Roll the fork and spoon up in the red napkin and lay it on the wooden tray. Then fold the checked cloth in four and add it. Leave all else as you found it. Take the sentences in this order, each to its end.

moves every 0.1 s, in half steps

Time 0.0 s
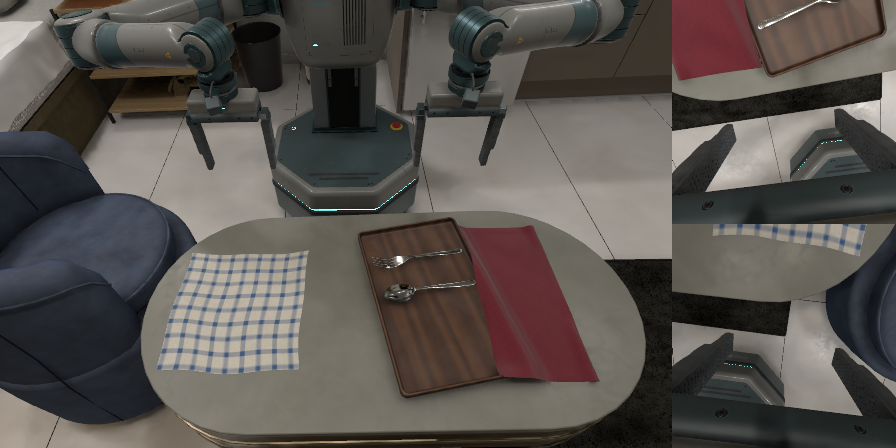C548 R442641421500600500400500504128e369586461 L554640415500600500400500504128e628582456

R499498502 L499498502
R499496502 L499496502
R499486502e501490498 L499488502e498490499
R500474500e503478499 L500474500e497476496
R502460501e501464498 L502460501e498464499
R501450503e504458497 L501450503e498458499
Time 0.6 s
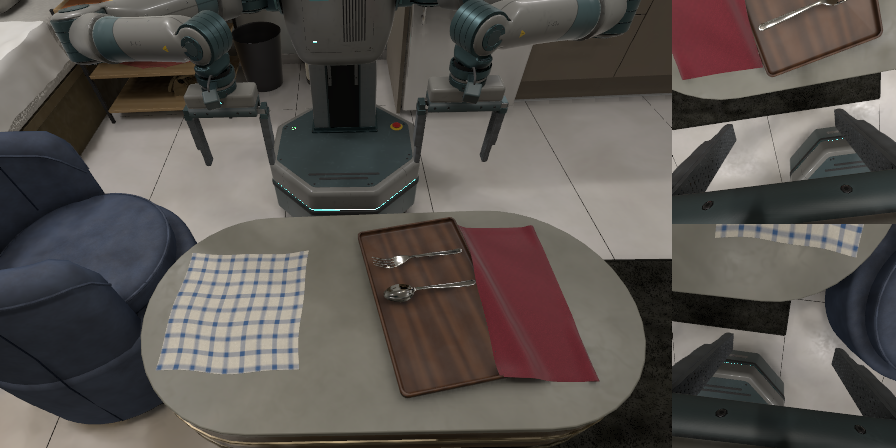C548 R442637420500600500400500504128e369582461 L554636415500600500400500504128e628579456

R501446503e504456497 L501446503e498458499
R499450502e503458499 L499450502e497458496
R499452502e501456498 L499450502e497456496
R499452502e501454498 L499450502e497452496
R499446502e501448498 L499444502e499448497
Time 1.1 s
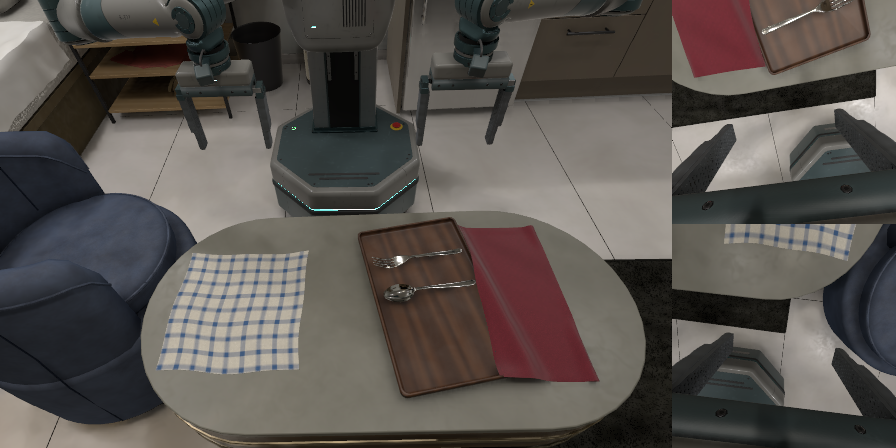C548 R442626421500600500400500504128e369571461 L554625415500600500400500504128e627568456

R499444502e501448498 L499444502e498448499
R500448500e503452499 L500450500e497452496
R502450501e504454497 L500450500e497452496
R502448501e504452497 L500448500e499452497
R499444502e501448498 L499444502e498448499
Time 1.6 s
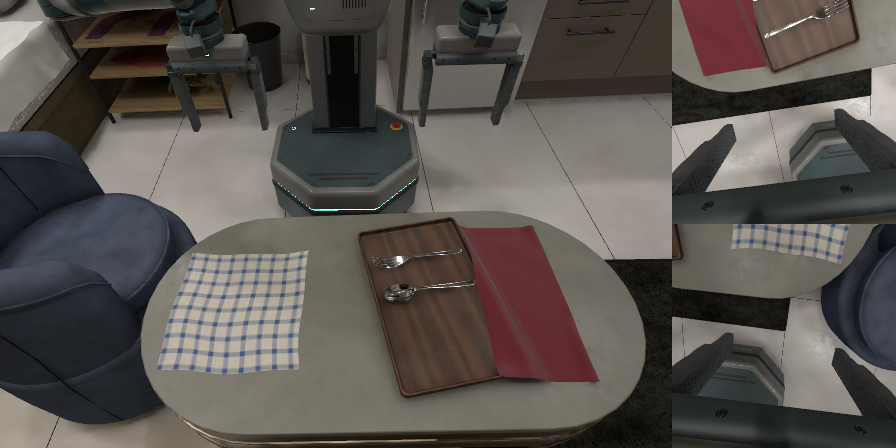C548 R442614420500600500400500504128e369560461 L554613415500600500400500504128e627556456

R499446502e501450498 L501448503e498452499
R499450502e501452498 L501450503e498454499
R499452502e501454498 L499452502e499454497
R499448502e501452498 L499448502e497450496
R501446503e501450498 L499446502e497448496
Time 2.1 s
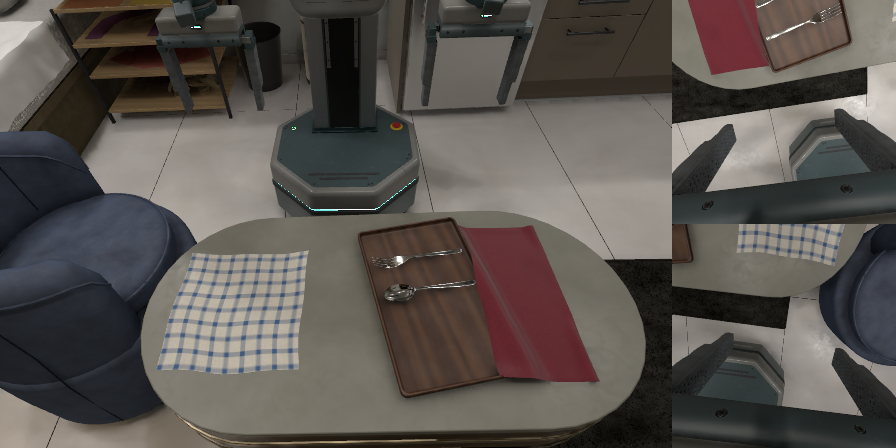C548 R442603420500600500400500504128e369548461 L554602415500600500400500504128e628545456

R501444503e503448499 L499444502e497446496
R501448503e503450499 L499448502e499450497
R499456502e501454498 L499456502e499456497
R499470502e501466498 L501468503e499468497
R499484502 Le500480500
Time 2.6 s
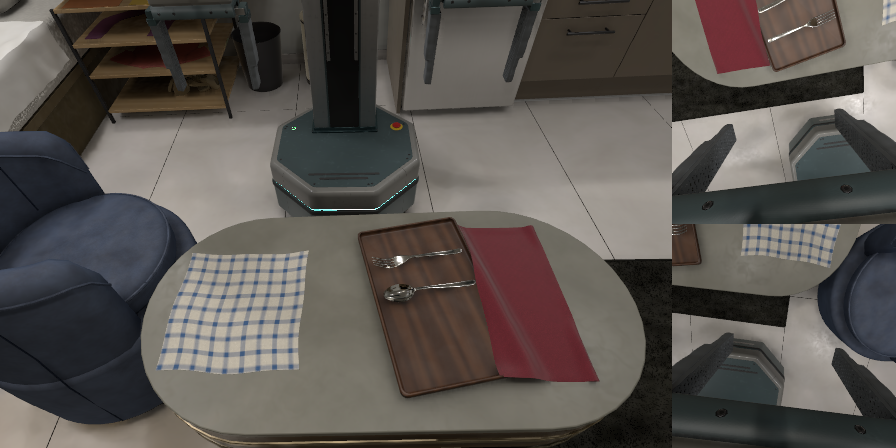C548 R442593421500600500400500504128e368537461 L554591415500600500400500504128e628534456

hold
hold
hold
hold
L499496502
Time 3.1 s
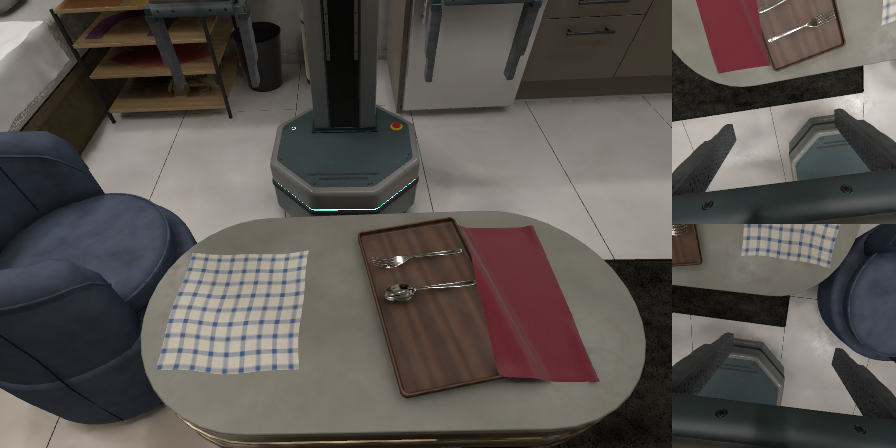C548 R442592421500600500400500504128e368537461 L554591415500600500400500504128e628533456

hold
B504499500
B511496501
B521492502
B531489503
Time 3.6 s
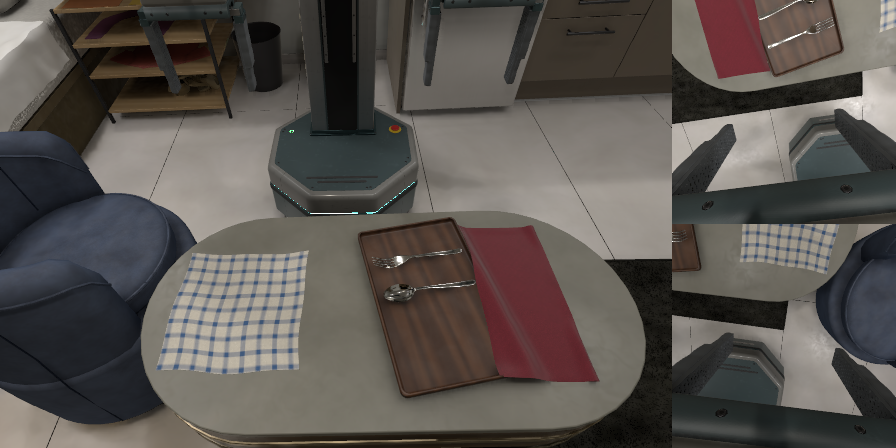C548 R440592415500600500400500503128e367537456 L553590409500600500400500503128e626533452

B539486503
B545483503
B550482504
B553481504
B555480504
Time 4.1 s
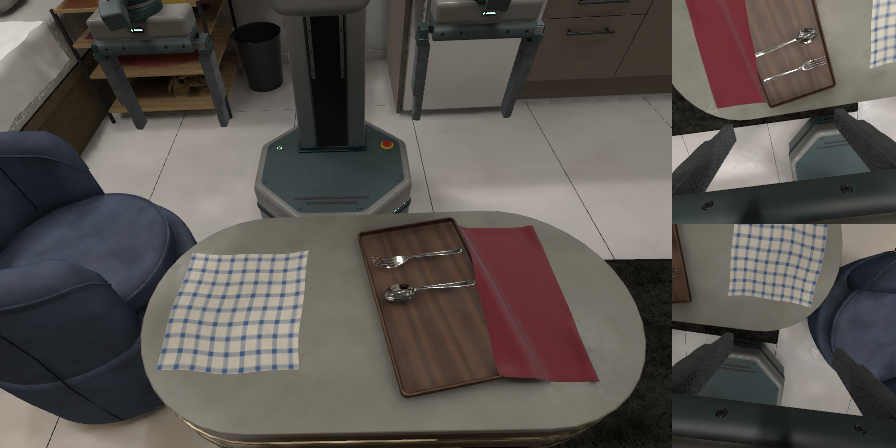C548 R432592388500600500400500502128e359537430 L544591384500600500400500502128e618533429

B555480505
B553481505
R501496503 B548483504
B543485503
B540487504
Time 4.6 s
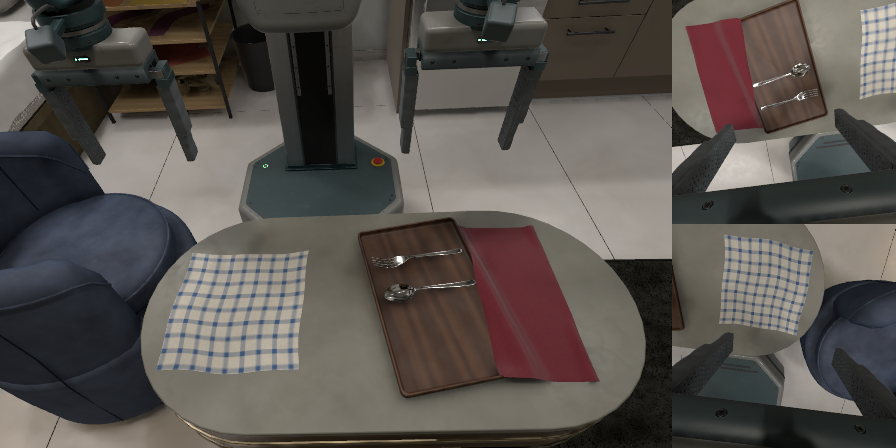C548 R425588366500600499400500500128e350537403 L537587364500600498400500500128e609533406

B534489502
B522493501
B510497501
hold
hold
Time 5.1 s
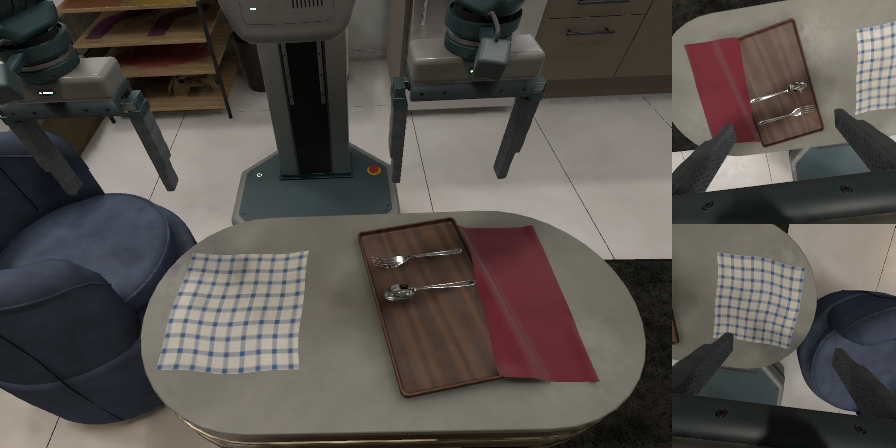C548 R421592354500600500400500500128e347538390 L533590352500600500400500500128e605534394

hold
hold
hold
hold
hold
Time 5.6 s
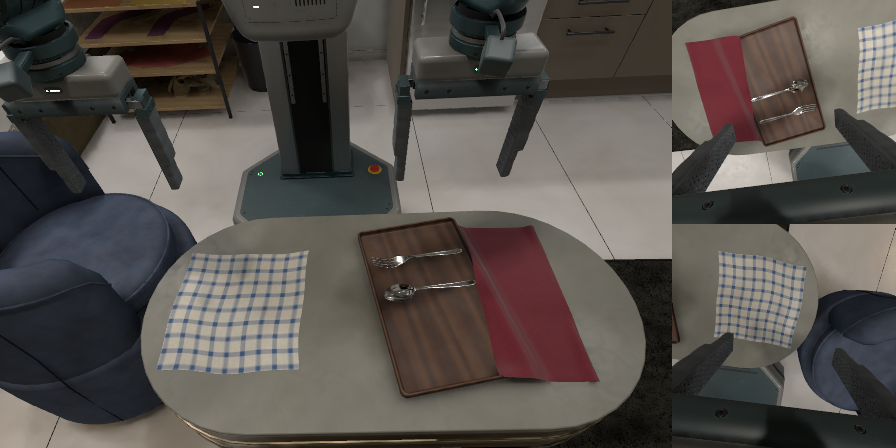C548 R422592355500600500400500500128e348538391 L534590353500600500400500500128e605534395

hold
hold
R513520510500500500490 L531530495500522500490
R525538523500500500479 L561556493500544500479
R535552534 L584576496500558500500
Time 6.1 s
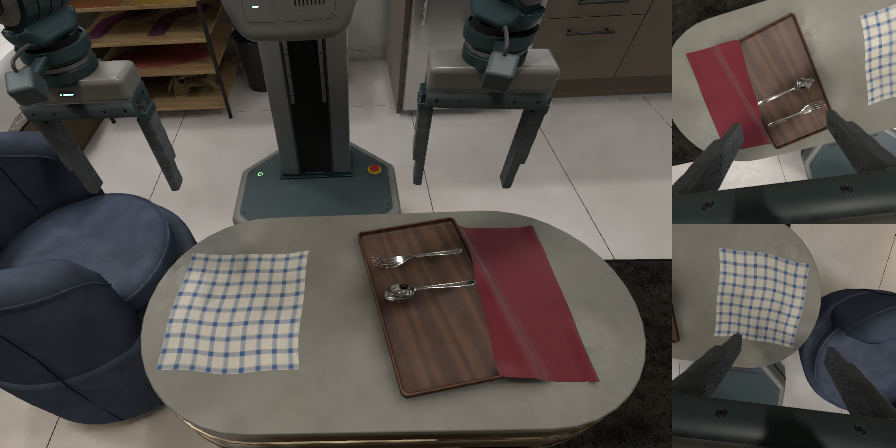C548 R423594357500600500400500500107e348539391 L538594353500600500401500512107e608537398

R538552536500500500489 L587580495500562500489
R536554537 L587580495500562500500
R536554537500500500489 L588582493500564500496
R536554537 L588582491500562500500
R536554537502500501489 L588580493500562500504e541522555
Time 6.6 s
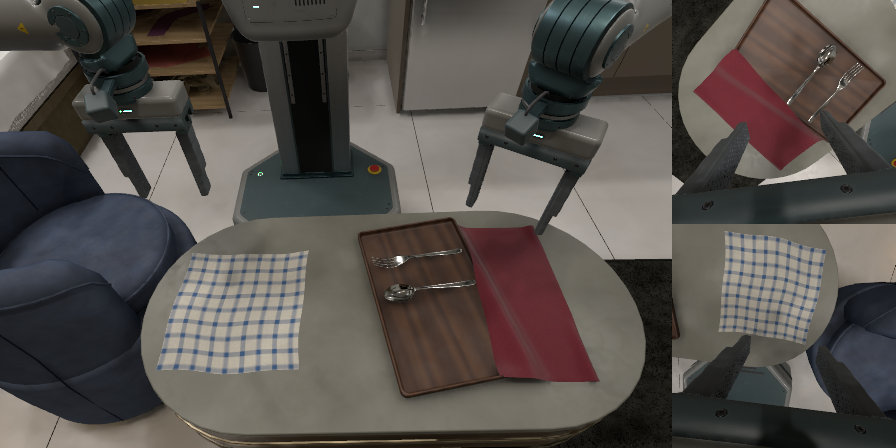C548 R432607366499600500400499500074e351546388 L560613351500600500421500561092e618546408

R536552537 L585578494500562500500e539514554
R534552536501500498489 L585576494498564499505
R532552535 L582576495498564499500
R533552533501500498488 L583576493498562499505
R535552534 L584576491498562499500
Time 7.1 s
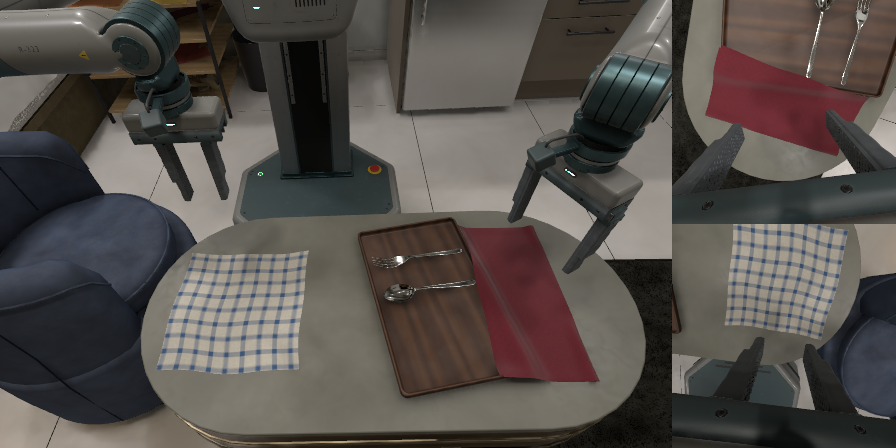C548 R440618374500600500400500500051e356553386 L578630350500600500459500591106e624551417

R535552534500500500489e524520487 L585578494500562500504
R534552536 L585578494500564500500
R532550535 L582574495498560499500
R522536524 L557554496498540499500
L529526496498520499500
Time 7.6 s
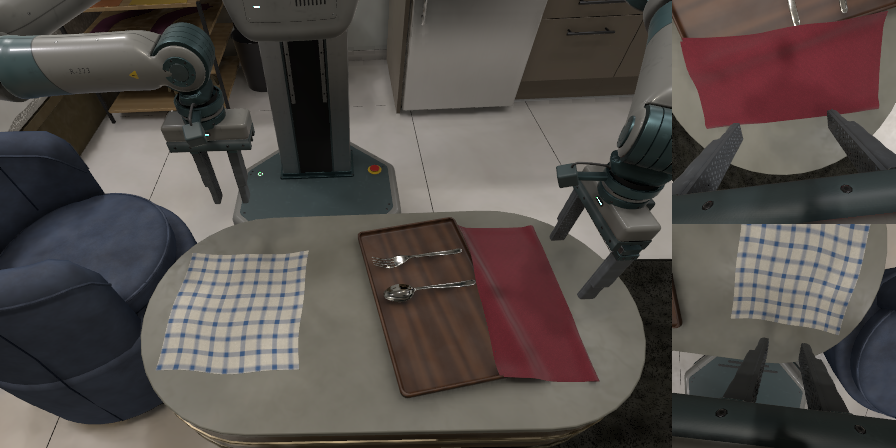C548 R446628381500600500400500501040e362559383 L595644349499600500499500600110e626557422

R502506501
hold
hold
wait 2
R502504496 L499506497
R500506496 L500506496
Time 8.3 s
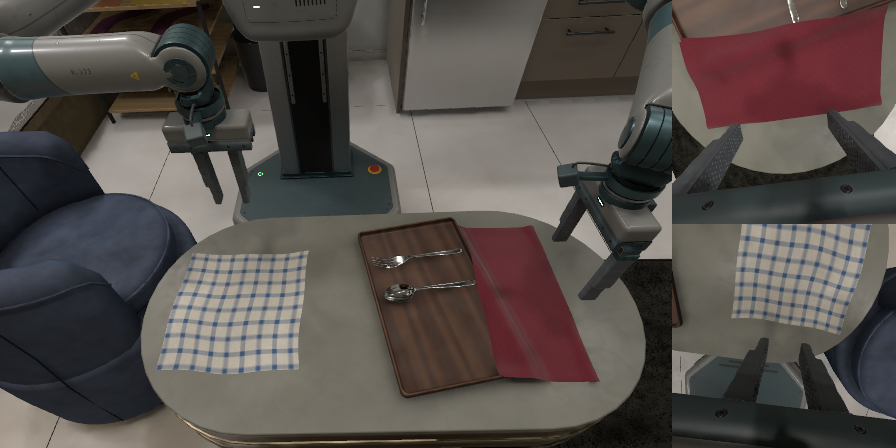C548 R446628382500600500400500501040e362560383 L595644349500600500501500600110e627557422

hold
hold
L501504498
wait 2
L496544505
L489584508
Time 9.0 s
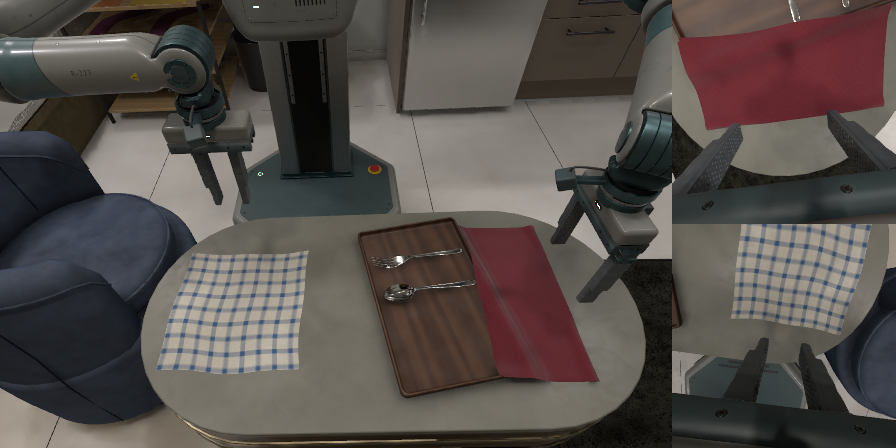C548 R446628381500600500400500501040e362560383 L595646349500600499501501600110e626557422

L485614513e496530500
L486614511500502500500
L491594509
L496572505
L498554499
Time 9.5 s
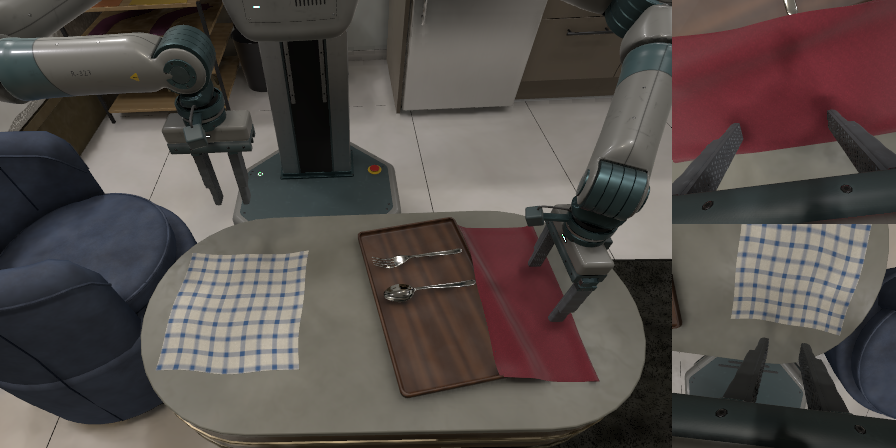C548 R446628381500600500400500501040e362560383 L592668351500600500501500600110e623566419

L503546499
L514532498
L528516498
L540518499
L544518501
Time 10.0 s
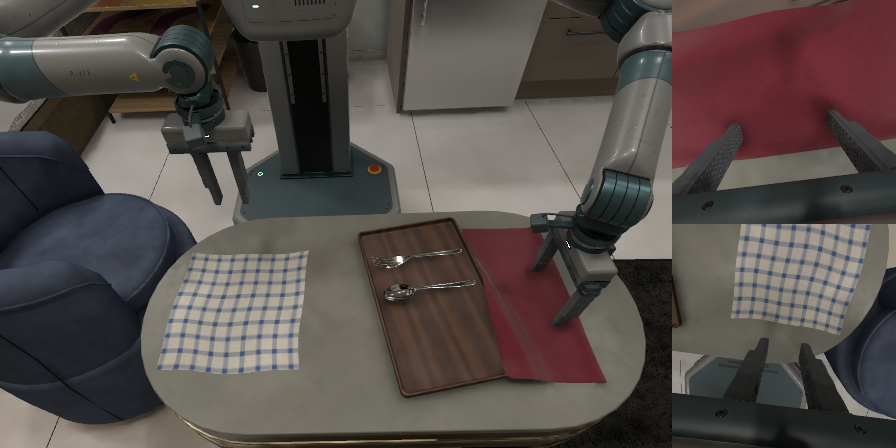C548 R446628381500600500400500501040e362560383 L596672351499600500501500600110e622568419

L546518502
R504502497 L543518503
L534518503
hold
hold
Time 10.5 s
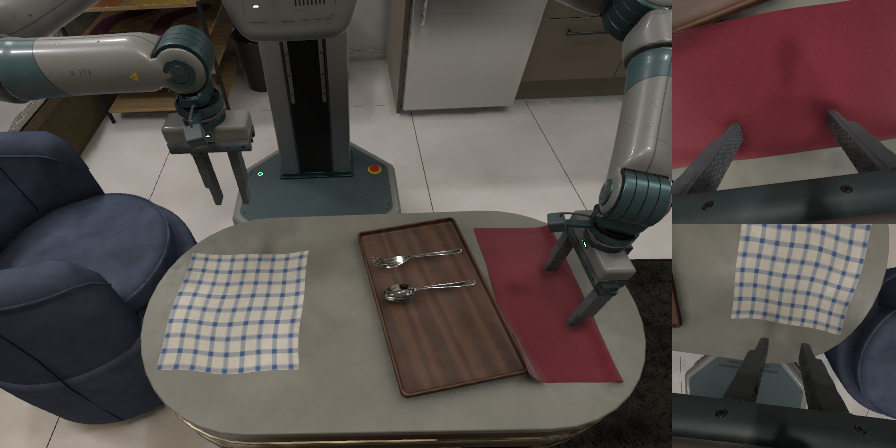C548 R446628381500600500400500501040e362560383 L602672351499600500501500600110e624568421

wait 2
L506478501
L498444504501500498490
L461422512498498499490e527452531
L420428529500494500484e523456526
L385452543500492500500e513472515
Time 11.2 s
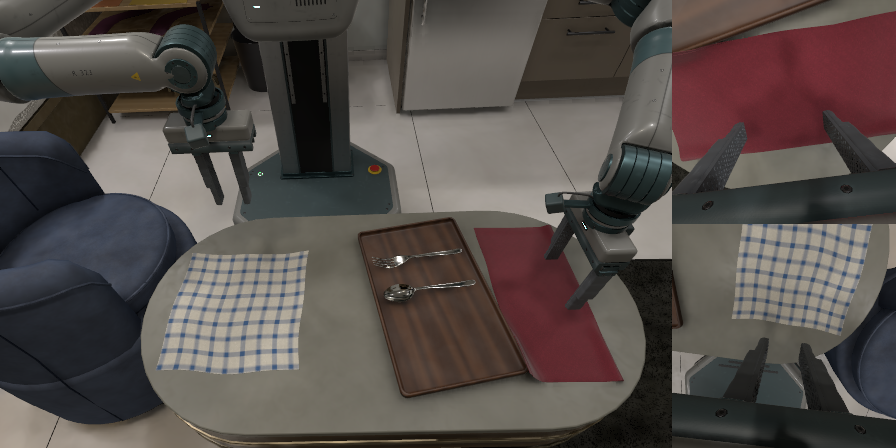C548 R447628381500600500400500501040e362560383 L599662353500600500500500600099e627562423

L369472548502490501484e505486504
L360482553502488501500e495496491
L357484554502488501485e491500482
L357484554502488501500e480506468
L357484554502490501486e474510461
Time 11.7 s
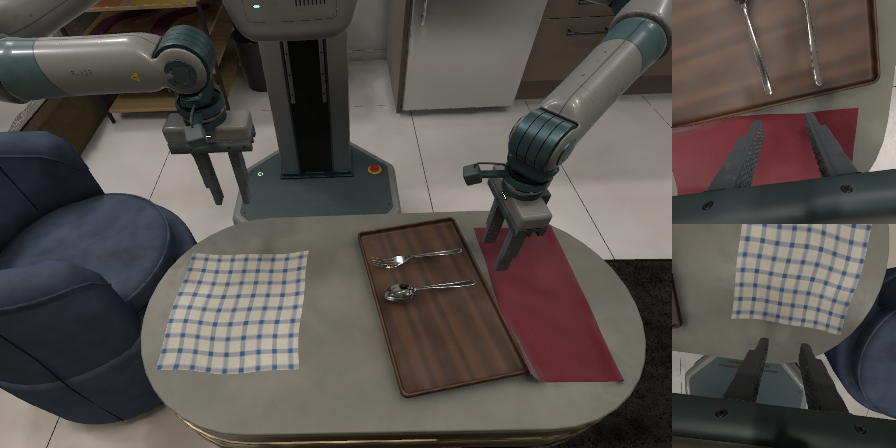C548 R446628381500600500400500501040e362560383 L566655366501600499491501600054e624562419

L357486554502490501500e464514450
L365486551502490501500e460518448
L409492534e472512465
L456498514e489504486
Le502496501
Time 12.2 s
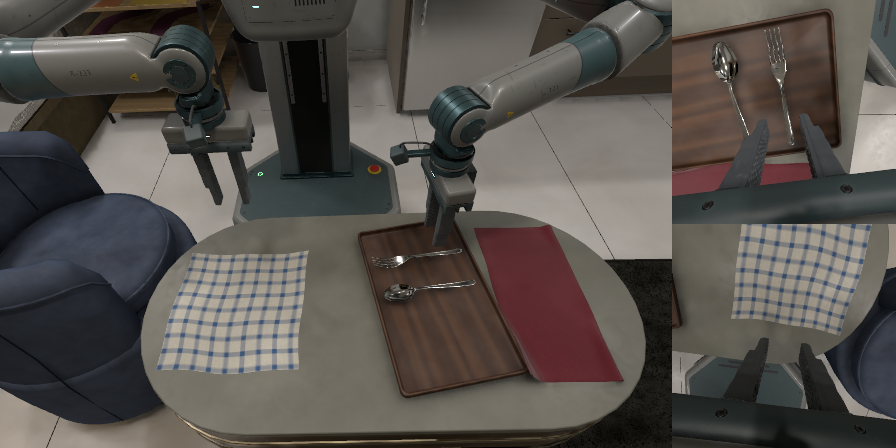C548 R446628381500600500400500501040e362560383 L541651376501600499485501599040e615566408

hold
hold
L499542497502498501500
L497578496
L499598497500498500500
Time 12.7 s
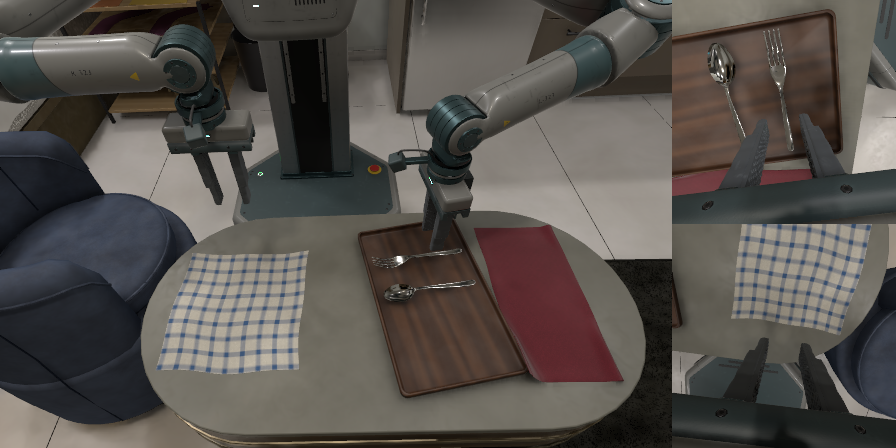C548 R446628381500600500400500501040e362560383 L541657376500600501484499599040e614569408

L499586497
L501566498
L501548498
L501530498
hold
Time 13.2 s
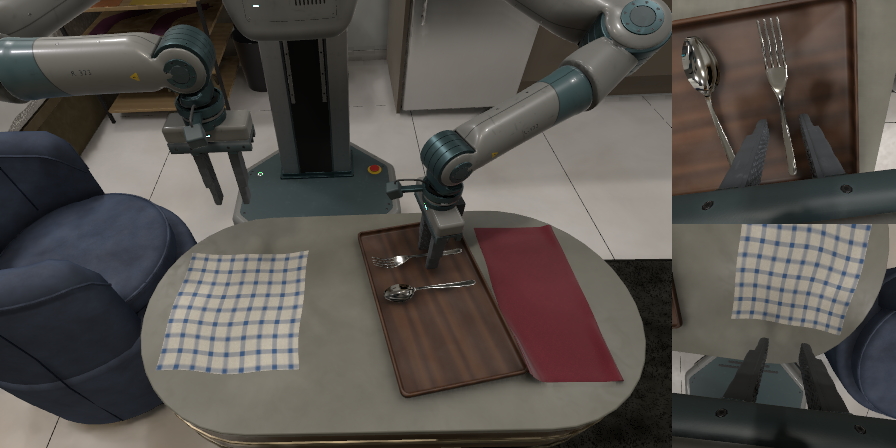C548 R446628381500600500400500501040e362560383 L541671375501600500484500599040e612576408

hold
L501506498500500500460
hold
hold
hold
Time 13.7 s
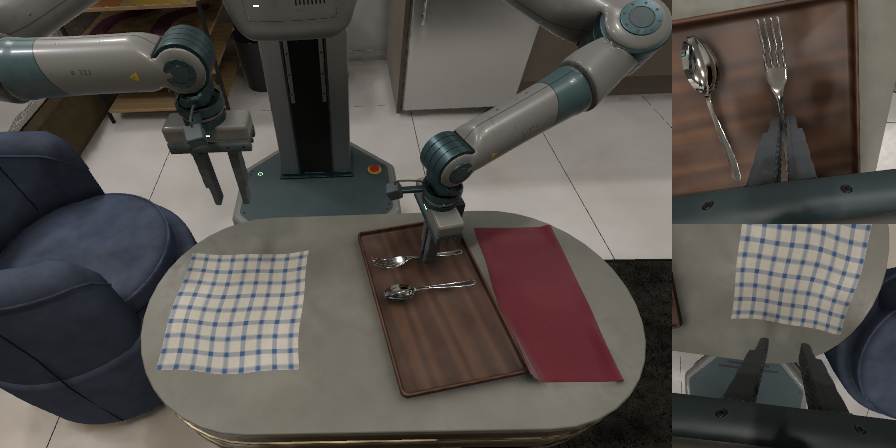C548 R446628381500600500400500501040e362560383 L541671375501600500484500599008e612576408

hold
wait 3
L501472498e513472502
L508442497
L531424490500502500500
L563436488502506501500
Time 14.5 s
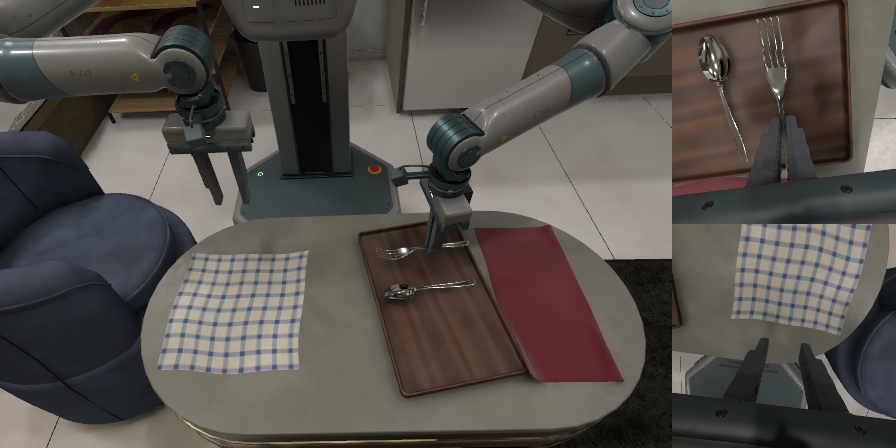C548 R446628381500600500400500501040e362560383 L544661375501600499484501599008e614571408

L595462481502508501500
L618486476502510501500
L628500472500512500500
L631504471500512500500
L632504474498512499500
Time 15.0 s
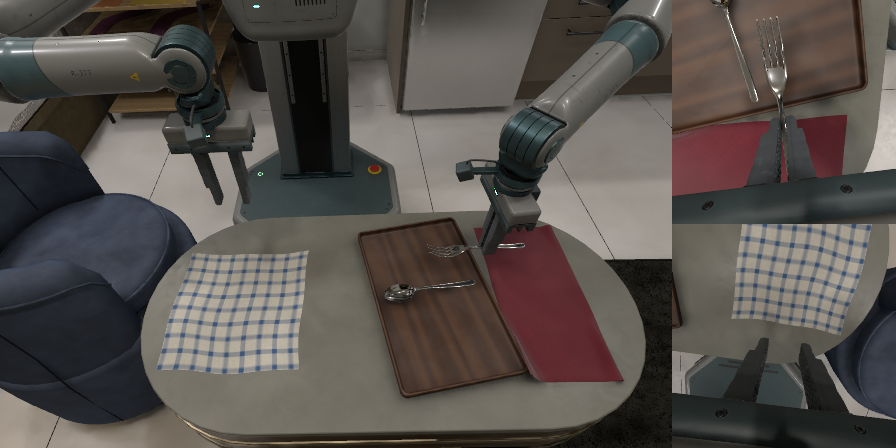C548 R446628381500600500400500501040e362560383 L570658369500600500493500600008e625563422

L632504474498512499500e540466565
L632504474498512499500
L623504474500512500500
L586504481
hold
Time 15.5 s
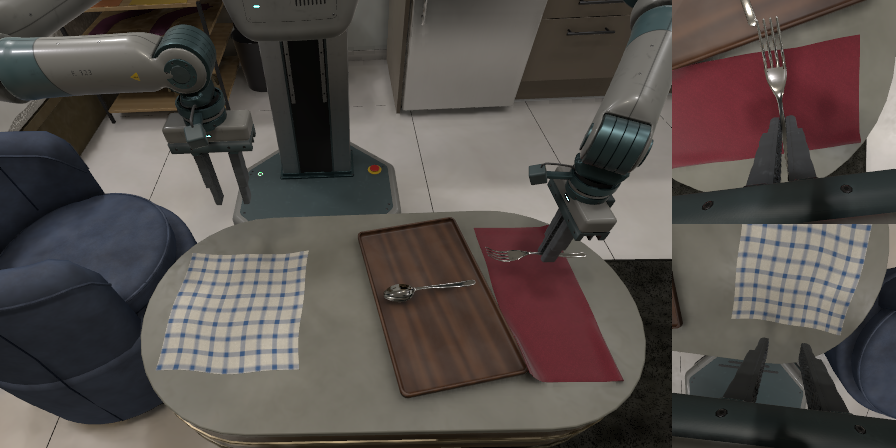C548 R447628381500600500400500501040e362560383 L595658364499600500501500600008e631559431

L511502496
hold
L501502498
L499508497
L499530497
L497554496
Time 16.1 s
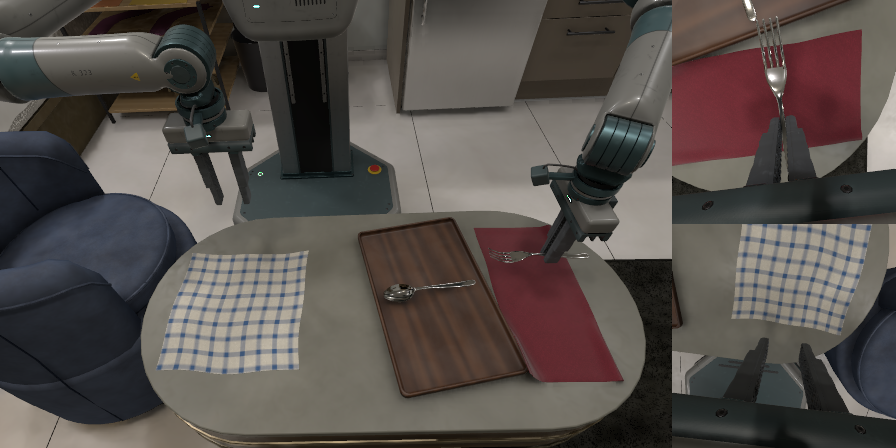C548 R446628381500600500400500501040e362560383 L596658364500600500501500600008e631560431

L497564496
L497560496
L499548497
L500540500
L500526500
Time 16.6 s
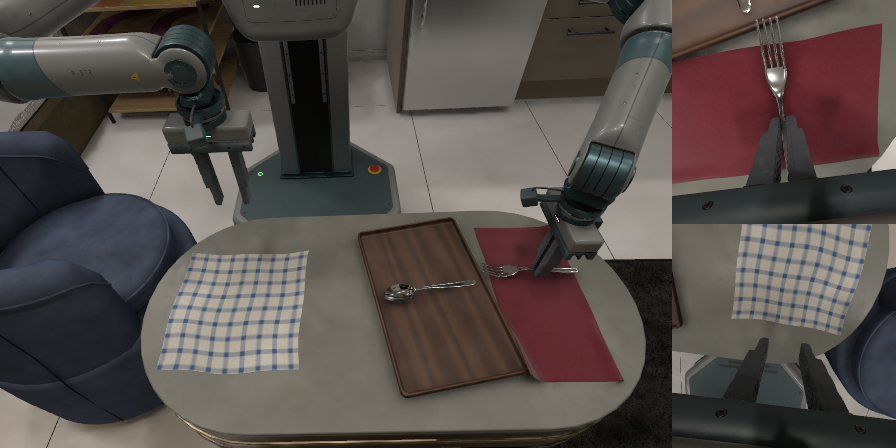C548 R446628381500600500400500501040e362560383 L595670364500600500501500600008e628565428

L501514498500500500521
L501506498
hold
hold
hold
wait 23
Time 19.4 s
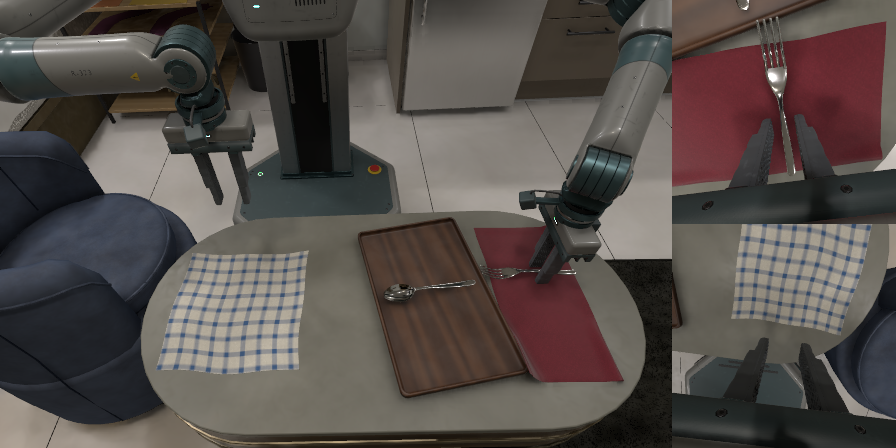C548 R446628381500600500400500501040e362560383 L595672364500600500501500600029e628565428

hold
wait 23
L498468499
L492432498500500500503
L459416489500496500503e513458510
L419430484500490500500
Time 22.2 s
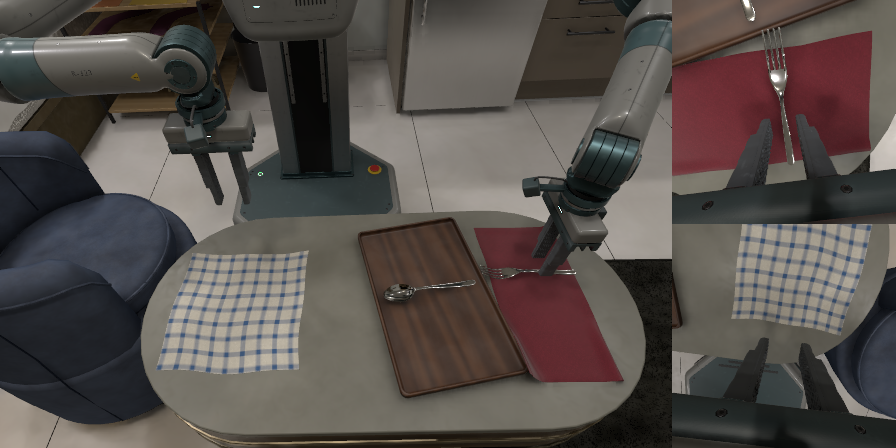C548 R447628381500600500400500501040e362560383 L593662364500600499500501600032e630562429

L382454477503486499500
L363472475503484499505
L354480473502482501500
L351484474500482500503e446508422
L352484472500482500500e439506418
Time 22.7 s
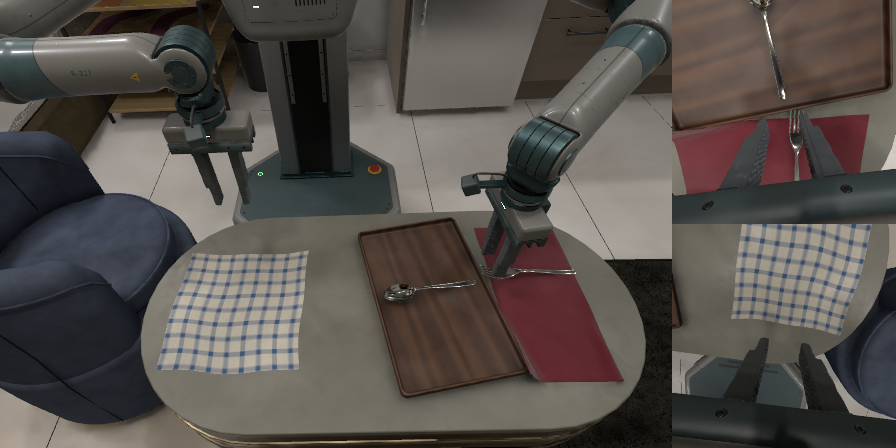C548 R446628381500600500400500501040e362560383 L566655359500600500489500599040e620563413

L362484474500484500500e436502421
L405490481
L453496491501494503500
hold
hold
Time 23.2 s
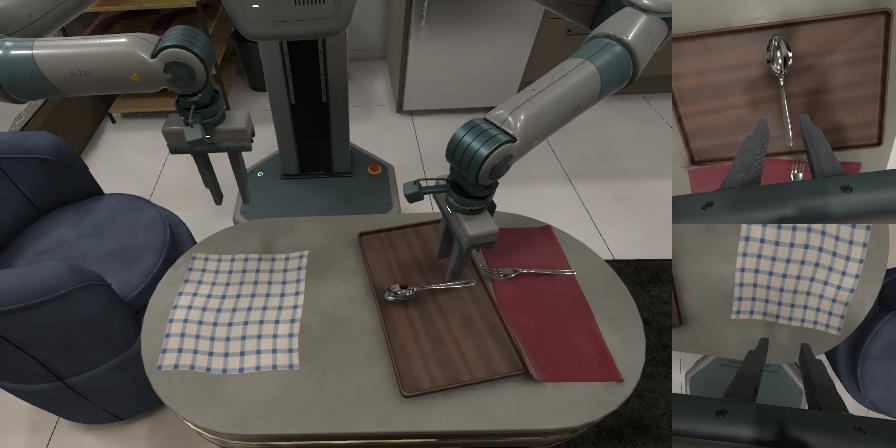C548 R446628381500600500400500501040e362560383 L544651356500600500480500598040e610564402

L501504498500500500500
hold
hold
L497544496500504500500
L494580495500508500500
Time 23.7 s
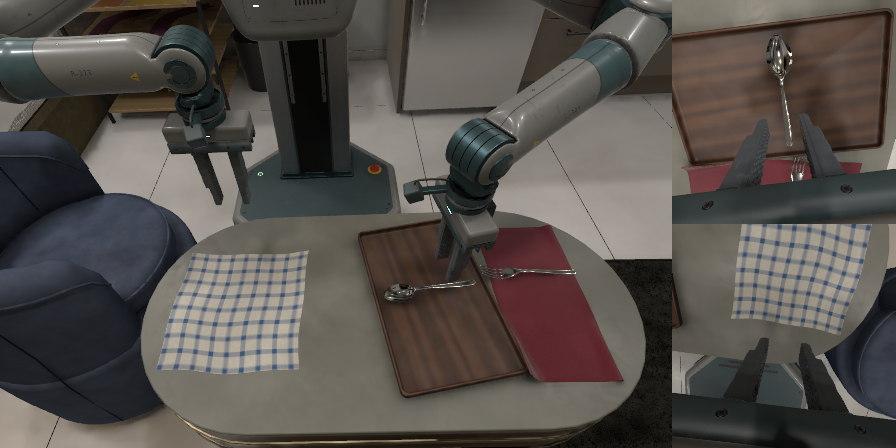C548 R446628381500600500400500501040e362560383 L544653356500600500480500598040e609565402

L493598497
L495586496
L498566499
L501548498
L501530498
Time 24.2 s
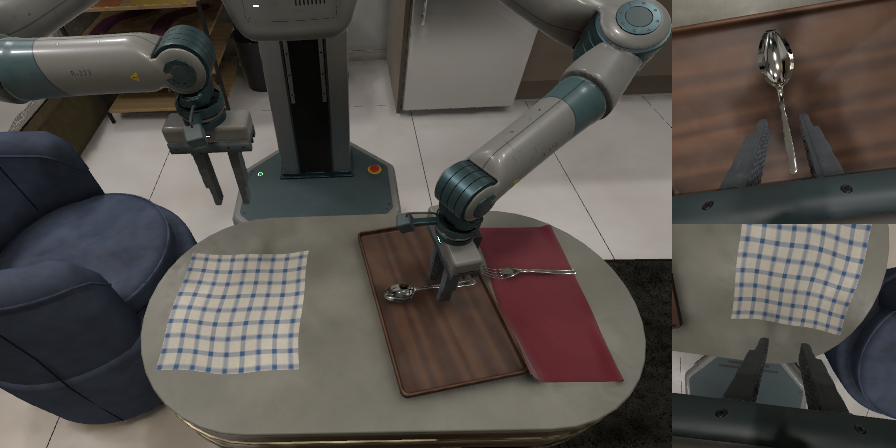C548 R446628381500600500400500501040e362560383 L543670355500600500483500599040e605574401

hold
hold
hold
L501506498500500500461
hold
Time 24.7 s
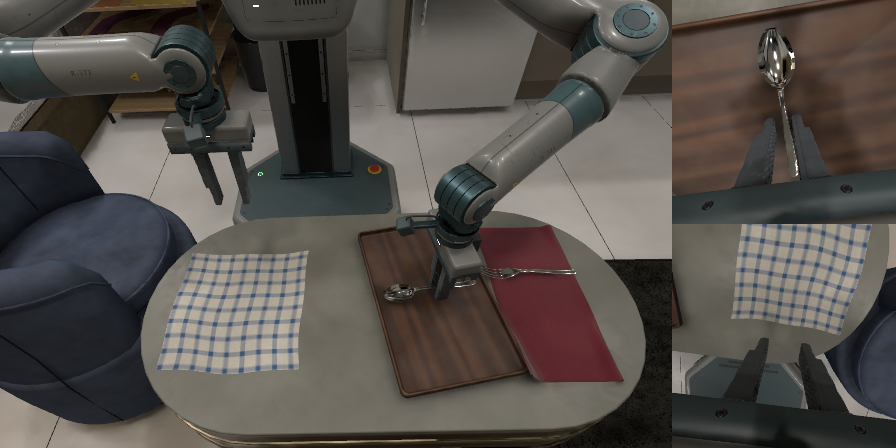C548 R446628381500600500400500501040e362560383 L543671355500600500483500599009e605575401

hold
hold
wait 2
L503468499
L509434500500502500500e530452512
L544422505500504500500e550440530
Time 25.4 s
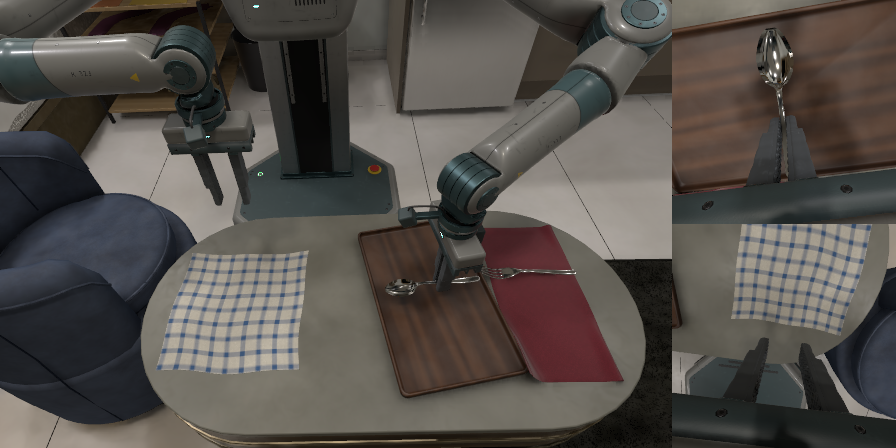C548 R446628381500600500400500501040e362560383 L544664355500600499484501599008e607572401

L583440513502508501500e568444557
L621470520502512501500e580454580
L639490524502514501500
L647502525500516500500
L647504525500514500500
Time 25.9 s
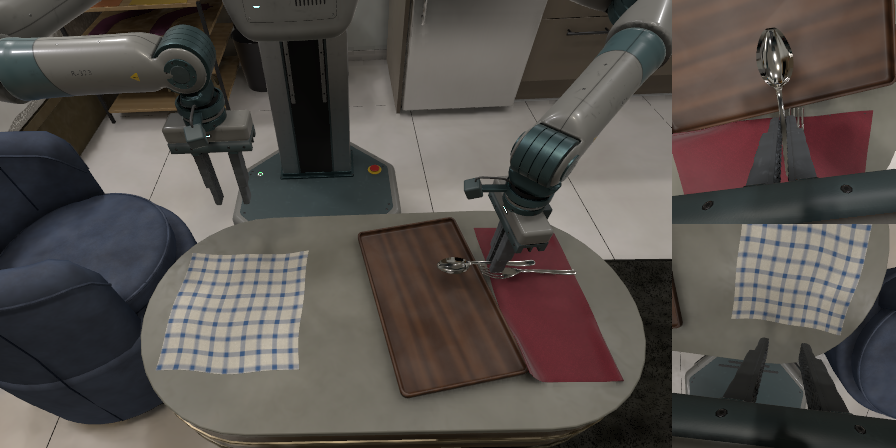C548 R446628381500600500400500501040e362560383 L568658360500600500492500600008e622563416

L648504524500514500500
L640510522501514498500
L597538515
L548568507e509506522
L513578502
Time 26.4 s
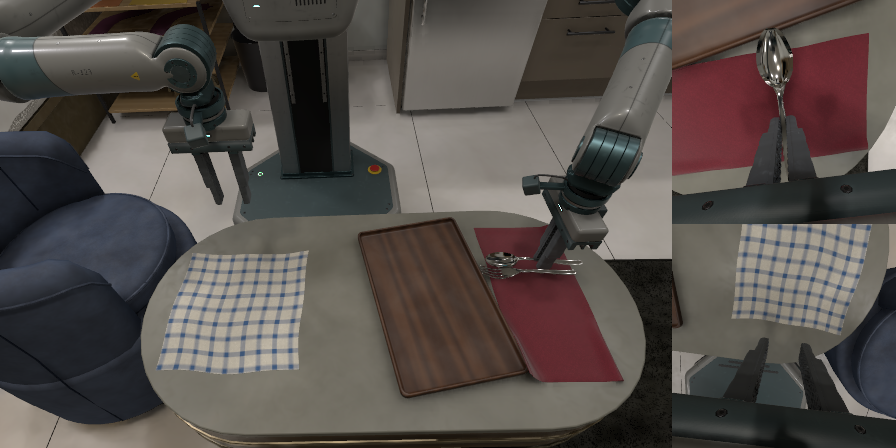C548 R447628381500600500400500501040e362560383 L594665364500600500501500600008e629562429

L501564498
L501540498
L501518498499500502520
hold
hold
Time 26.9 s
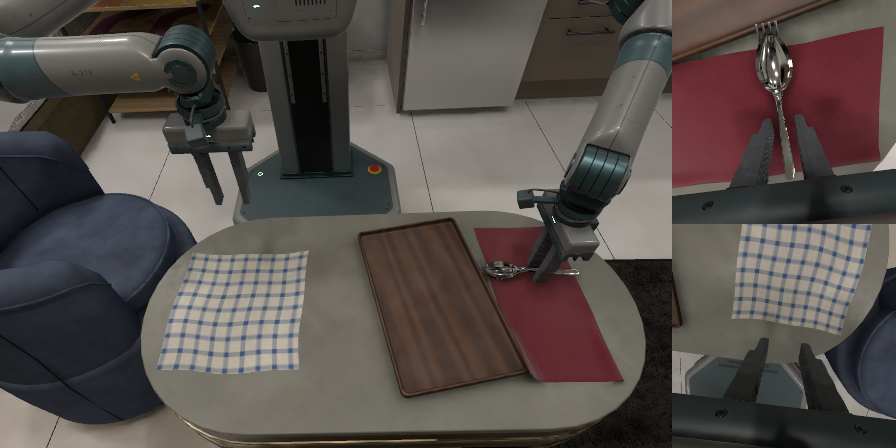C548 R447628381500600500400500501040e362560383 L594671364500600500501500600028e628565427

hold
hold
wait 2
L499466502
L499432511500500500511
L497420547
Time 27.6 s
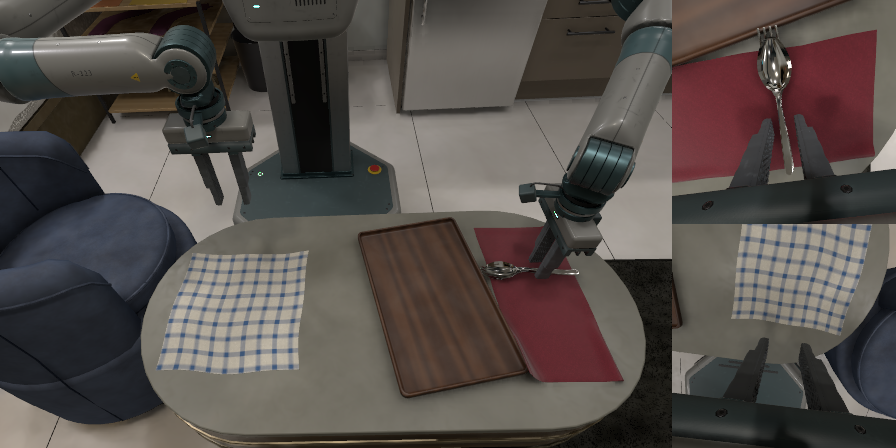C548 R447628381500600500400500501040e362560383 L594666364500600500501500600036e629562429

L494438592500500500514
L492462629
L491476635
L494488597
L496498547
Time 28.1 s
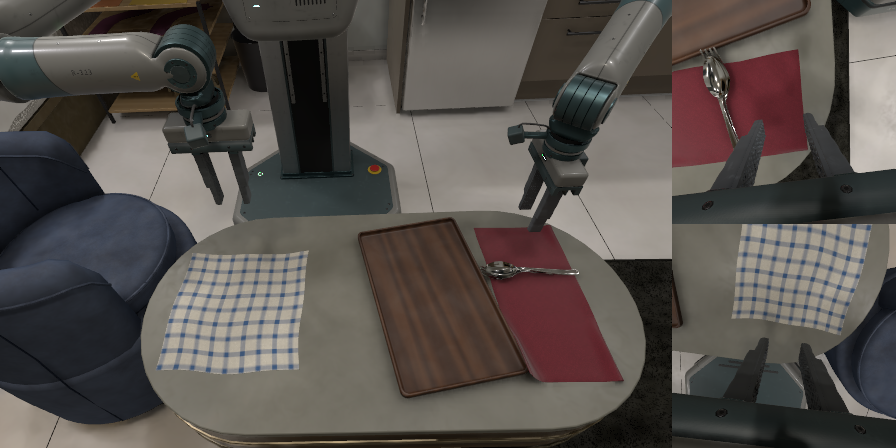C548 R447628381500600500400500501040e362560383 L593655389500600499501501600050e638555449

L498502510
hold
hold
L501540498498500499500
L501576498
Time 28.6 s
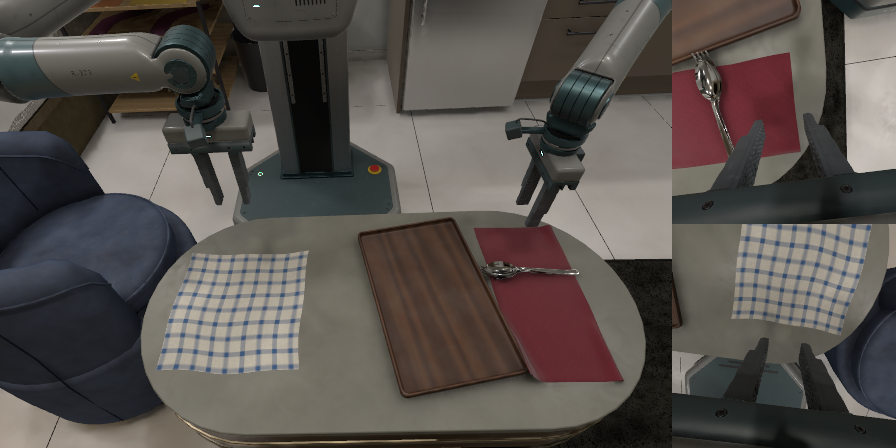C548 R446628381500600500400500501040e362560383 L592657390500600499501501600050e638556450

L500588500497500501500e495518491
L501574498e497508492
L500558500e499504497
L500548500498500499500e498508499
L501532494e500508504
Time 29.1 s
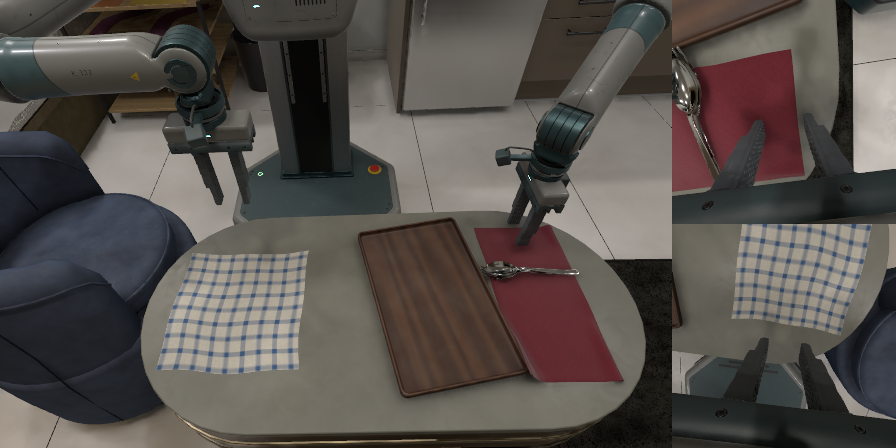C548 R446628381500600500400500501040e362560383 L592672390500600498501502600051e636560445

L502518487498500499487
L501518483
L502518481497500501488
L502518477494500499500
L502518481494500499490
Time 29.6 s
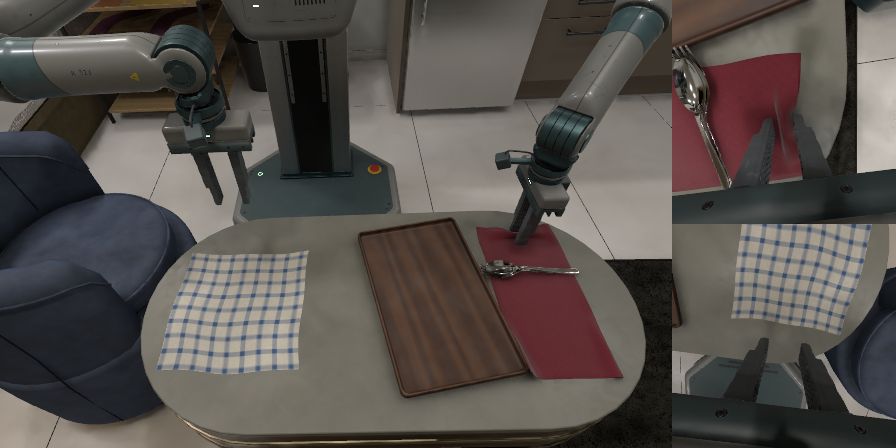C548 R446628381500600500400500501040e362560383 L592672388500600497501503600026e636561444

L502520477494500499490
L501520479497500501492
L501520479497500501491
L501520483497500501495
L503520495
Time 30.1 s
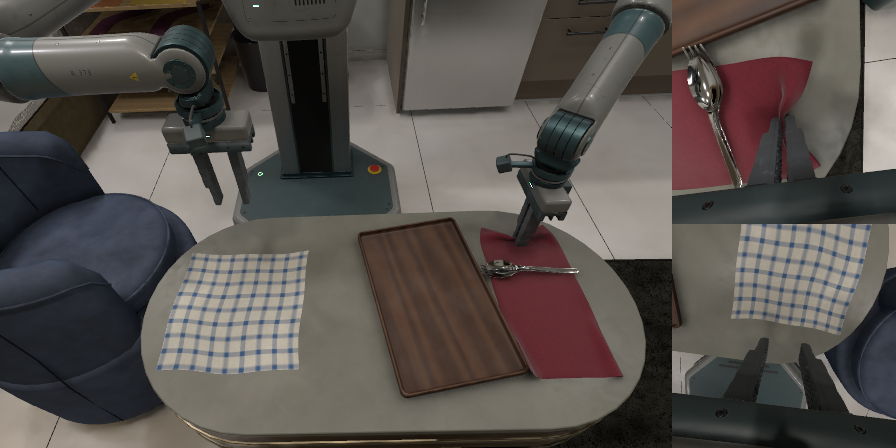C548 R446628381500600500400500501040e362560383 L592672384500600494501506600003e635561443

hold
L503520499
hold
L503516499
L504510497503500499500
L503490488509500500500
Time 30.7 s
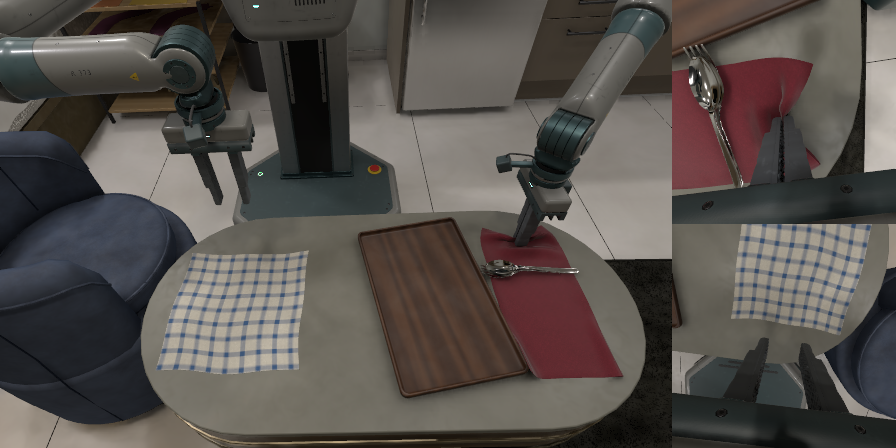C548 R446628381500600500400500501040e362560383 L592672384500600494501506600003e635561443

L503468475515500501500
L500446467520500500500
L498442468521500499500
L500460478
L502482487507500499500
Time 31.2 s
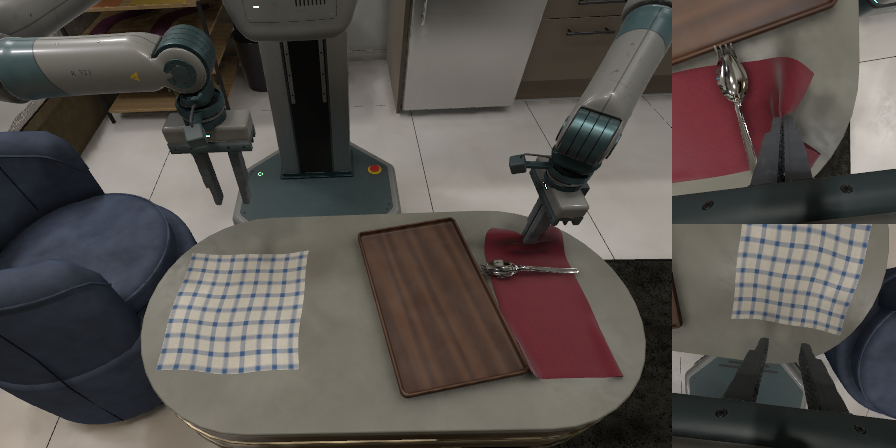C548 R446628381500600500400500501040e362560383 L592663379500600505501495600003e633560436

L502498496
hold
hold
hold
hold
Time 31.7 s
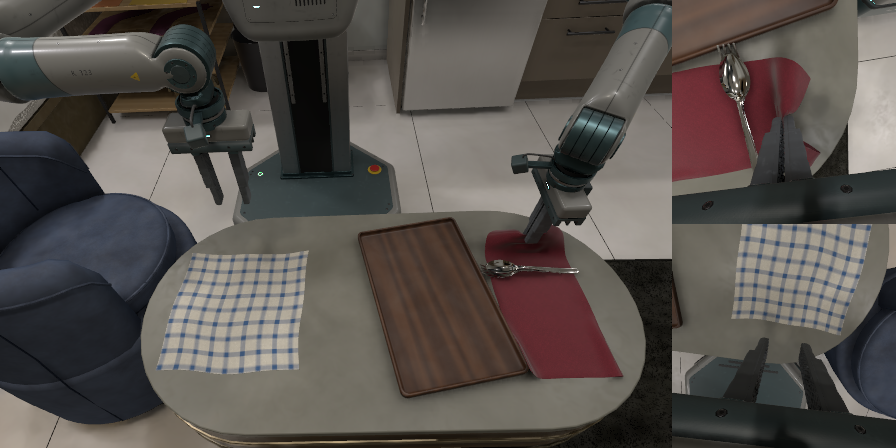C548 R446628381500600500400500501040e362560383 L592662378500600507501493600003e633559436

L502496477518500500500
L502490454536500499500
L499488437548500501500e440510383
L499496437551500500500e428512377
L501506443547500498500
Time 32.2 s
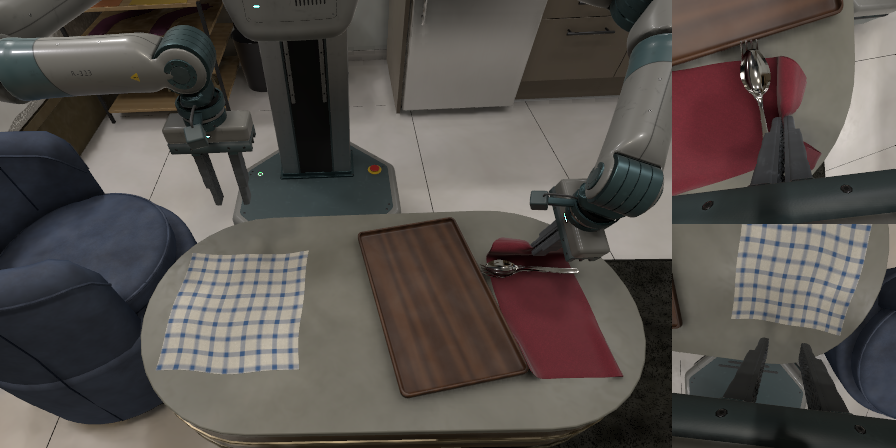C548 R446628381500600500400500501040e362560383 L592660368500594535501465594003e623562417

L500518449543500498510
L500526453538502498504
L499530460534502498515
L499524473
L502514486510500498500
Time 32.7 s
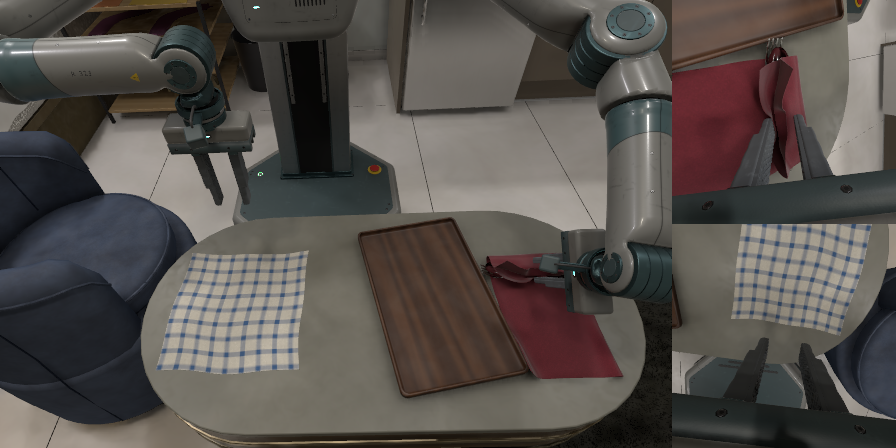C548 R446628381500600500400500501040e362560383 L592664360500582557501443582027e600572395

L504508495
hold
hold
hold
hold
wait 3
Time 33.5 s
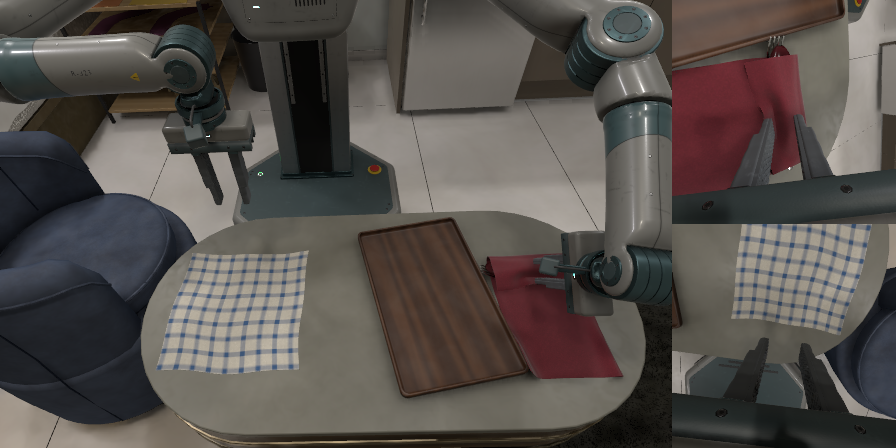C548 R446628381500600500400500501040e362560383 L592664360500582558501442582027e599573394

hold
L502480477483500499500
L503458453465500499507
L504452413452500499500
L502468379451500501513e533452520
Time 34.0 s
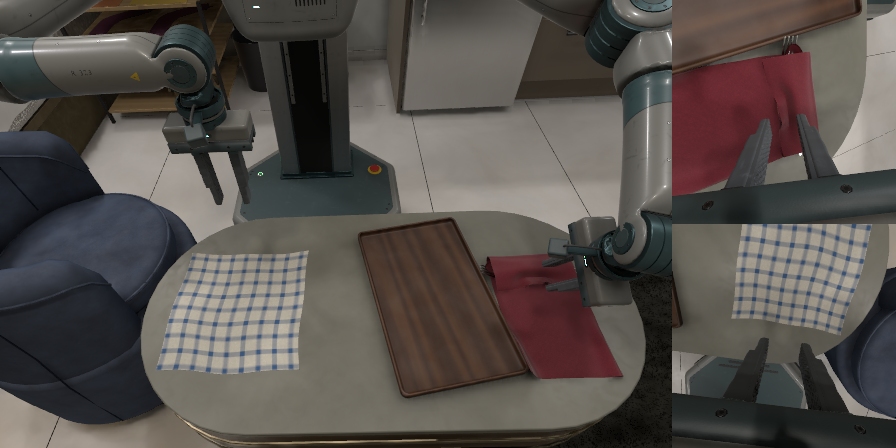C548 R446628381500600500400500501040e362560383 L592658353501590543501457590034e606566399

L501488352451500501500e503470495
L499498338453500502509e484484482
L501502334451500501500e479492479
L502502342453500500500e476496480
L504502389468500498500
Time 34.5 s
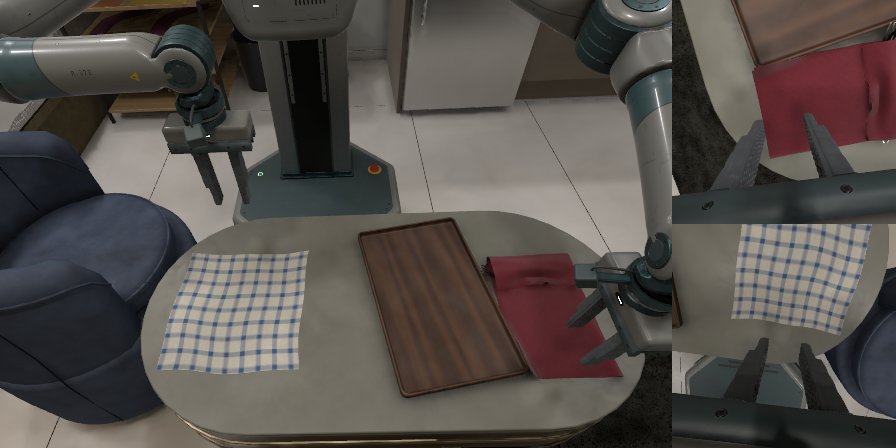C548 R446628381500600500400500501040e362560383 L592655319499600508501492600050e599565392

L503504442483500499500
hold
L503506495
hold
L503512499
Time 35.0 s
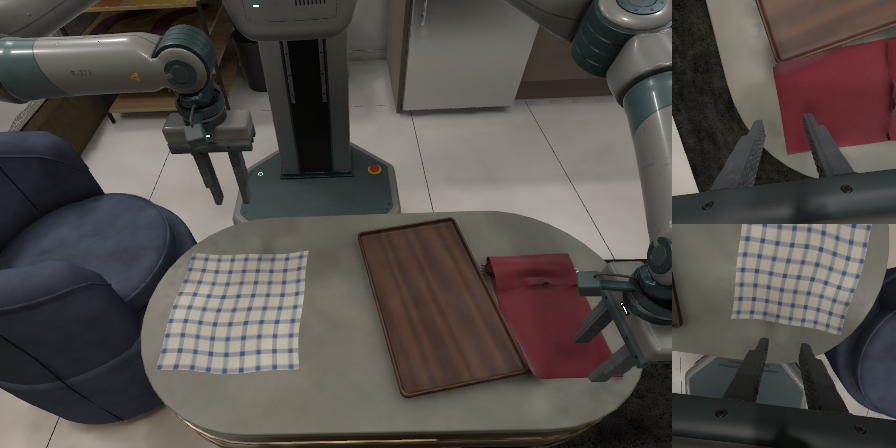C548 R446628381500600500400500501040e362560383 L592655313500600500501500600050e597565391

L503542504503500499500
L503574508504500500500
L501586507
L502576501
L503562499
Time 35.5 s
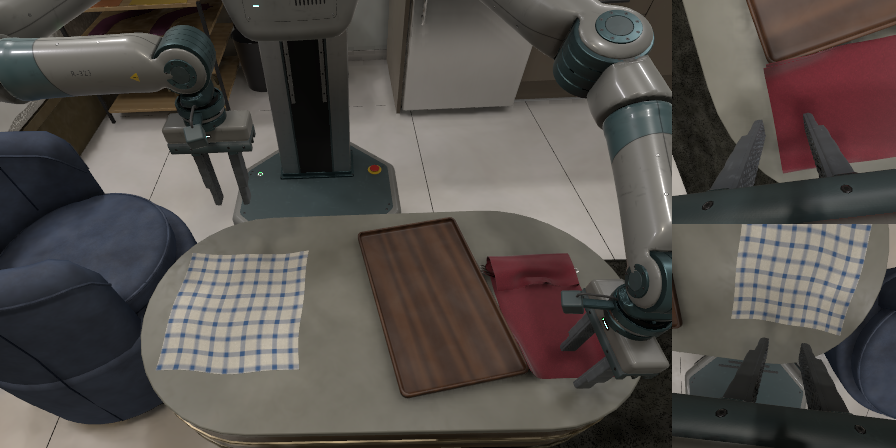C548 R446628381500600500400500501040e362560383 L592669315500600502501498600050e593573390

L502552496
L502534501501500498500
L502520505503500499487
L501520512
L502520514504500500487
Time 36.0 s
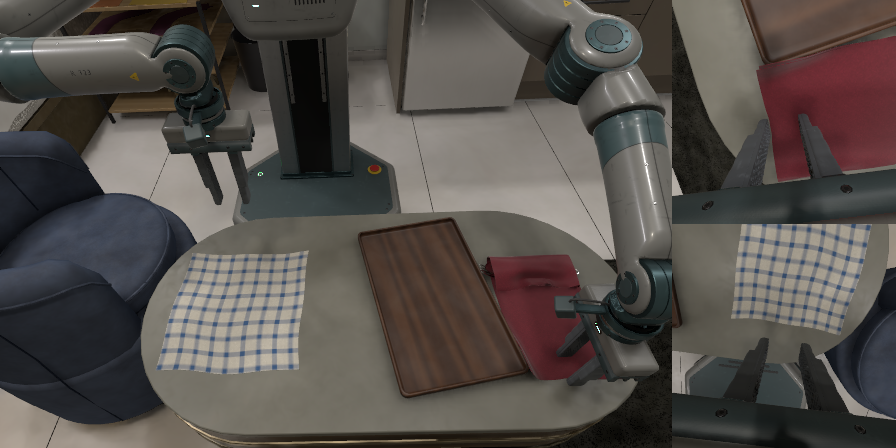C548 R446628381500600500400500501040e362560383 L592672316500600503501497600026e591576390

L502520519
L504520515506500501490
L502522519506500501490
L503522517504500500493
L502522514503502499492
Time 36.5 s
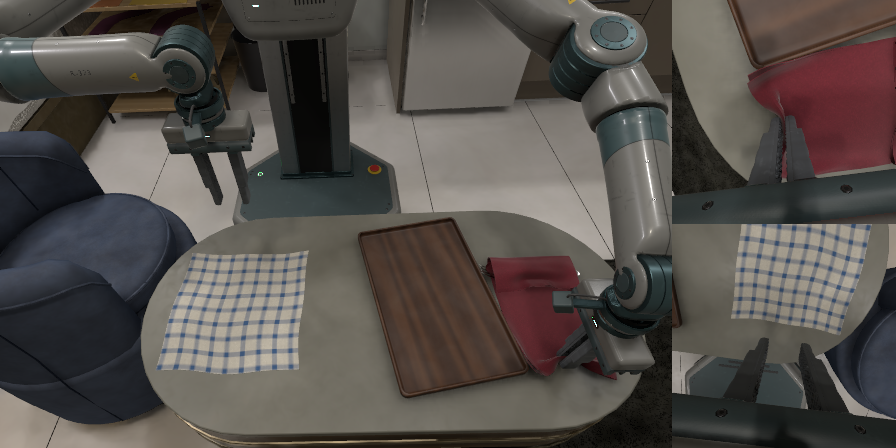C548 R446628381500600500400500501040e362560383 L591672319500600505500495600006e593575391

hold
hold
hold
hold
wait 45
L505518504
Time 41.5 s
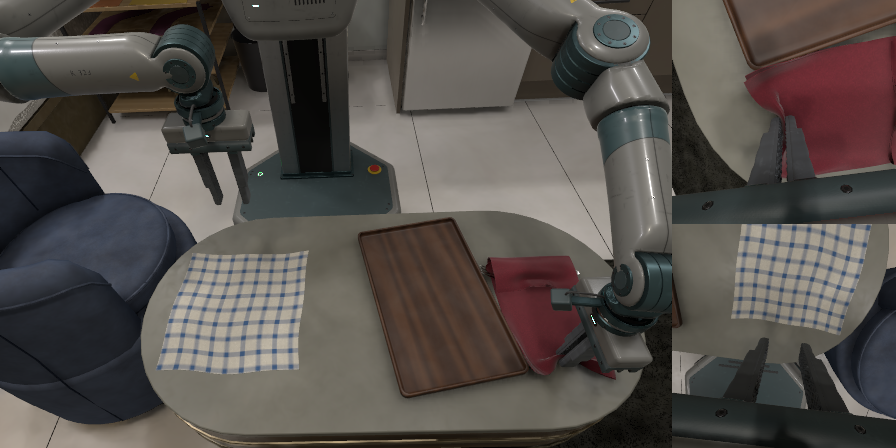C548 R446628381500600500400500501040e362560383 L591672319500600505501495600006e594575392

L504512506502500501500e530482516
L504496515497500501500
L503478526493500501500
L502460532488500501495
L502450532487500500500
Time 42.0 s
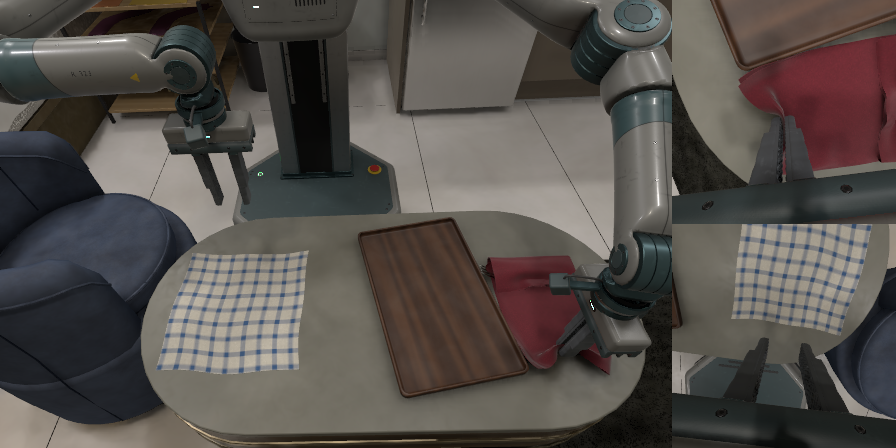C548 R447628381500600500400500501040e362560383 L592668324500600501501499600003e604570398

L501450531487500500500
L499456530488500501500
L499470521
hold
L500500500499500502500
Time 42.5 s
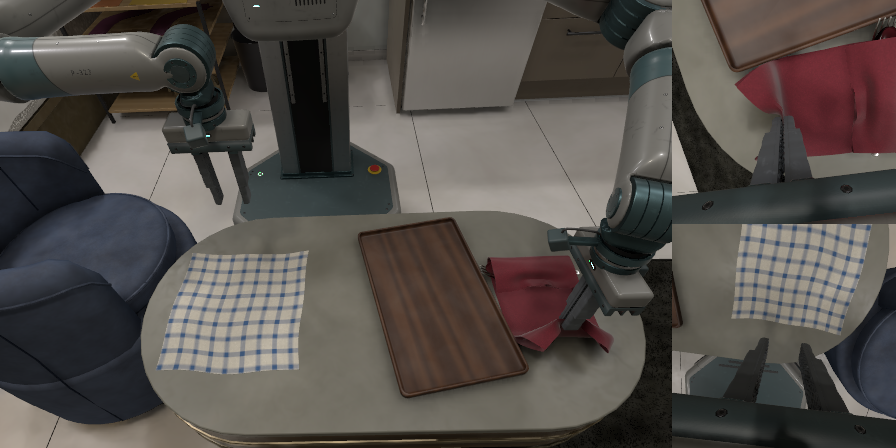C548 R446628381500600500400500501040e362560383 L592659330500600493501507600003e615564407

hold
hold
hold
hold
L501486531494500499500
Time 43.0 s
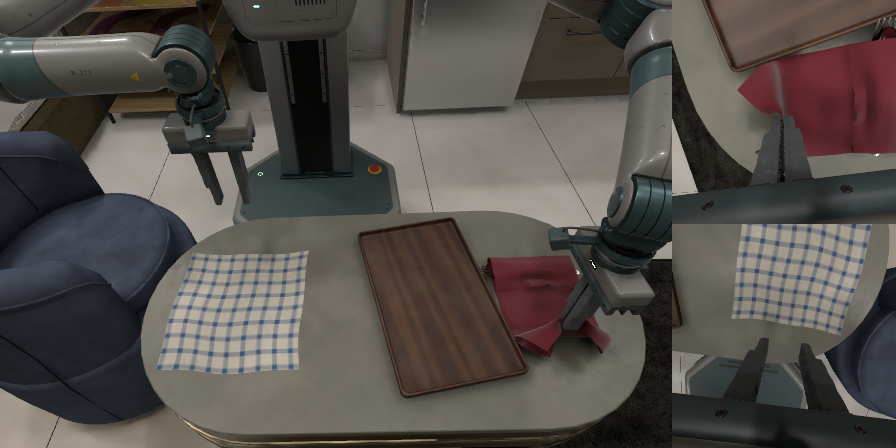C548 R446628381500600500400500501040e362560383 L592659330500600493501507600003e615564408

L501466567485500499500e574458592
L502450594480500500500
L499448599479500501500
L499460601481500502500
L499474601479500503500
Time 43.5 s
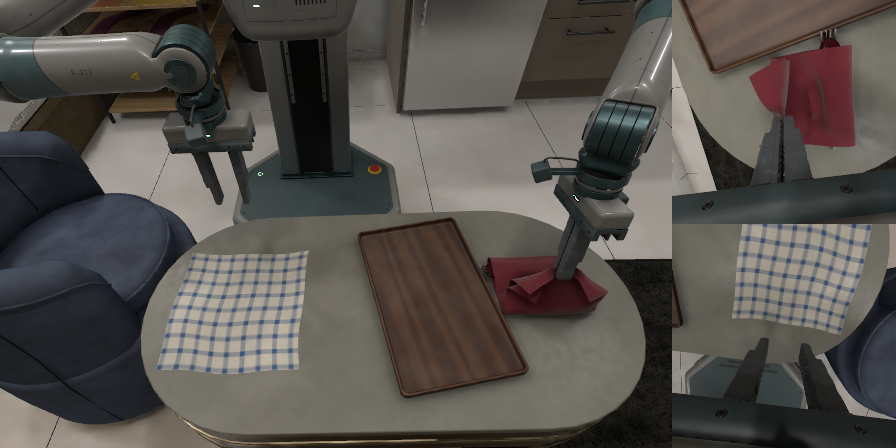C548 R447628381500600500400500501040e362560383 L592649348501598479501521598003e630557429

L500494602477500502500
L499512599475500501500
L499526595473500501500
L498536592473502501500
L498544588473502501500
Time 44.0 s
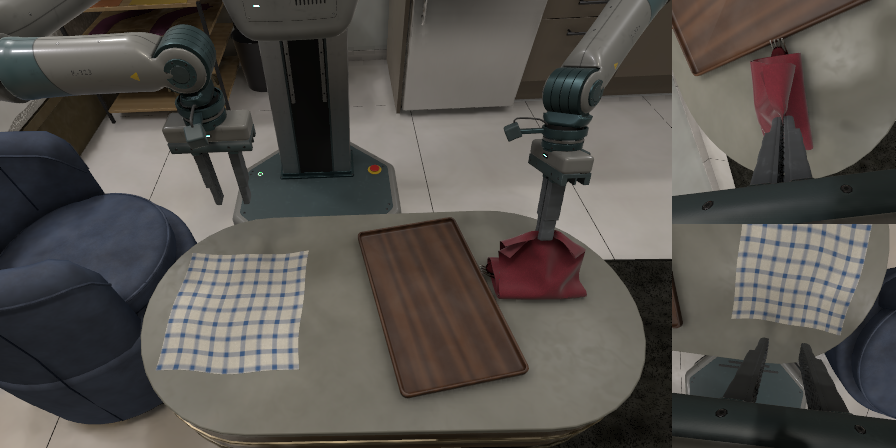C548 R447628381500600500400500501040e362560383 L593652373501591458501542591003e639554455

L497550581473500501500
L498556565475500501500
L498558550477500502500
L499560539479502501500
L501558531482502500523
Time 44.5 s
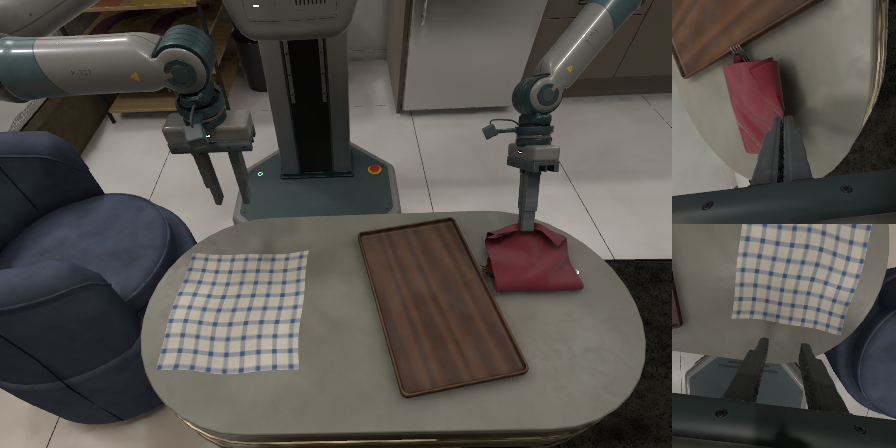C548 R446628381500600500400500501040e362560383 L593664386500581442500558581003e640554465

L500542520487502500500
L498522508
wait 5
L500502500
hold
hold
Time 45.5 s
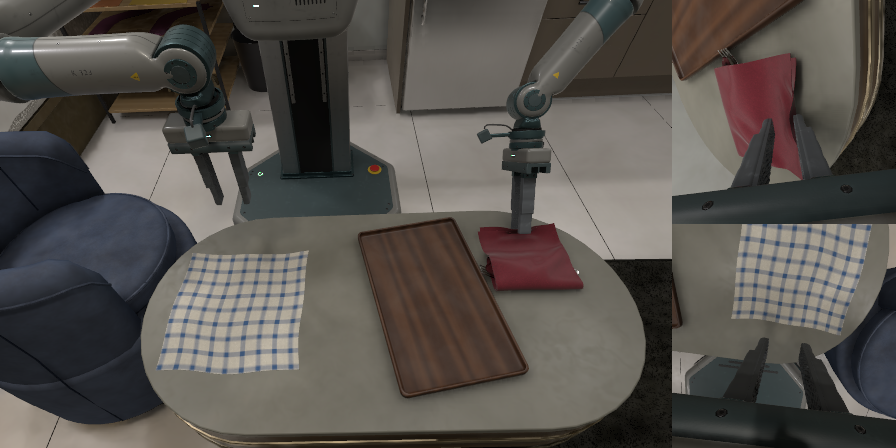C548 R446628381500600500400500501040e362560383 L592668388499579438501562579026e640556464

L499502497
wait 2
L501502498
hold
L502490505510498498500
L501472516522498500500
L501458521533500500524
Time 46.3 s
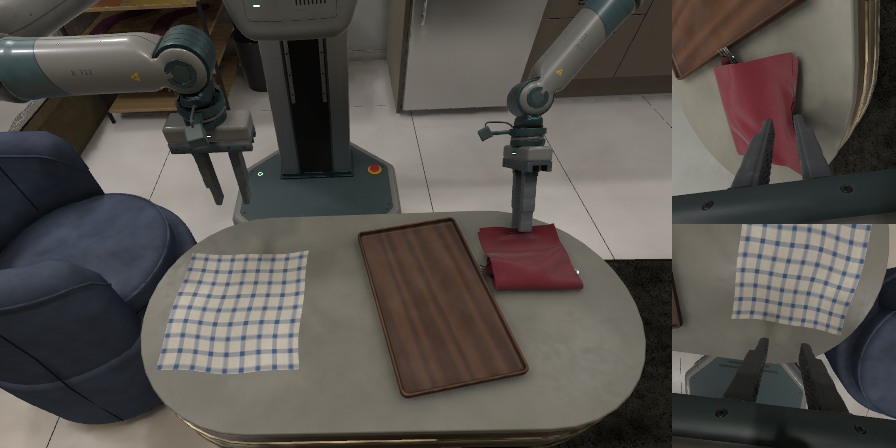C548 R447628381500600500400500501040e362560383 L593665389500582443501557582026e641555466

L498460499538500500500
L498468471538500500500
L498474448538500500528
L499476427541500502500
L499476404547500500527e480512389
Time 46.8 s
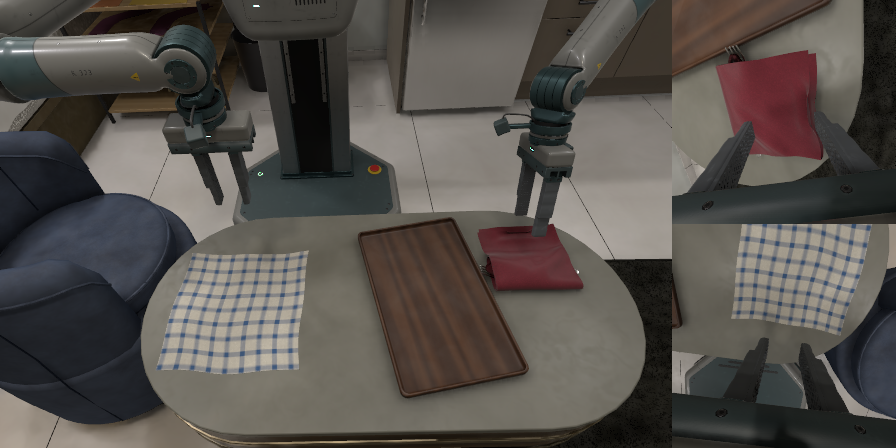C548 R446628381500600500400500501040e362560383 L593658385501594465501535594078e640554459

L498474386551500500500
L498472382551500500500
L496478414538500500500
L495488454520500500500
hold
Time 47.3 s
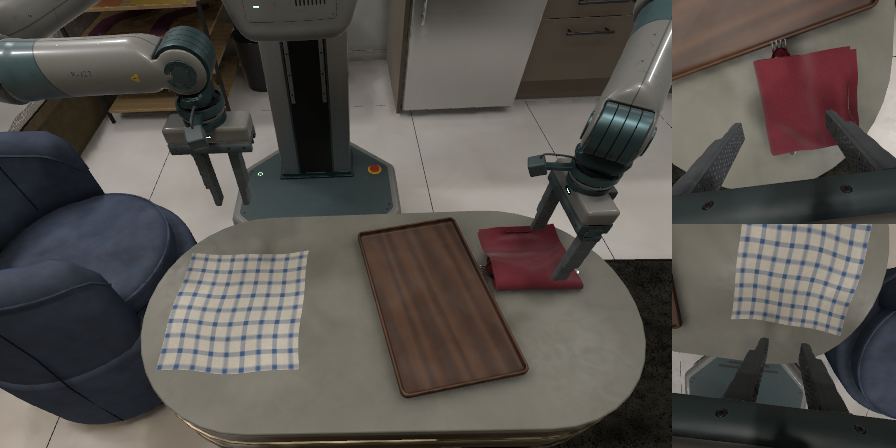C548 R446628381500600500400500501040e362560383 L592652362500600500501500600105e630557430

L501502498
hold
hold
hold
hold
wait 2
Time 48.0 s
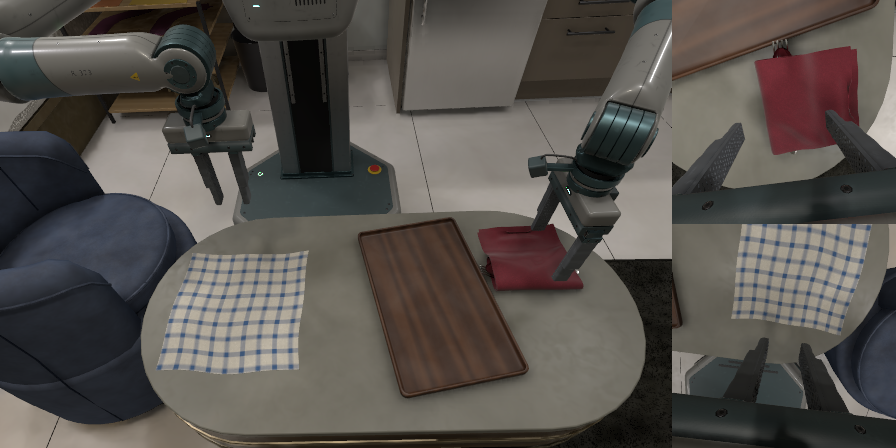C548 R446628381500600500400500501040e362560383 L592652362500600500501500600105e630557429

L500544504
L500578509
L502592510
L502580505
L500568500
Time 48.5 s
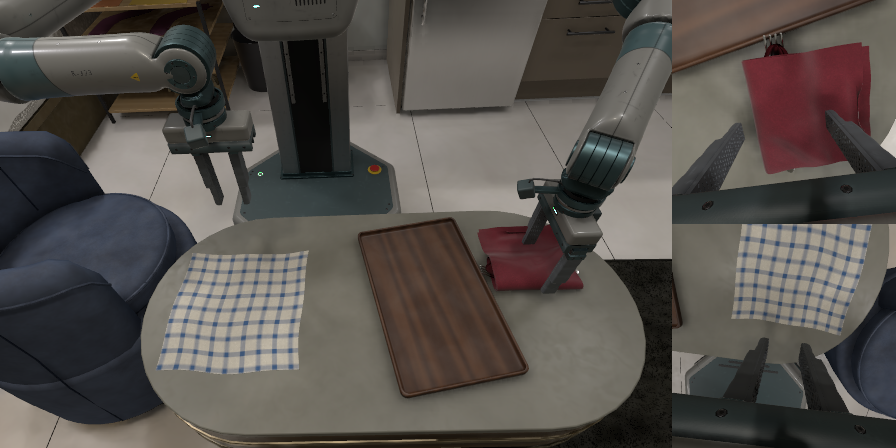C548 R446628381500600500400500501040e362560383 L592666364500600500501500600105e629563428

L500560500e496514498
L501542498e501502503
hold
hold
hold
hold
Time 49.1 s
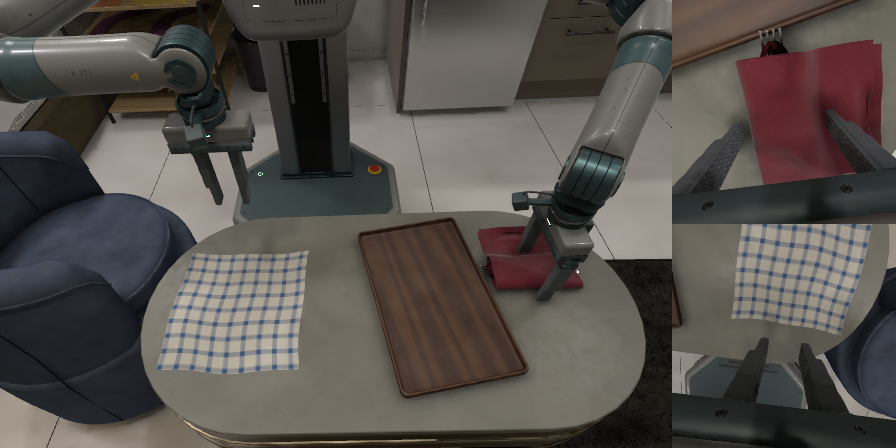C548 R446628381500600500400500501040e362560383 L592672364500600501501499600105e627565426

L501508498500500500465
hold
hold
L501508498497500501500
hold
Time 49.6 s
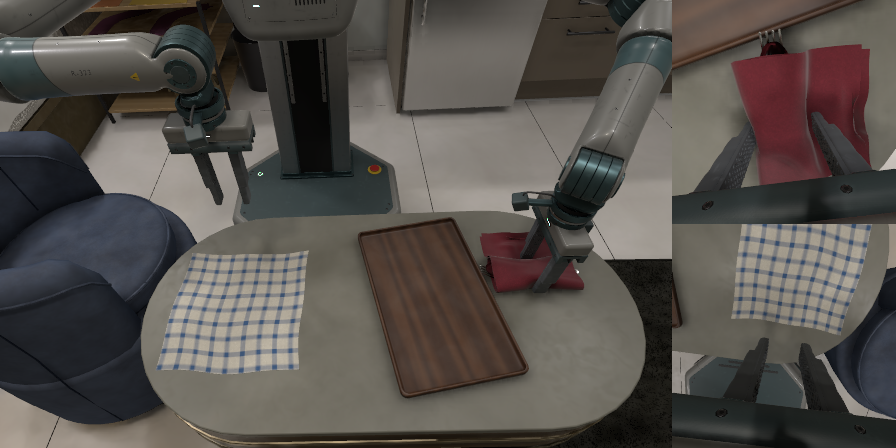C548 R446628381500600500400500501040e362560383 L592672364500600501501499600071e627565426

hold
hold
hold
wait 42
L501508498498500499490
L501508498498500499490
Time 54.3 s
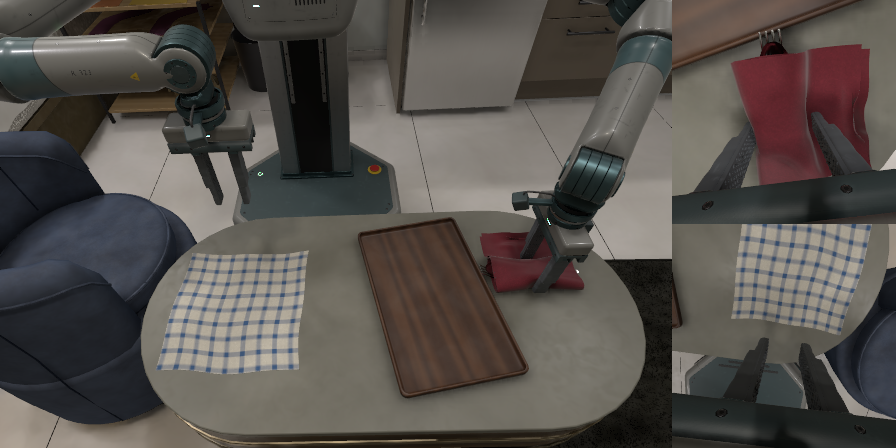C548 R446628381500600500400500501040e362560383 L592672364500600501501499600060e627565426

L502508496498500499490
L501508498500500500490
L501508498500500500490
L501508498500500500490
L501508498497500501490
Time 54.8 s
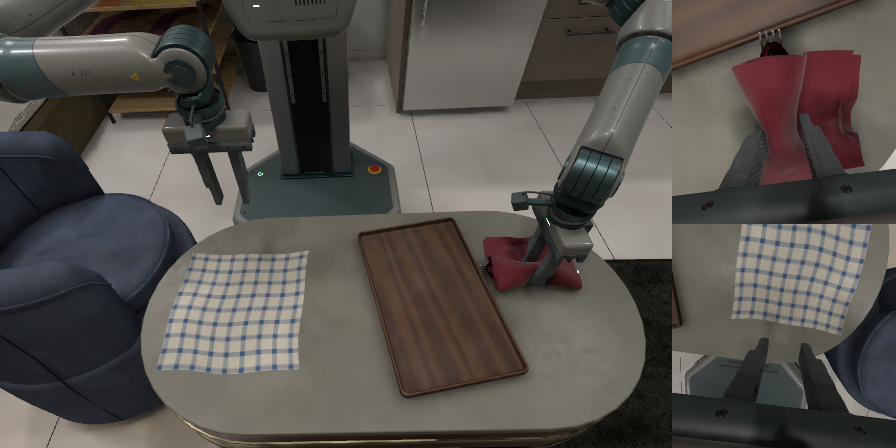C548 R446628381500600500400500501040e362560383 L592672364500600501501499600041e627565426

L502508496497500501494
hold
hold
hold
L503510499500500500490
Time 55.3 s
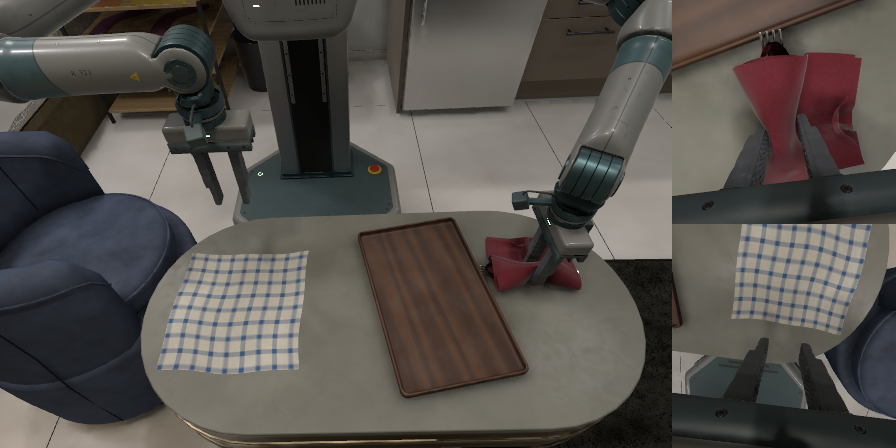C548 R446628381500600500400500501040e362560383 L592672364500600500501500600035e627565426

L503510499500500500490
L503510499500500500490
L503510499500500500490
L500510500500500500492
L500510500500500500492
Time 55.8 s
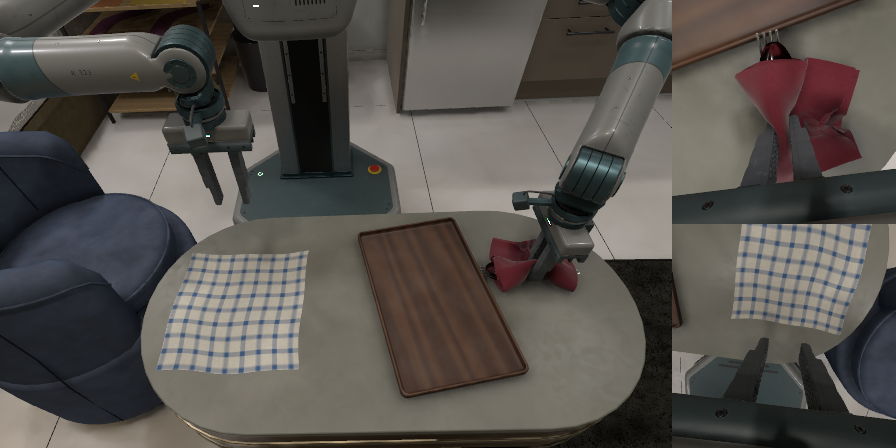C548 R446628381500600500400500501040e362560383 L592672364500600500501500600015e627565426

L502510501500500500493
L502510501500500500493
L502510501500498500493
hold
hold
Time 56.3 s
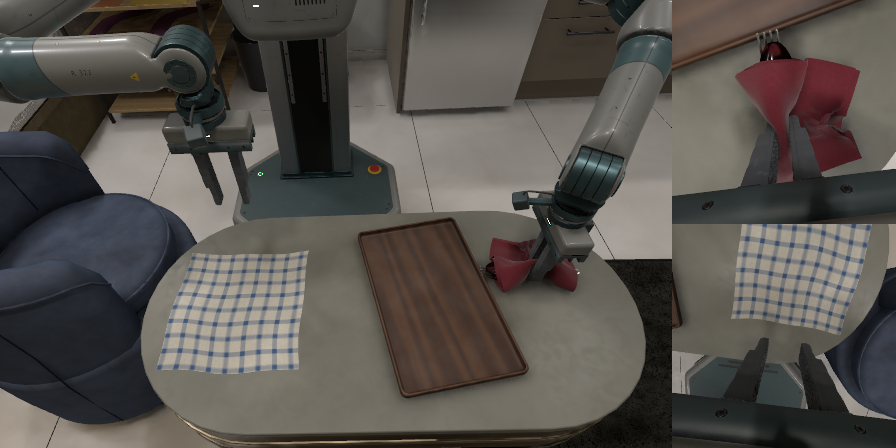C548 R446628381500600500400500501040e362560383 L592672364500600500501500600014e627565426

hold
L502474496
L501436494
L497406488
L486400487
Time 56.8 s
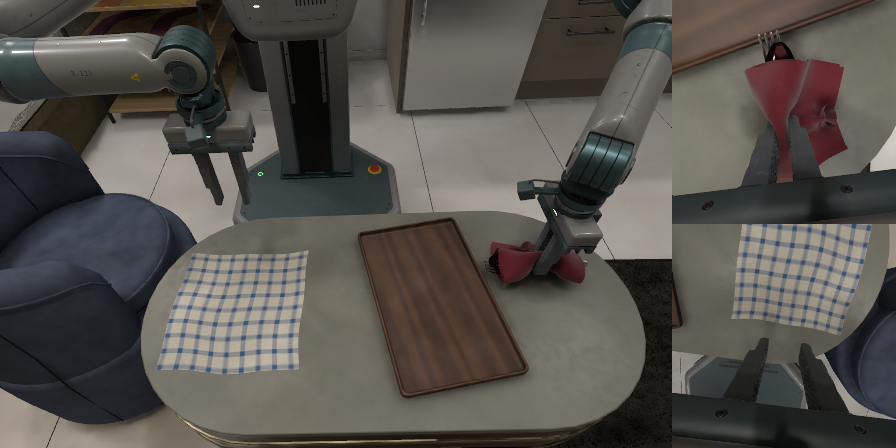C548 R447628381500600500400500501040e362560383 L592663363500600499500501600009e629561428

L459414483502498501495
L430432480502494501500
L403462481502490501500e481486460
L386486479500490500500
L378502482500490500500
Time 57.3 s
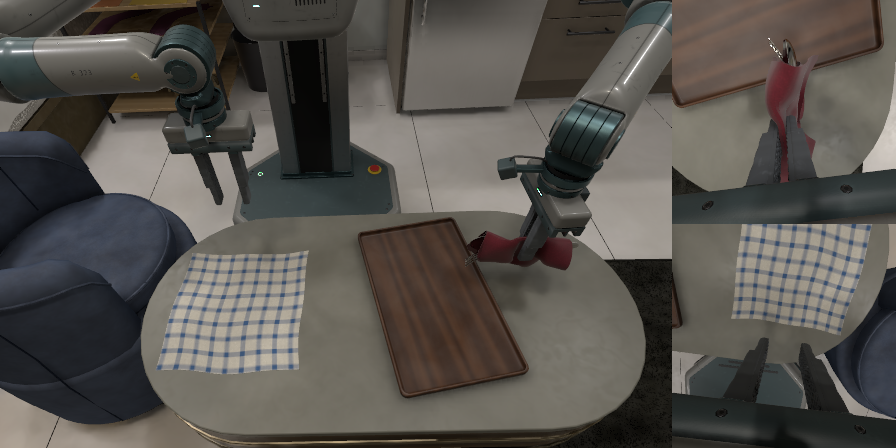C548 R446628381500600500400500501040e362560383 L576649359500600500496500600008e626558421

L376508481500488500500
L375510483502488501500
L377510484502488501500e448510433
L382518493504488502500
L393526502510490502500
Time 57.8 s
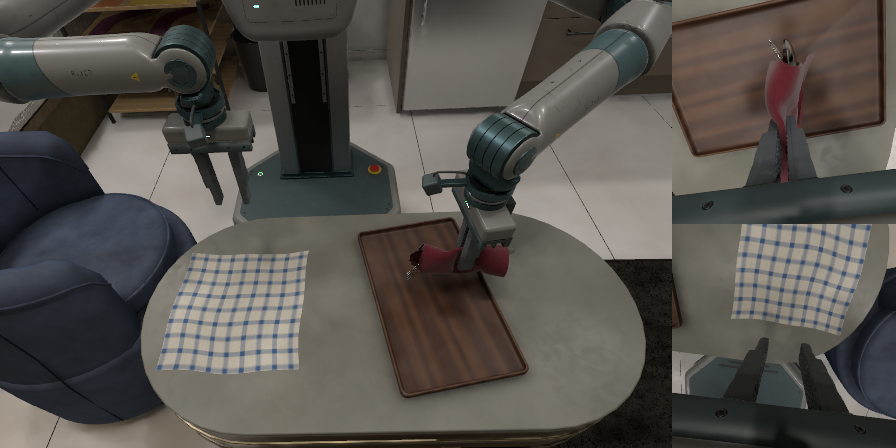C548 R446628381500600500400500501040e362560383 L548650356500600501487500599008e612563404

L423542523520494505500
L453552539531496506500
L475558552536498508500
L484554557536500508500
L488548558532500506500
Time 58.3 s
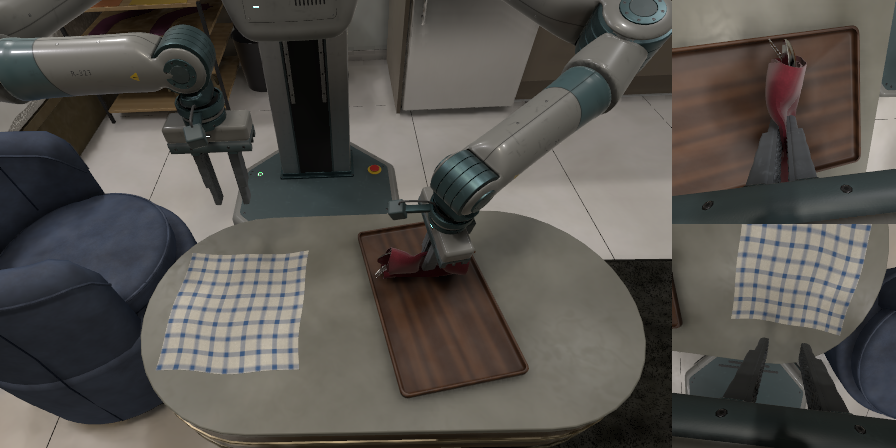C548 R446628381500600500400500501040e362560383 L537661365496597522484478596008e603571397

R501504498 L490540557529500505500
L491536556527500504500
L492532554524500505500e496516503
L494520537
L499510517504500500515
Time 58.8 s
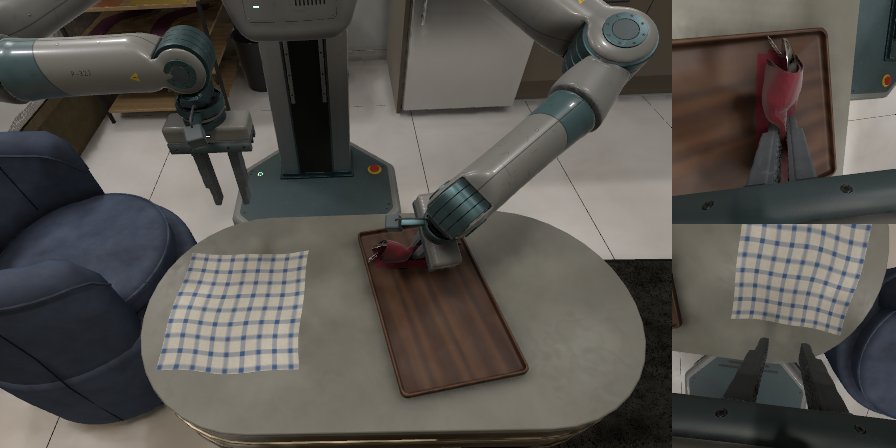C548 R446628381500600500400500501040e362560383 L534668378493591540485459590008e601576397

L501500503496500498500
L501498498492500498531
L501498498
hold
hold
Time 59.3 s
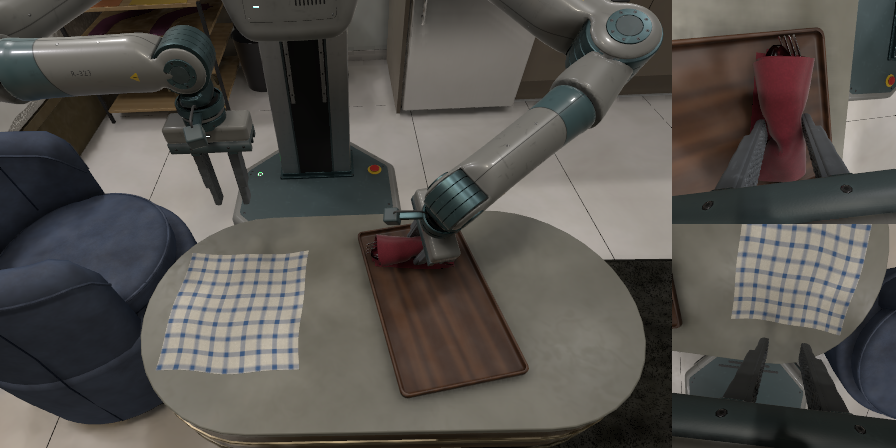C548 R446628381500600500400500501040e362560383 L534667378494593537485463592045e602575398

hold
hold
R486514469500478500500 L502470486
R471526440500458500500 L499440469
R459536419502444501500 L481426447496502500500
R458538416500440500500 L455438432492504498500
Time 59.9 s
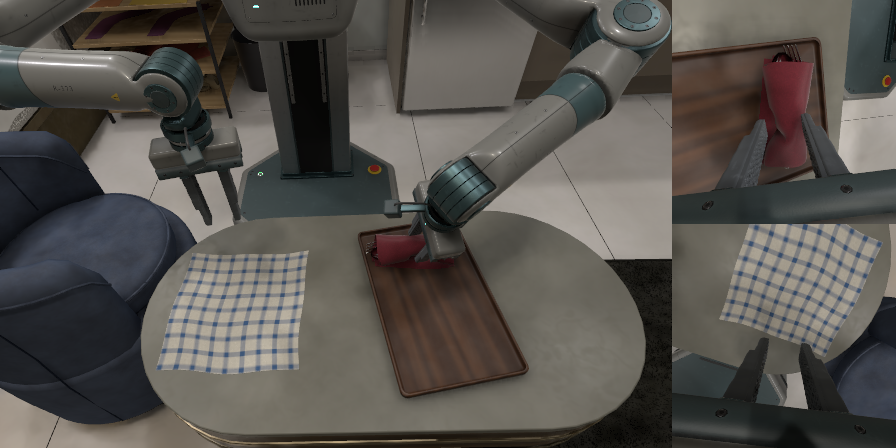C548 R441632371500600501403500476040e359560385 L533657372494593535485464592045e602571396

R459538414500438500500 L426462418487508498500
R461536415498438499500 L402484412486510498497e419486437
R459536414497440501500 L391500408483510499500e405490435
R459536414497440501500 L387504407480510500500e402492440
R458536416499440502500 L387504407480510500500e398490445
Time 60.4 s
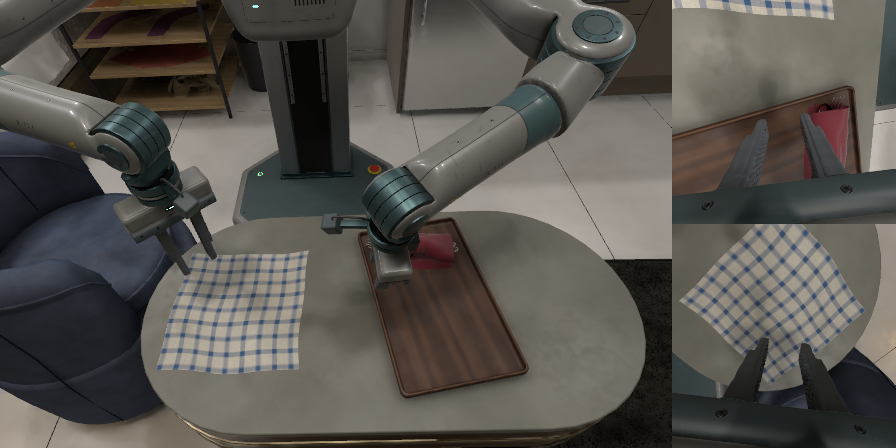C548 R431640353500600500425500434040e356561387 L510653353497597525492475597042e582569382

R460536417499438502500 L385504406480512500500
R461536415497438501500 L385504406480510500500
R461538415498438499500 L385504406479510499500
R458538416498440499500e507498494 L385504406479510499500
R460536417499440502500 L385504406479510499497
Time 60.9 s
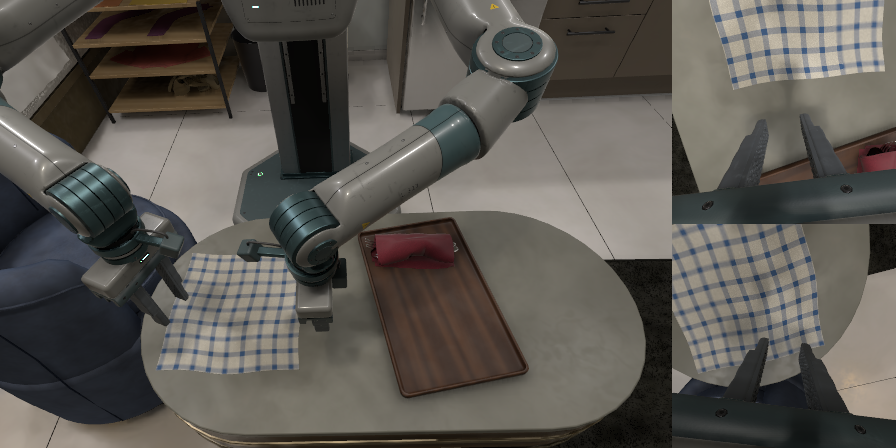C548 R422648334500600501464501407040e359563385 L484653333500599511500489599041e554570373

R459536414497440501500 L386504404479510499497
R463534418497442501500 L393504409480510500500e376488490
R474526443497460501500 L424504435485508499500e416486496
L463502465491504500500e468486498
Le505490498
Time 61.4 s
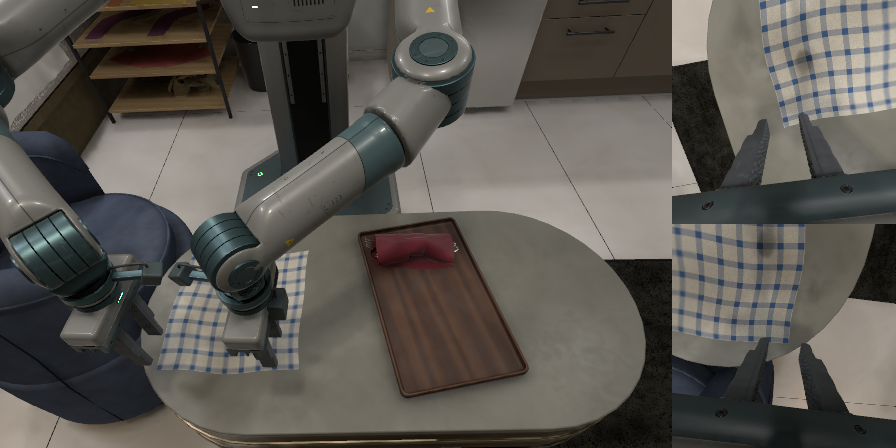C548 R415653322500600500494500400040e364565383 L466653320501600501505499600039e529569371

hold
R502502496500500500500
hold
R501504498
hold
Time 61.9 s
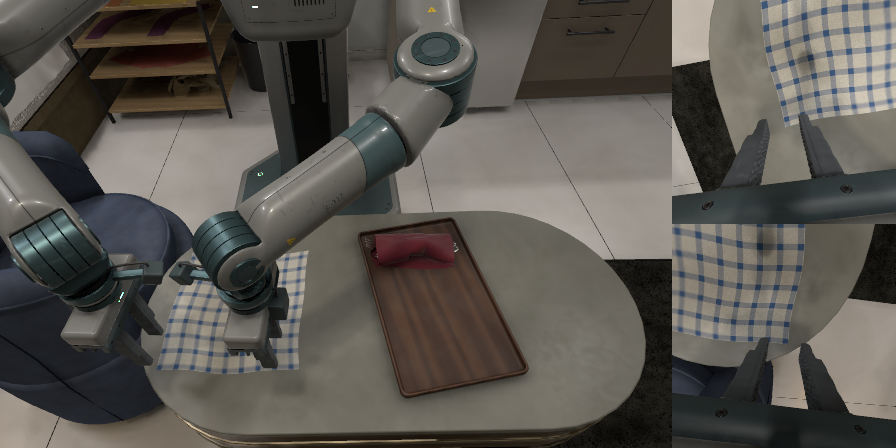C548 R415653322500600500494500400040e364565383 L466653319500600500505500600039e529569371

hold
hold
R504504497
hold
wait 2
R505532498502498501500 L504534500502498501500
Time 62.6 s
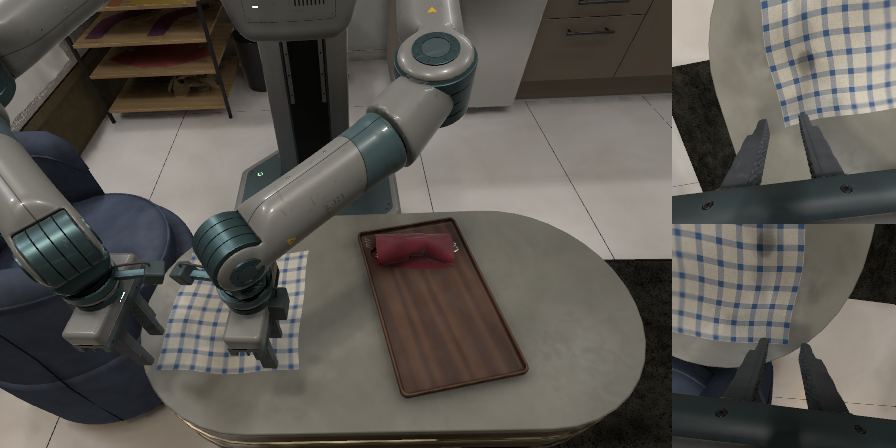C548 R416653322500600500494500400040e364565383 L466653319500600500505500600039e529569371

R508562497502496501500 L510564502
R512582499504496500500 L511584505504496500500
R508580497504496500500 L509580504
R507564499 L506564501
R503552499 L504552500500498500500
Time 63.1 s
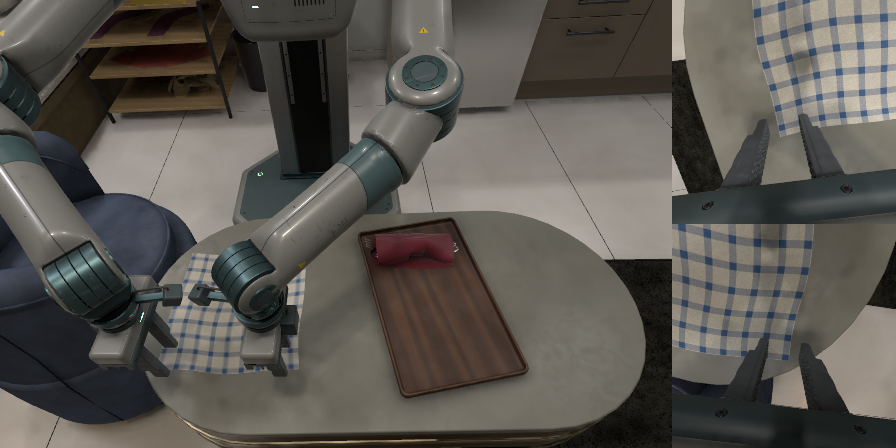C548 R417666322500600502497502400040e370573382 L468666321500600502503498600039e527578373

R504542497e496508503 L502544496e500510504
R502538496 L499540497e499506502
R499528502 L499528502
R500516509502500501486 L500520509502500501487
R500516513504500500500 L500520513504500500500
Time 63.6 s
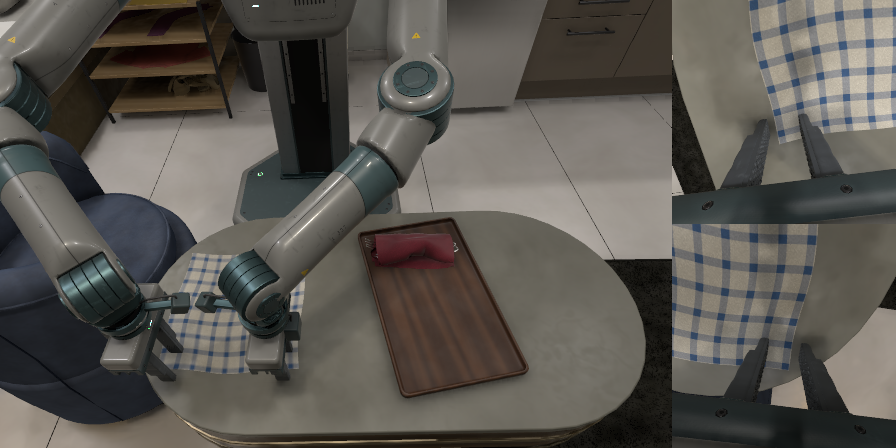C548 R418672322500600502497502400040e372576382 L468672321500600502503498600034e525580374

R501516516506500501473 L502520514504500500479
R501516516 L502520514504500500500
R499516515504500500493 L503520512504500500494
R498516513504500500494 L504520511504500500494
R497518507504500500495 L504520506504500500495
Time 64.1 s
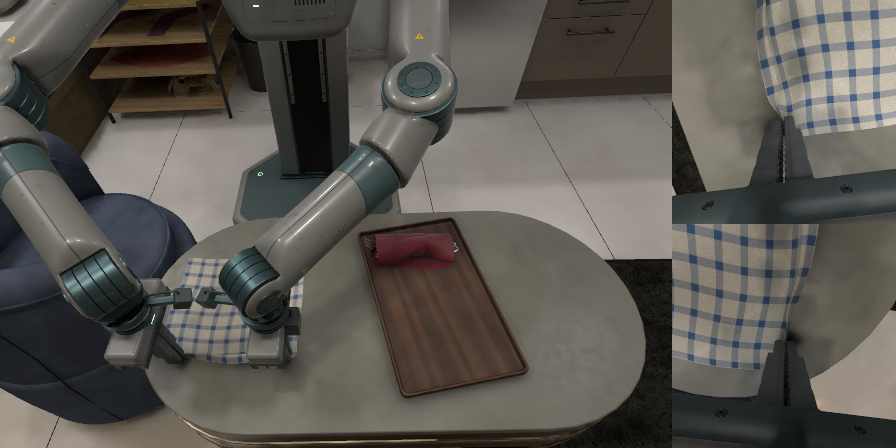C548 R418672325500600505497505400004e371576382 L468672324500600505503495600004e526581374

R496516505502500501500 L503520504503500499500
hold
hold
hold
R496514503 L504518502
R497508505 L503510504
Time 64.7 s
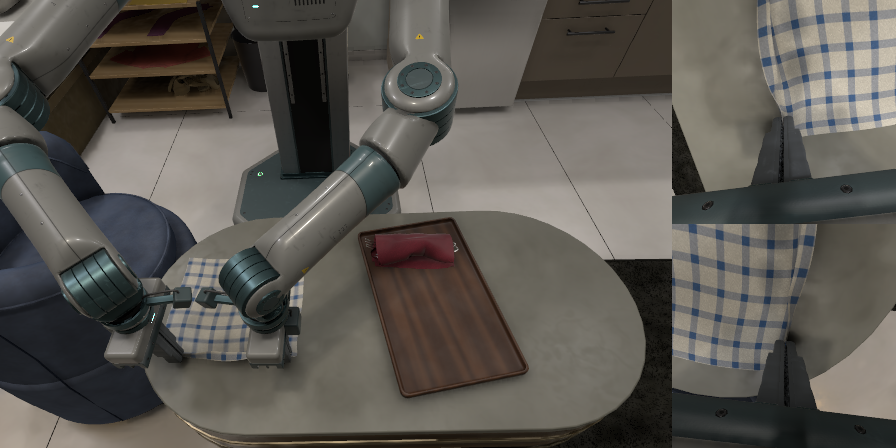C548 R418672326501600505497505400002e370576383 L468672324500600505503495600002e526581374

R498488514495500502500 L504492515496500500500
R497466525488500501500 L503470526487500498500
R500444533482500500500 L504448533482500500500
R500438533482500500500 L503438535482500500500
R500458522487500500500 L504460524488500501500
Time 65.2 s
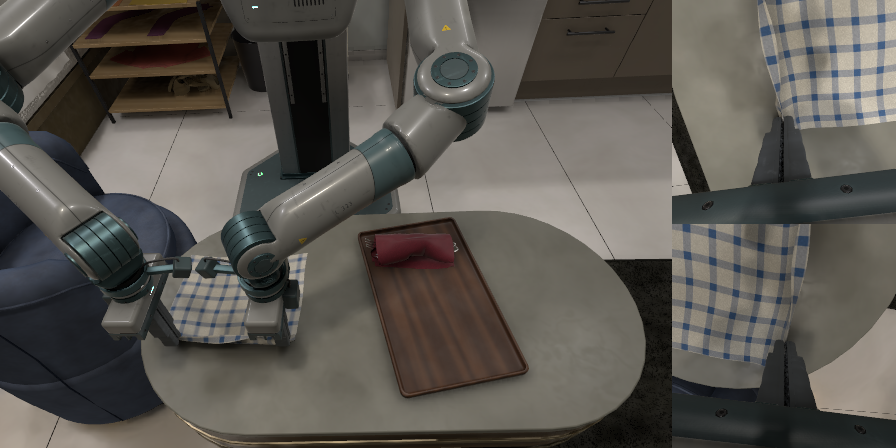C548 R418664331500600495497495400002e360571387 L468664330500600495503505600002e538576372

R500482509
hold
hold
hold
L503502499
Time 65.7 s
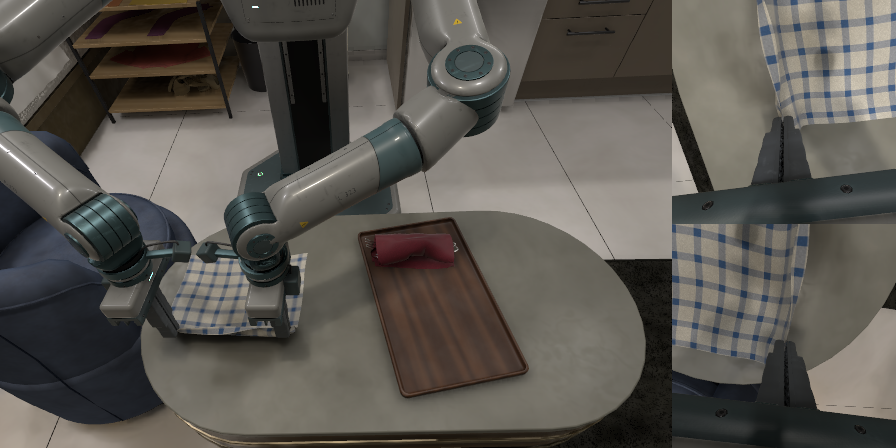C548 R418662333500600493497493400002e357569388 L468662331500600493503507600002e541574372

R501496512496500500500e475482510 L503494512494500499500e520478496
R501482540484500501500 L504480539485500499500
R501468569475500501500 L503468568476500500500
R501464587471500502500 L502464585471500502500
R502474589469500501500 L502476589469500501500
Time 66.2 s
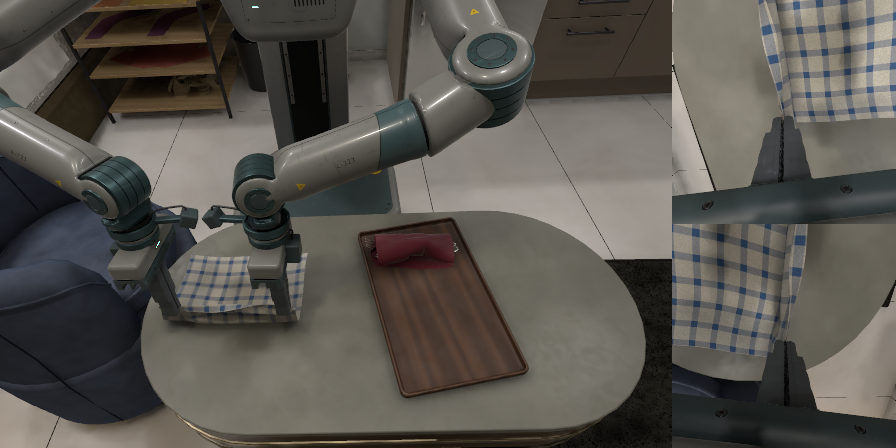C548 R418657341499598482497482402002e348566393 L469657339500598483503517598002e549570372

R501494587469500501500 L504494586469500501500
R502516580469500501500 L503516579470500499500
R502532570471500500500 L502532570471500500500
R503546563473500501500 L501546563474500499500
R503552559475500501500 L503554559476500500500e474552512
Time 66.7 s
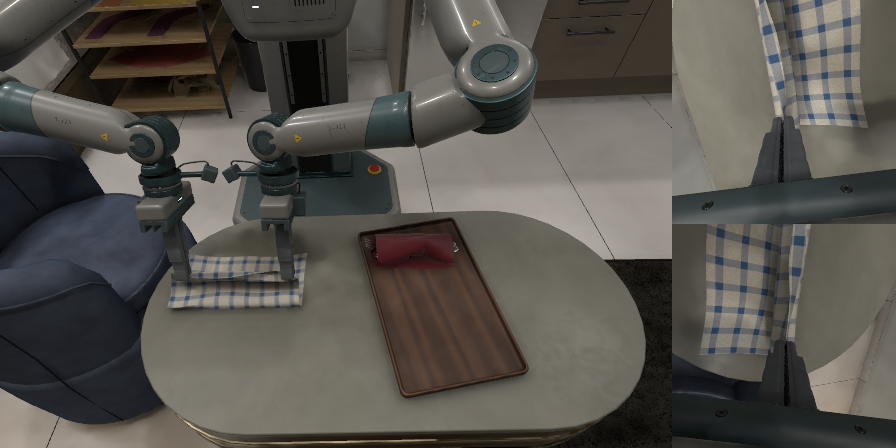C548 R419659361499590457498457410002e340575403 L469659359499590457503543590002e551576374

R502556556475500501500 L502556556476500500500e466556515
R500556555476500500500 L502556556475500501500
R500546547480500500524 L502548547479500501524
R502528528e499532521 L502530529
R502512510e501510507
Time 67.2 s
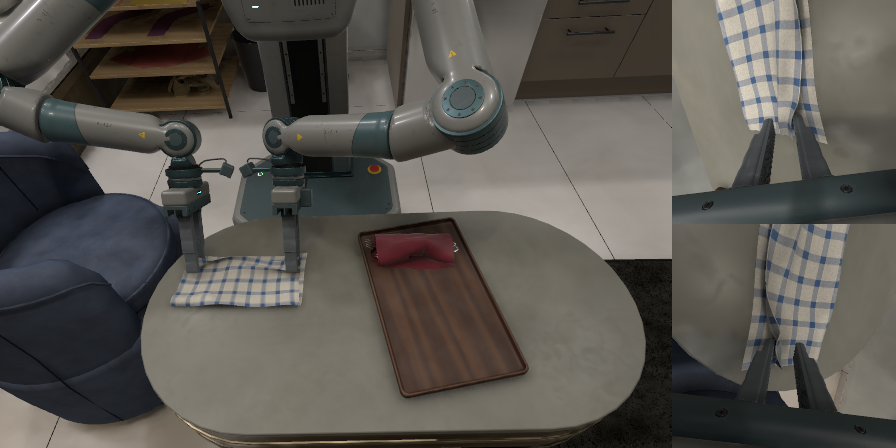C548 R419669372499582443498443418025e340587411 L470669370498582443502557582025e546588378

R502508501499500502500
hold
hold
hold
R504484515520500500500 L504486515519500498500
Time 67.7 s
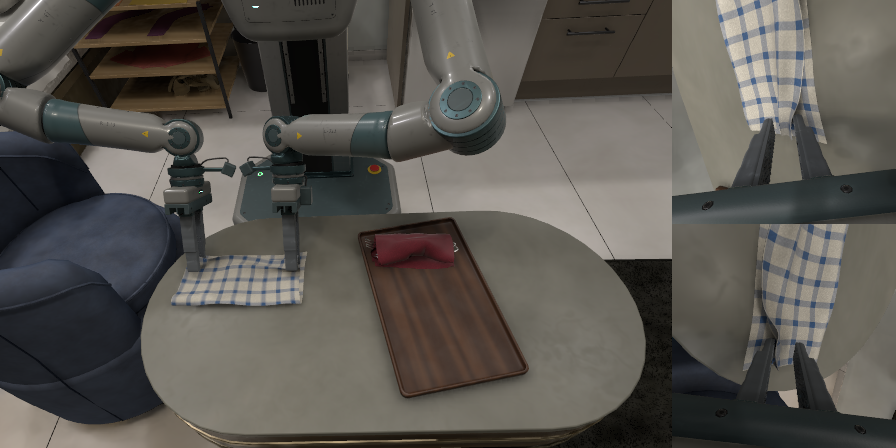C548 R419669372498581442498442419025e340588411 L470669371498582442502558582025e546589378

R509460528534504498503 L510462529536496499504
R526448525537518493500 L529448523538482505500
R542458513531536490500 L552454511531464510500e556468498
R561472498524552487500e564506444 L573468495523448513503e569482508
R570482487519560487504e576518443 L582476486518442513506e577488514
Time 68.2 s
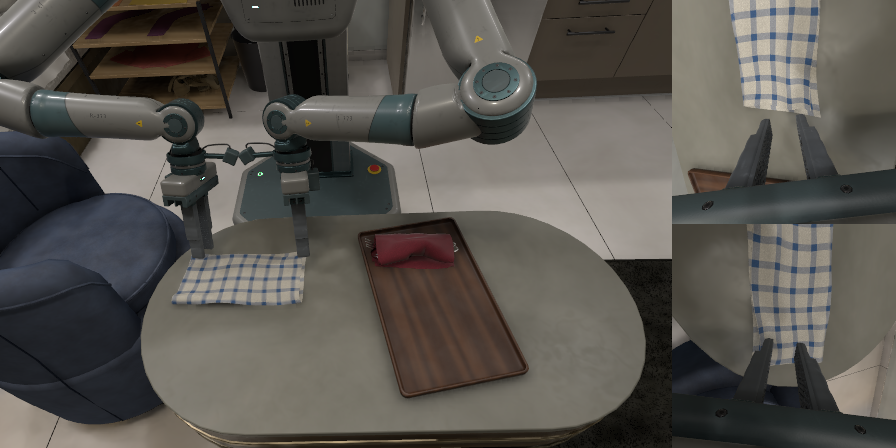C548 R425660376495592462479462410028e346583402 L477659374503592462484538591032e556582377

R574486484515562487500e580526447 L586482483516438514500e580494522
R574488484513562486500e580530456 L586482481514438513503
R576488485513564486500 L586482481514438513500
R577488483513564486505 L586482481514438513503
R577488483513562486500 L586482481514438513500
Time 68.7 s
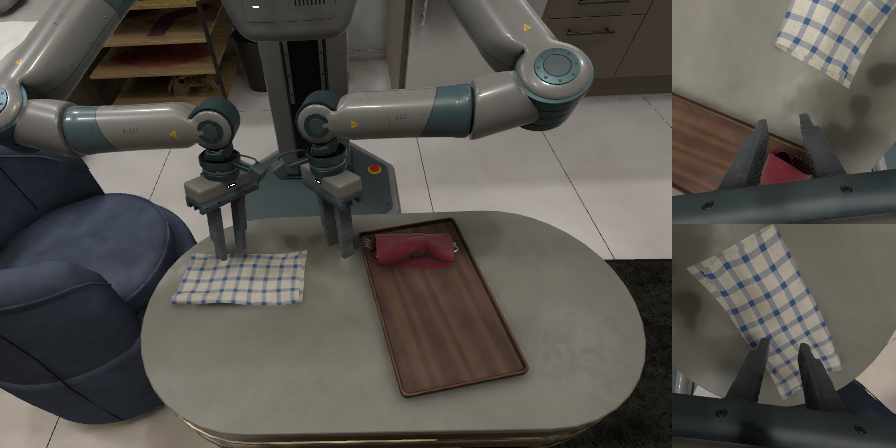C548 R442656373490597476434476429037e364590392 L497654370508597476439524576041e576581383

R577488483513562486500 L586482481515438511503
R577490483514562484500 L586482483515438511500
R578488484514562484504e569508475 L584482482516438514503
R579488482513562486500e565502475 L584482482514438513500
R579486482513562486503e561492474 L585480480514438513503
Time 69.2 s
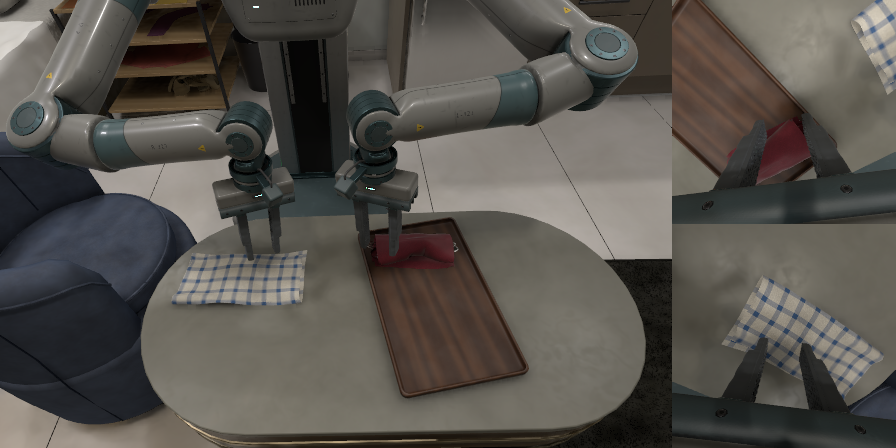C548 R459653369493599491406491467041e380594386 L516649367506599490409509540047e593579392

R579488482513564486500e560500480 L583482479514438513500
R575488482511560485500 L577482481514442513500
R554492488509540491500 L553490487509460509500
R526498492504520495500 L526496492
R506502496
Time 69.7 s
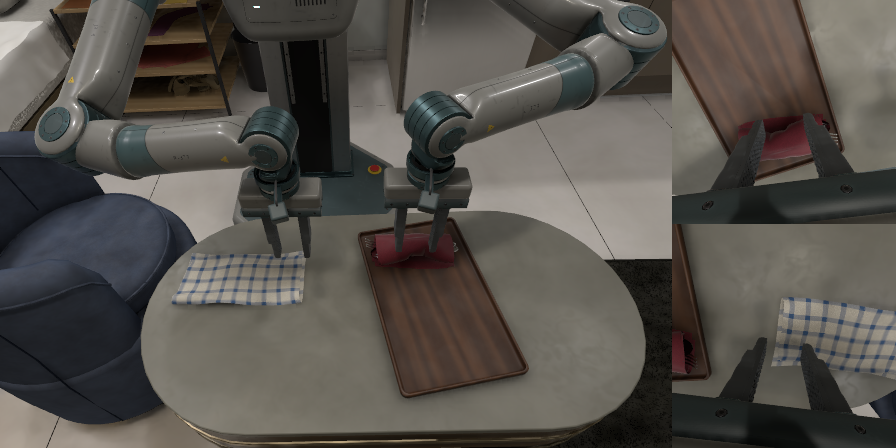C548 R472650366499600501400499504044e391595384 L530646363500600500400500504050e605576401

hold
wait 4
R499504497
hold
hold
hold
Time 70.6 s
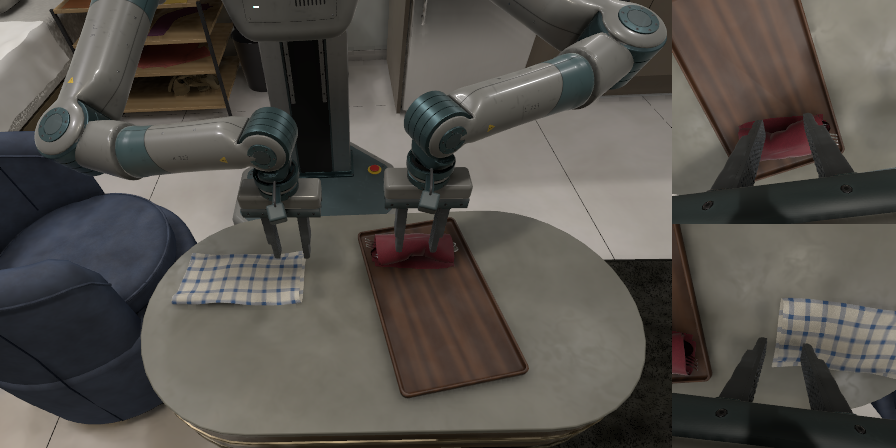C548 R472650366500600500400500505044e391595384 L530646363500600500400500504050e605576400

R500536500
R497568501499498502500
R496592505500498504500
R496590503
R499576502
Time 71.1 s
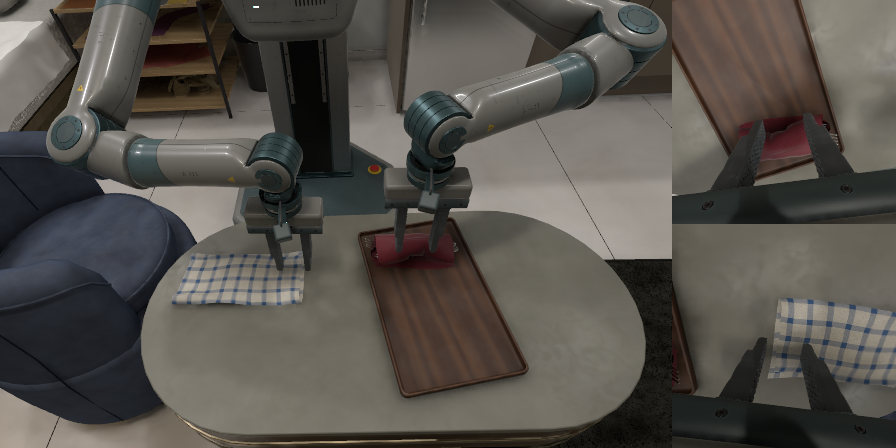C548 R472663366498600500400498504044e392601387 L530646363500600500400500504050e605576400

R500558500499500502500
R501546498
R501540498
R496530498
R491518500500500500489
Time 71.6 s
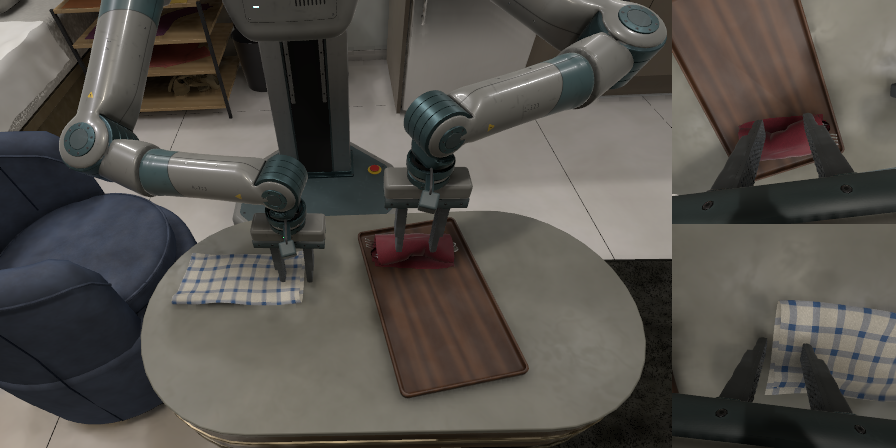C548 R471672367497600500400497504044e392605389 L530645363500600500400500504050e605576400

R485518499501500503500 L501504498
R482518500502500505482
R482518500e489494499
R484518501500500504490
R479518501
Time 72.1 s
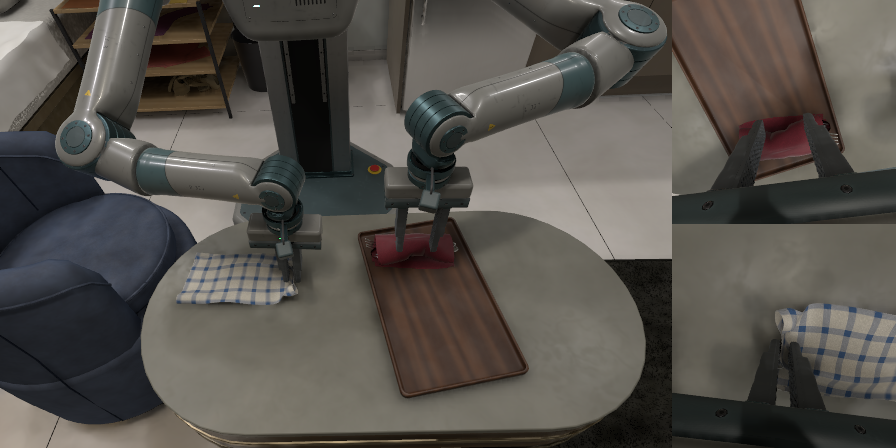C548 R469672366495600500400495504012e391604389 L530645363500600500400500504050e605576401

R482518500501500503494
R484518501501500503494
hold
hold
hold
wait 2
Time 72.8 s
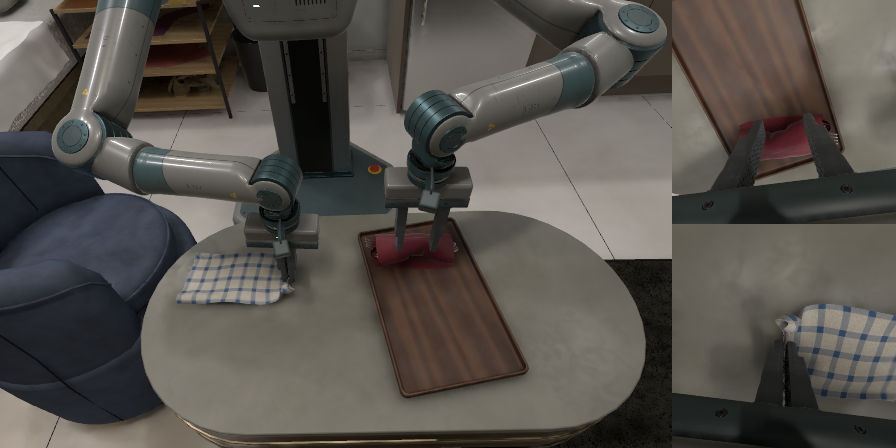C548 R467672367494600499400494504003e390604389 L530645363500600500400500504050e605576401

hold
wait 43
R493516501
R491510500502500501500
R482494500502500496500
R471478500502500492500
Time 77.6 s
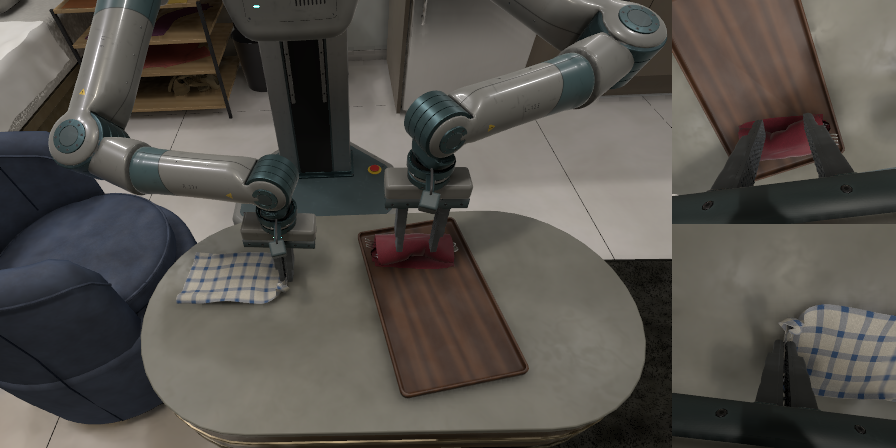C548 R466671367495600500400495504003e389604389 L530646363500600500400500504050e605576400

R467462500500500487500
R467456500500500487500
R467456500500500487500
R470460499502500487500
R479472499
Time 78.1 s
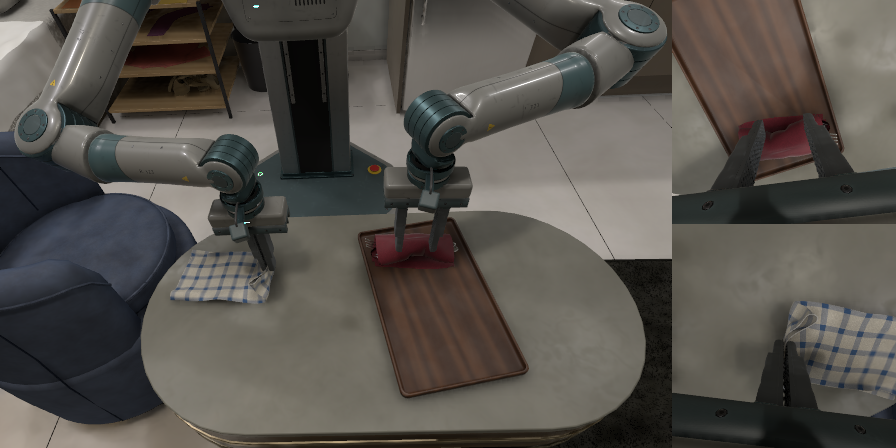C548 R458661367506600500400506504003e375600392 L530645363500600500400500504050e605576401

hold
hold
hold
R470486499500500491500 L474506499
R437468501500500482500 L449504500e469500472
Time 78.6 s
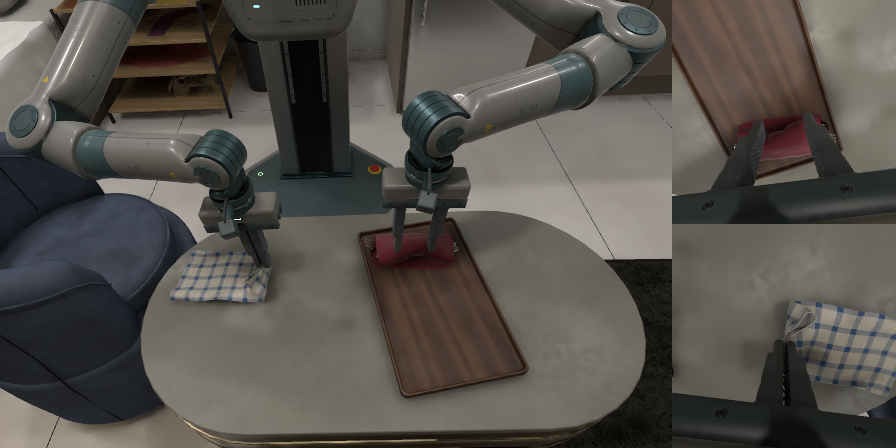C548 R455659367509600500401509504003e372599393 L528646363500600500400500504050e604576400

R409460501499500475500 L428504502
R404466501500500471500 L424502502
R409486501499500473500 L426504502
R416506500500500476500 L426504502
R422530501500500478500e407480584 L427504501
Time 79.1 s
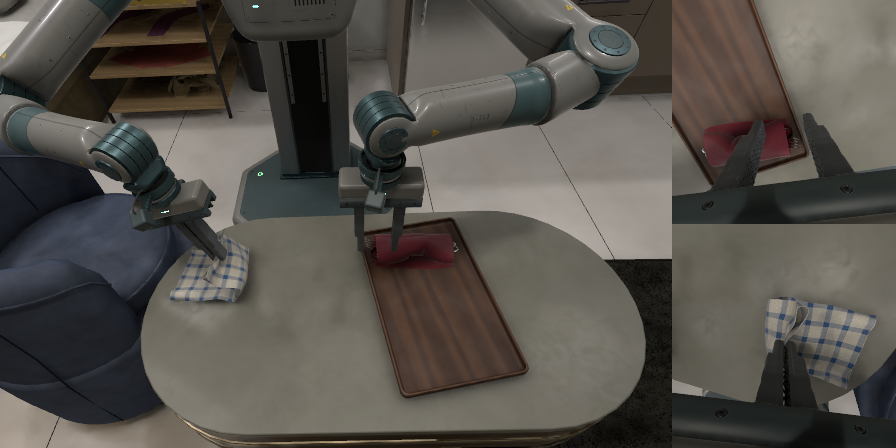C548 R434654368529596499404529503003e345594410 L511645365500600500400500504050e592579391

R429544500500500480500 L427506501
R434554500500500480500 L427504501
R436554499500500480500 L426504502
R436556499500500482500 L426504502
R440554500499500484523 L428504503e437500470
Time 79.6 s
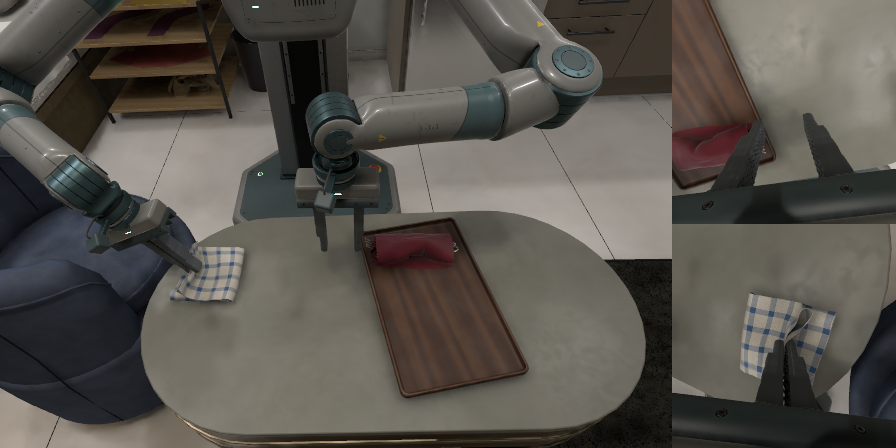C548 R419665369543590499410543503003e332592425 L494646365500600500400500504050e578582384

R458538500499500488500 L428504503
L430502502
L452502499502498501500
hold
R501504498
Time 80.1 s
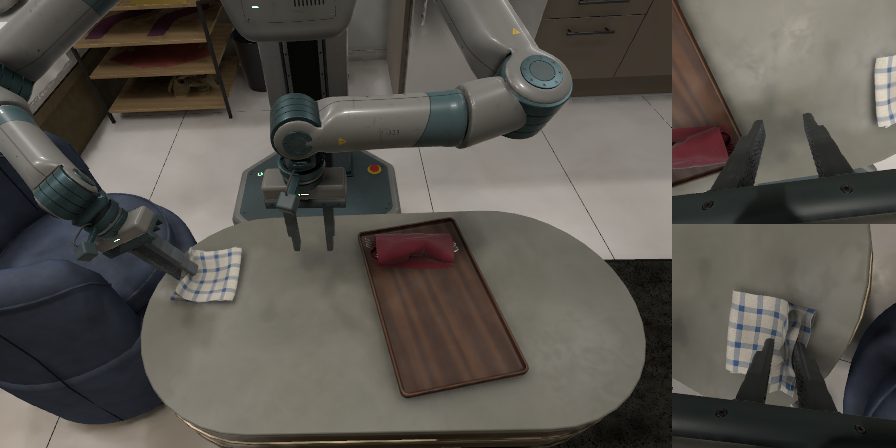C548 R415668369547588498412547503026e330592430 L483645366500600501400500503050e566583380

hold
hold
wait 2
R486478498500502513500 L469508496
R468452498501500525503 L436512494
R453420497501500531500 L410514493
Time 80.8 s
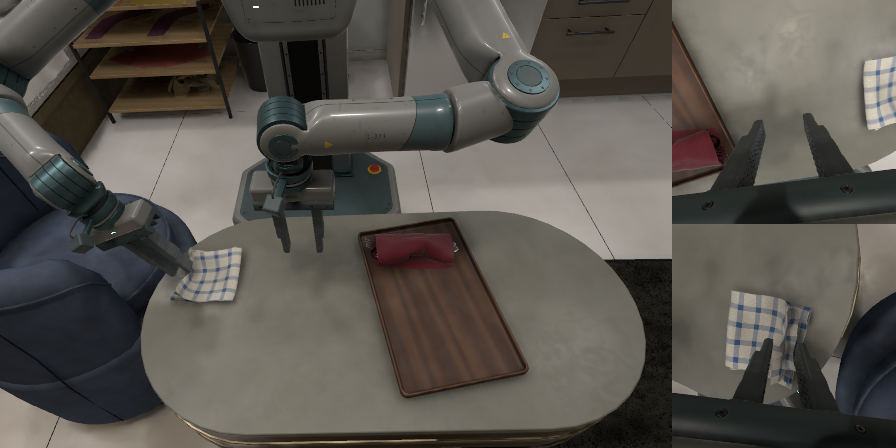C548 R412663369539592498408539503029e329590429 L476646366500600501400500503050e561583379

R445406498502500534503 L406514493
R442390497502500532500 L406514493
R441382499502500532504 L405514495
R439378498503500530500 L404514492e405496490
R441376499502500529504 L403514494
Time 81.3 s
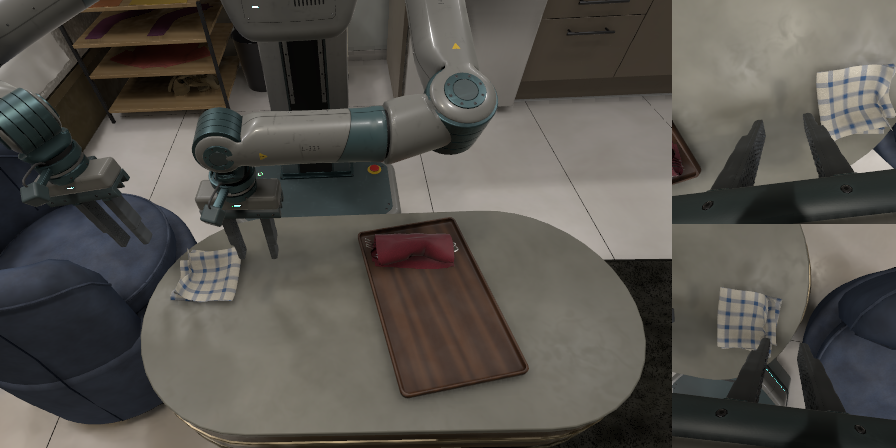C548 R398637369516599499401516504040e326577424 L454649365500600501400500503050e540585376

R440376496502500529500 L404514492
R444382498502500528500 L410514495
R461418497503500521500 L438510495
L470506497
R498492499
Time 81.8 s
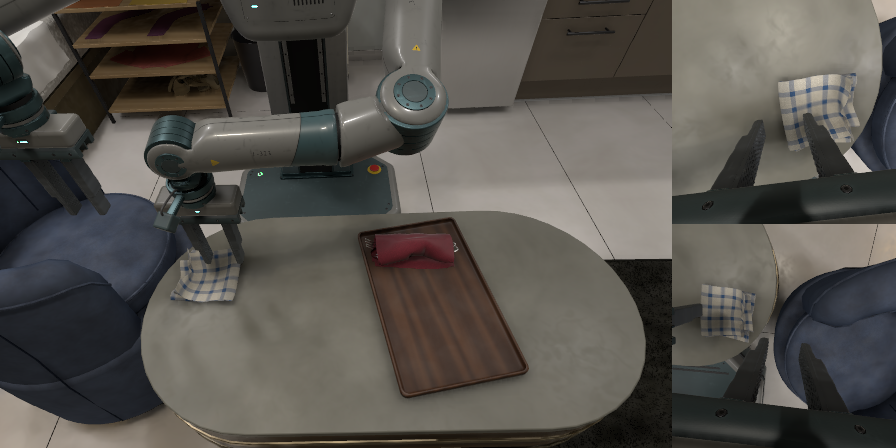C548 R389618369500600500400500504040e326567419 L440651364500600501400500503050e523585377

hold
R501502498
L499508497
L496536498498504504500
L492566498499508506500
L491586500501508507500
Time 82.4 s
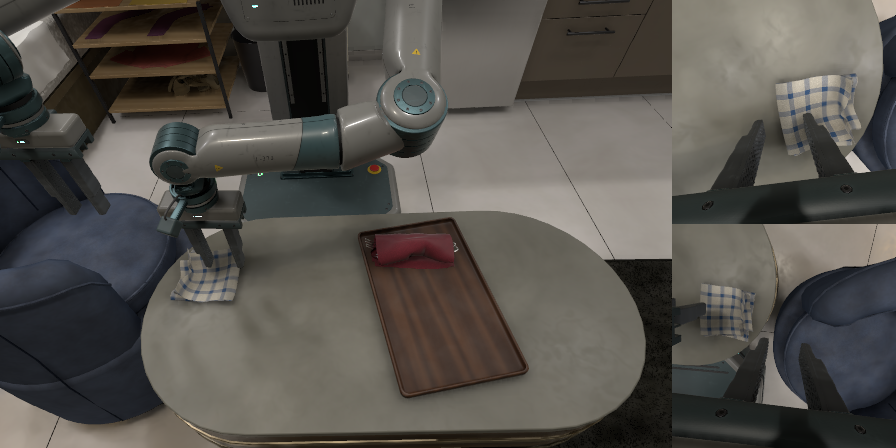C548 R389618369500600500400500504040e326567419 L439656364499600500400498506050e523588378

L491588500501508507500e501536516
Re487486514 L493574501
L496556498
L499544497
L499540497
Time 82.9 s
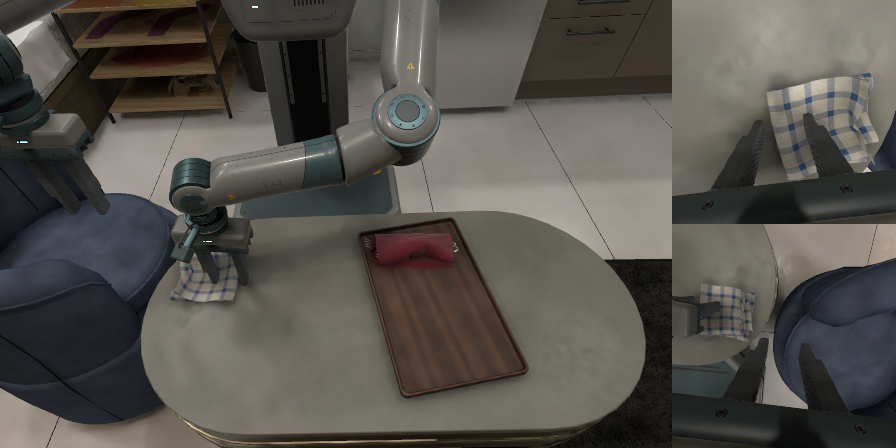C548 R389618369500600500400500504040e326566419 L437670364496600501401496509050e523595381

L496530500499500502500
L489518499500500504489
L484518501
L478518500502500505486
L475518501
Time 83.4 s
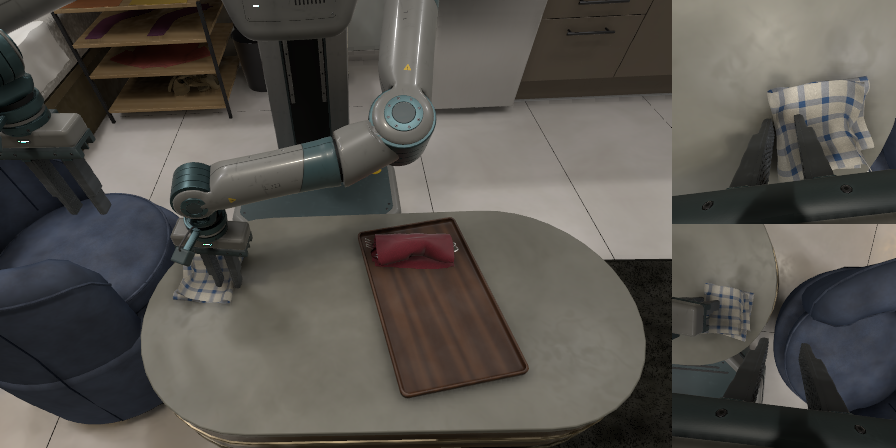C548 R390618369500600500400500504040e326566419 L436672364495600501401495509027e521596382

L479520501501500503490
L479520501501500503490
L486520502500500500492
L490520502500500500492
L496520503500500500495
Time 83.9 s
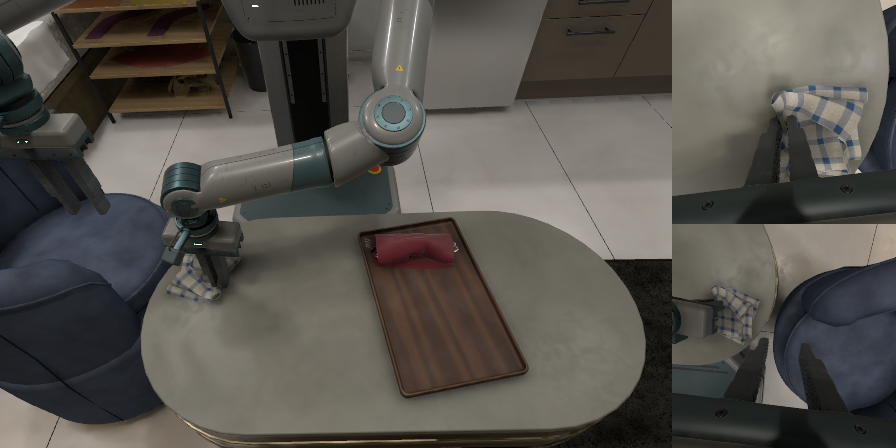C548 R389618369500600500400500504040e326566419 L432672365494600500401494509010e517596383

L499520502502500501495
hold
hold
hold
L502520501501500498490
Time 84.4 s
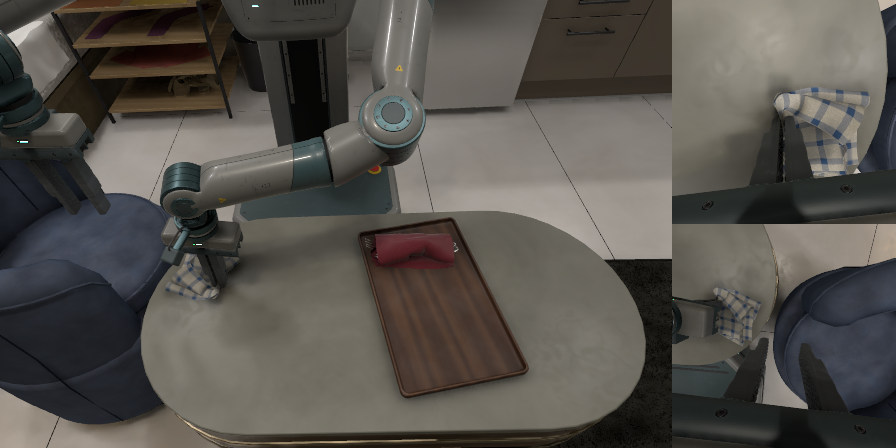C548 R389618369500600500400500504040e326566419 L431672365493600500401493509004e518596383

hold
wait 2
L502518501
L502512501
L506498501502500496500
L511480501501500494500
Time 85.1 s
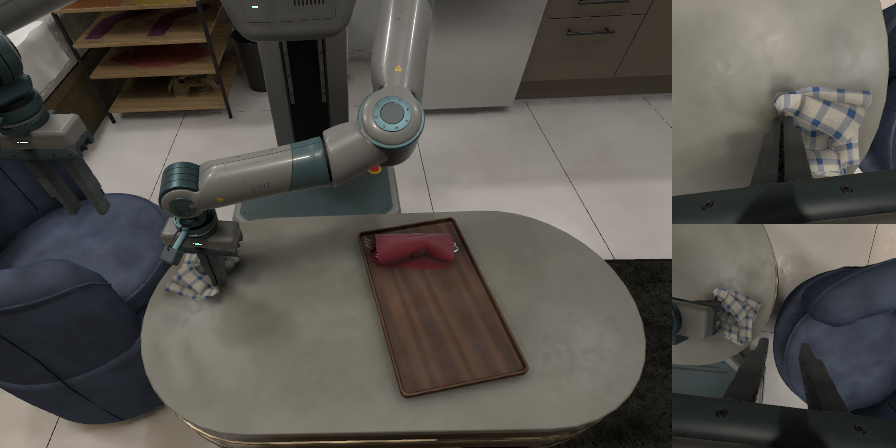C548 R389618369500600500400500504040e326566419 L432671365495600501401495509003e517596383

L514464498500500491500
L514456498500500491500
L510470498
L505486498500500496500
hold
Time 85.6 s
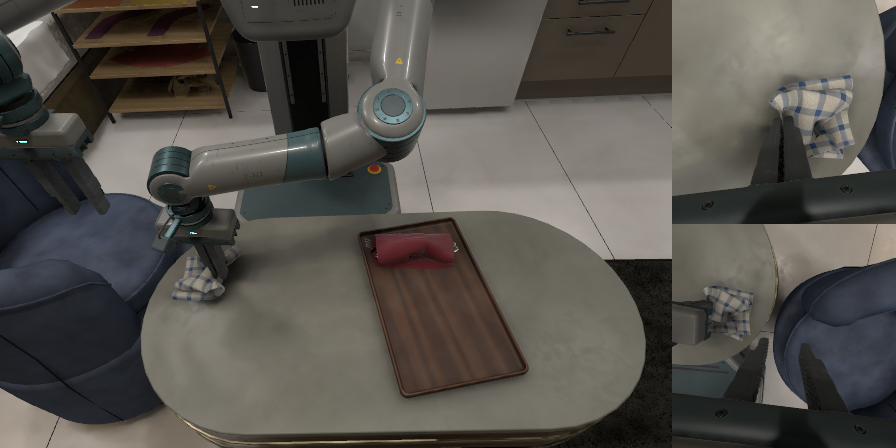C548 R389618369500600500400500504040e326566419 L434664365500600500400500509003e517592380

hold
hold
L533496482499490506500e545492490
L565486465499480511500
L592480451499472515500
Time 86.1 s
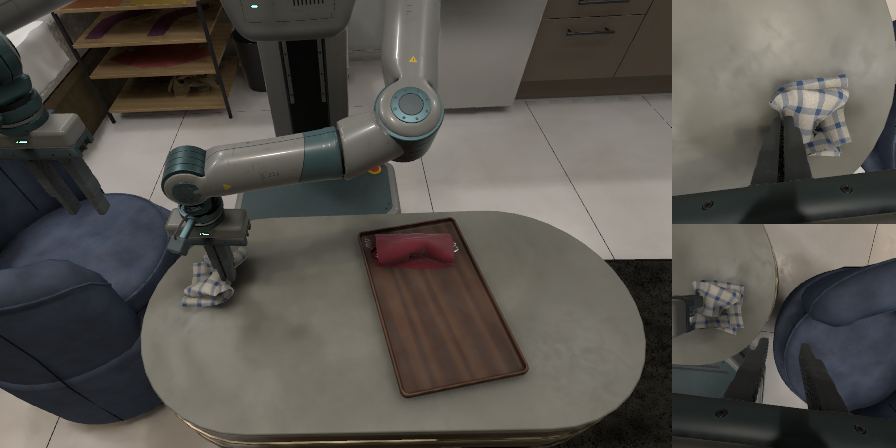C548 R389618369500600500400500504040e326565419 L441662361496600499400496502003e523591379

L595480450501472516500
L595482450501472516500
L596484448500476513500
L601488441501484512500
L608490436499492511500e604480509
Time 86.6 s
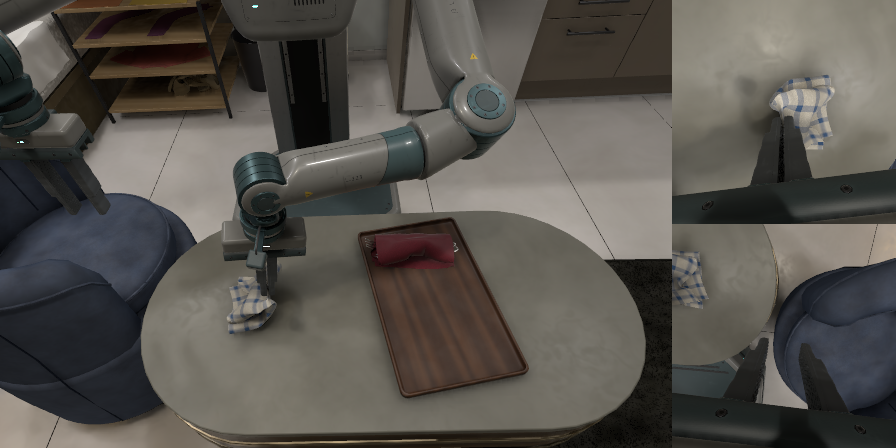C548 R389618369500600500400500504040e325565419 L462658349485599498402485485003e549592380

L611492433500496509500
L614494432498498508500
L612496431498500508500
L614498432498500508500
L615498439498500508500
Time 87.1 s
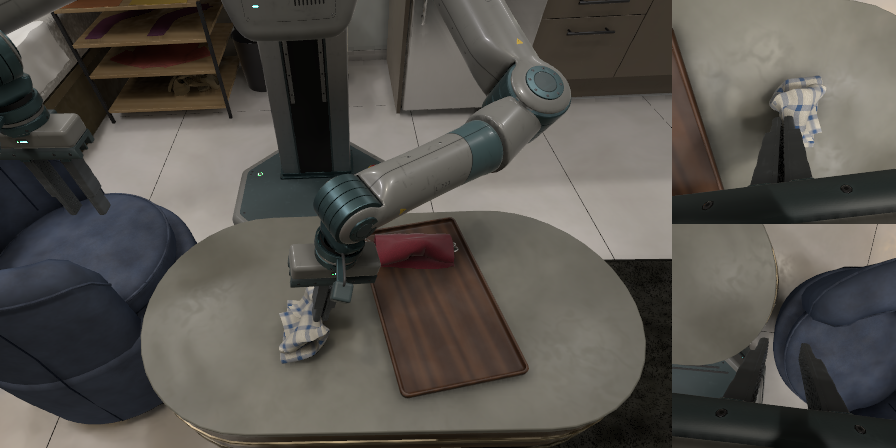C548 R389618369500600500400500504040e325566419 L488656334479598497404478484003e569588384

L615498448498500508500
L615498457498500508500e585478531
L610500464498500508500
L576500476
L536502488
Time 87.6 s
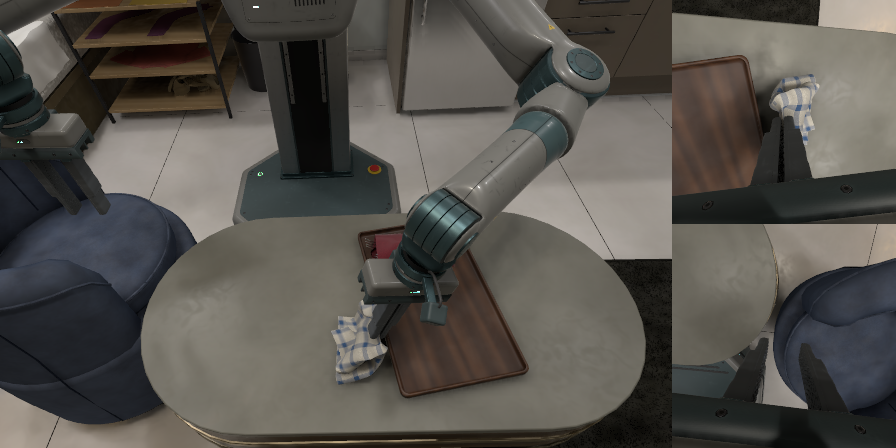C548 R389618369500600500400500504040e325566419 L510655326473596496405473484003e584586389

hold
hold
L501504498
hold
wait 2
L540500504500500504500
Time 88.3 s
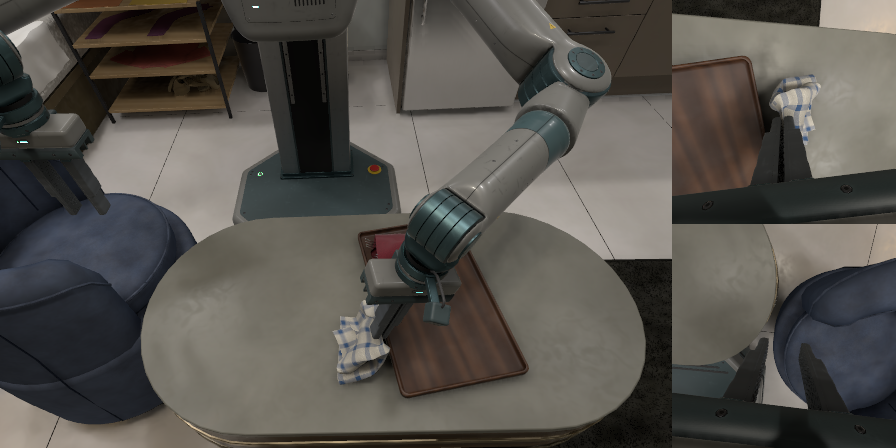C548 R389618369500600500400500504040e325566419 L510655326473596496405473484003e584585389

L577496510498500508500
L608498516498498510500
L611504517499500511500
L609514518499500511500
L605524517499500511500e577490567
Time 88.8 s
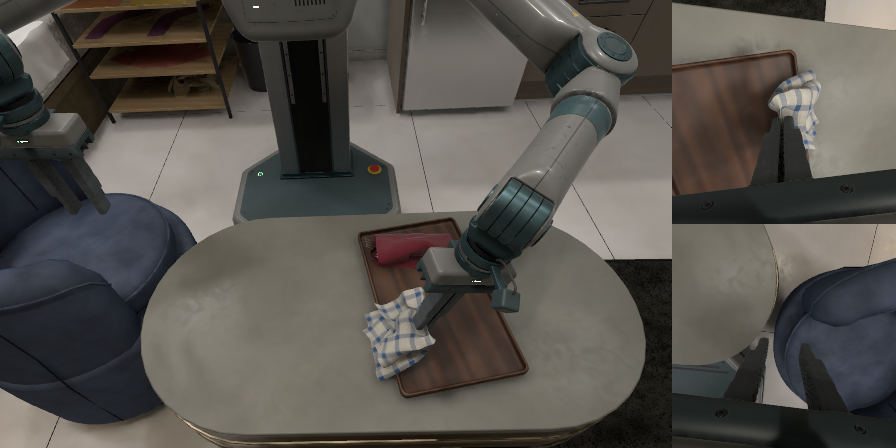C548 R389618369500600500400500504040e325566419 L528654329468595495407467485003e600585401

L595532514498500513500e565496564
L581538512498500514500e554500559
L565542508498500514500
L555544506497498516500
L548546505497498516500
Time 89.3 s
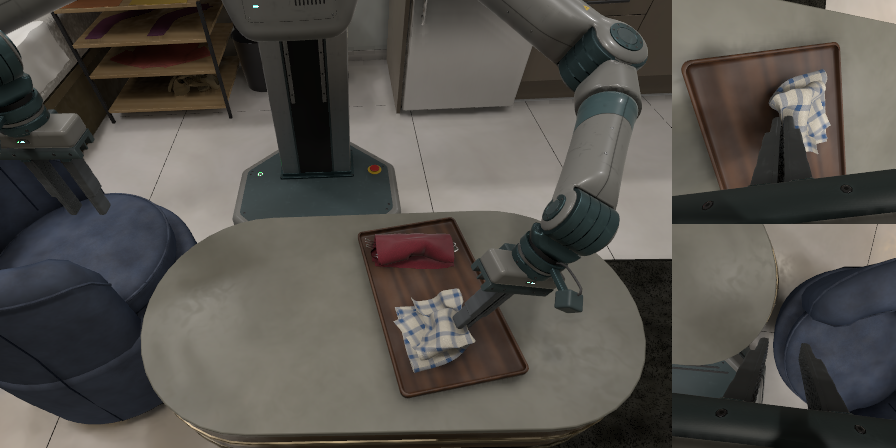C548 R389618369500600500400500504040e325566419 L548662332457590493411457485003e609587411

L542544504497500516526
L528532502498500510500
hold
L505508498
hold
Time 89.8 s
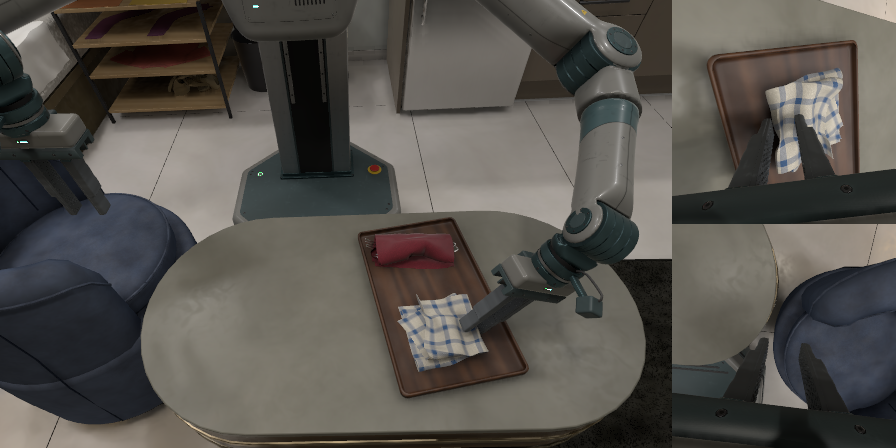C548 R389618369500600500400500504040e325566419 L553667333451587492415450486029e611590415

hold
hold
L520478500502500486500
L536446504506500469510
L550406506509500453500
L554384508512500446511
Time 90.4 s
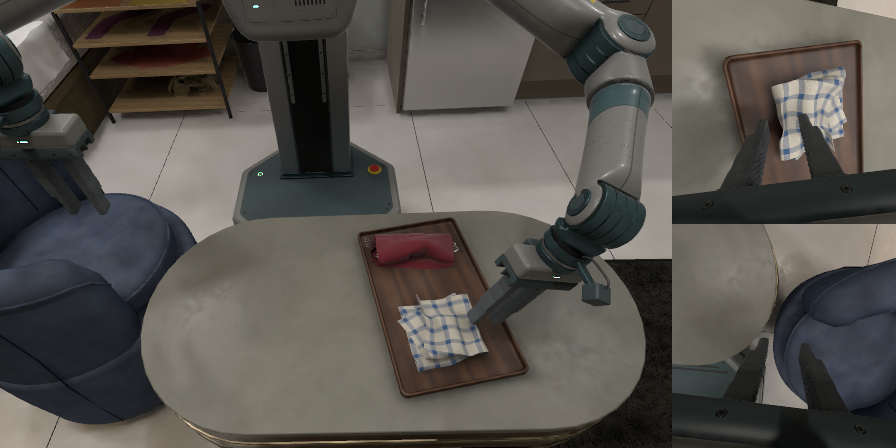C548 R389618369500600500400500504040e325566419 L558659334464593494408464485039e613583413

L559368506512500442500e512402466
L557368507512500442500
L540406504509500458500
L520454500
L507492499
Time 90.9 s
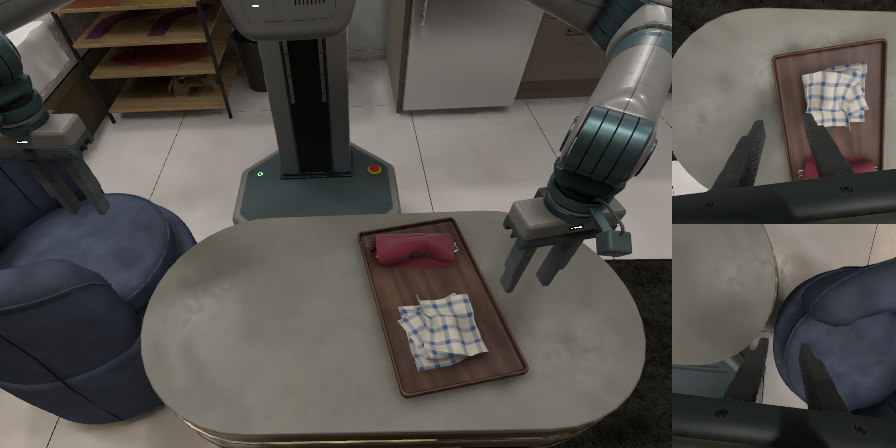C548 R389618369500600500400500504040e325565419 L568634336500600500401499483050e612568406

hold
L501504498
L496508500500500500494
L464528510
L431552520500500500495
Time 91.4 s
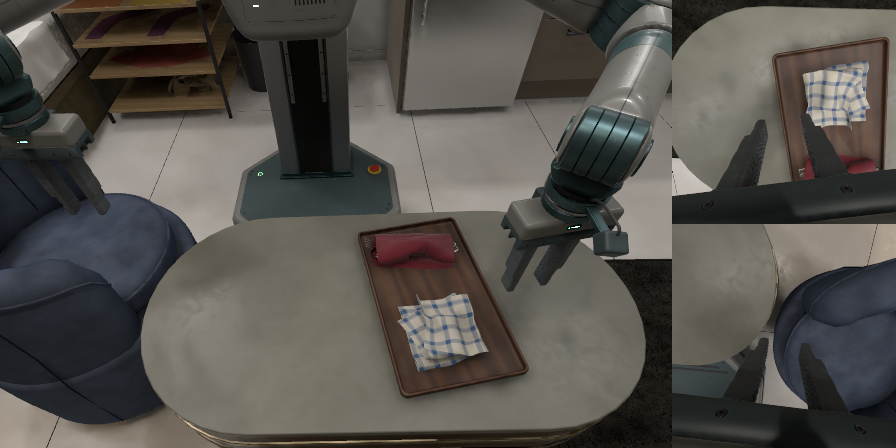C548 R389618369500600500400500504040e325565419 L566635336500600500401500483044e612568405

L404568530
L397572531500500500494
L396570533e470536484
L399572532502500501496e467536482
L407574529
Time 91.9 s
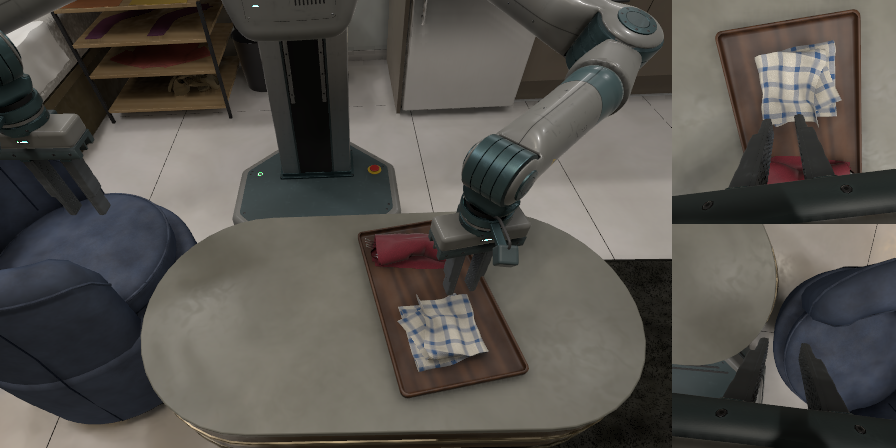C548 R389618369500600500400500504040e325566419 L544650344501600500401501483029e604578400

L420576524
L448574515
L474572508
L493562501499500502500
L499550497
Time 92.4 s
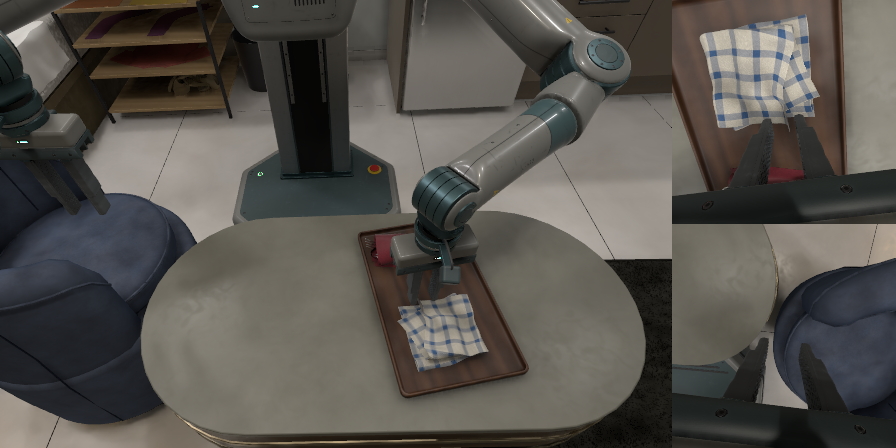C548 R389618369500600500400500504040e325566419 L533665348500600501401500483029e596587399

L502532496
L504516497500500500486
hold
hold
L503504499500502500486
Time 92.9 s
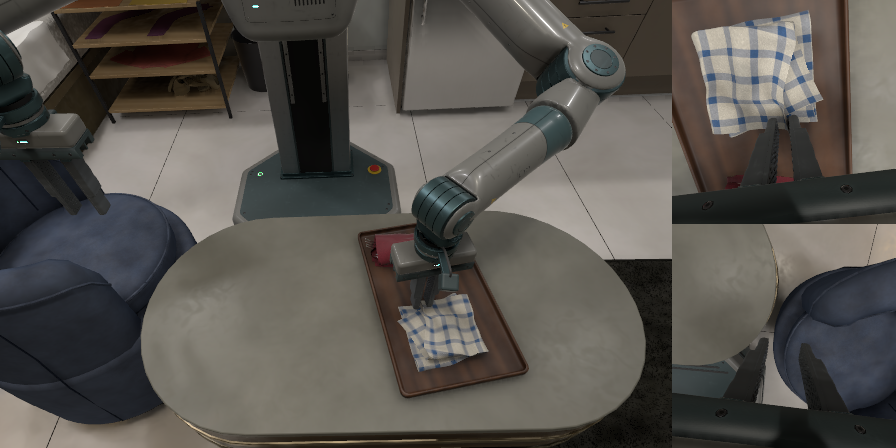C548 R389618369500600500400500504040e325566419 L533669347500600501401500483015e596589399

hold
hold
hold
L497502496501500494500
L489498495503500484500
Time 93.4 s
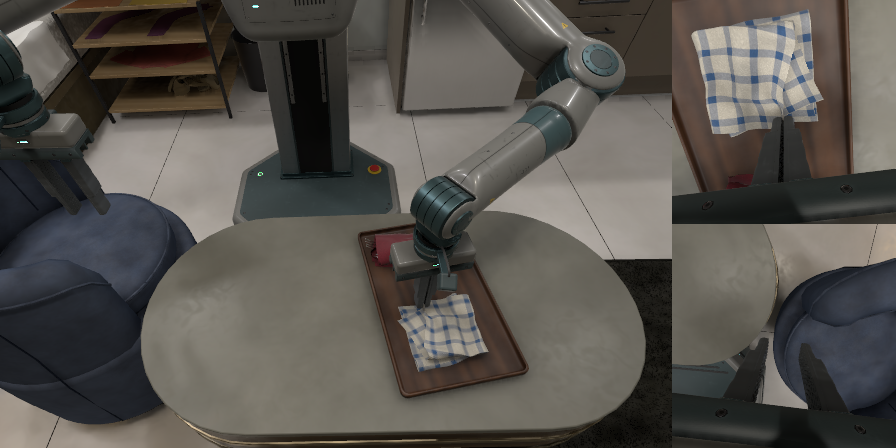C548 R389618369500600500400500504040e325566419 L533669348502600501401502484002e596589399

L480494491504500473500
L477490489506498468500
L482492491504500473500
L490496493503500484500
L499502497
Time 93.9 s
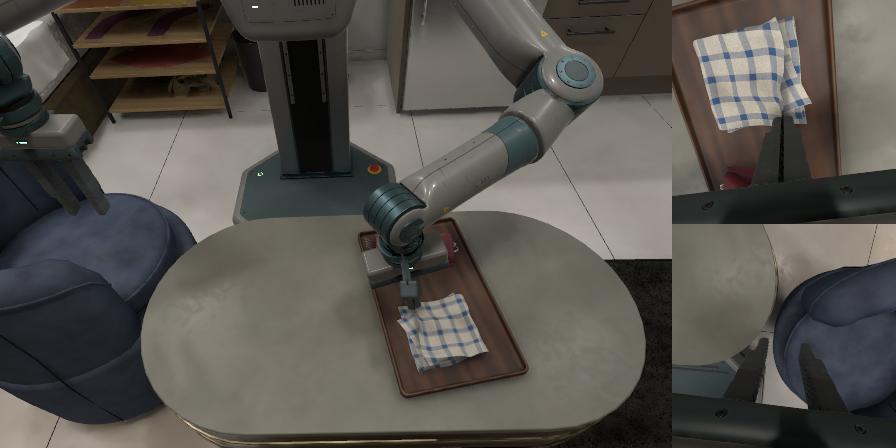C548 R389618369500600500400500504040e325566419 L529667346520598504403521484002e583588390

hold
hold
hold
L495504496501500489500
L490504493503500479500e458490471
L485506490505500471500
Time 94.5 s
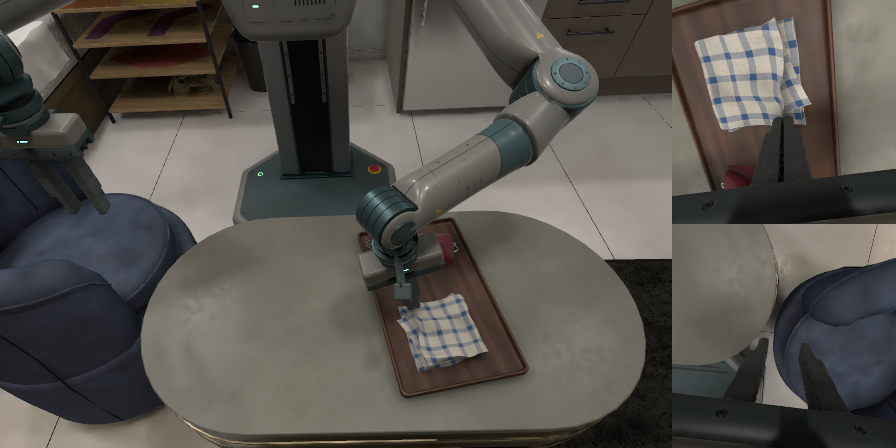C548 R389618369500600500400500504040e325566419 L528667346525597504405526484002e579588388

L485506489506500469500
L486506491506500469500
L486504491504500473500e435486469
L490504493502500481500e457484478
L495504496502500490516
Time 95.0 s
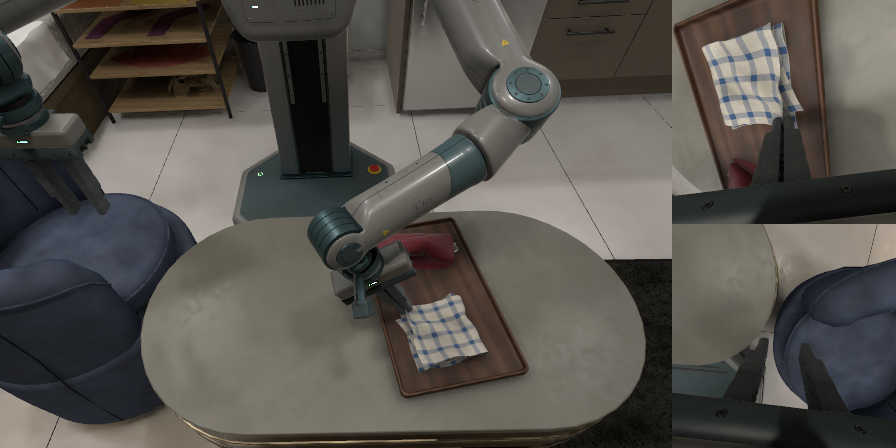C548 R389618369500600500400500504040e325566419 L525667344545589507412546485002e563587381

hold
hold
hold
hold
hold
L485486495498500510505
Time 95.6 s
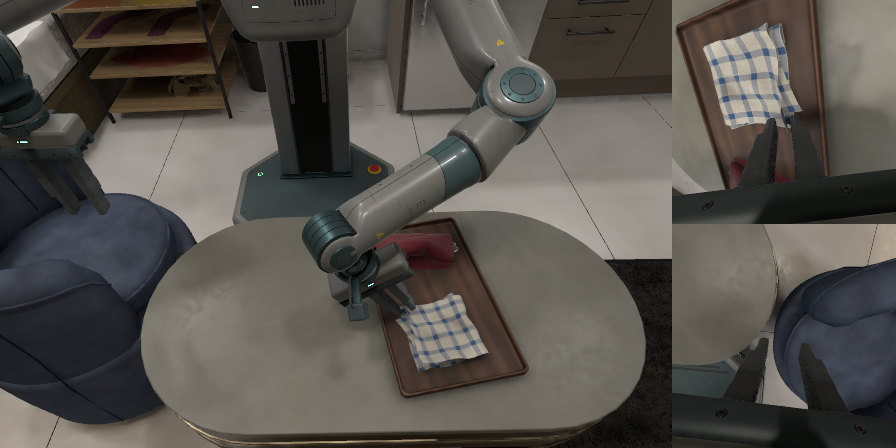C548 R389618369500600500400500504040e325566419 L524667344546588508413547486018e562586380

L467466491496500518516
L459438485495500529500
L460418481494500535513
L467400476494500541500
L471388473493500543513e574444511
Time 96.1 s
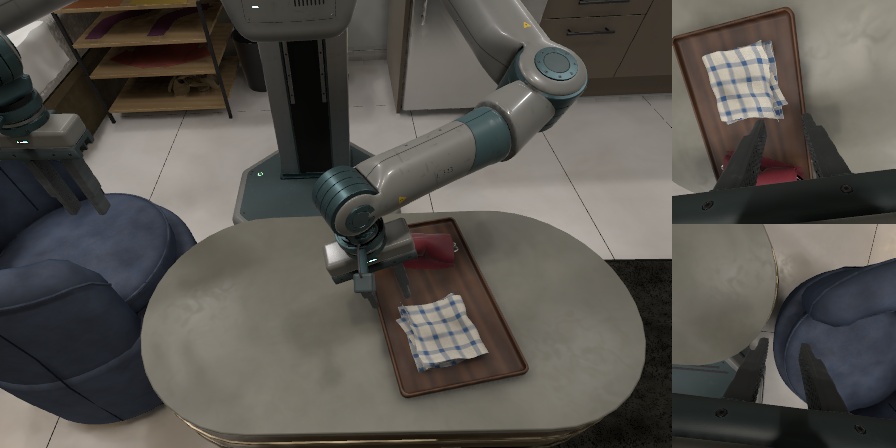C548 R389618369500600500400500504040e325566419 L516650341523597503404524484059e570580381

L473382472494500546500e573446515
L475386473493500543500e564450515
L482424482497500530500e543466512
L490466489
L498496495
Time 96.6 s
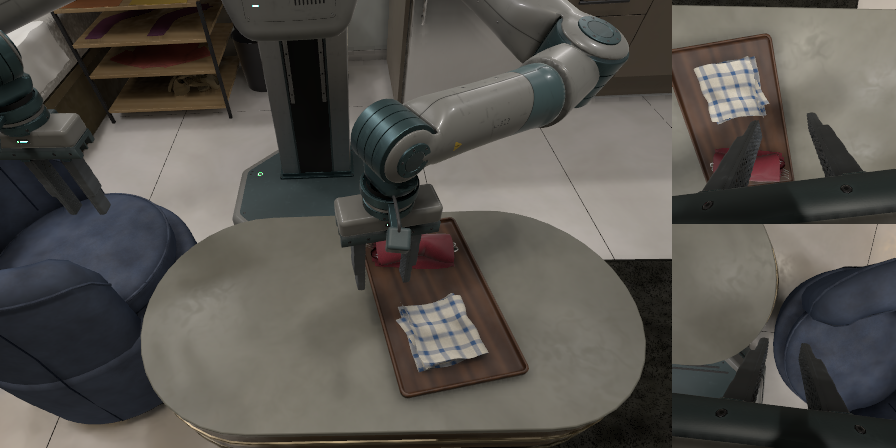C548 R389618369500600500400500504040e325565419 L512631337500600500401500484060e581572383

hold
hold
hold
hold
L501504498
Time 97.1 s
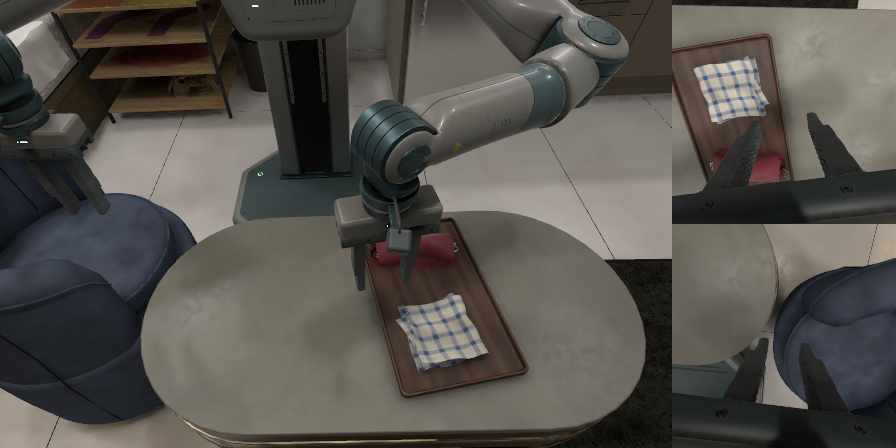C548 R389618369500600500400500504040e325565419 L512631337500600500401500484060e581572383

hold
hold
hold
hold
hold
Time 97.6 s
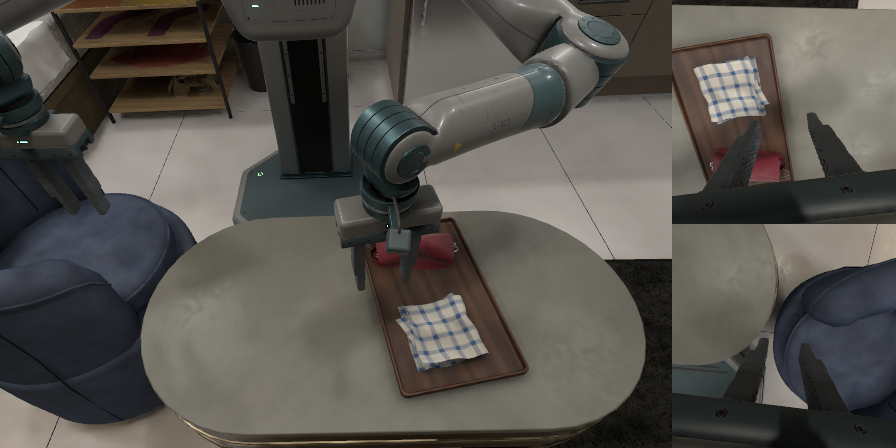C548 R389618369500600500400500504040e325565419 L512631337500600500401500484060e581572383

done
